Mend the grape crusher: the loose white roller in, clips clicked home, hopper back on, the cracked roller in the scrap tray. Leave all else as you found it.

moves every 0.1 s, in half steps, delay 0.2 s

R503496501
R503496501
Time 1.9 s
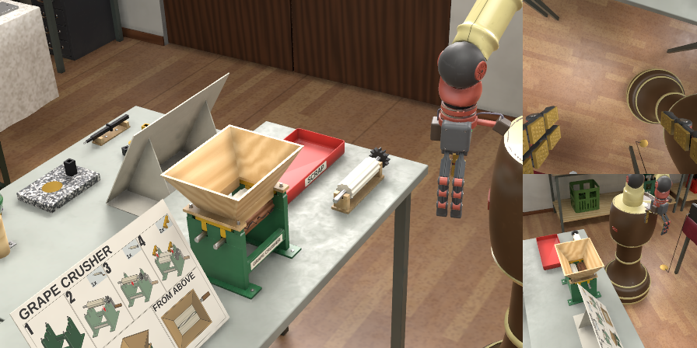C532 R582732599499600499528501596132e645604661

B500503498
B499506496
B498509494
B498512493
B498515491
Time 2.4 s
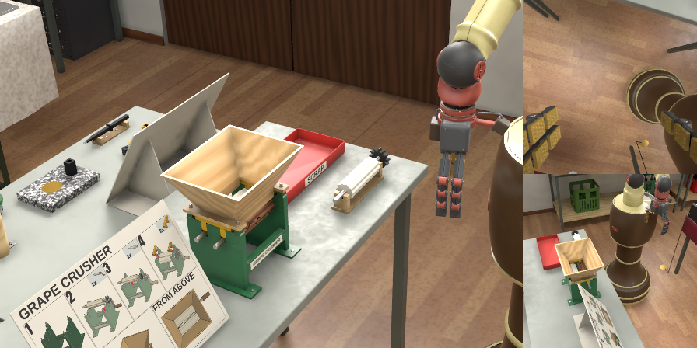C532 R582732599499600499528501596132e644604660

B498518488
B497521486
B497524485
B496526484
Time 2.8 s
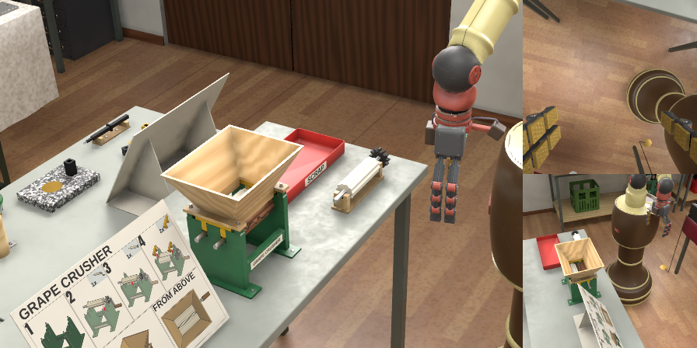C532 R579732595499600499531501595132e643604655

B496529482
B496531480
B496534479
B495536477
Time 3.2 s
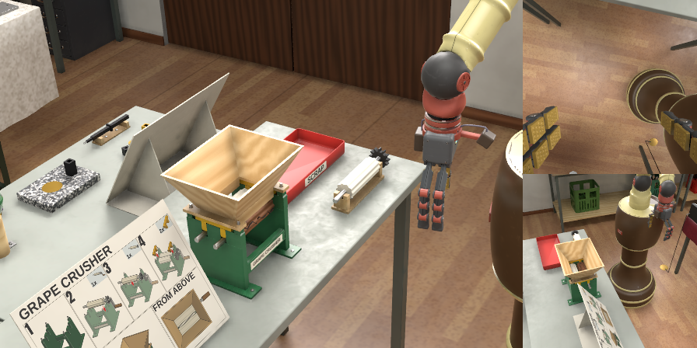C532 R573732589499600499536501593132e640604645

B495538475
B495541474
B495543473
B494544472
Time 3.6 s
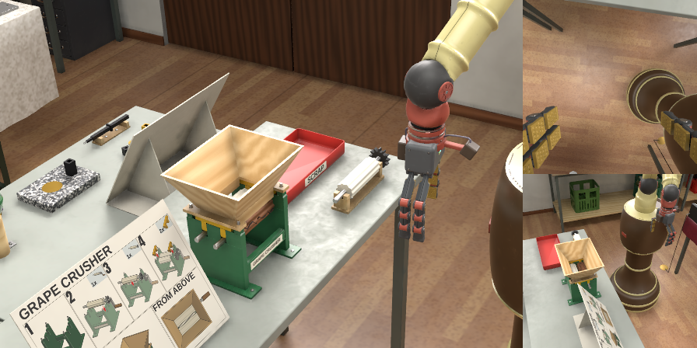C532 R564732581499600500542501591132e635604633

B494546471
B494548470
B494549469
B494550468
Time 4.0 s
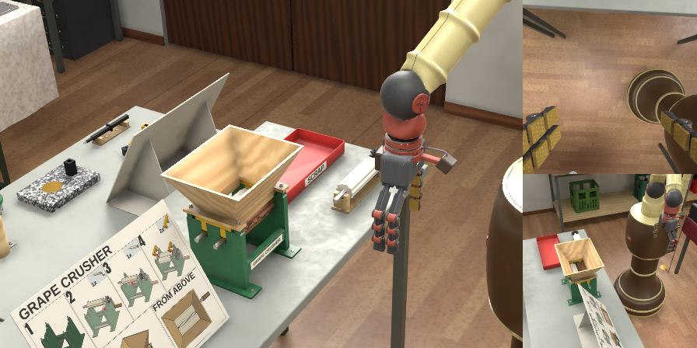C532 R553732572499600500549501587132e627604618

B494551468
B493552467
B493553466
B494554466
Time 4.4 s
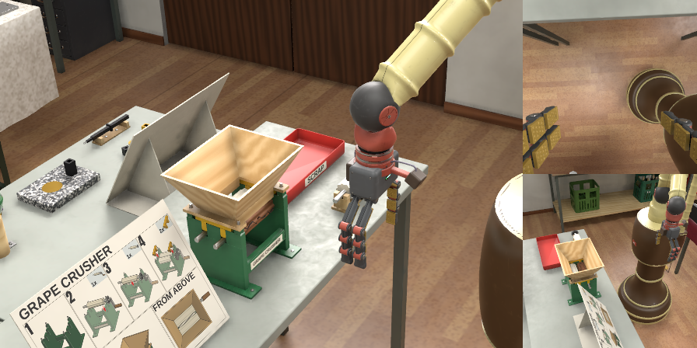C532 R539732563499600500557501582132e618604601

B494555466
B493555466
B493554466
B494554465
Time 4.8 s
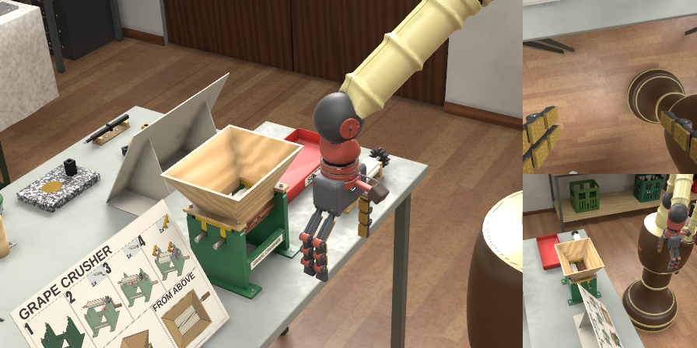C532 R525732555499600500564501577132e605604585

B494554465
B493554466
B493553467
B494553467
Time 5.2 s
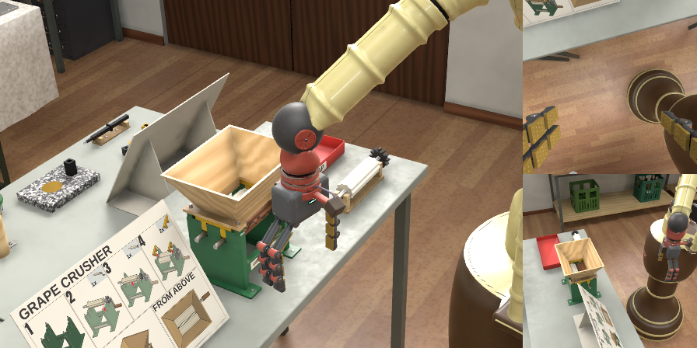C532 R507732548499600500573501569132e592604570

B494552467
B494550468
B494549469
B494548470
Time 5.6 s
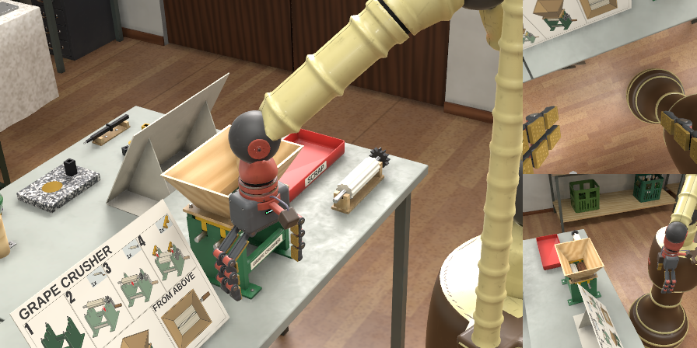C532 R490732543499600500579501561132e577604556

B494546471
B494544472
B495543473
B495541474
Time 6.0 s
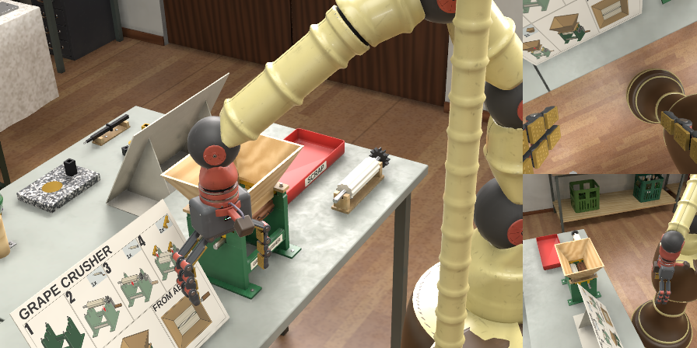C532 R474732540499600500584501554132e562604546

B495539476
B495536477
B496534478
B496531480
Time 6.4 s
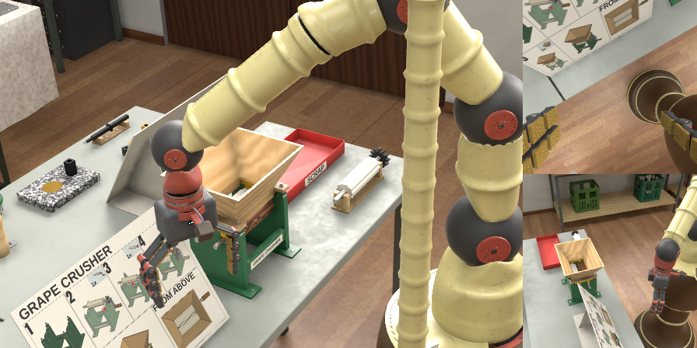C532 R461732539499600500588501547132e549604537

B496529482
B496527483
B497524485
B497521487
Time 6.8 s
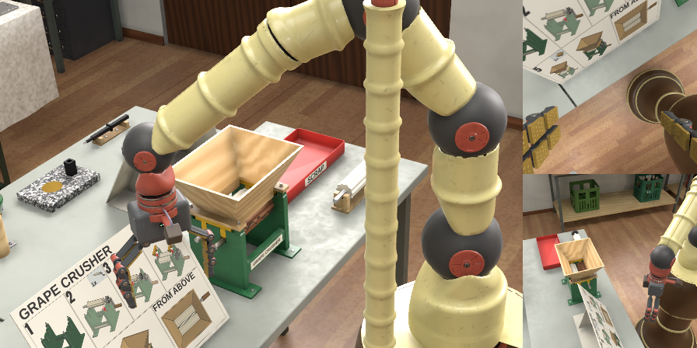C532 R450732538499600500591501542132e538604532

B498518489
B498515490
B498512492
B499509494
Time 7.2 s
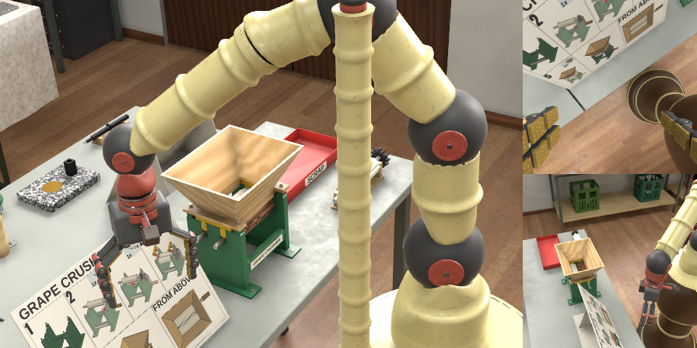C532 R443732538499600500593501538132e530604528

B499506496
hold
hold
hold
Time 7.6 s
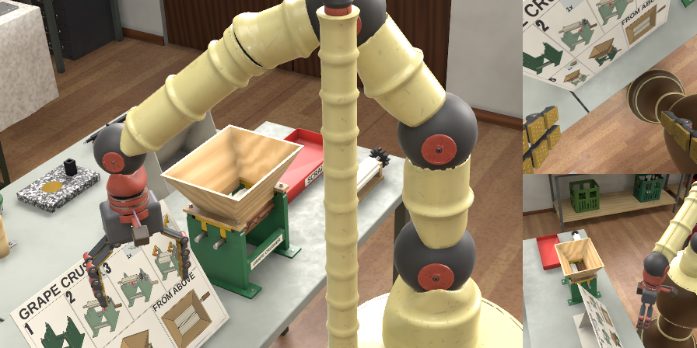C532 R440732539499600500593501536132e527604527

hold
hold
R507466508501514509460
R518436522503530517460
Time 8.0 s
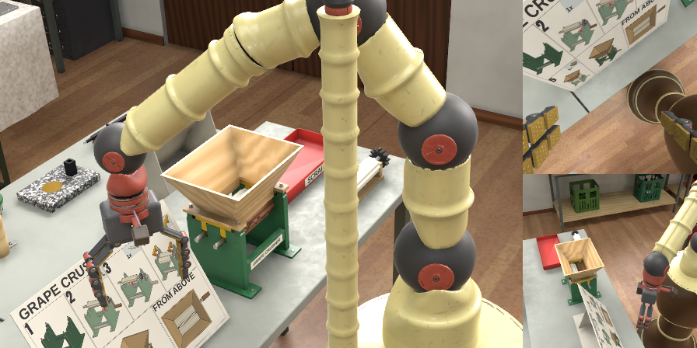C532 R440732539499600500593501536132e527604527

R541436555503534521460
R561464585502532520500
R568486604500530516460
R566498608503528512460
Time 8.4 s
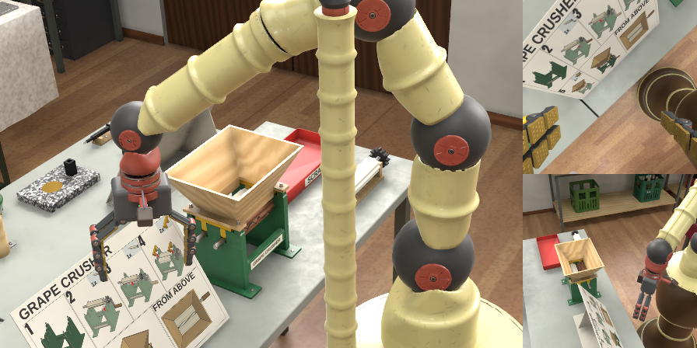C532 R443723544489599503597510520131e540600526

R567502607505526513460
R572500606505526513460
R578498605504526514460
R579500607504526514460
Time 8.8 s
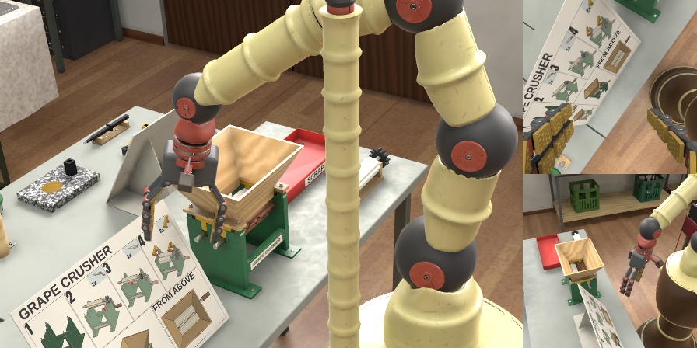C532 R457722567478597506598522499099e554599526

R577500608505526513460
R576500609504526511460
R576502609504526511465
R577502608505526513500
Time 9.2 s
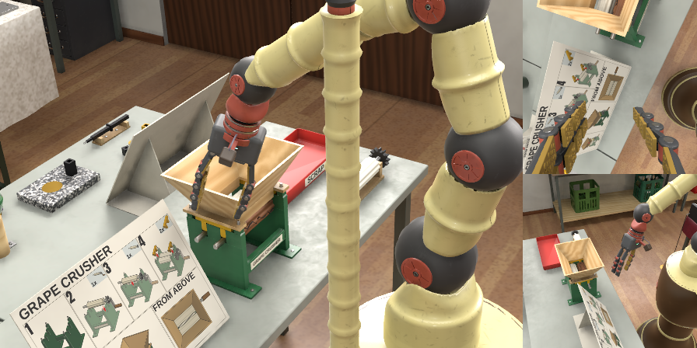C532 R473722590468594512592533481062e560599523

R579502607505526513500
R578502605504526511500
R571506604503526512500
R560510597504524511500
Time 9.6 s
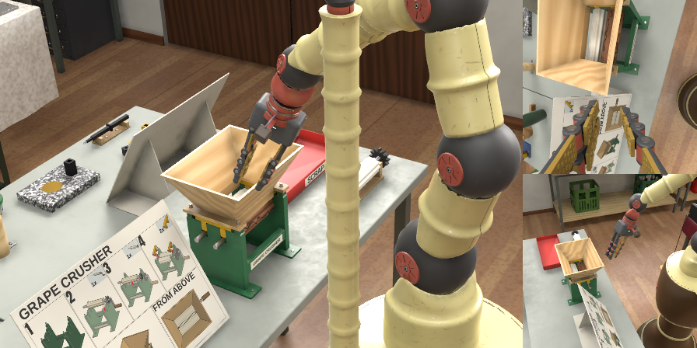C532 R488722613462590520583543465027e560600524

R538524575504518507500
R515532549502512503500
R503524524
hold
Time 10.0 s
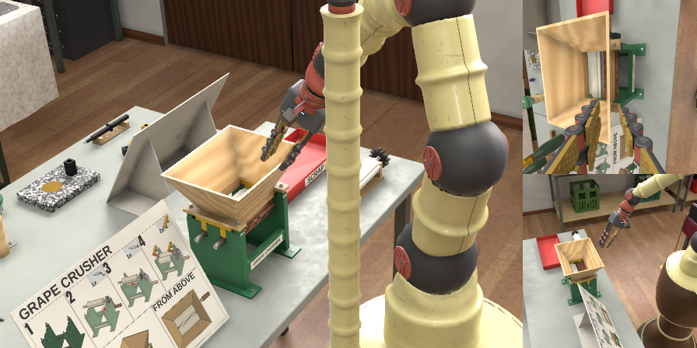C532 R500725633458586527573550453027e557602534

hold
hold
hold
hold
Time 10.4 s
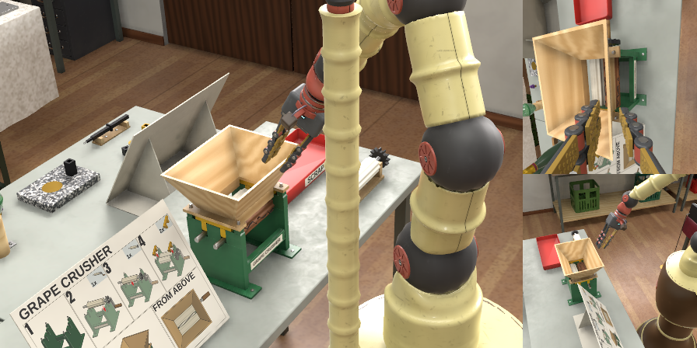C532 R500729636458586529571551451027e556604537

R503498501
R504496500
hold
hold
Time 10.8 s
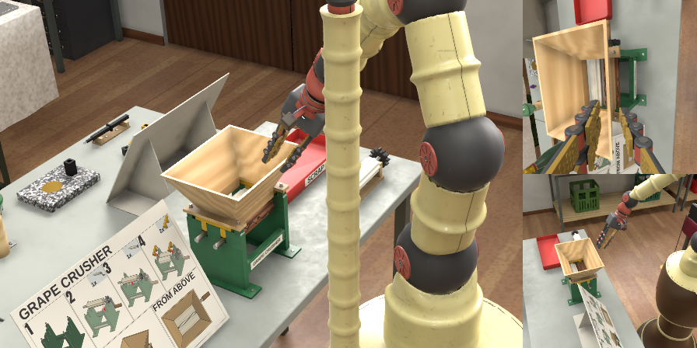C532 R500729636458586529571551451027e556604537

hold
hold
R495520515501500502500
R488544530
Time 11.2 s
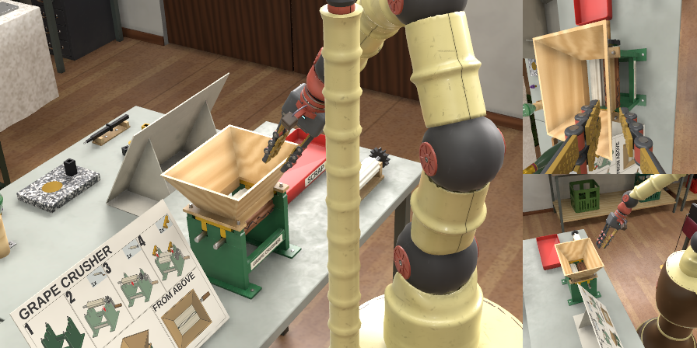C532 R500728636458586529571551451027e556604537

R483560533
R479560531
R475560521
R474556515
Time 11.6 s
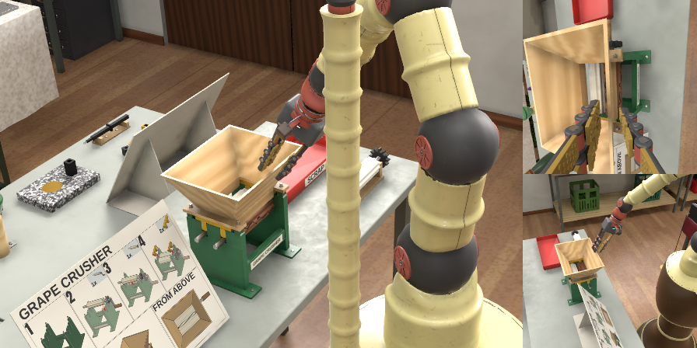C532 R496738642458586529571551451027e552607546

R475552513
R479546512
R488526507
R499506503
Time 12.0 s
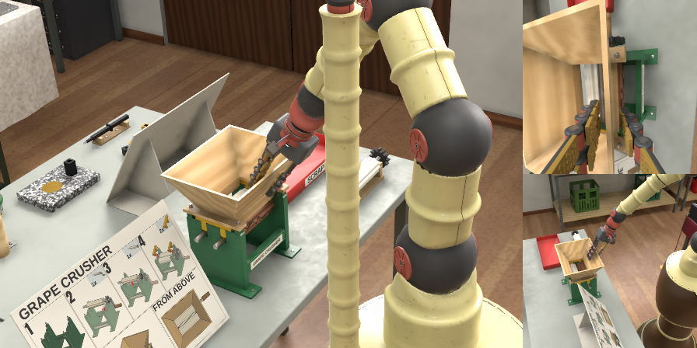C532 R491751646458586529571551452027e547613557

R503496498
R503496498503500501472
hold
hold
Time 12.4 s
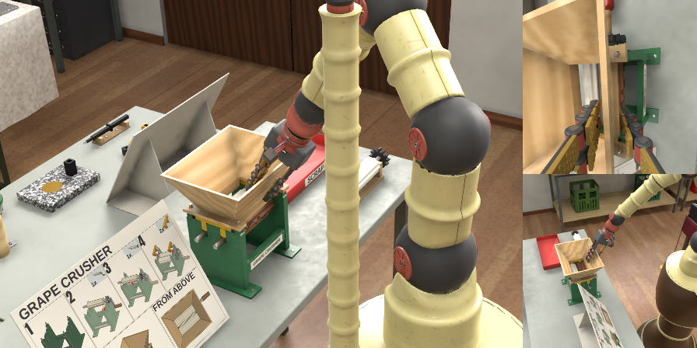C532 R489753646458586529571551452027e546616560

hold
hold
R503496498
hold
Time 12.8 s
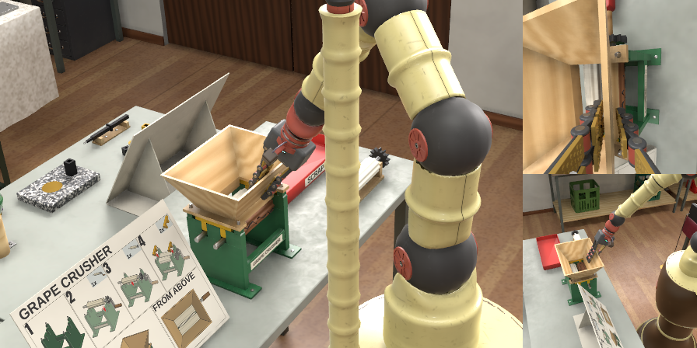C532 R489753647458586530571552452013e546616559

hold
hold
hold
R503492498
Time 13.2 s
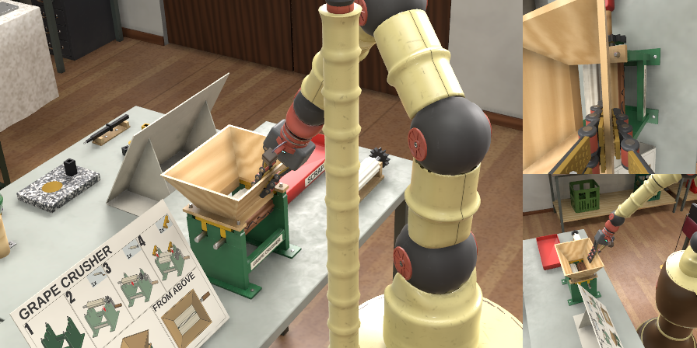C532 R489754647458586530571551452005e546616560

R502478499
R503460501
R501442502
R496432505
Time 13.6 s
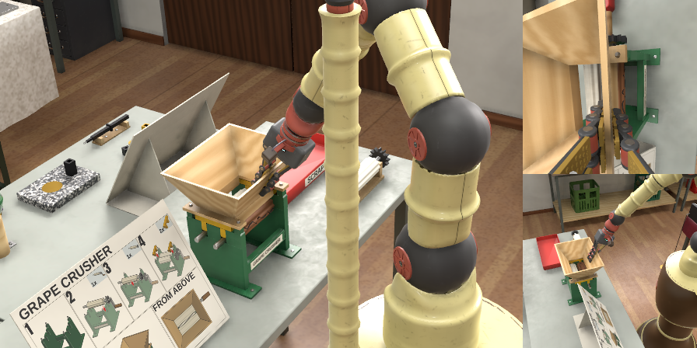C532 R489751647458586529571551452005e546615559

R473436521
R451452538
R429472553
R420488561
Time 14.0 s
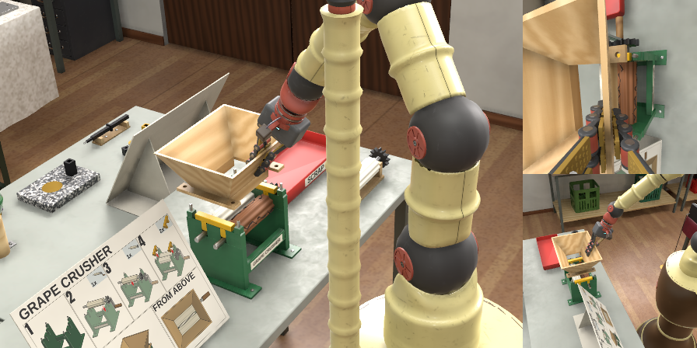C532 R486740649459586530571551452004e547610556

R417494563
R417492560
R421490558
R420492557
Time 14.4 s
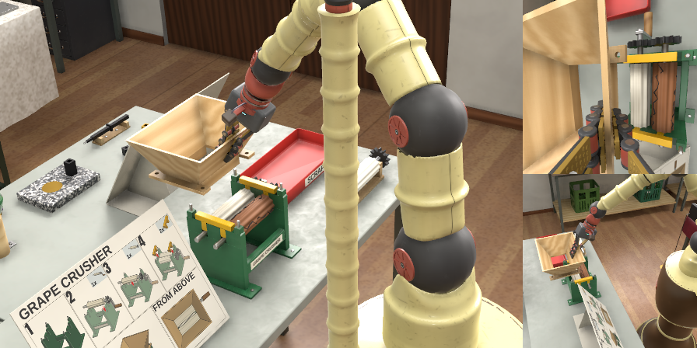C532 R468739663459587529572550451004e538613567

R418502558
R420516557
R429538553
R440558544
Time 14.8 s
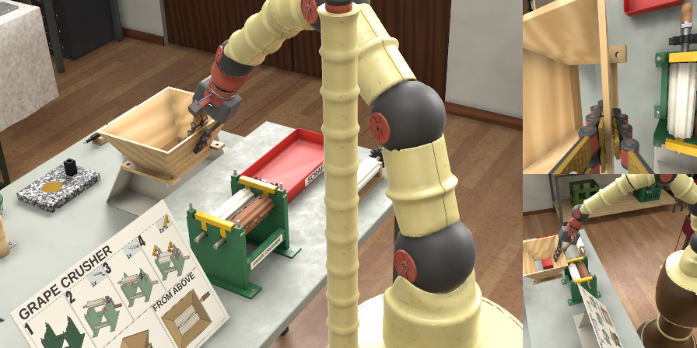C532 R450740675459587529572550451004e527621578

R460576531
R479586519
R493590509
R501592502
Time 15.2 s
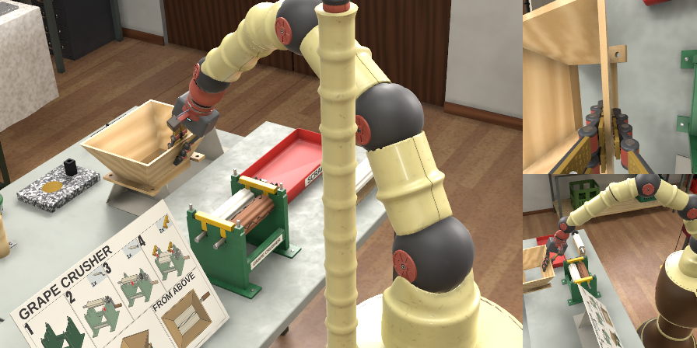C532 R438755685459587529572550452004e517634589

R503592498
R505590497
R503572498
R503552498
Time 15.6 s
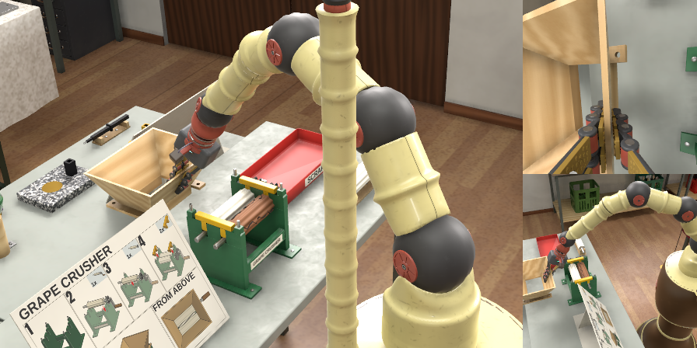C532 R437776685459586529571551452004e512646596

R503524498
R503502498
hold
hold
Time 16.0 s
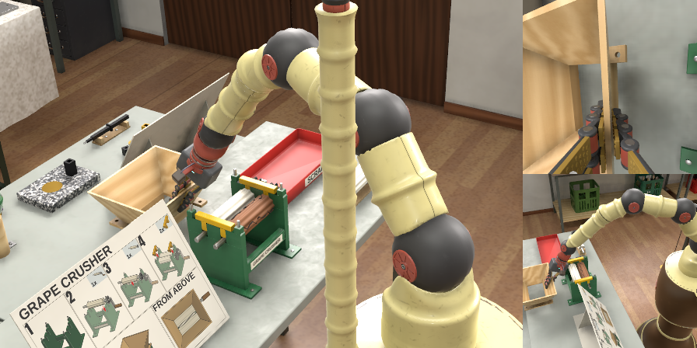C532 R437787685458586529571551452004e510654599

hold
R502494499502500503500
R503500498
R503514498
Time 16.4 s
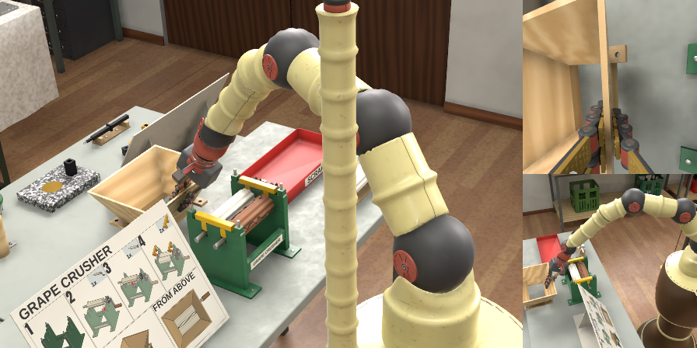C532 R437787685458586529571551452004e510654599

R502522499
R502524499
R502518499500502500522
hold
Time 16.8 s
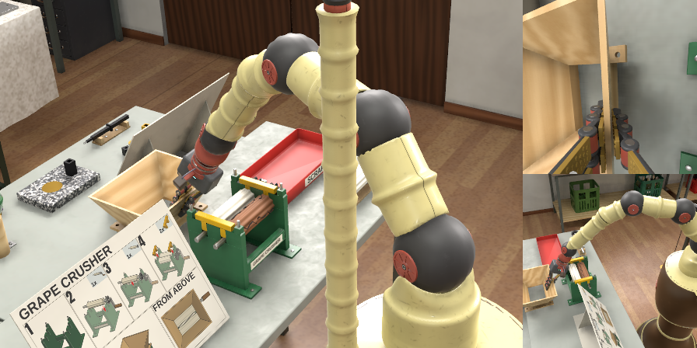C532 R437791685458586530571551452004e510657600

R503500498
hold
hold
hold
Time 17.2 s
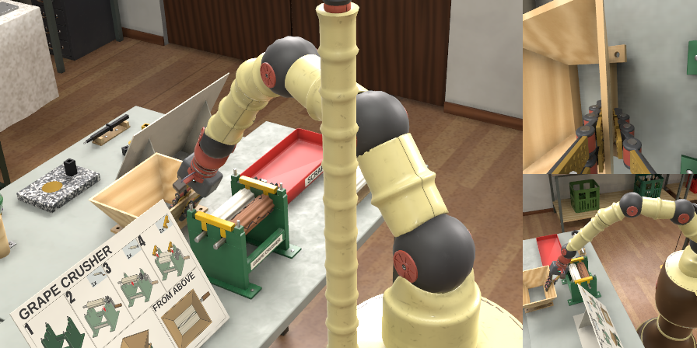C532 R437793685459586530571551451012e509659601

hold
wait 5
R504494495
hold
hold
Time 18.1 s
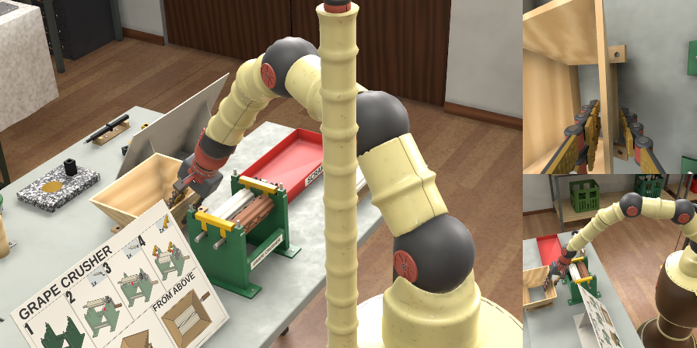C532 R437793685458586530571551451028e509659601

hold
R517466490500500500505
R532436479
R539414475501498502500
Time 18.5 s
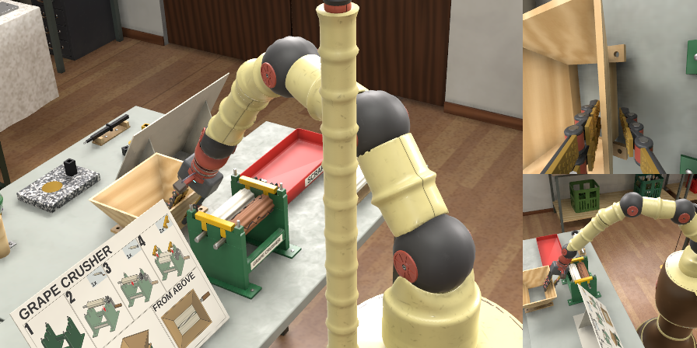C532 R437793685458586530571551451028e509659601

R542418473500496500500
R539422479499484494505
R534422487500470488497
R531426493503458485500
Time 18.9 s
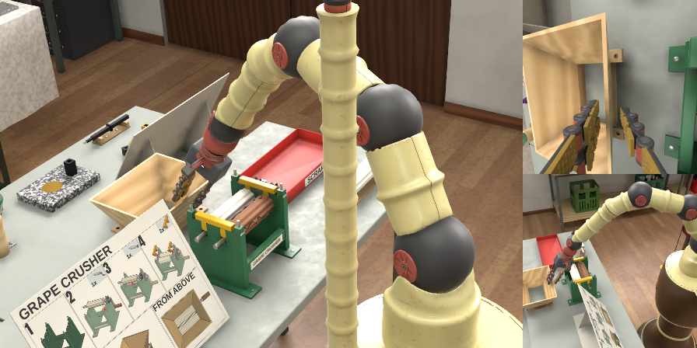C532 R444778680458585530571552453033e516646594

R530428496503452482500
R533430497502450480507
R534432494502450480500
R537444492502450480500
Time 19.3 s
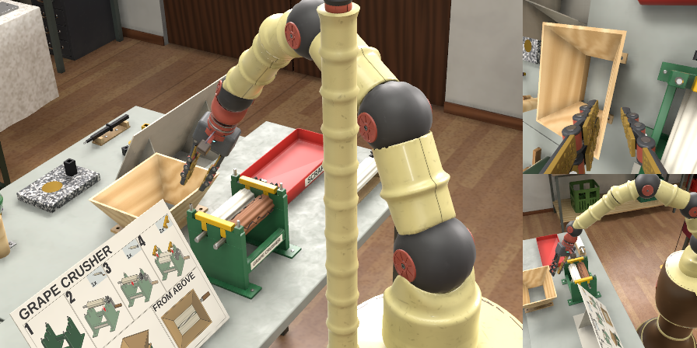C532 R451763678460589520586545475030e521636591

R540454493504450479500
R545466494505450481500
R552474493503450482500
R556482493502450480500
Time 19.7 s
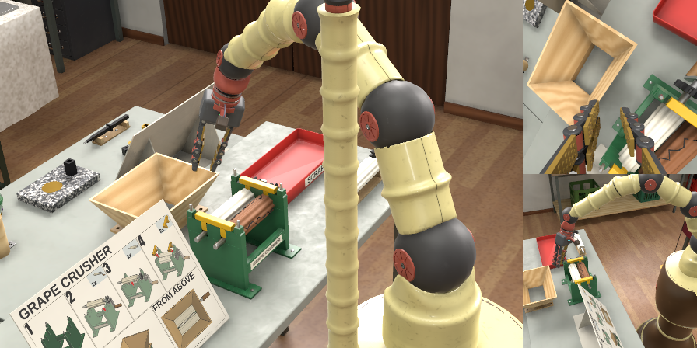C532 R458752677467594509594532510030e524632590

R557488494504450479500
R561496494504452479500
R563500493503452482500
R563504493503450482500
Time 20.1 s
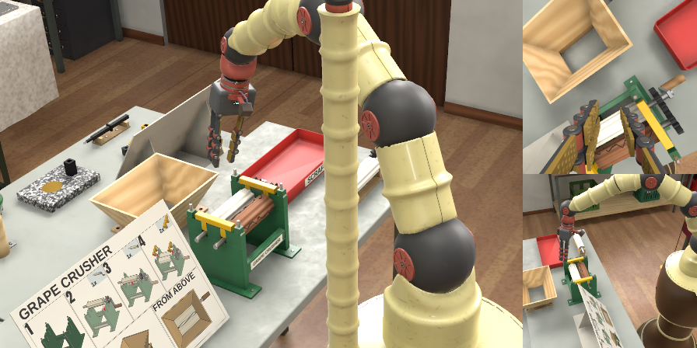C532 R469748676479598502588518545030e526631590

R560508495502452480500
R551520496503460482500
R538530494502468487500
R522522494500482493500
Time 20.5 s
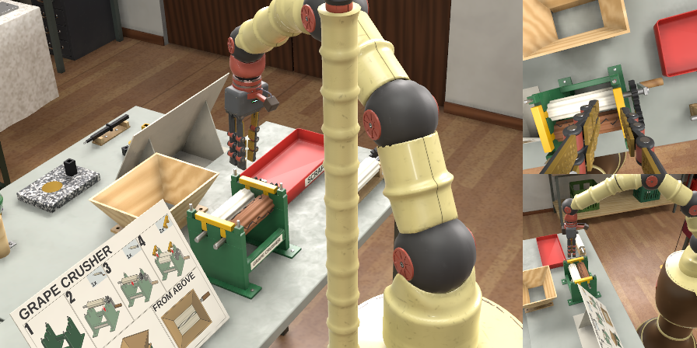C532 R481749675492600499568506573030e527630591

hold
R504496500502500499500
hold
R503496498
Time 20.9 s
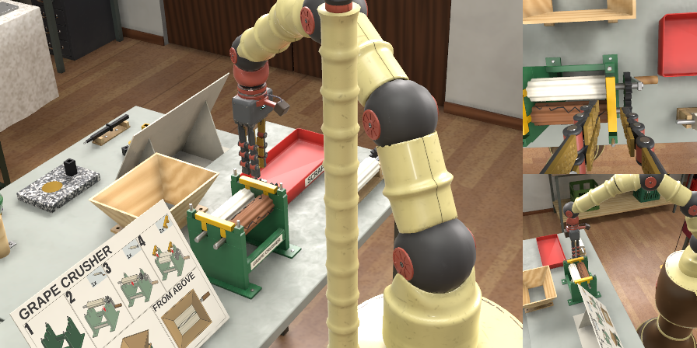C532 R486754675498600499557502582030e527631591

R502500499
R504520500
R505540501
R505550501500498500500
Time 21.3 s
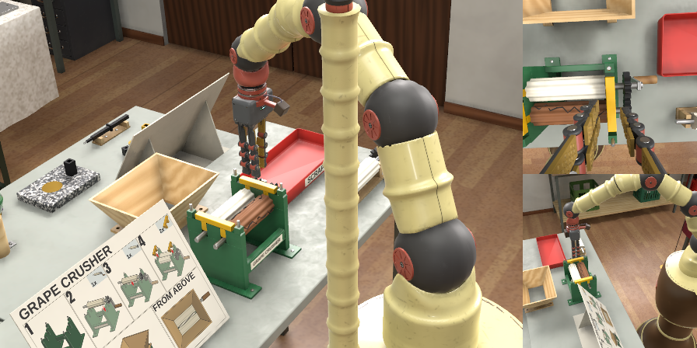C532 R486755675498600500557501582030e527631591

R504542502
R503524498
R505506497502500499500
hold
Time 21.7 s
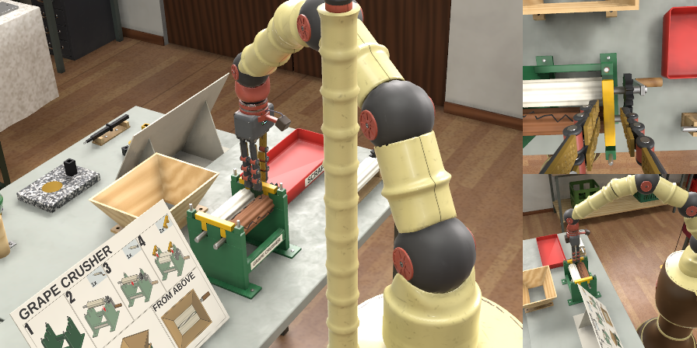C532 R487765676498600499556502583030e526636595

R502496496500500500470
R502496499
hold
hold
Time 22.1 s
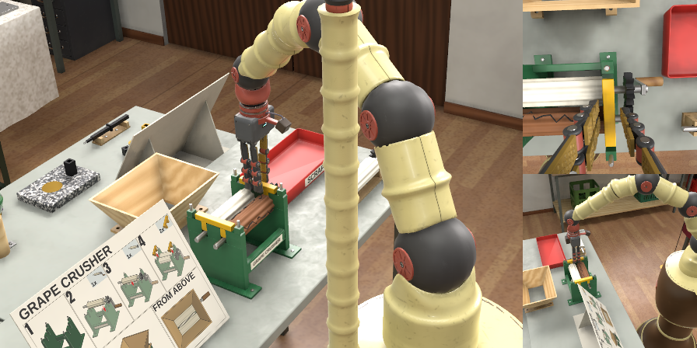C532 R487765675499600500556501583030e526636595

hold
hold
hold
hold
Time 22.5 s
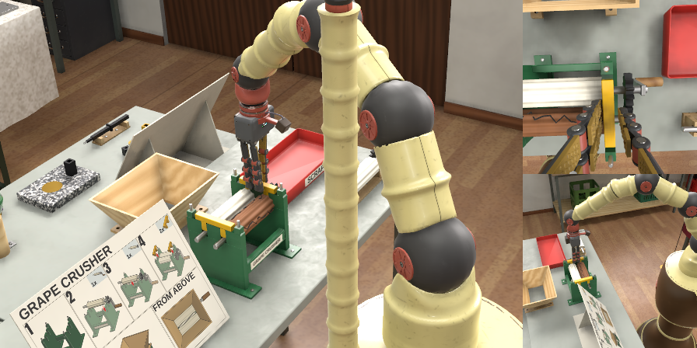C532 R487765676499600500556501583020e526636595

hold
hold
hold
hold
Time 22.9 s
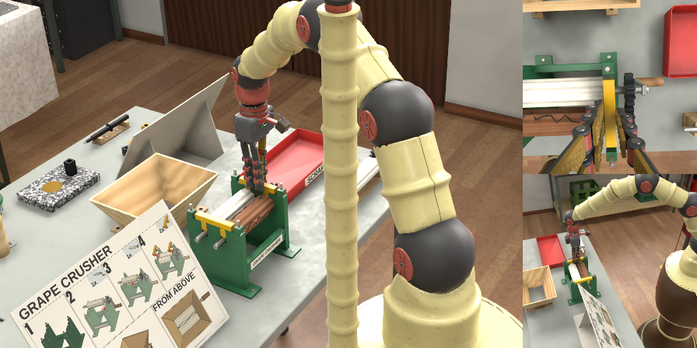C532 R487765675499600500556501583015e526636595

R503494501
R503486501
R504474500
R503452498
R504442491
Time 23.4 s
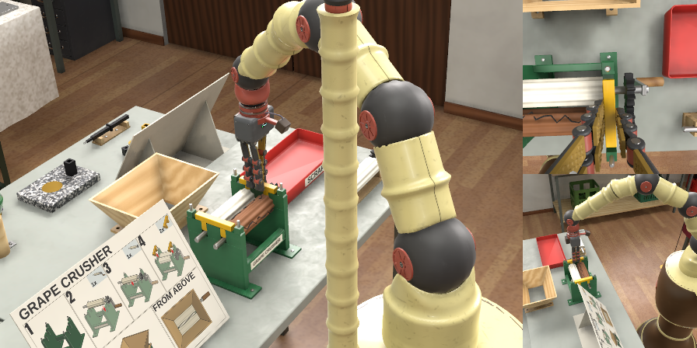C532 R487765675499600500556501583015e526636595

R511436480
R523440468
R543460447
R558482429
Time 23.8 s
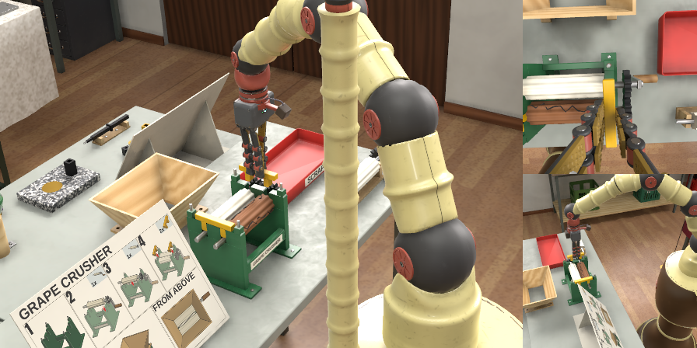C532 R487756675499600500556501583015e528630590

R563496419
R562502420
R558524424
R551548433
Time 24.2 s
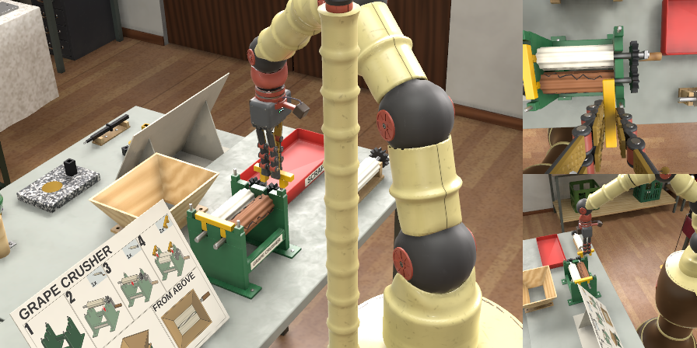C532 R498749660498600501556501583015e535620579

R535572456
R520586479
R509596492
R505596497
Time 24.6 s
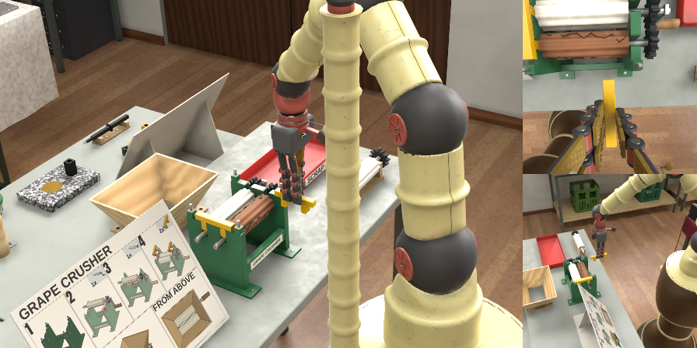C532 R508759647498600500556501583015e539618574

R502596496
R502590496
R501576497
R501558497
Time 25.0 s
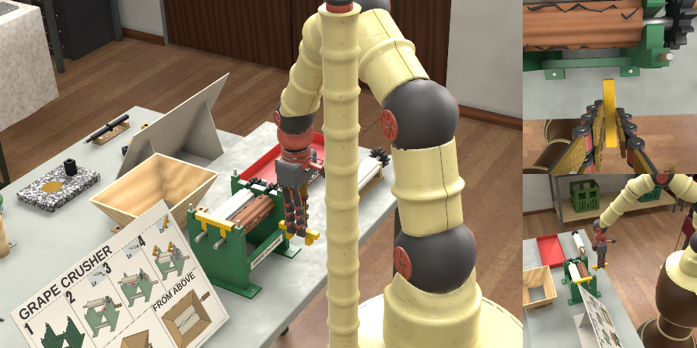C532 R509781646499600499556501583015e535628584

R501530497
hold
hold
hold
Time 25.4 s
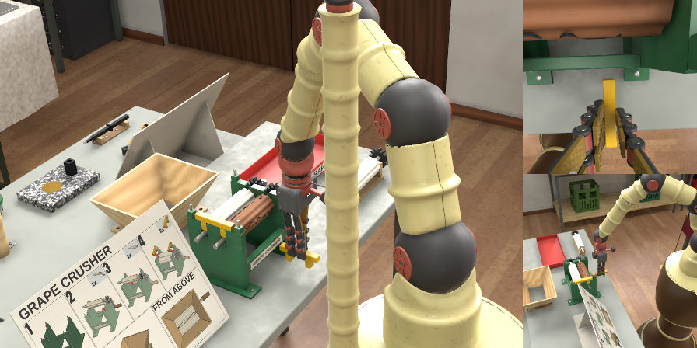C532 R509794646499600499556501583015e532636590

R502510499
R503522501
R502528499
R502522499501500502515
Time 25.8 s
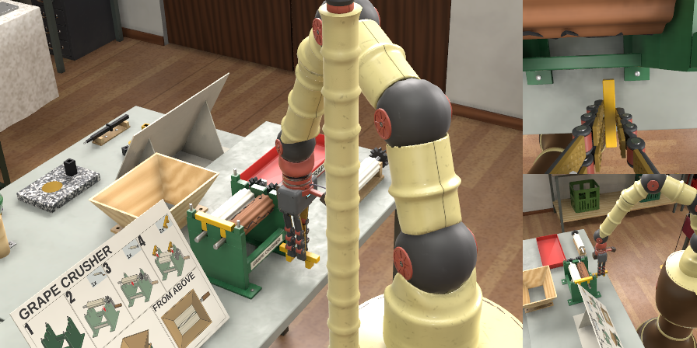C532 R509795645499600500556501583015e532637591

R502512496
hold
hold
hold
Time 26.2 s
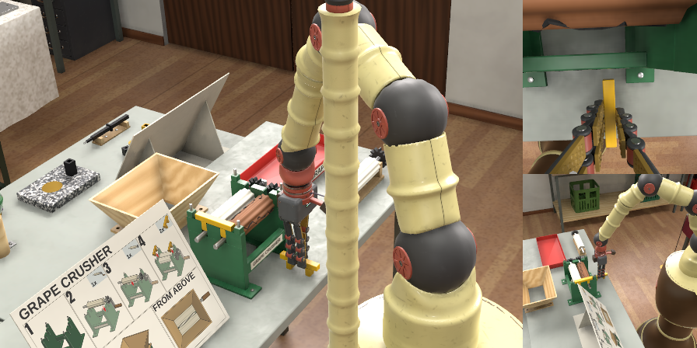C532 R509800646498600500556501583015e531640593

hold
hold
hold
hold
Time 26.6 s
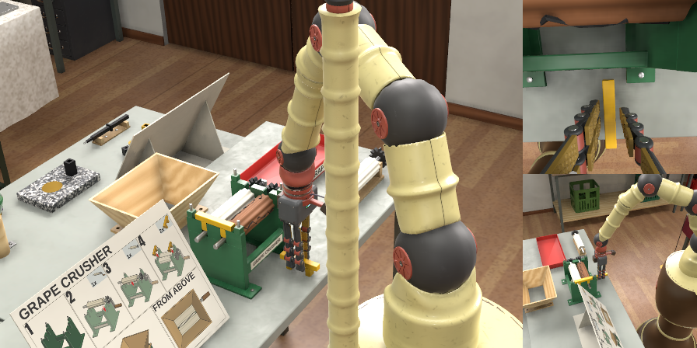C532 R509800645498600500556501583030e531640593

hold
R503464501
R503426501
R503392501
R503380498
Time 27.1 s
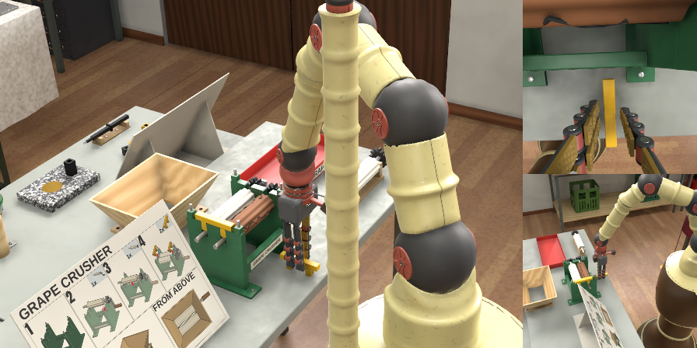C532 R509798645498600500556501583030e531639592

R503372501
R498374501
R485380497
R465390495
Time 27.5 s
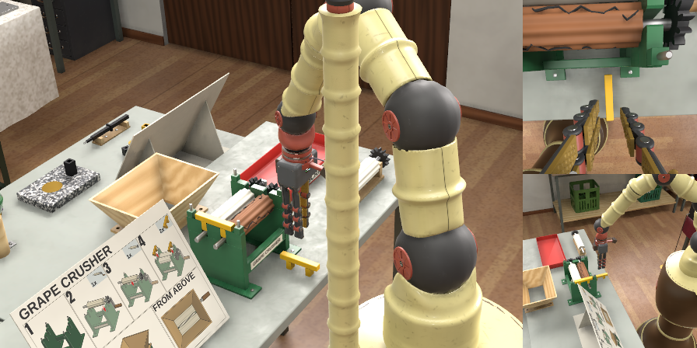C532 R509774646498600501556501583030e537624580

R429416491
R400446487
R381476484
R377494484
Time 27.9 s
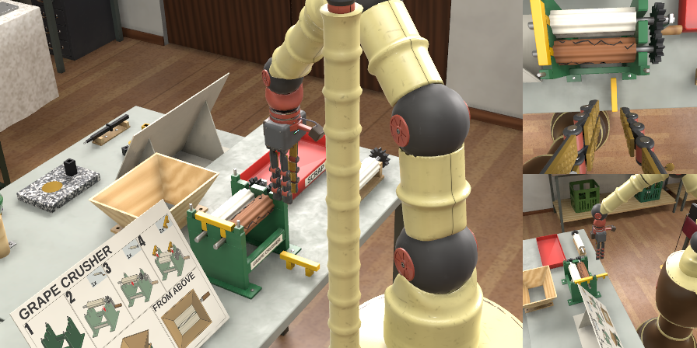C532 R501752645498600501556501583030e537615569

R381504484
R391506485498502501500
R423518487
R455530491
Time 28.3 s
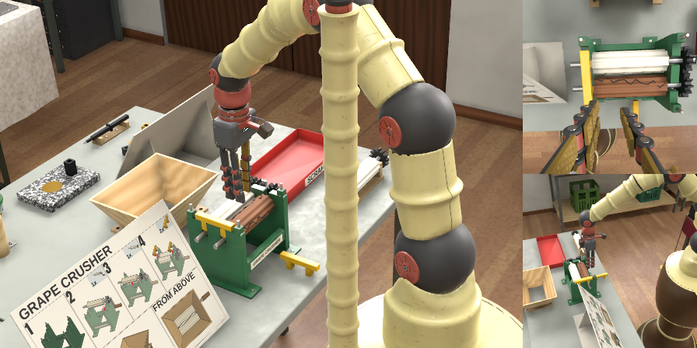C532 R475749642499600500556500583030e526619570

R482524497
hold
hold
hold
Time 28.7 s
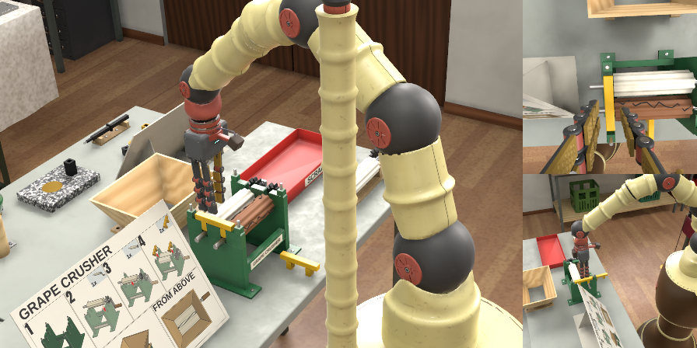C532 R463755640500600499557501582030e518624573

R502520499
R500542500501498502500
R502550499
R503540501
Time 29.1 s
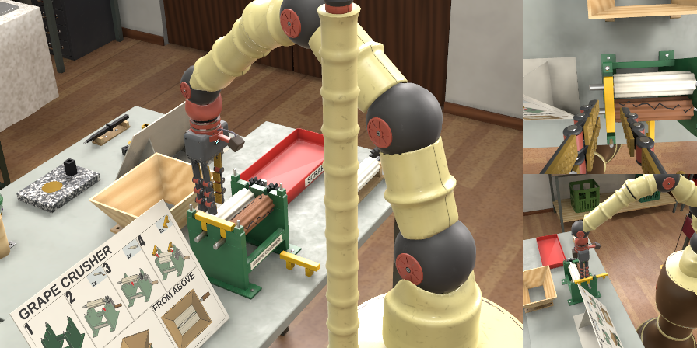C532 R463756640499600500557501582030e518624574

R504522500
hold
hold
R502496496502500499470
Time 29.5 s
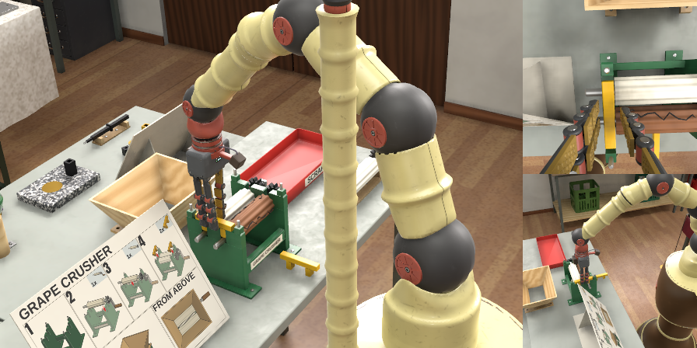C532 R463766641498600499556501583030e516628577

hold
R502498499500500500500
hold
hold
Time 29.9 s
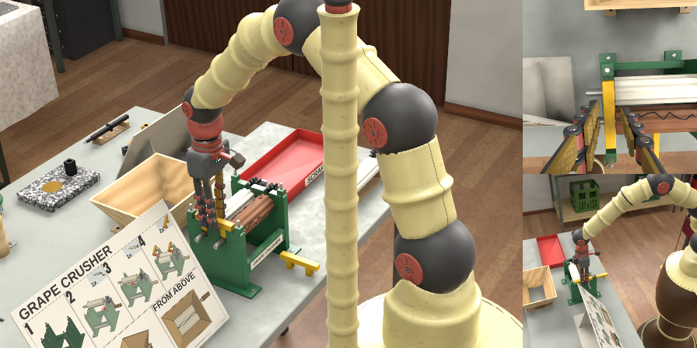C532 R462765640499600500556500583030e515628576

hold
hold
hold
hold
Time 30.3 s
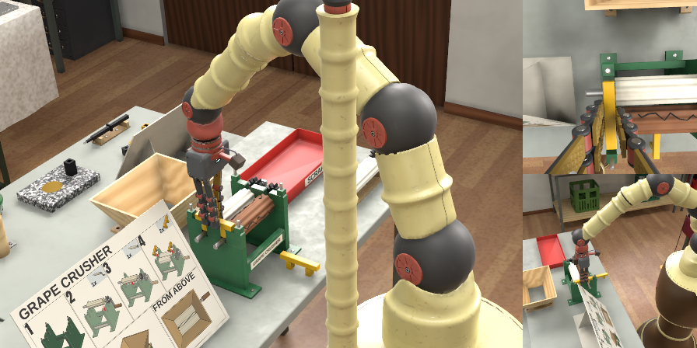C532 R462766640499600500556501583015e515628576

hold
R504492500
R504484500
R504472500
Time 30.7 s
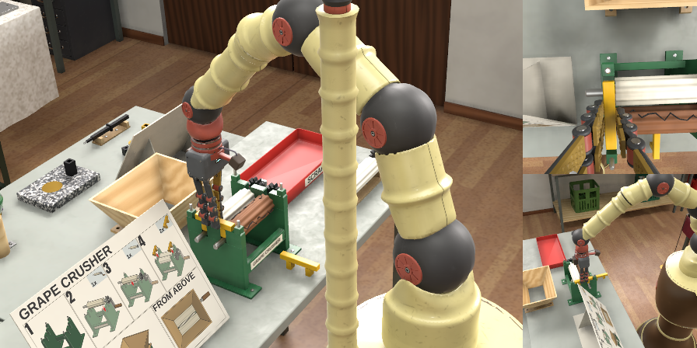C532 R462766640499600500556501583015e515628576

R503454498
R504444495
R518436492
R540440488
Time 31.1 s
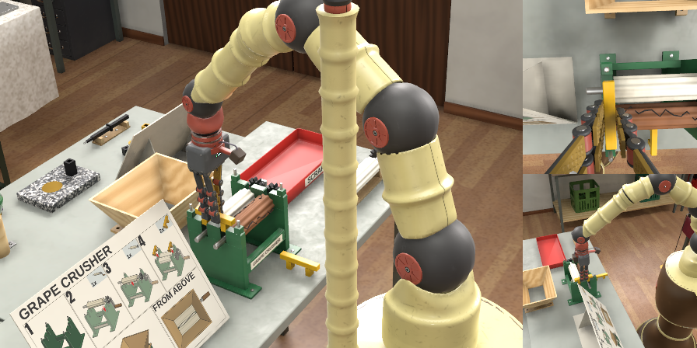C532 R463761641498600500556501583015e517626575

R569462483
R592486476
R602498472
R599502474
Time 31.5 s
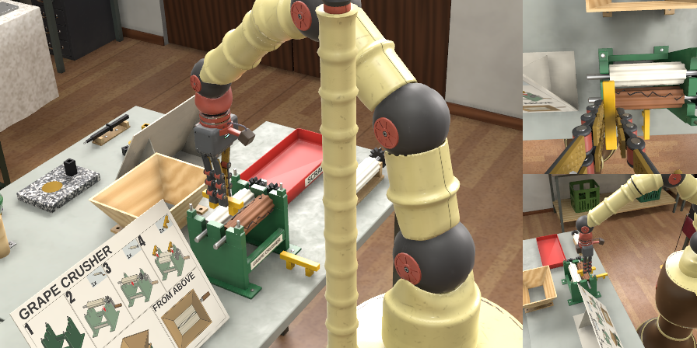C532 R470750638498600501556501583015e524619569

R590520475
R579544477
R554570485
R528588493
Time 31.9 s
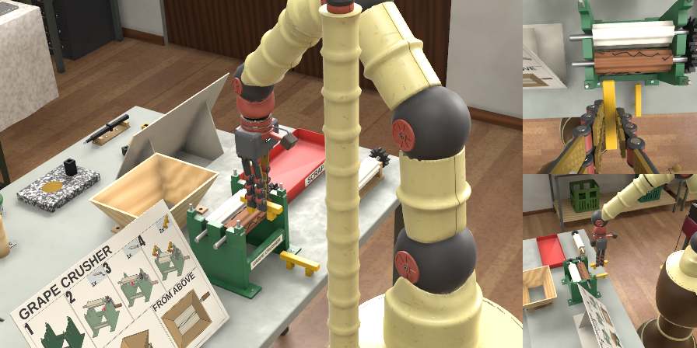C532 R491752633498600500556501583015e535614563

R512596497
R506596499
R503594498
R502590496
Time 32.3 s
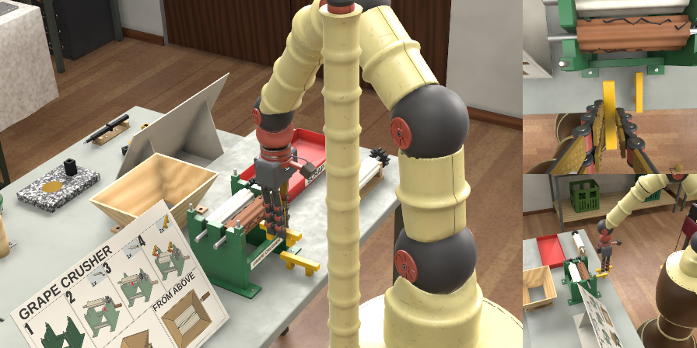C532 R498770631499600499556501583015e533620571

R501576497
R501558497
R500528500
hold
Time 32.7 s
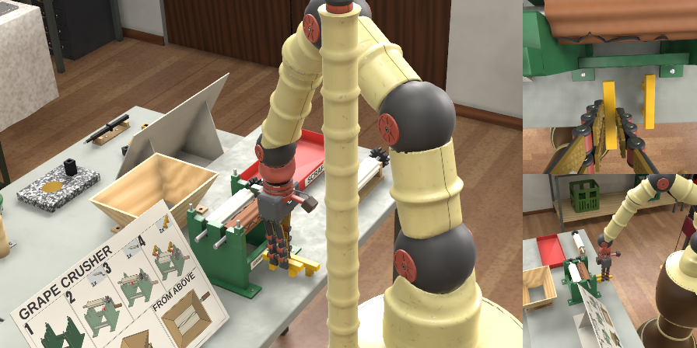C532 R499790631499600499556501583015e527631581

hold
hold
R502510499
R502524499
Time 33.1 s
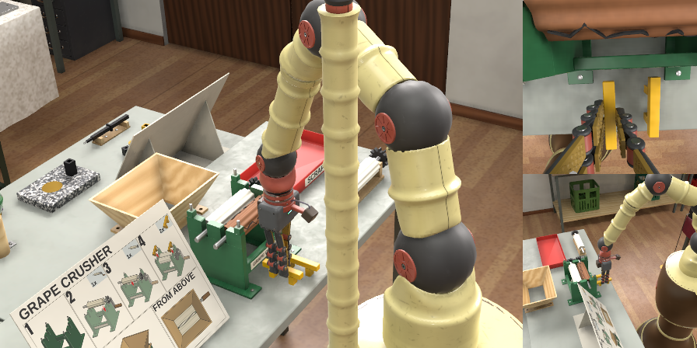C532 R498794631499600500556501583015e526633582

R502530499
R501524502500500500515
R502512499
hold
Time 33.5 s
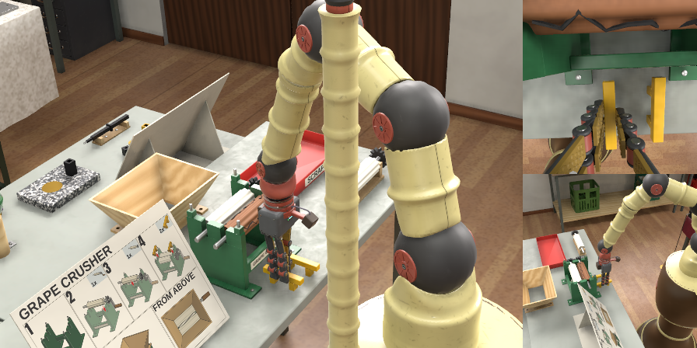C532 R498798631499600500556501583015e525636585

R503500498
hold
hold
hold
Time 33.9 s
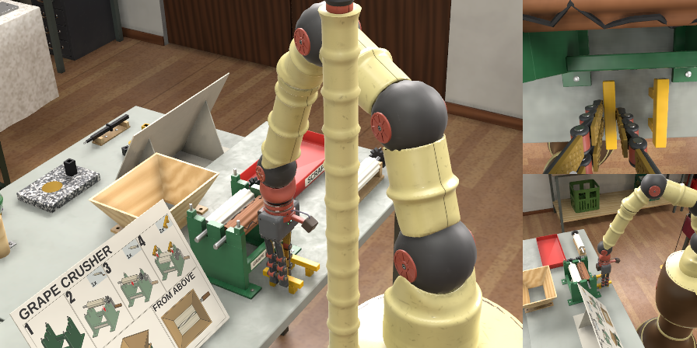C532 R498800631499600500556501583021e524638586

hold
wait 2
R502462499
R503426498501504502527
R503414501501516509500
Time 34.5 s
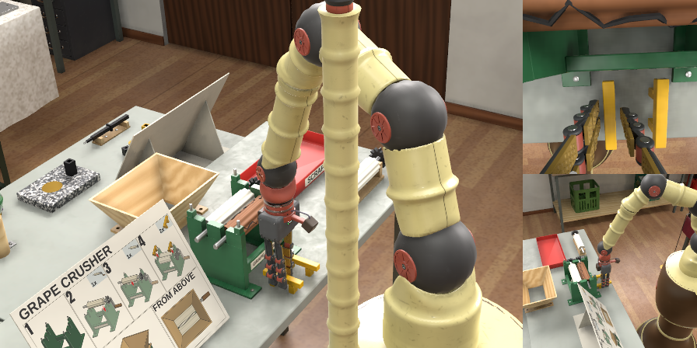C532 R498801631499600500556501583030e524638586

R502426499496532516500
R501440502494542522500
R500452504494546525500
R498460508494548525500
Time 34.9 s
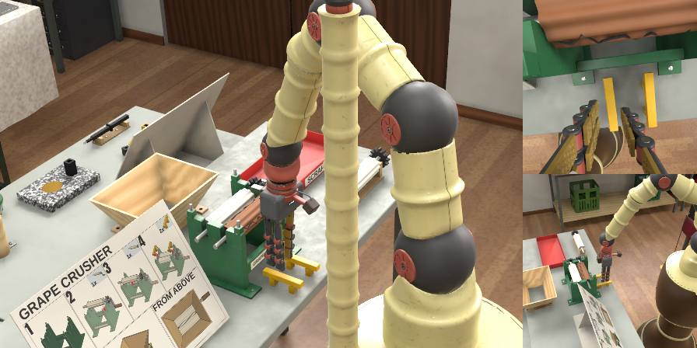C532 R498785631493600500565505575034e530628578

R497462511494548525500
R498462513496548525500
R497466515496548525500
R495468519495548526500
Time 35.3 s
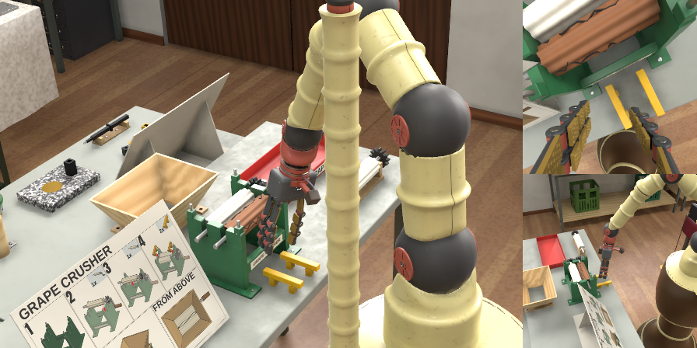C532 R497777632475597501585521548057e538623574

R495472524494548525500
R495472526495548524500
R495474526496548525500
R495476524496546525500
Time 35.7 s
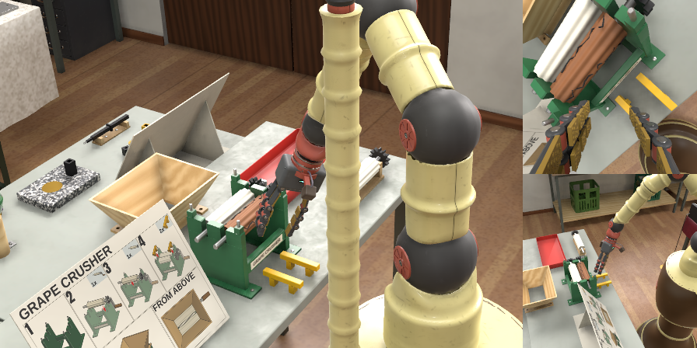C532 R496771636460591510591539515057e544622570

R497476523496548525500
R495476526496548525500
R491482528495546524500
R482498529498538520500
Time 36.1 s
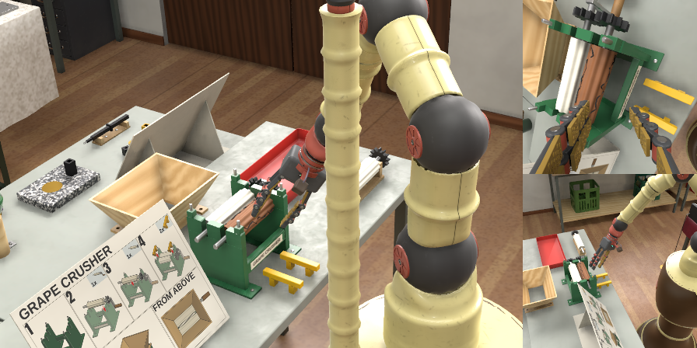C532 R494766642450583523582554481057e548623565

R476514526497528515500
R484514516498516508500
hold
R503496498503500501500
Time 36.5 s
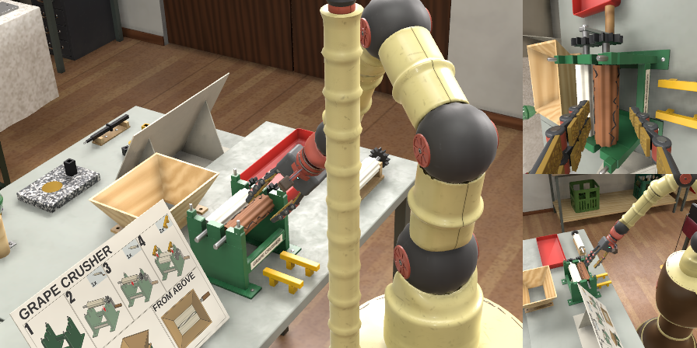C532 R490766648447577536564564458057e547628563

hold
R502496496
hold
hold
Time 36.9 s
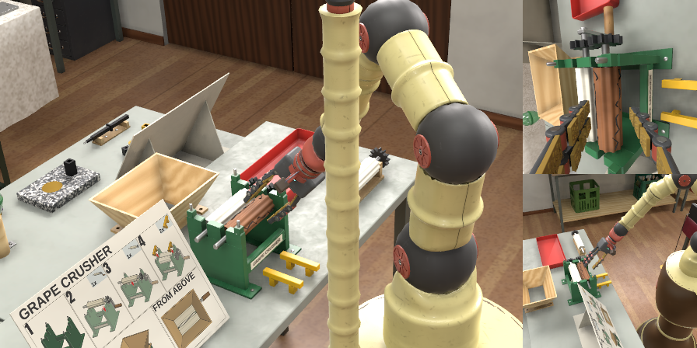C532 R490766649447576537563565457057e547629563

R502498499
R502498499
R502498499
hold
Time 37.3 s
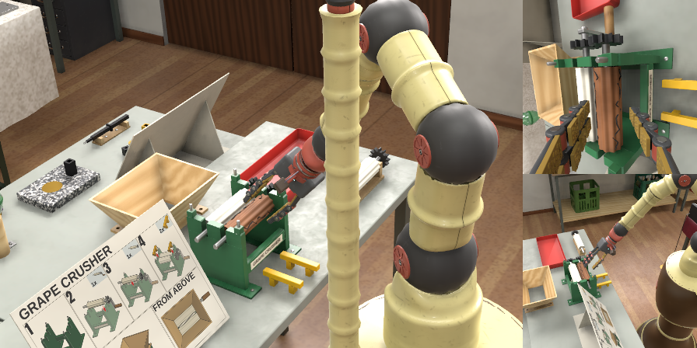C532 R489767649447576537563565457057e547629563

hold
R491510505
R482522513
R477528516
R480528517
R482526513
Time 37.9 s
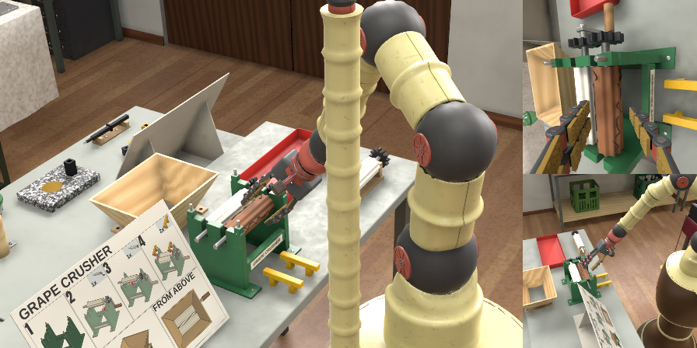C532 R487769651447576537563565457057e546631565

R484522512
R491512505
R498502501
hold
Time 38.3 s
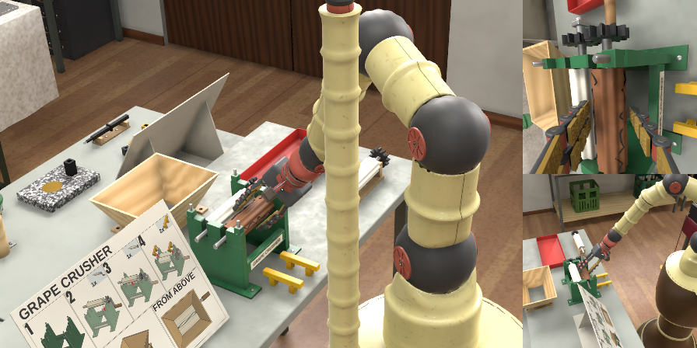C532 R482776654447576537563565457057e542637570

R503494498501500502460
R503496498500500500460
R502498499500500500460
R502498499
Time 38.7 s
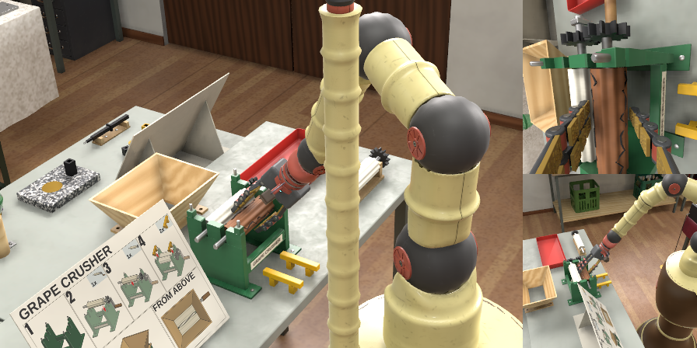C532 R482776654446576537563565457057e542638570

R502498499500500500460
R503496498500500500460
R503496498500500500490
R503496498500500500490
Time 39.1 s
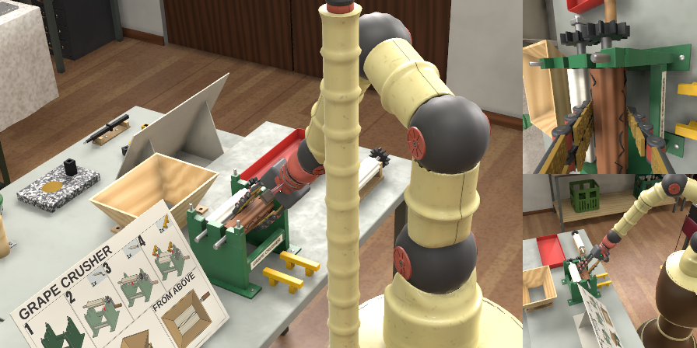C532 R482776654447576537563565457048e542638570

R503496498500500500490
hold
R502494499
R502482499
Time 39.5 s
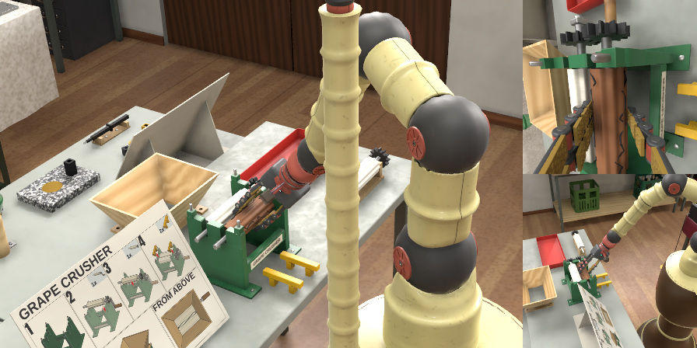C532 R482776654447576537563565457047e542638570

R502470499
R503460501501500502500
R504460500
R503460501
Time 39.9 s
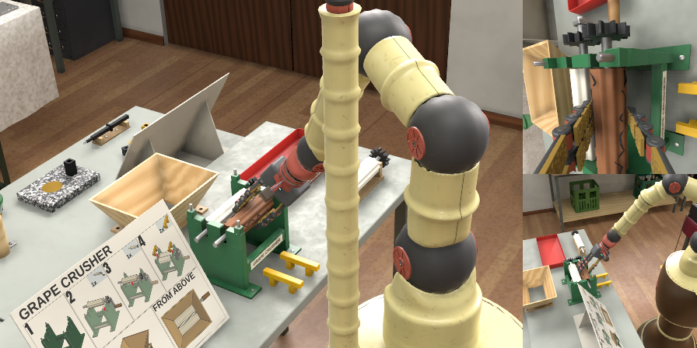C532 R482774654447576537563565457047e542636569

R501458502
R502444496
R502430496
R505424497
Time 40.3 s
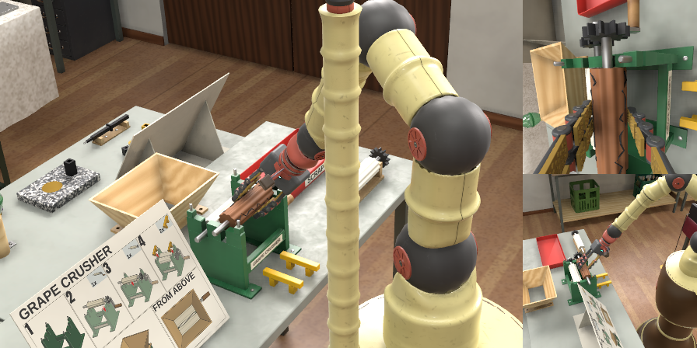C532 R482767655447576537563565457047e543631567

R506432499
R505456501
hold
hold
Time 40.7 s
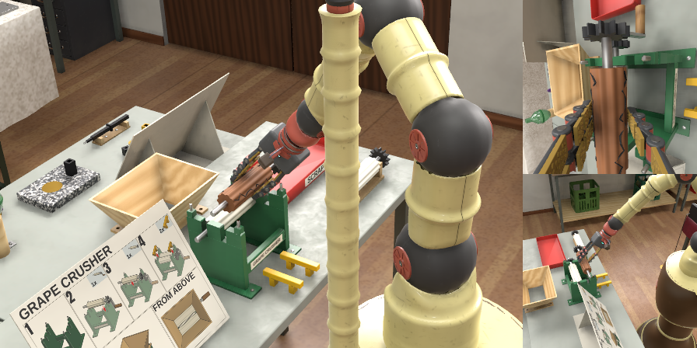C532 R482753654447576537563565457047e545621562

hold
hold
hold
R505492497
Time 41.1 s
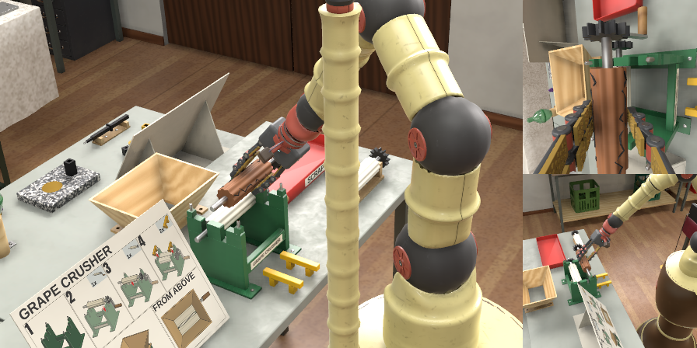C532 R482752655447576537563565457047e546620562

R505490497
hold
hold
hold
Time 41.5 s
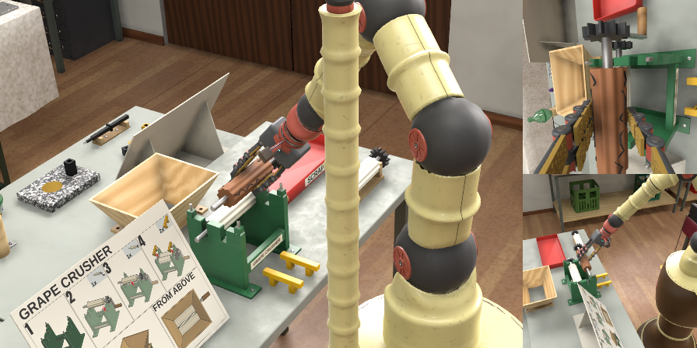C532 R483751654447576537563565457047e546620562

R510496533499500498500
R518494570498500497500
R526494596497500495500
R530496603496500493500
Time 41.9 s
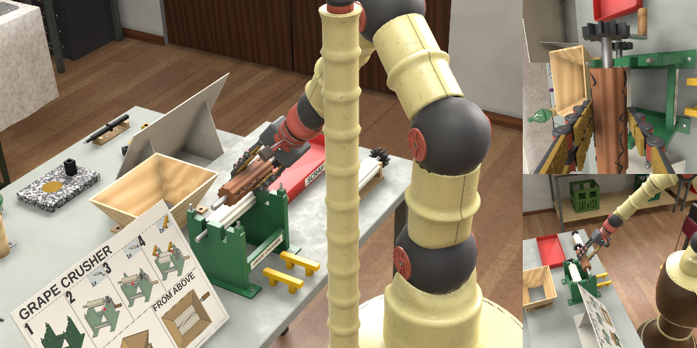C532 R483751656447576537563564457047e545620564

R531490605498500492500
R532488602499502494500
R532486602499502494500
R530488603499500494500
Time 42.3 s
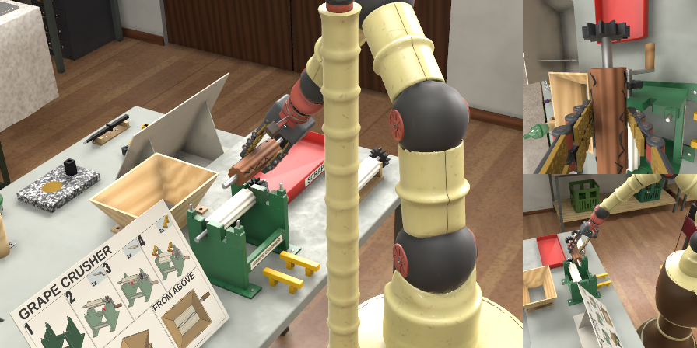C532 R488751678451581533567559455047e544622580

R530488606499500494500
R529492604499502494500
R529490604498502492500
R529490604498500492500
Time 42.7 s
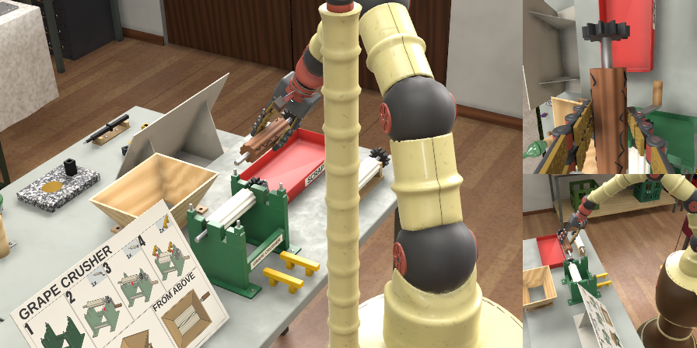C532 R494750701455584531570554454047e545629595

R529492604500500493500
R529496601500502493500
R528502595499502494500
R528512590500500496500
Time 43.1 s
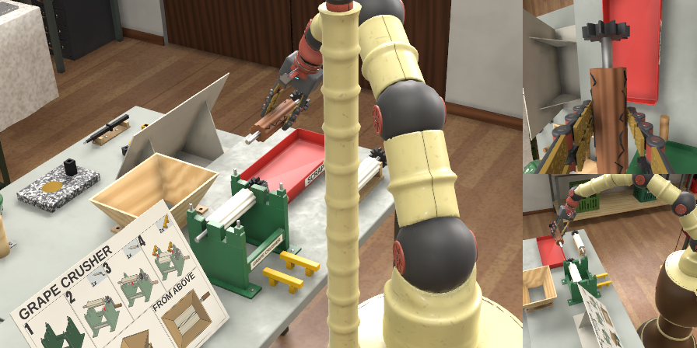C532 R501749724460587528573548452047e545642610

R523530575501500497500
R518542559501502497500
R513548546502502496500
R509558534502500496500
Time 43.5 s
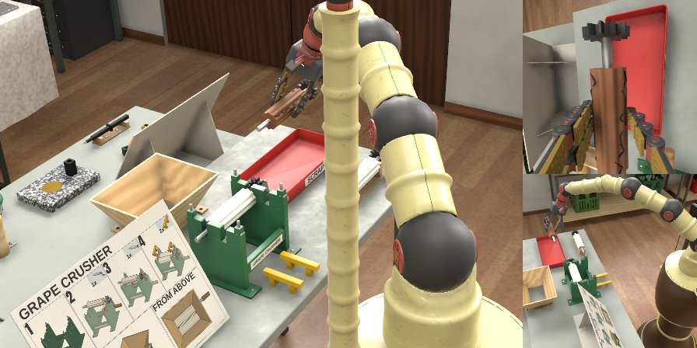C532 R506753744464590525575544451047e546664624

R504574523
R502590511
R502598499
R499592491
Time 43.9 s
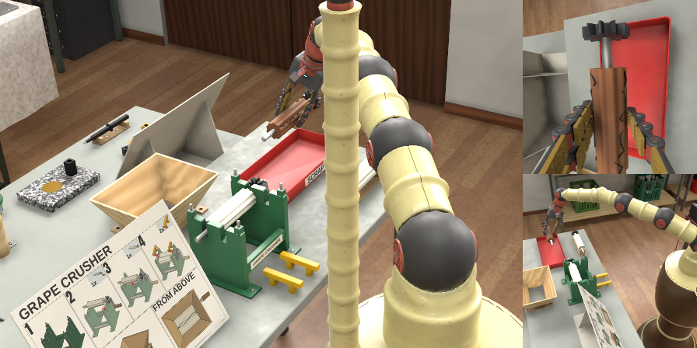C532 R509767753467591525576542450047e546687632

R500578488
R499564487
R499548487
R501524486500500500500
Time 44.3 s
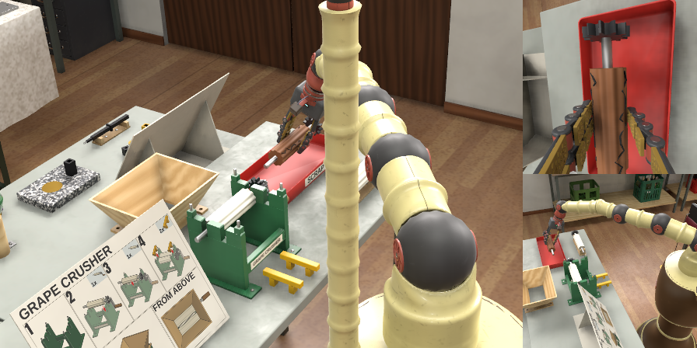C532 R509788754467591526576542450047e546703634

R501502486e498596497
hold
hold
hold
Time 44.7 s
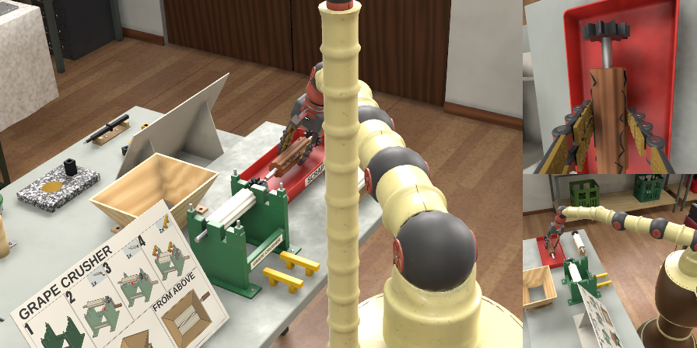C532 R509795755467591525576542450047e546716633

R498494480500500500515
R497500472
R498500464502502499500
R497498463
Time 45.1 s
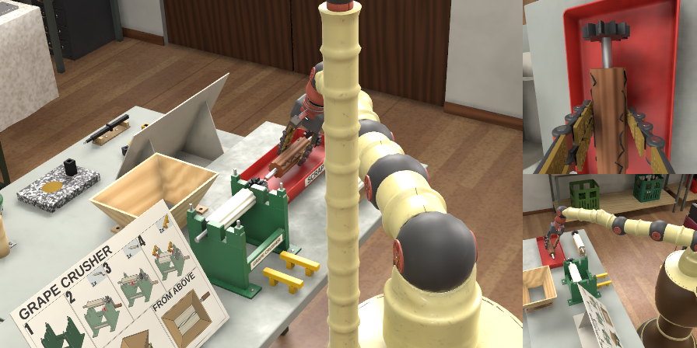C532 R508796754467591525576542450047e546720633

R494504462
R493498481
R496506489
R500514488
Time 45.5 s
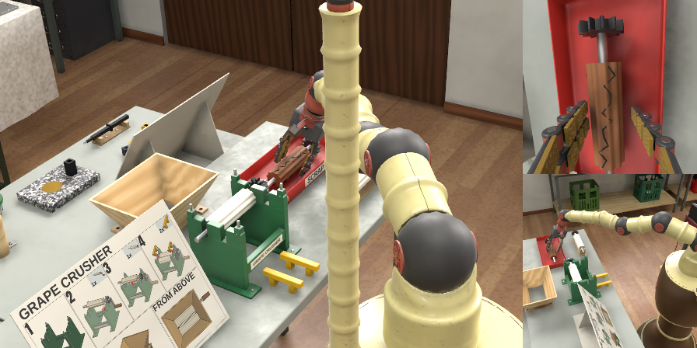C532 R508800748467591525576541449062e545718627

hold
R501500490
hold
hold
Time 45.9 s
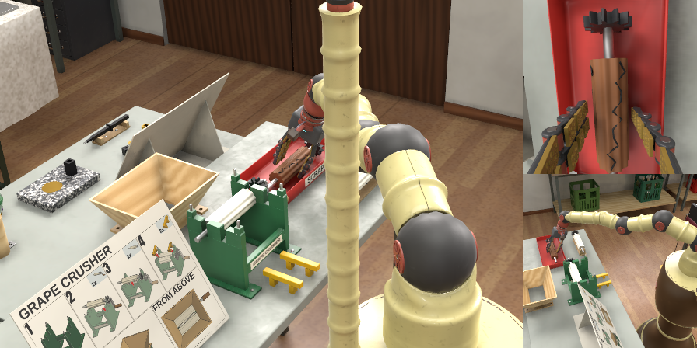C532 R507801747467591526576542450062e545717627

hold
hold
R512470486
R525440476
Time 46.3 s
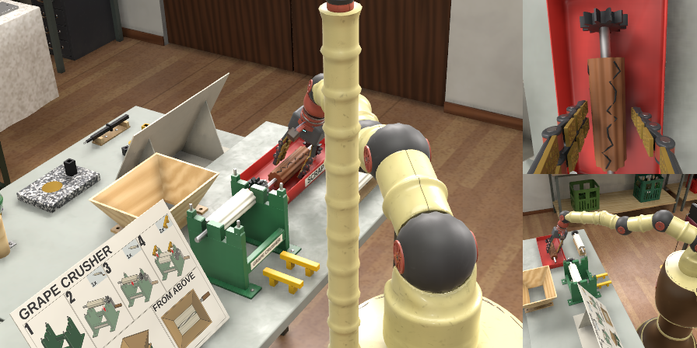C532 R507801747467591526576542450062e545717627

R537412471
R543410467499500498505
R561420462493500492500
R582438454486500485500
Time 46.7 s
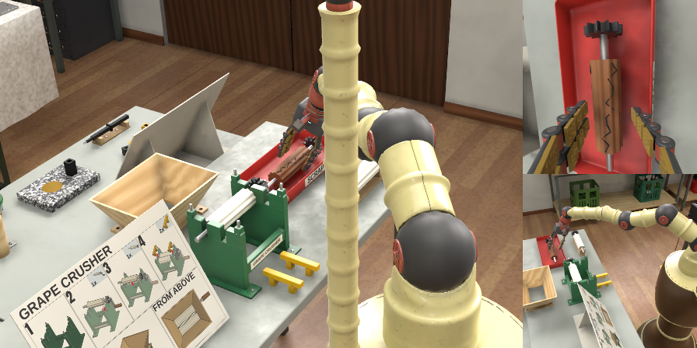C532 R511791744467591527576542450062e547706623

R601460447481500479500
R614474445479500475500
R616486445478500474497
R611492448478502474500
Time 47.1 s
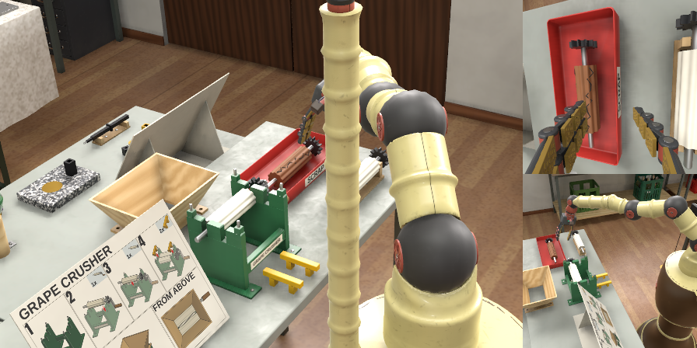C532 R527778736476595520579532447067e553691619

R586510461483502480500
R550532475489500486500
R521532485
R505514492
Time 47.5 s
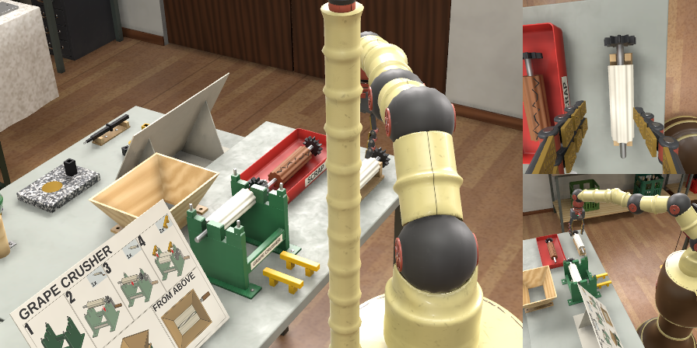C532 R550777726491599507582511444067e558686618

Re497448530
hold
hold
hold
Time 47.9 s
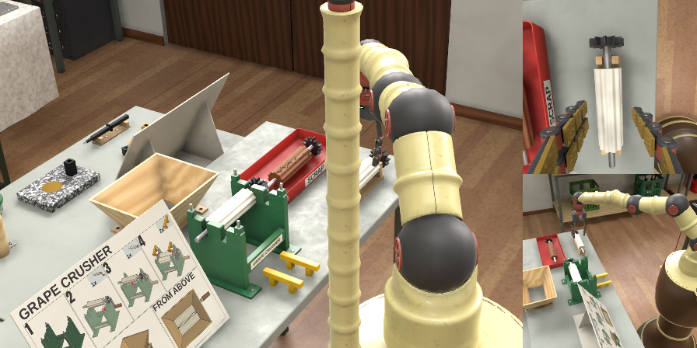C532 R553782725495600505582507444064e558688619

hold
hold
Re497448530
Re497448530
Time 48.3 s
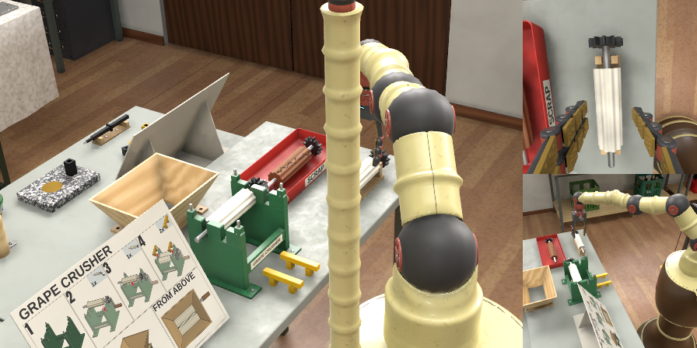C532 R553782725495600505582507444064e558688619

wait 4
R497496495
R495496496
Re495448531
hold
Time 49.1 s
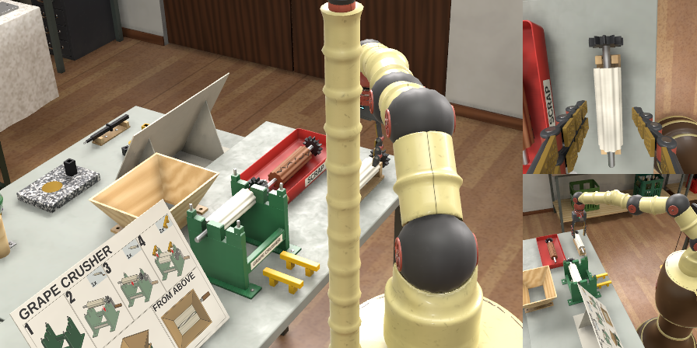C532 R553782725495600505582507444064e558688619

R500496496
Re497446530
Re497448530
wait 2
R498508497
R496526498
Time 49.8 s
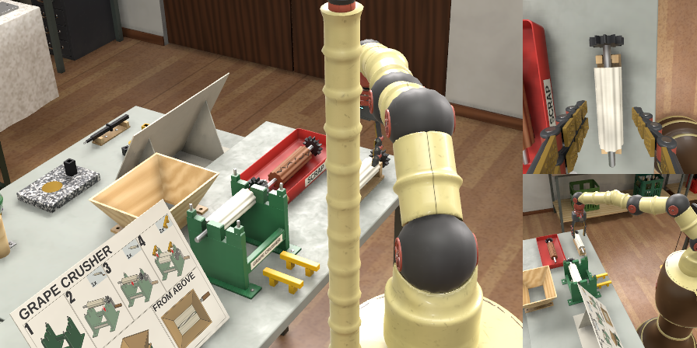C532 R552782725495600505582507444064e558688619

R495540496499500498500
R495542499
R495538499
R496534498
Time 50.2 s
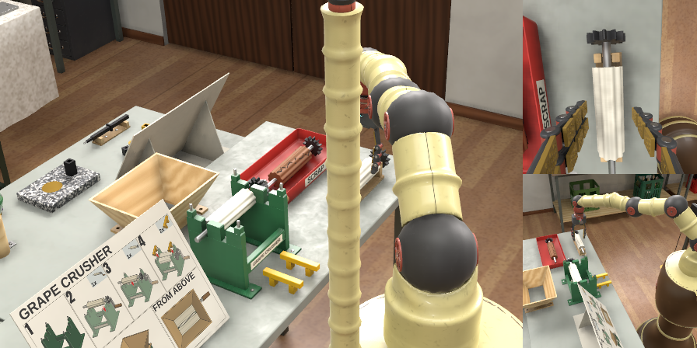C532 R552789725495600504583506444064e558691620

R498520497
R498506497
R498496497
R500496496500500500460
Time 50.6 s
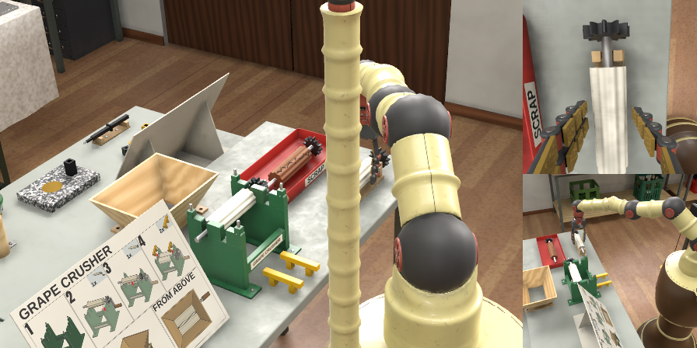C532 R551796725495600504583506444064e557696621

R500496496500500500460
R501496497500500500460
hold
R500494496500500500460
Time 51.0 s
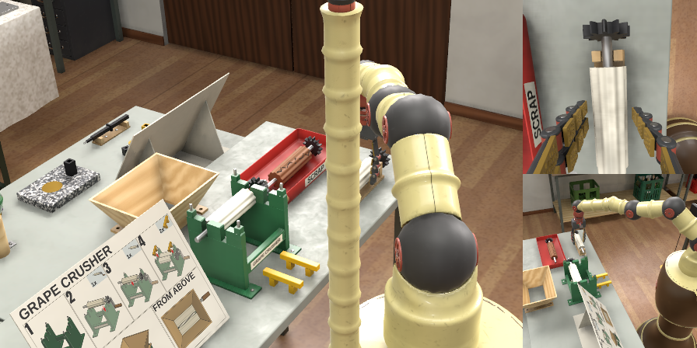C532 R551796725495600504583506444062e557696622

R498494497500500500460
R498494497500500500490e497474518
R498494497500500500490e497474518
R500494496500500500490
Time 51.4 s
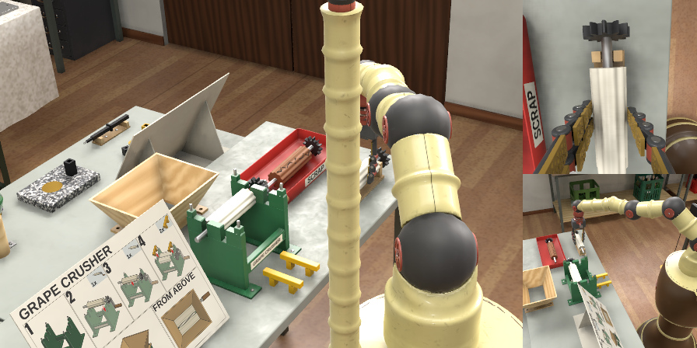C532 R551796725495600504583506444048e557696622

Re498472517
Re498474517
R498486497
R498472497
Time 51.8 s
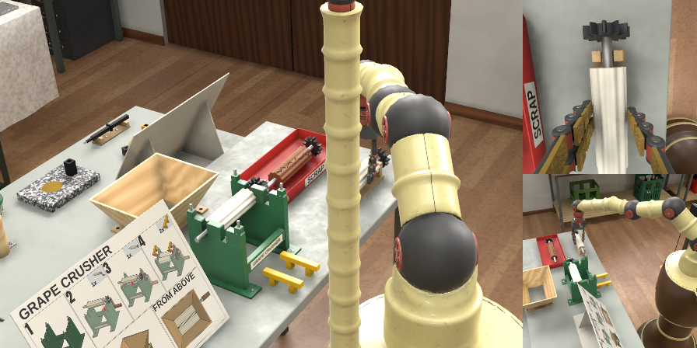C532 R551796725495600504583506444047e557696622

R499450498
R500434496
R500426496
R500426496
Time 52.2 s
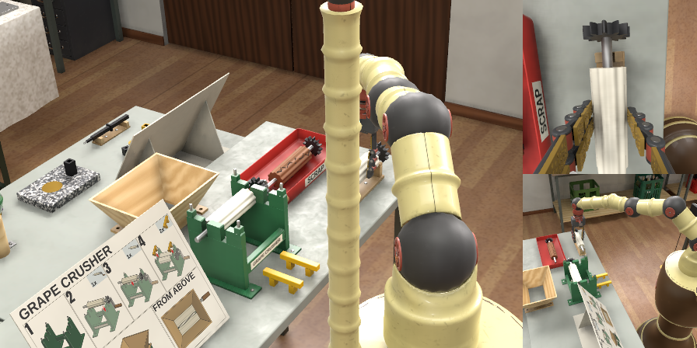C532 R551790725495600504583506444047e557692622

R501444497500500500500
R501472497
hold
Re498490513
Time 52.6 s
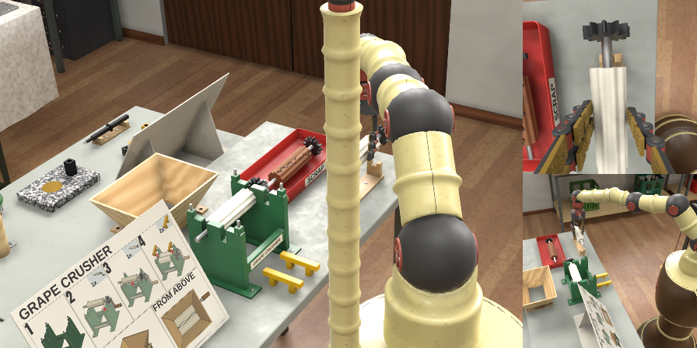C532 R551779725495600504583506444047e557684620

hold
hold
Re499502510
hold
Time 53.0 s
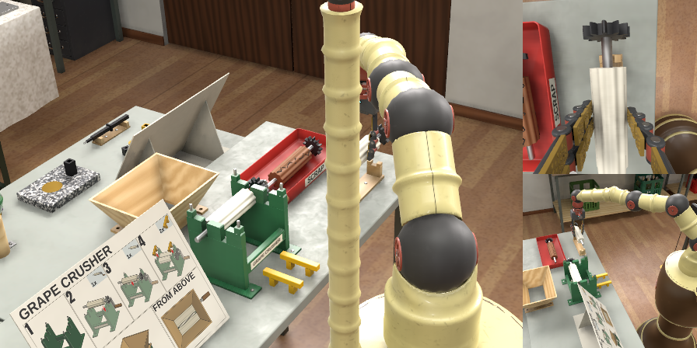C532 R551778725495600504583506444047e557682621

R500486496
R498454492502500503500
R494416490507500508500
R486388480508500509500
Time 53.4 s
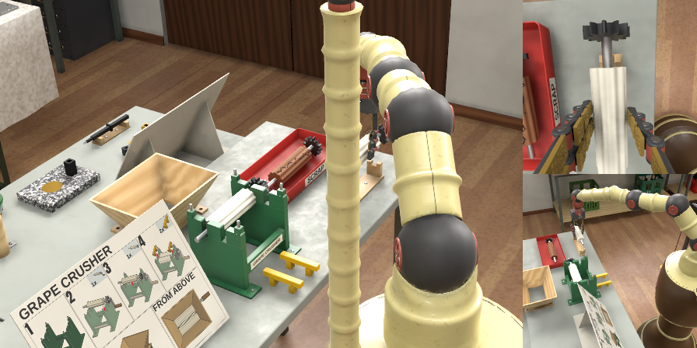C532 R551777725495600504583506444047e557681621

R475386466507500512500
R459400454507500512500
R448418443507500512500
R433444430506500510500
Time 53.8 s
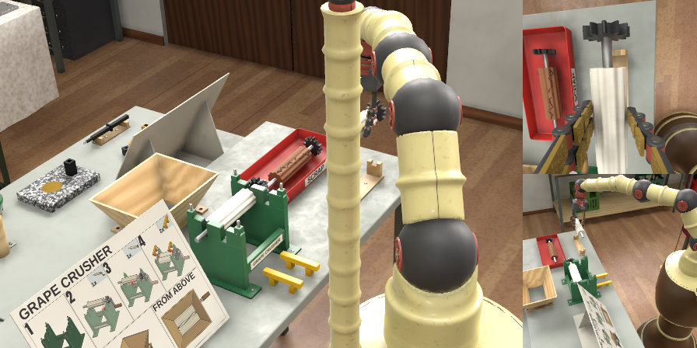C532 R548756721487599510582516444047e559665613

R424466422503500510500
R418484416502500508500
R420492415502500508500
R419496413503498510500
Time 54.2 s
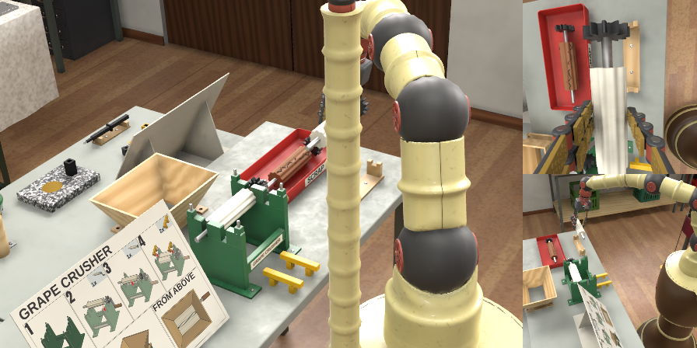C532 R533747706480597515580525445047e555649597

R419496413505498509500
R420492415504500507500
R418492416502500508500
R416492417503498510500
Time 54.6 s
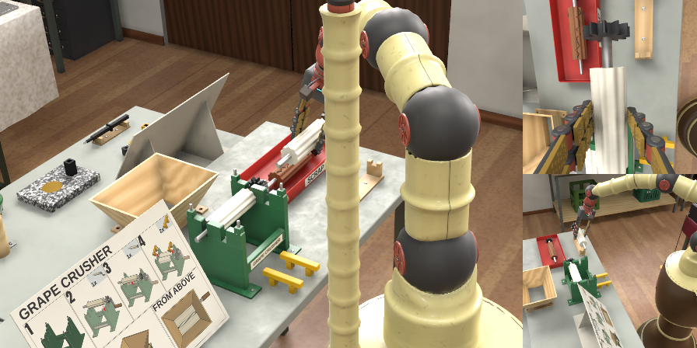C532 R516747688475595519579531447047e551641581

R418494416503498510500
R421494417502500508500
R424496419504500507500
R428506422505498509500
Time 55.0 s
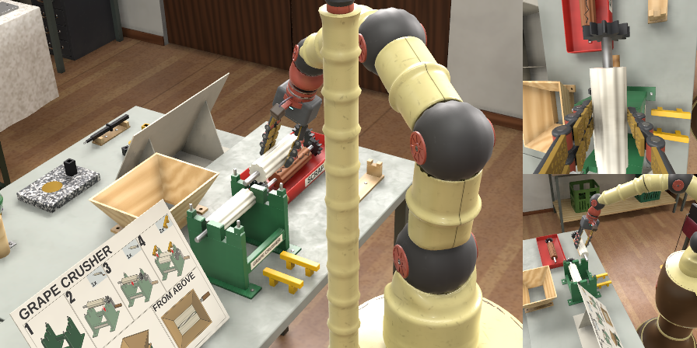C532 R497747671470593522577538448047e547635567

R436518431502498508500
R459538454501500506500
R483548480
R500546496
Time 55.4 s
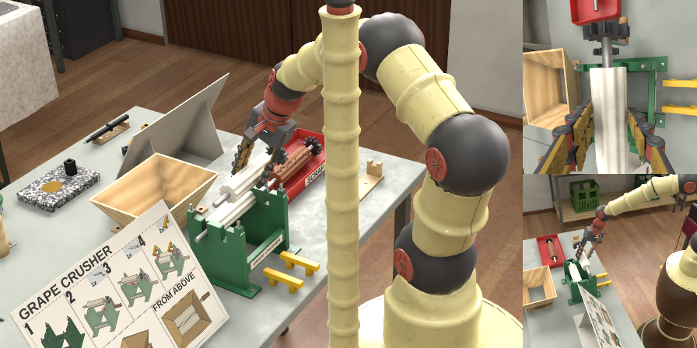C532 R482750655466591525575542449047e545633557

R504532500
R506516499
hold
hold
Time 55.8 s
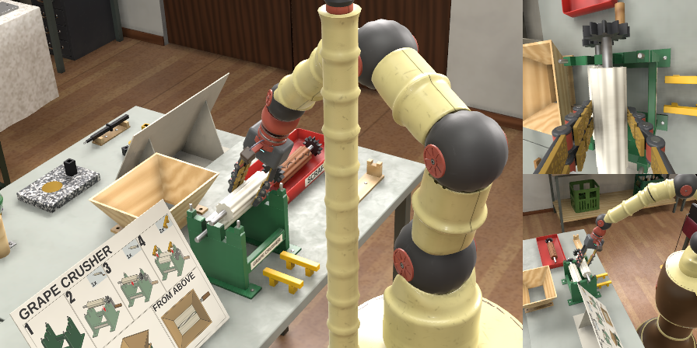C532 R481760654465590525575543449047e543636559

hold
hold
hold
R505494501
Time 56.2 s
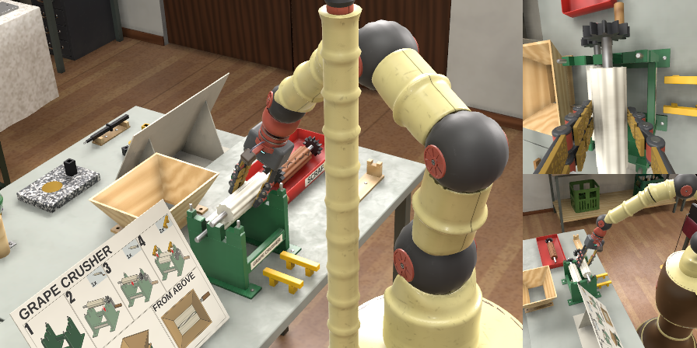C532 R481760654465590525575543449047e543637559

R505494501
hold
hold
R503512498
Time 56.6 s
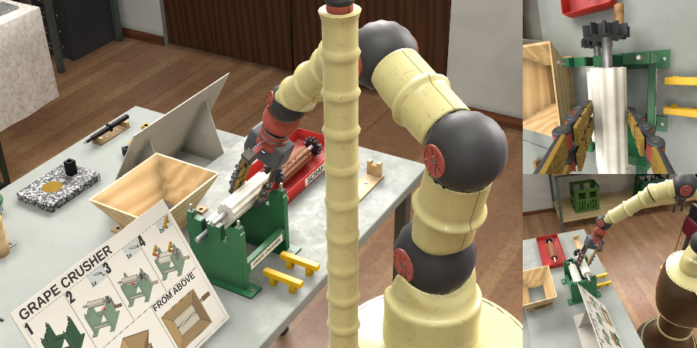C532 R481760654465590525575543449047e543637559

R505528497500500500500
R506536499
R505530501500500500500
R504526500
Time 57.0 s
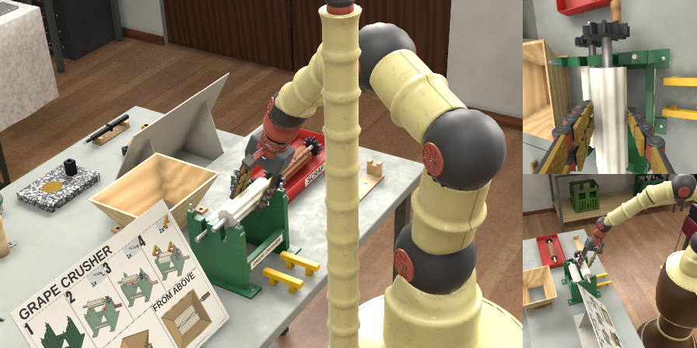C532 R482765654465590525575543449047e543638560

R502520496501500502500
R502516496505500509500
R505510497509500516500
R505508497514500520500
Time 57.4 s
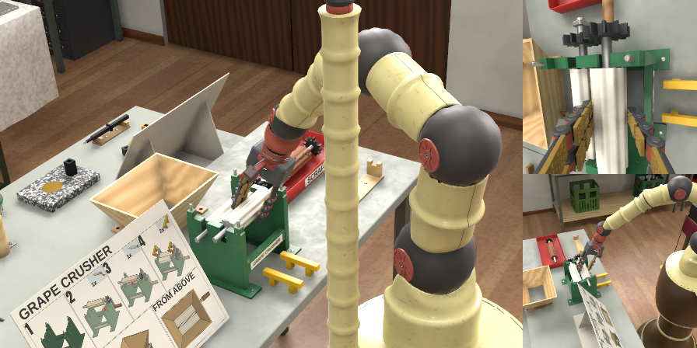C532 R482772654464590525575543450047e542642563

R505508497514500520500
R504508495514500520500e513532487
R505508497511500519500
R503508498509500516500
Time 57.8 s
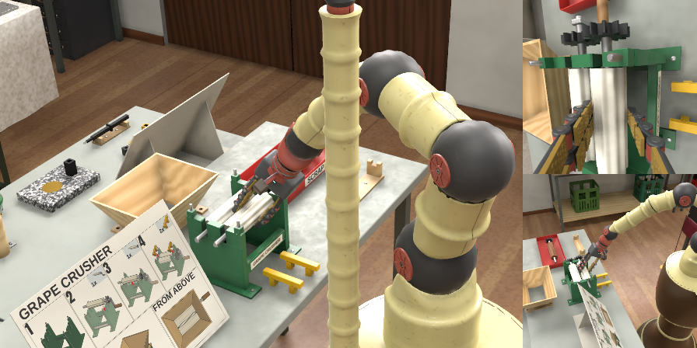C532 R482775654453582533568558454047e546649557

R505508497507500512500
R505502497504500507500
hold
R503502498
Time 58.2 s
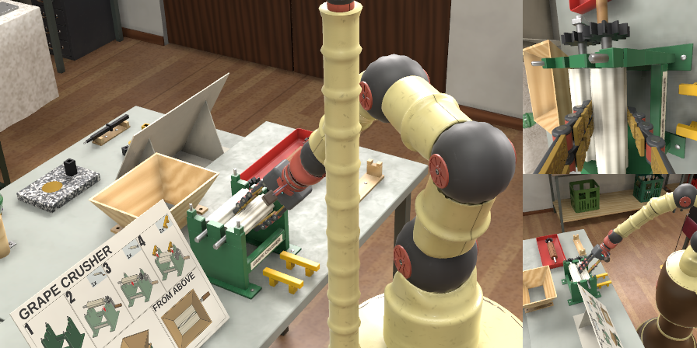C532 R482776654444573539561568459047e548651557

R503502498500500500500
hold
hold
R502504499499500498514
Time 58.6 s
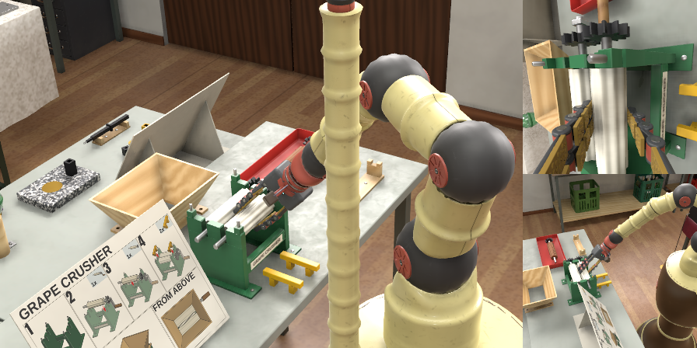C532 R482776654444573539560568459047e548650557

R503504498499500498509
hold
hold
hold
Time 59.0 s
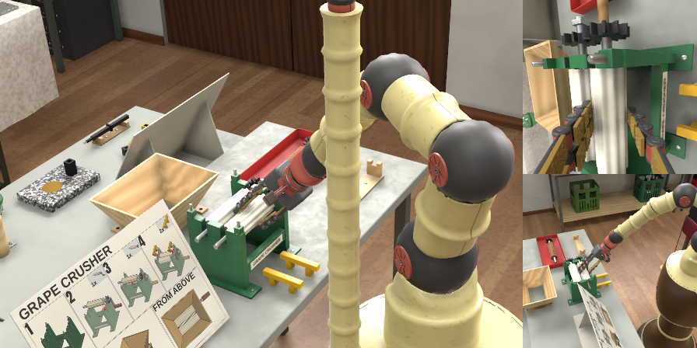C532 R482776654444573539561568459048e548650558

hold
hold
hold
R502496499
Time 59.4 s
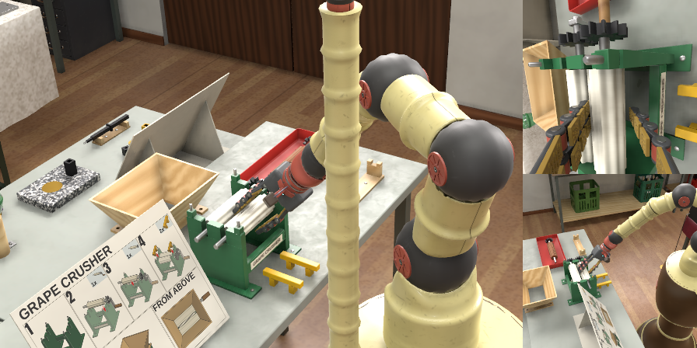C532 R482777654445574538561567458056e548651558

hold
hold
R520470486
R538444473
R551430465502498499500
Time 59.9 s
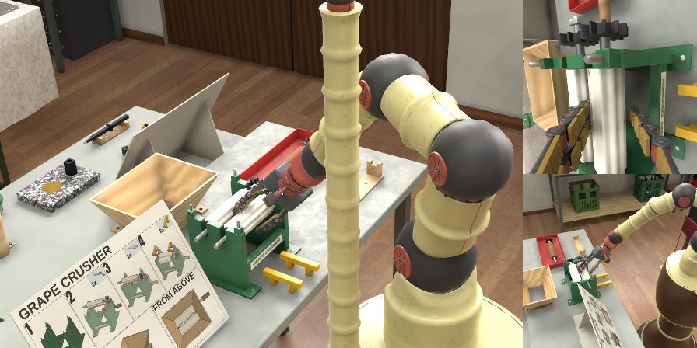C532 R482777654445574538561567458056e547650558

R555438463501492497474
R548460474501478490500
R540484488502464480500
R532506495504456475500
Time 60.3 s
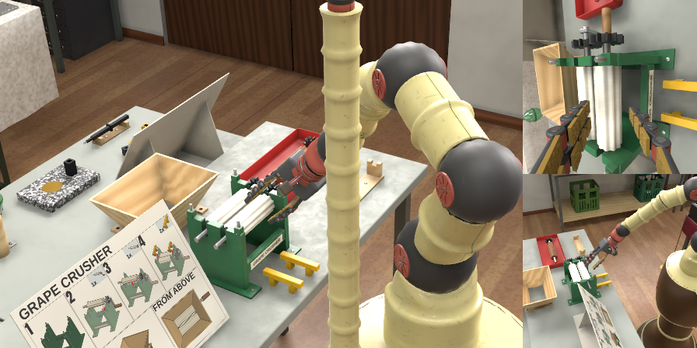C532 R491765648444574538562568461056e553641548

R528514497503454473500
R526516494503452473500
R526514494505452474500
R525516495505452474500
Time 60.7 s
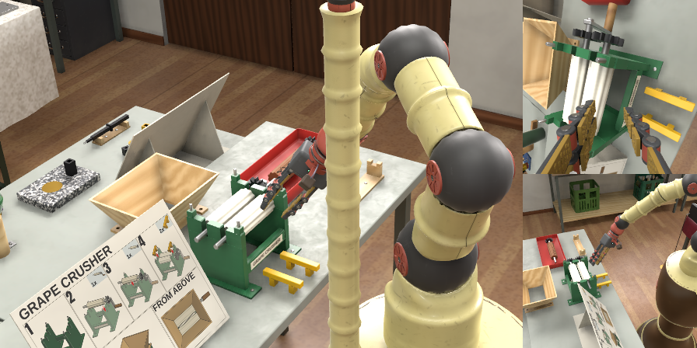C532 R498765646448582524581557483036e553636554

R523516496505452474500
R522518498505452474500
R520522498505452474500
R516524500505452474500
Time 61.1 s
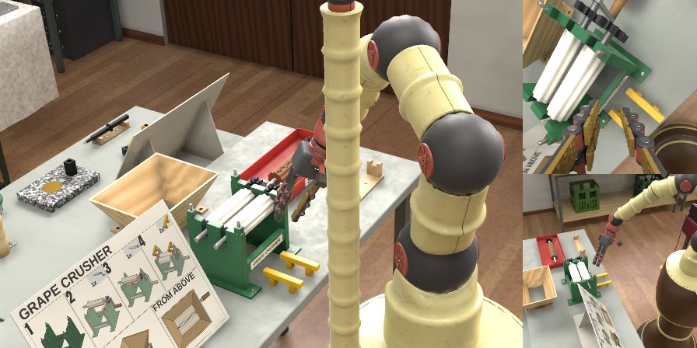C532 R503768645456589512590542512030e551636561

R514528496505452474500
R509530499505452474500
R506534499505452474500
R503538498505452474500
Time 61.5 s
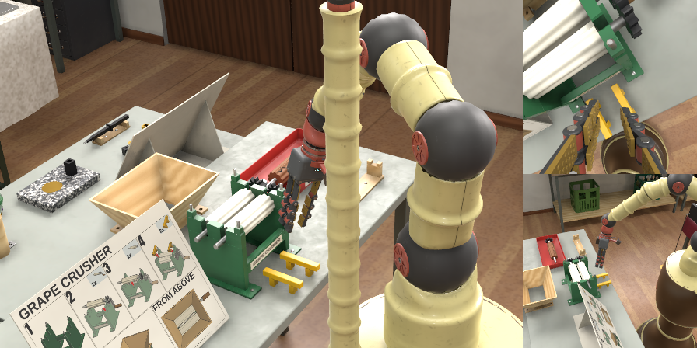C532 R507775645474597501584522550030e547638568

R505540497505454476500
R505546497503466482500
R502546496503480489500
R502530496503490494500
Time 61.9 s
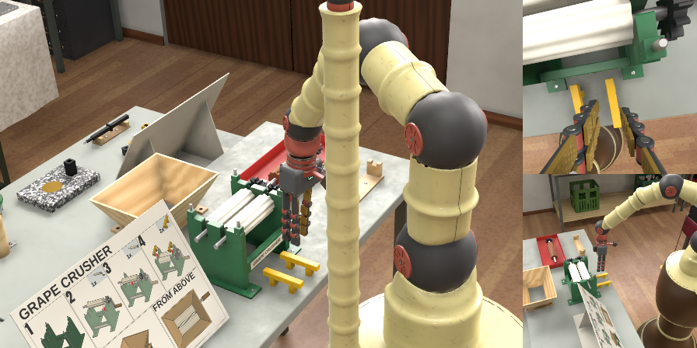C532 R508783646493600498564506577030e541642573

hold
hold
hold
R504518500
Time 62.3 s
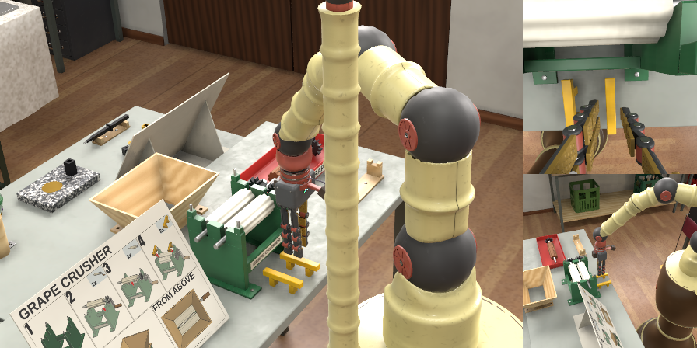C532 R508790645499600500556501583030e538646576

R504538500
R504546500498502501500
R504536502
R504520500
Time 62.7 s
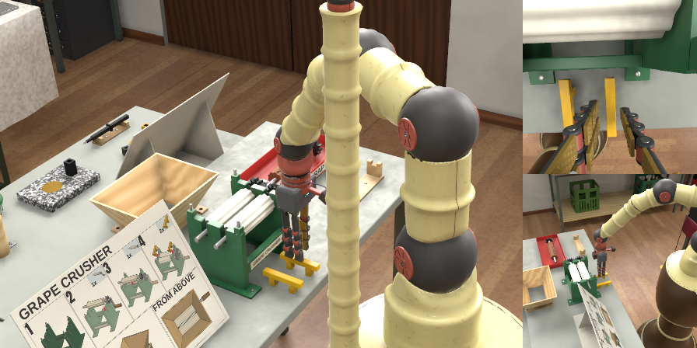C532 R508794645499600499556501583030e537648578

hold
hold
R502496499501500502470
hold
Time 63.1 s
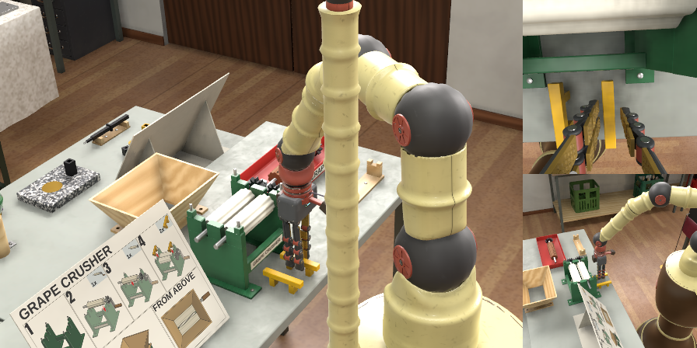C532 R509800646499600499557502582030e536651580

hold
hold
hold
hold
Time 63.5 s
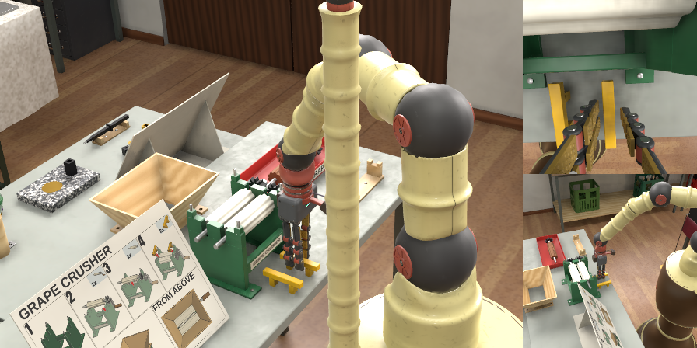C532 R508800646498600499557502582030e536651580

hold
hold
hold
hold
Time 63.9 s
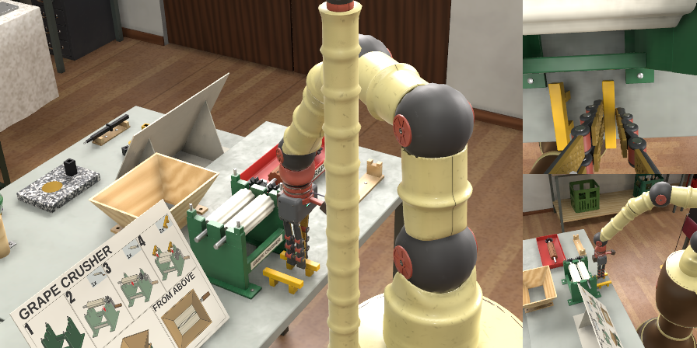C532 R508800646498600499557502582016e536651580

hold
hold
R502490499
R502462499
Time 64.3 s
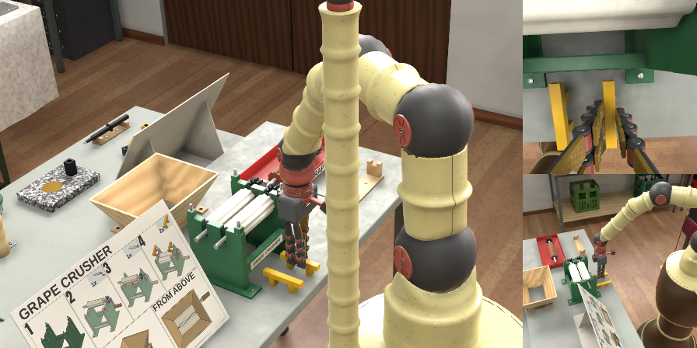C532 R508800646498600499557502582015e536651580

R502430499
R502406499
R505396497
R504392500
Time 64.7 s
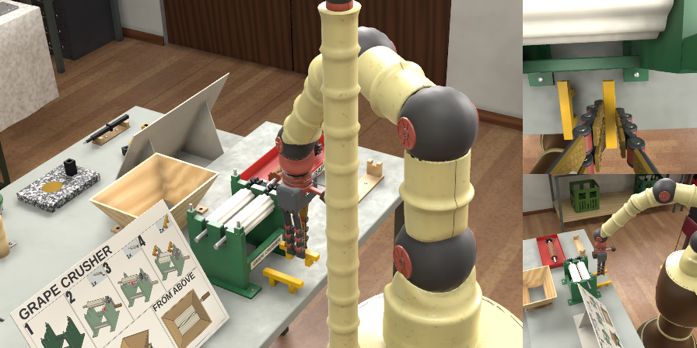C532 R508790646498600500557501582015e538647577

R502392503
R498394504e511466471
R493394509
R479404527
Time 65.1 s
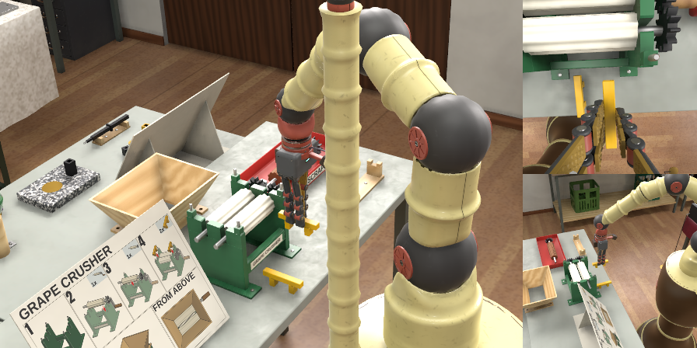C532 R509768646498600500557501582015e541635569

R464420549
R450452569
R443480580
R442496583
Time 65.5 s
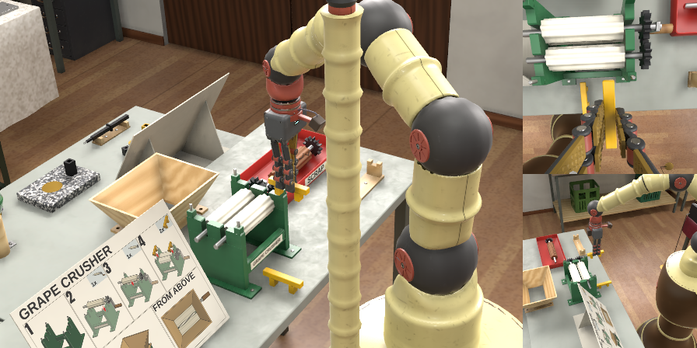C532 R503750653498600499557502582015e541630567

R444498577503500501500
R453508562
R464520545
R481530523
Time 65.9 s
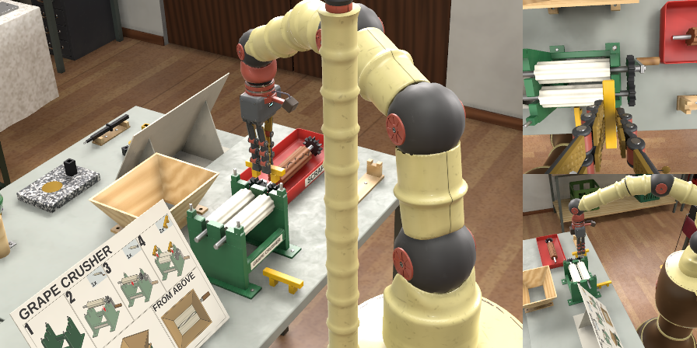C532 R490750670499600499557502582015e533637581

R496530509
R504518500
hold
hold
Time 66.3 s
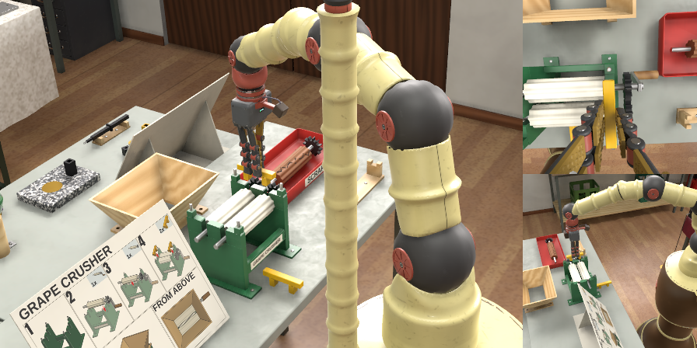C532 R486756675499600499557501582015e529643587

hold
R501510502
R502524503502498499500
R503530501
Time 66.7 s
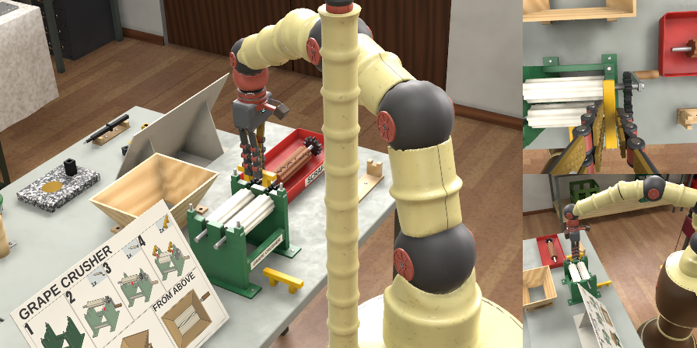C532 R486757675498600500557501582015e529643587

R504526500
R503524498
R502528499
R503516501
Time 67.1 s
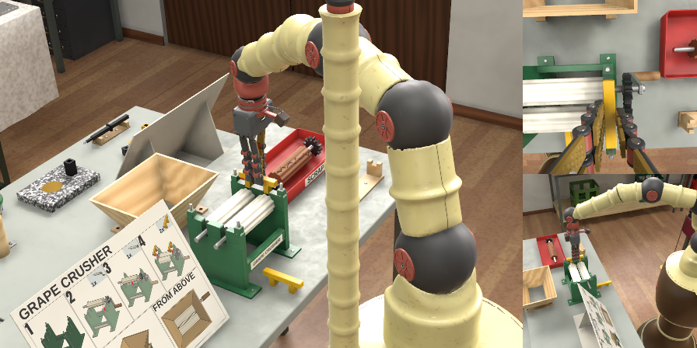C532 R486762675499600500556500583015e528646589

R503508498501500502500
R503510498
hold
hold
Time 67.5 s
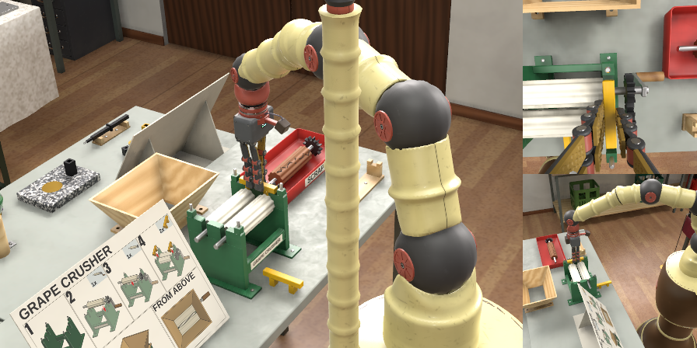C532 R486765675498600500556501583015e528648590

R503502501
R503496501
R503494501
hold
hold
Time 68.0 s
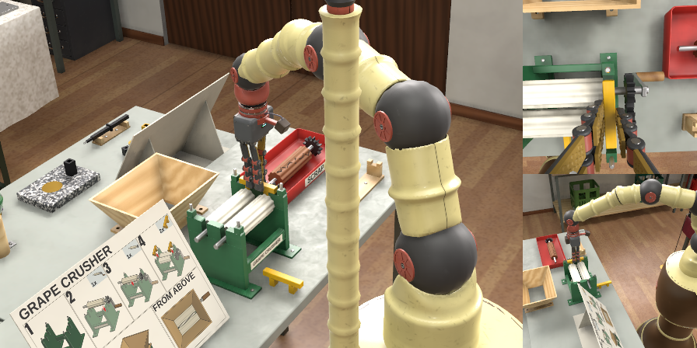C532 R486765675499600500556501583015e528648590

R503494501500500500515
hold
hold
hold
hold
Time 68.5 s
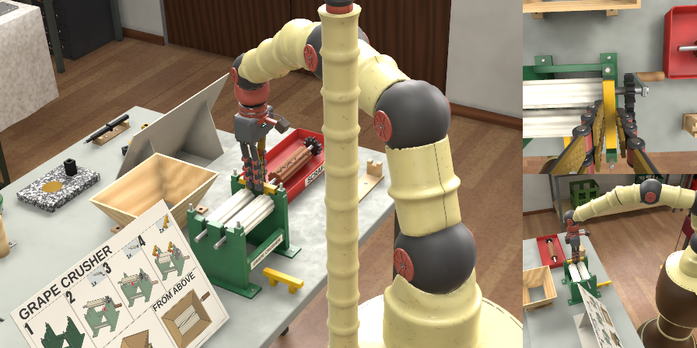C532 R486765675499600500556501583015e528647590

hold
R504494495
hold
hold
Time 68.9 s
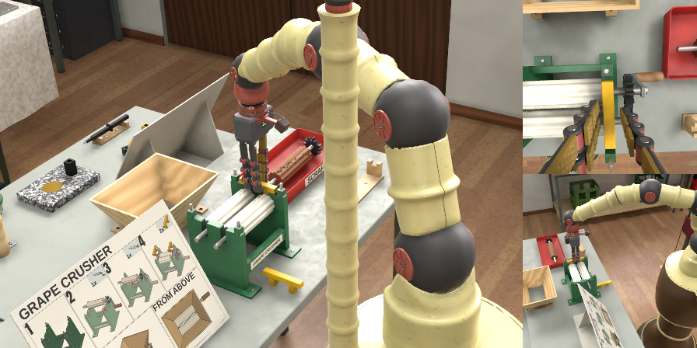C532 R486765676499600500556501583030e528647590

hold
R502462499
R502430496
R511416471
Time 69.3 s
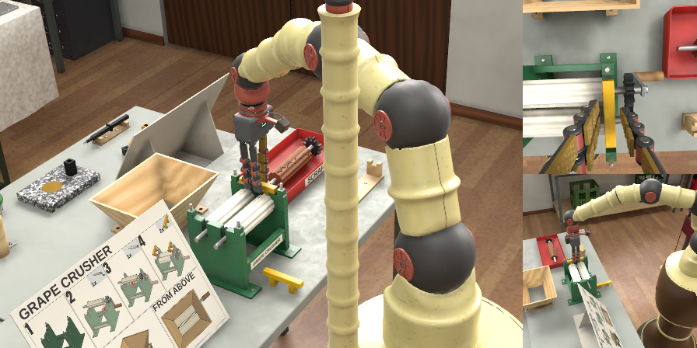C532 R486765675499600500556501583030e528647589

R521434434
R529460404
R534486385
R535502377
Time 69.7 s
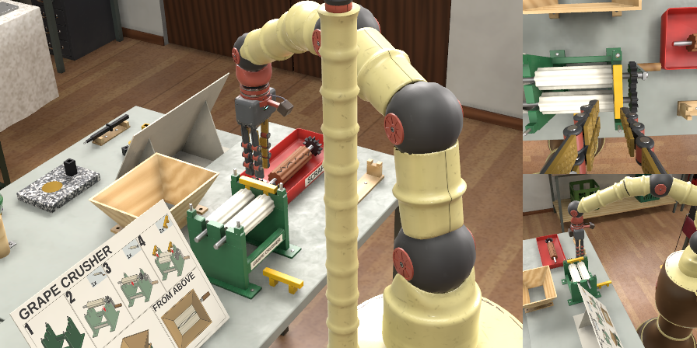C532 R488751669498600500556501583030e532637581

R531508379
R528534390
R525566409
R517598441
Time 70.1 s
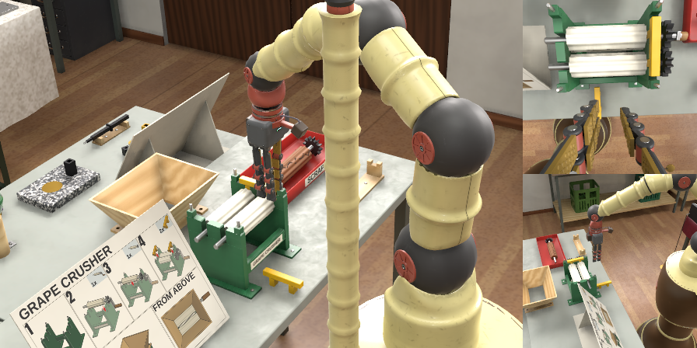C532 R495751641498600501556500583030e539627562

R506614471
R504616491
R503606498
R506582499
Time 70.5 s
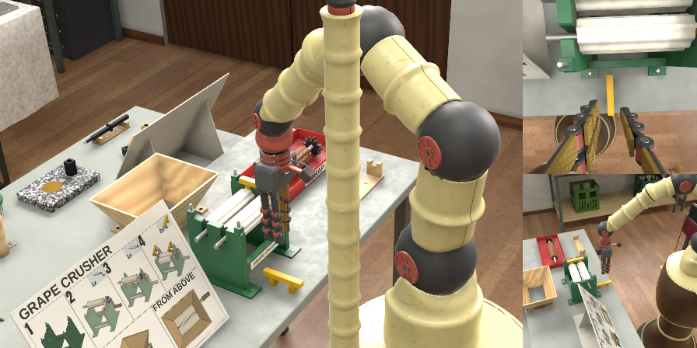C532 R498773631499600500556501583030e538631561

R505556497
R503528498
hold
hold
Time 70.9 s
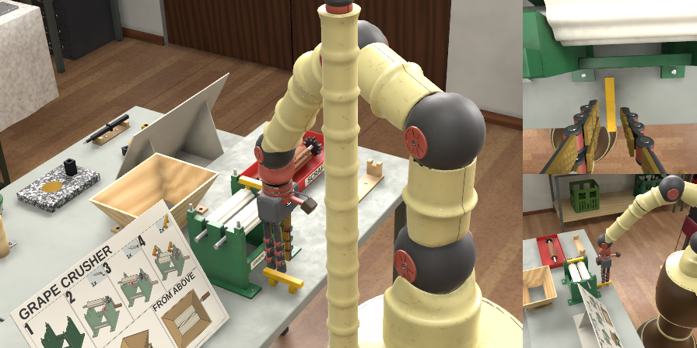C532 R498790631499600499556501583030e534640569

hold
R504518500
R505538501
R504546500500502500500
R504538500
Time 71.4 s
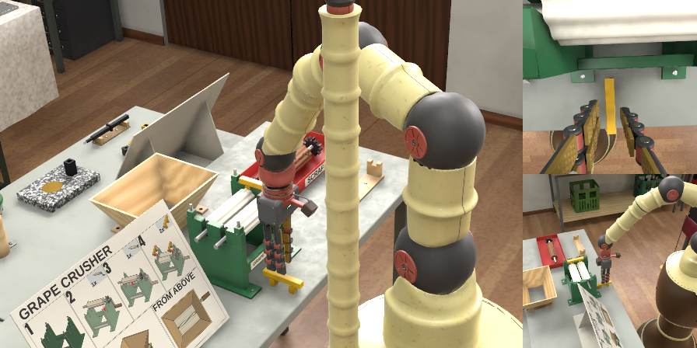C532 R498791631499600500556501583030e533641570

R503520498
hold
hold
R503498498500500500470
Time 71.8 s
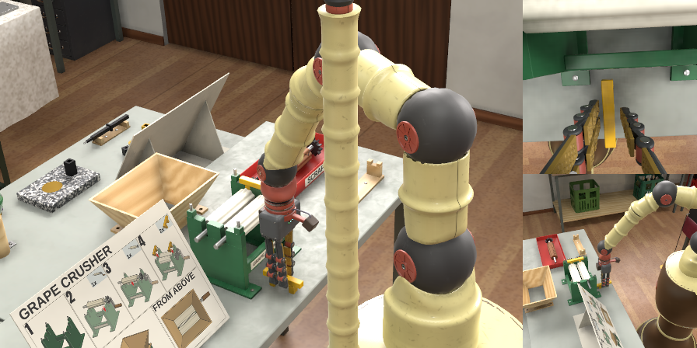C532 R499800631499600499557501582030e531646574

R502498499
hold
R502496499
hold
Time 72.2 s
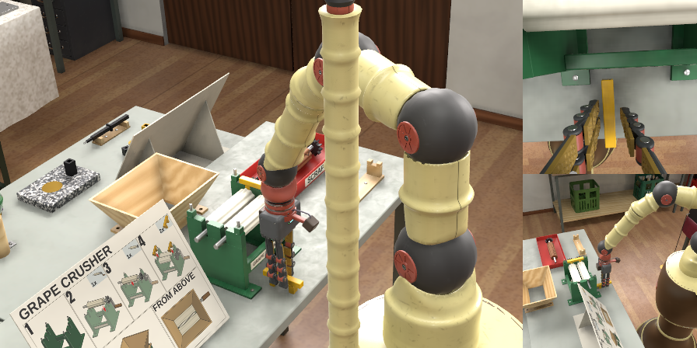C532 R499800631499600500557501582030e531646574

hold
hold
hold
hold
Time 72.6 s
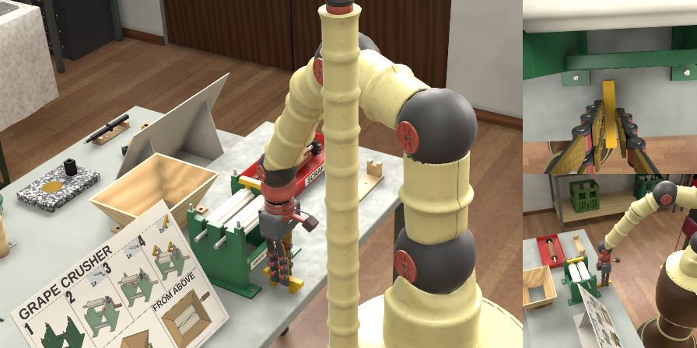C532 R499800631499600500557501582015e531646574

hold
R502490499
R503462501
R503430501
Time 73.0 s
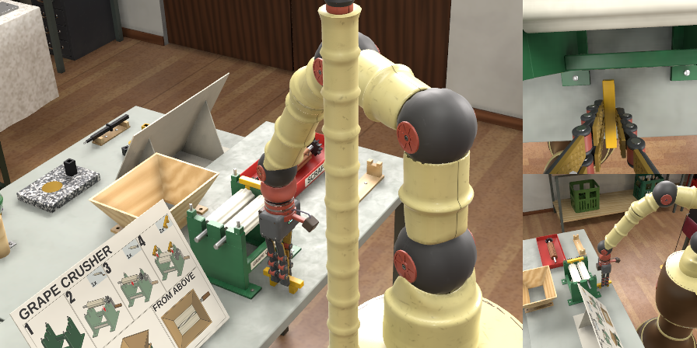C532 R499800631499600500557501582015e531646574

R503404501
R503392498
R503388498
R502392496497500499500
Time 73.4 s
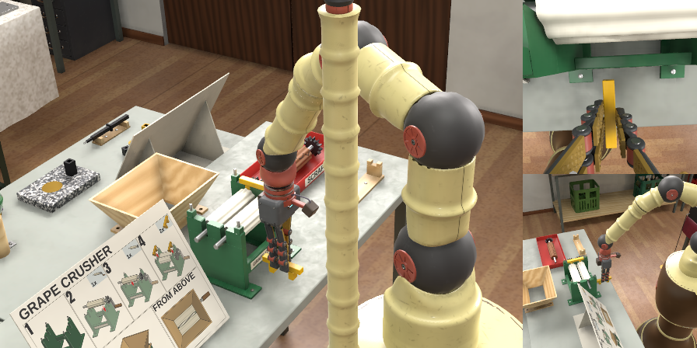C532 R499788631499600500557501582015e534639569

R499394498
R489398502
R466408509
R440424517
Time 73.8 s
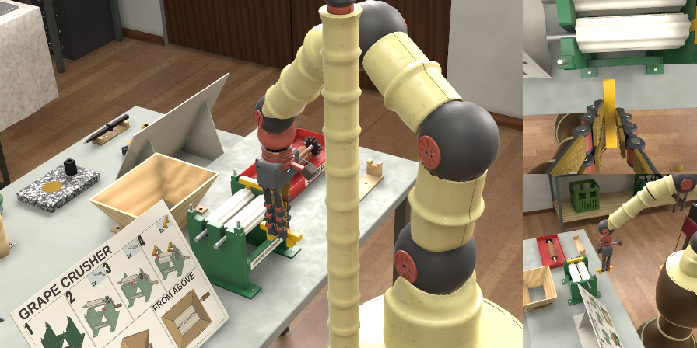C532 R499765631498600500557501582015e540628559

R416454524
R404480526
R401494526
R406498525
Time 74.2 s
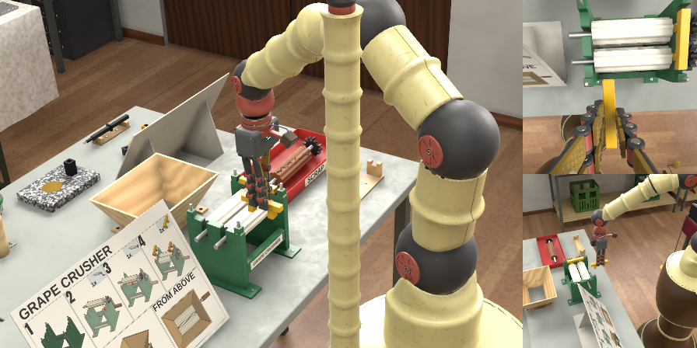C532 R487749634499600499557501582015e536624559

R421510519
R441522514
R469530507
R494530501
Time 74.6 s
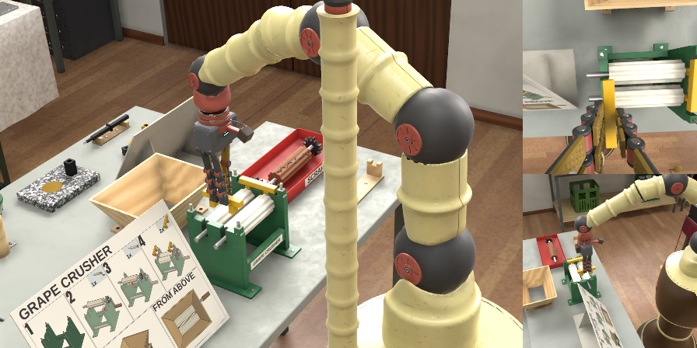C532 R466750639500600499557501582015e525630567

R504518500
Re504534495
hold
hold
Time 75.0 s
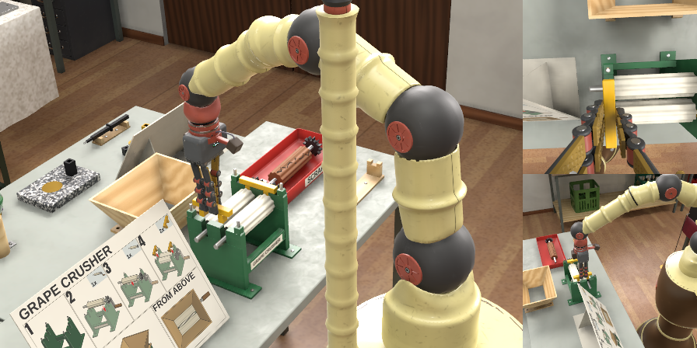C532 R462756640499600499557501582015e521634570

Re501518502
hold
hold
R506508494501500502500
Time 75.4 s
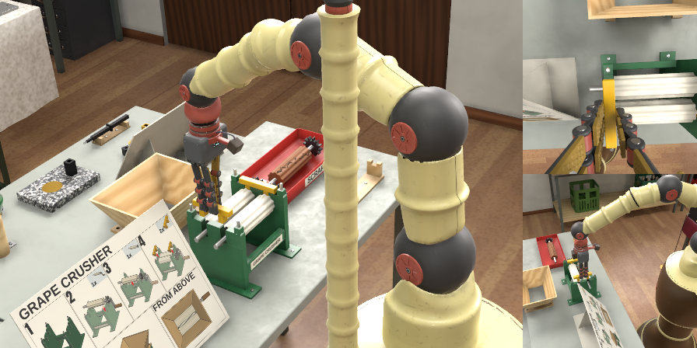C532 R462756641499600499557501582015e522636569

R508518493
R508524493501498502500
R503522498
R504522500
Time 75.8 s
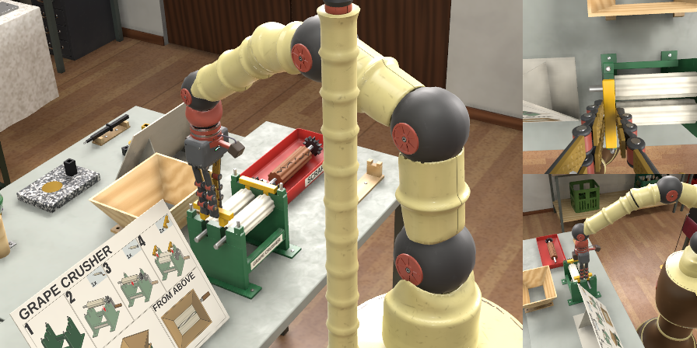C532 R463759640498600500557501582015e522637569

R506520499
R505516497
R503512498
R503510498
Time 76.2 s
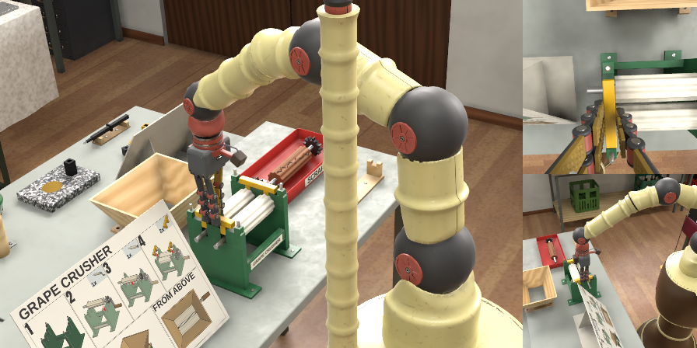C532 R463764640498600500556501583015e521639570

R503514498
hold
R505514497
hold
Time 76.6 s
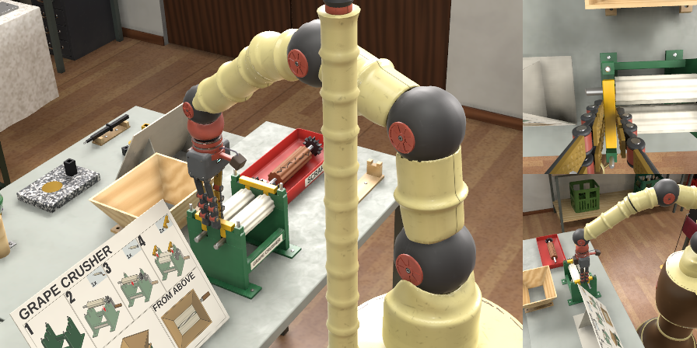C532 R463766640499600500556501583015e520640571

hold
R505506497
R505500497
R505498497
hold
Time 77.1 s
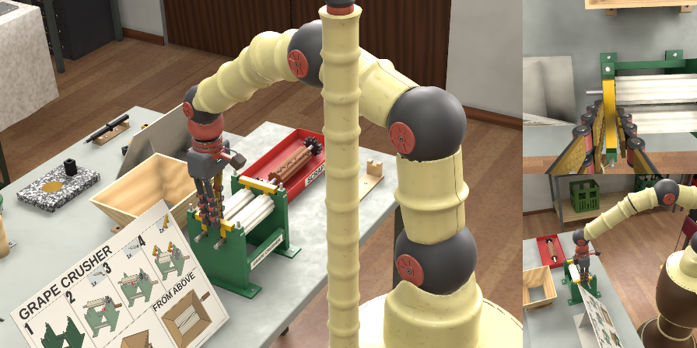C532 R463766640498600500556501583015e520640571

hold
R505498497501500502515
hold
hold
Re499516503
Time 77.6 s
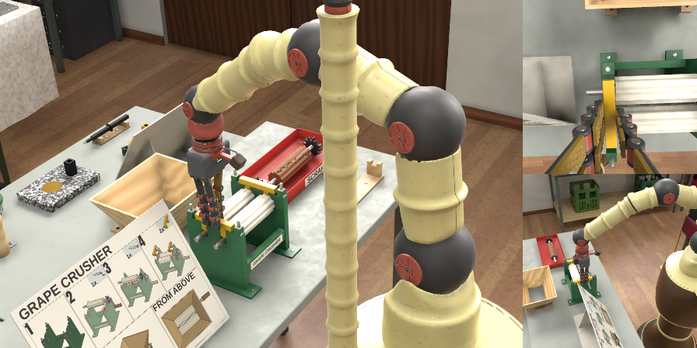C532 R463766640498600500556501583015e521639570

hold
hold
hold
hold
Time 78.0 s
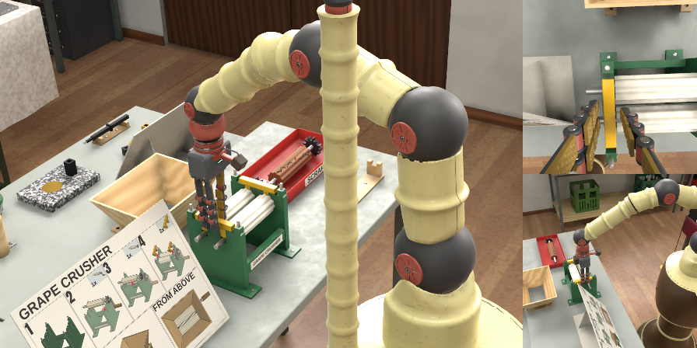C532 R463766640498600500556501583030e521640570

R502460499
R503428501500502500500
R502416511500512504503
R501434521498524508500
R496456533496534514500
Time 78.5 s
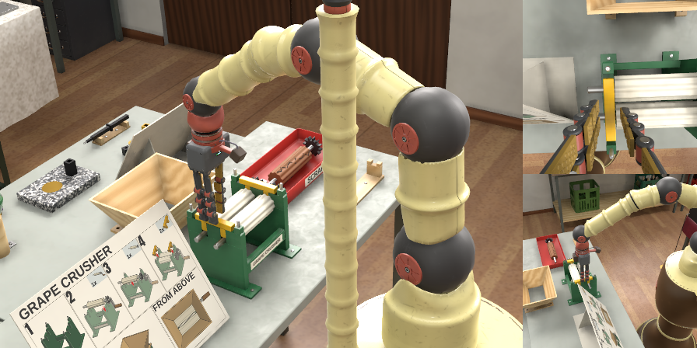C532 R463761640498600500556501583030e523636568

R490476538496542516500
R489490541497548518503
R489492541497548518495
R492492542497548518500
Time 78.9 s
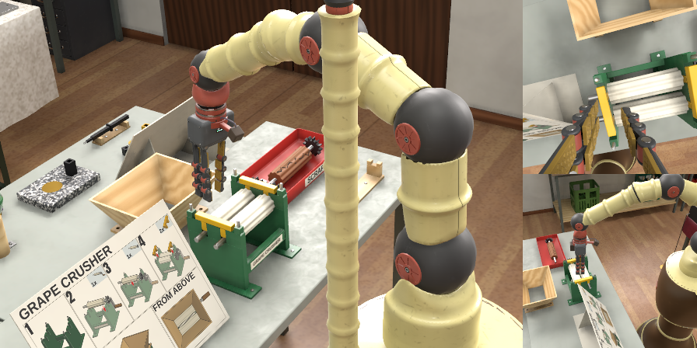C532 R462749646489599500574508567033e526634569

R492492542498548520500
R492494542498548520505
R493496539497548518500
R491498540497548518500
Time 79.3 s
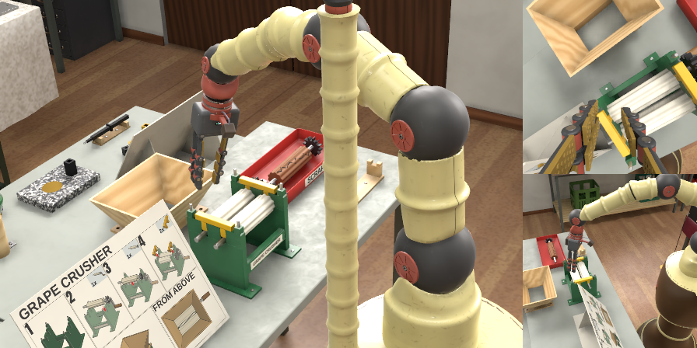C532 R459748654478598503589519541032e527635573

R491500540498546520500
R491504540498546520500
R493510539498548520500
R492524537498548520500
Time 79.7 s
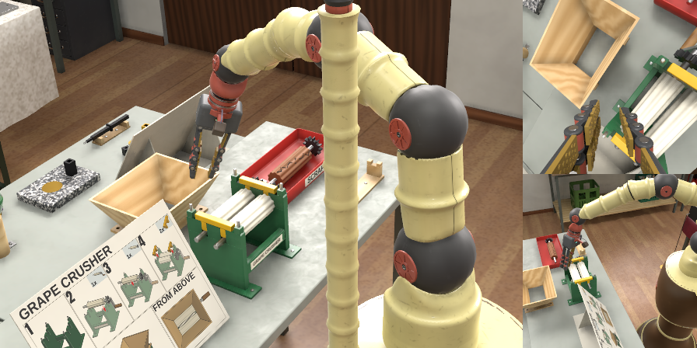C532 R456749664466593511594534502028e529637576

R492538533497548518500
R489556529498546517500
R487570526498540517500
R485568518500526512500
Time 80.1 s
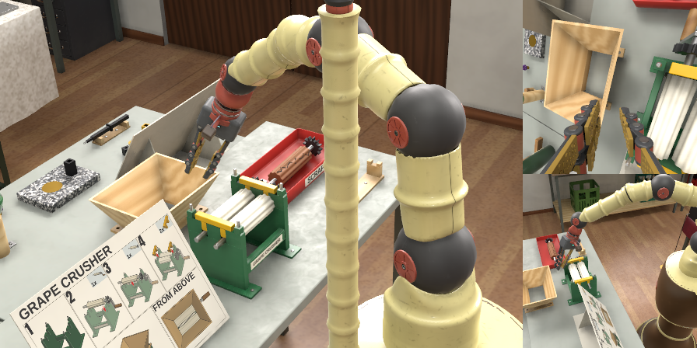C532 R454754673459589521583546469028e528640578

R486548515501512506500
R493524504501504502500
R502506499
R503496498
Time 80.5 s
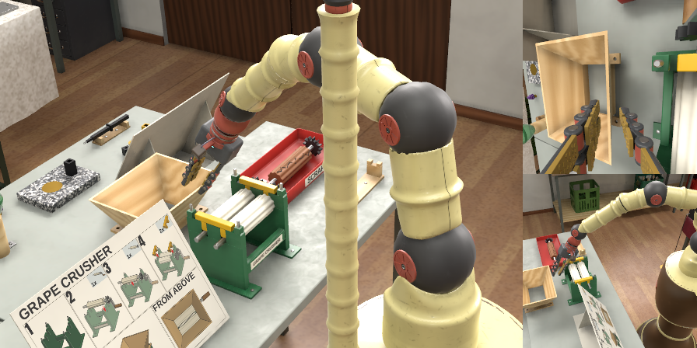C532 R450768678458586529571551452028e525647583

Re499520498
Re499520498
hold
hold
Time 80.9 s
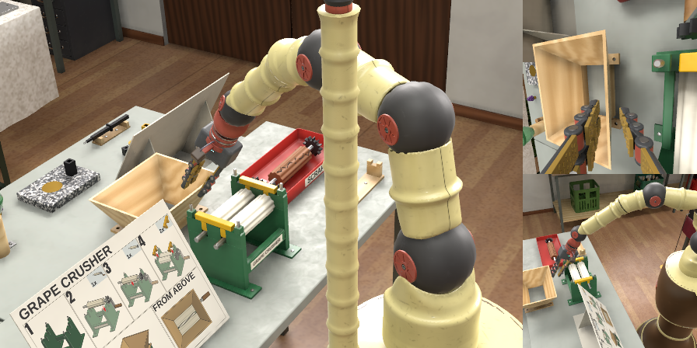C532 R450769678458586529571552452028e524649583

R489516504
R474538511500502500500
R468554517
R469554518
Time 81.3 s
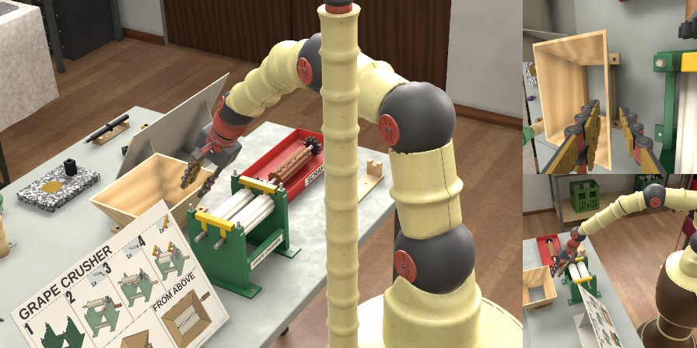C532 R449770678458586530571552452028e524651583

R472552516
R475552513
R478546513
R480540514
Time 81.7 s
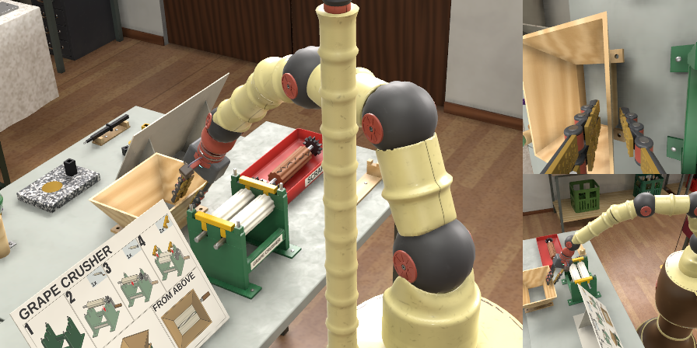C532 R442783682458586529571551451028e517660590

R489522509
hold
R503492498
R504494495500500500472
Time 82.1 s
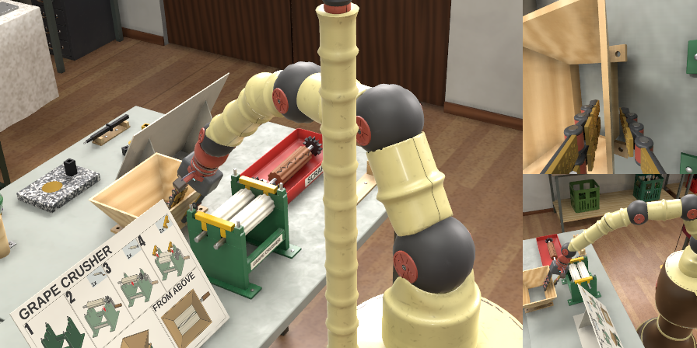C532 R437792685458586529571551451028e514669594

hold
hold
hold
hold
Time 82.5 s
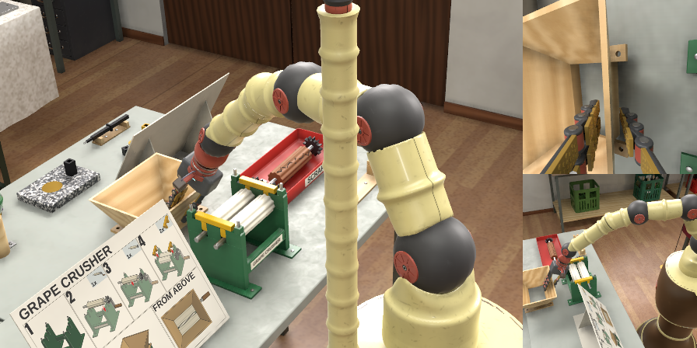C532 R437792685458586529571551451028e514668594

hold
hold
hold
hold
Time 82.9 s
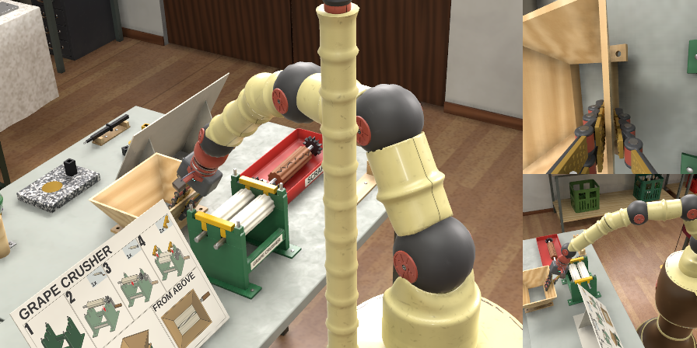C532 R437792685458586529571551451007e514668594

hold
hold
hold
R503492501
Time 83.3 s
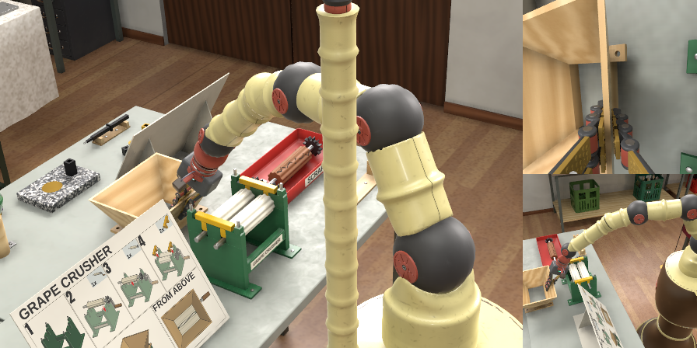C532 R437792685459586529571551451005e513668594

R503476501
R504454502
R503426501
R505410497
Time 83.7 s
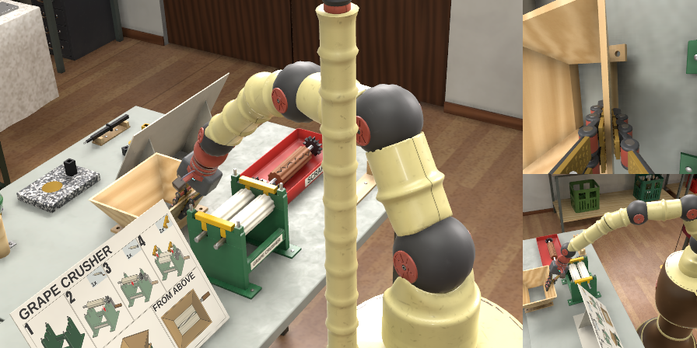C532 R437791685459587529571550451004e513668594

R503396498
R503392498
R503390498
R507388496
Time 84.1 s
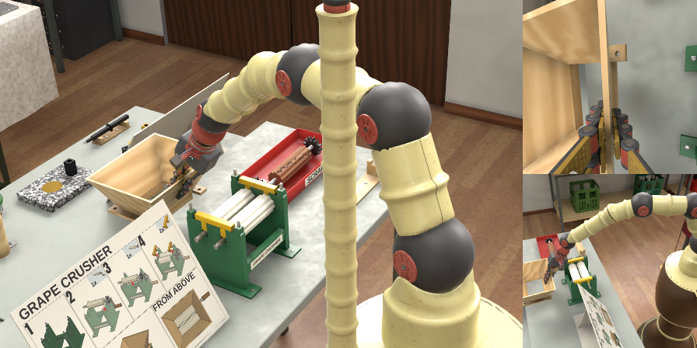C532 R438775685459586529571550451004e516657590

R518390487
R529396478
R547412465
R562428456
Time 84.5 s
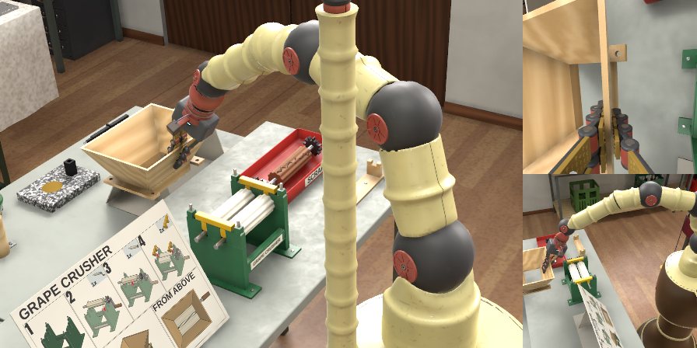C532 R439753684459586529571550451004e520644584

R577452445501500502500
R586472440
R587488439
R585492443
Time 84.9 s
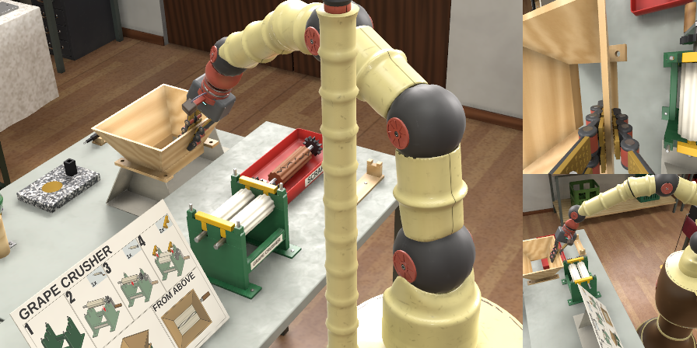C532 R451738675458586530571551452004e530632573

R581496445
R580496446
R578494443
R577494441
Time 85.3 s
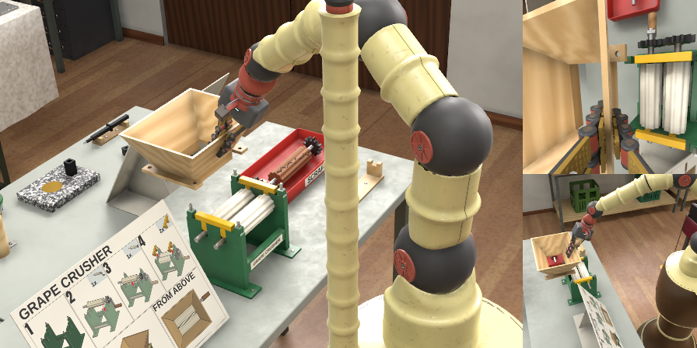C532 R468737663458586530571551452004e541625561

R573504443
R566520450
R543532467
R521536485
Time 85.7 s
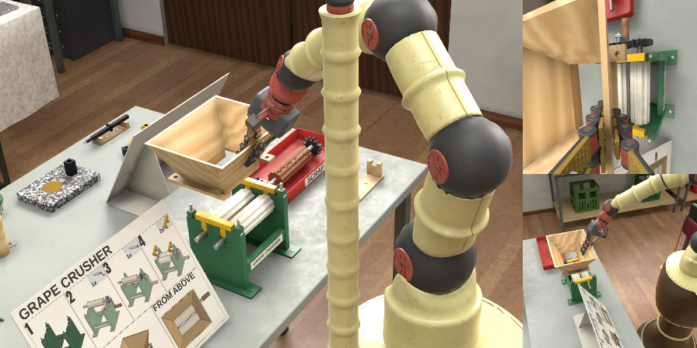C532 R484737651458586530571551452004e549621549

R507522496
hold
hold
R504494495502500503500
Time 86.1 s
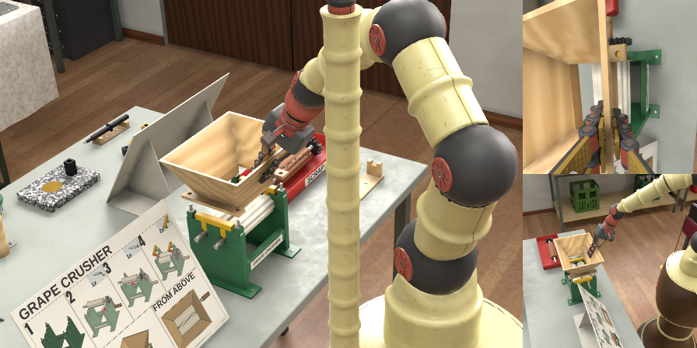C532 R489745647459586529571550451004e551623547

R505494497
Re503526494
hold
hold
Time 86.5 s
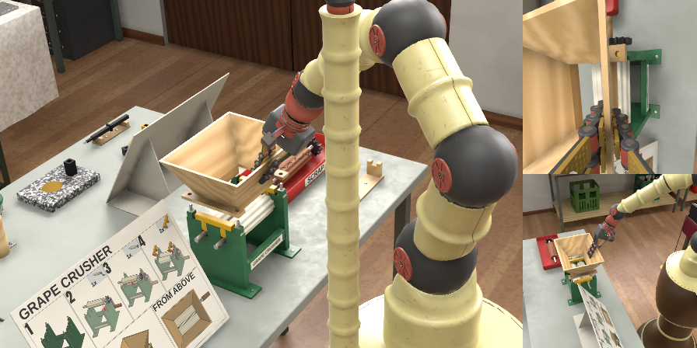C532 R490745646458586529571551451004e551623547

R501504497
R500514496504498502500
R501520495
R503516498
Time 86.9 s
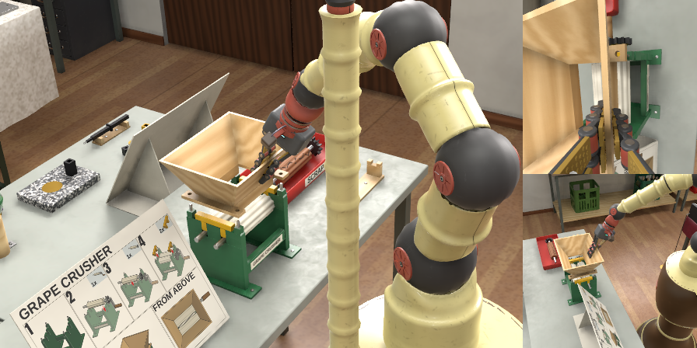C532 R489745647458586529571551451004e551624546

R504516500
R504514500
R503514498
R503512498
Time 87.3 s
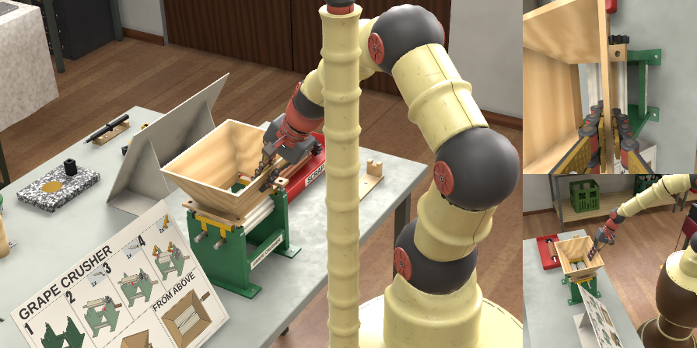C532 R489750646458586530571551452005e550627548

R501506497
hold
hold
R502502499500500500522
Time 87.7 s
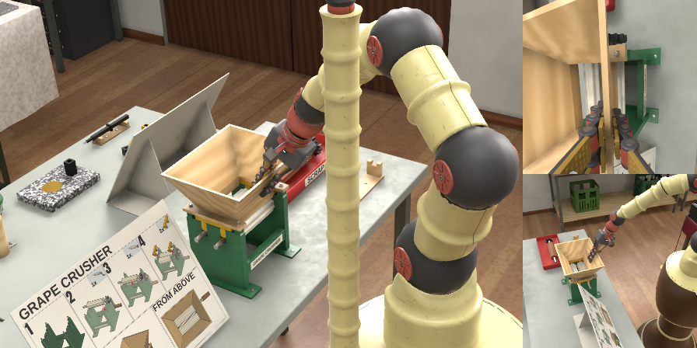C532 R490753646458586530571552452005e550628549

hold
hold
hold
hold
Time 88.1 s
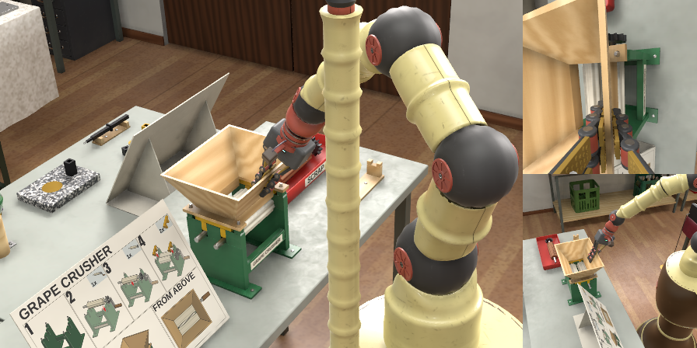C532 R489753646458586529571551452004e550628550

hold
hold
R502502496
hold
hold
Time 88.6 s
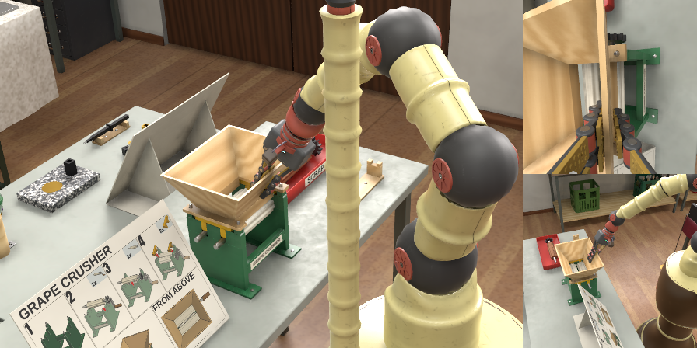C532 R489754646458586529571551452012e550628550

hold
hold
R509484495
R522460487
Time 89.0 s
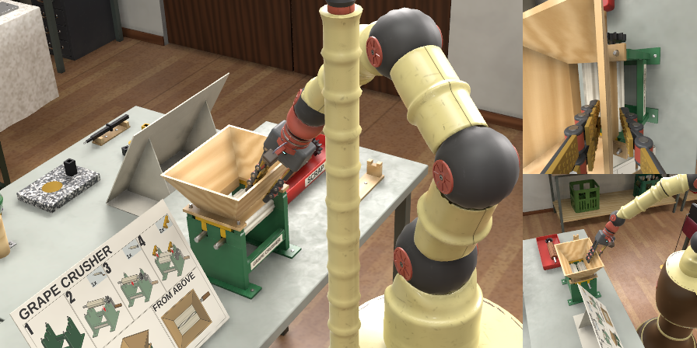C532 R489754646458586530571552452028e550628549

R532436479
R536428474
R534428475499500498532
R534430475
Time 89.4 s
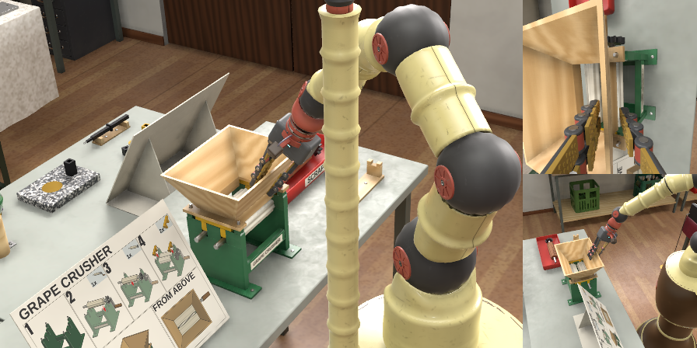C532 R493747644458585530571552452028e553625544

R534426475
R539418475
R539418475
R536426474
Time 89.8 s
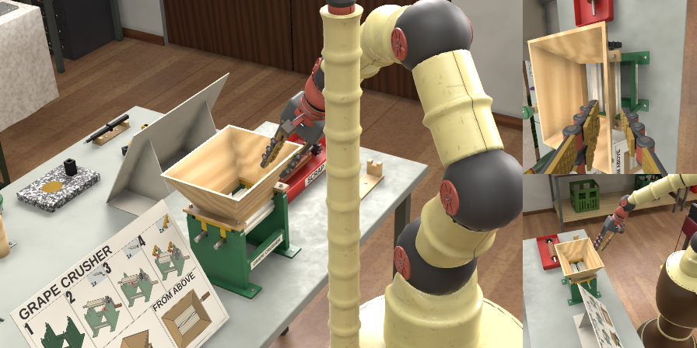C532 R500732639458586530571552452034e558619532

R527448482
R512476493
Re501516495
Re501518495
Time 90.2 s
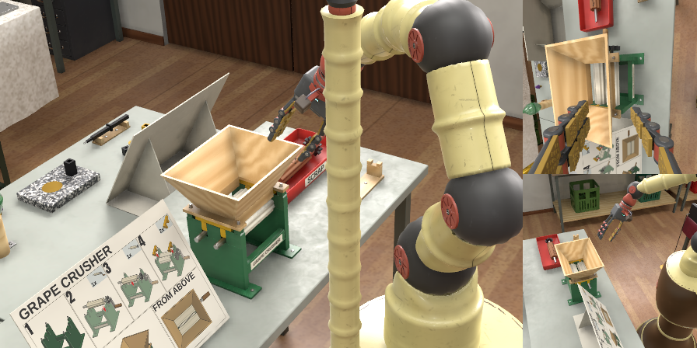C532 R507717634458586530571552452060e561615521

R503496498
R504494495
hold
hold
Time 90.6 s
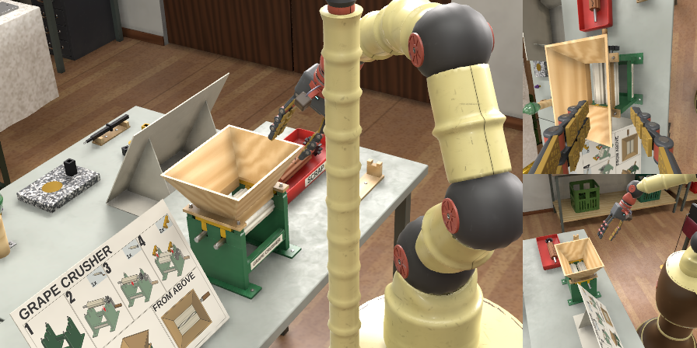C532 R507717634458586529571551452060e561616521

hold
hold
hold
hold
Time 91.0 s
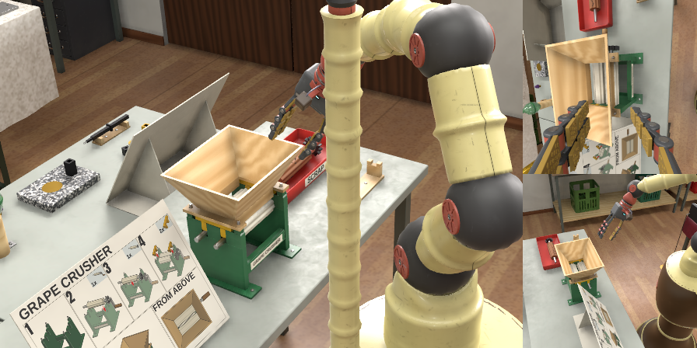C532 R507717634458586529571551452060e561616521

hold
hold
hold
hold
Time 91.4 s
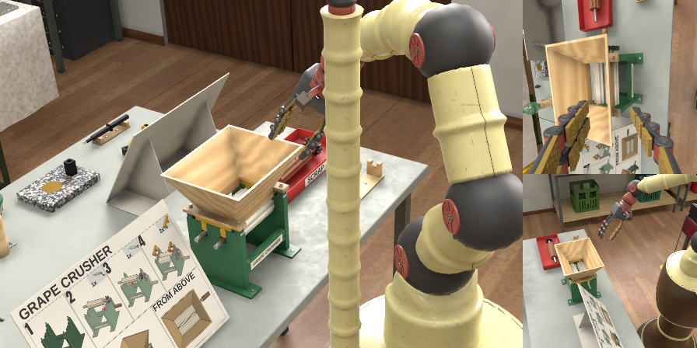C532 R507717634458586529571551452060e561616520

hold
hold
hold
hold
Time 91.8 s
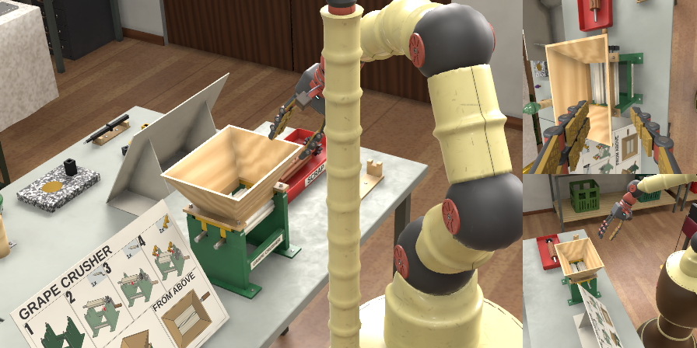C532 R507717634458586529571551452060e561616521

done
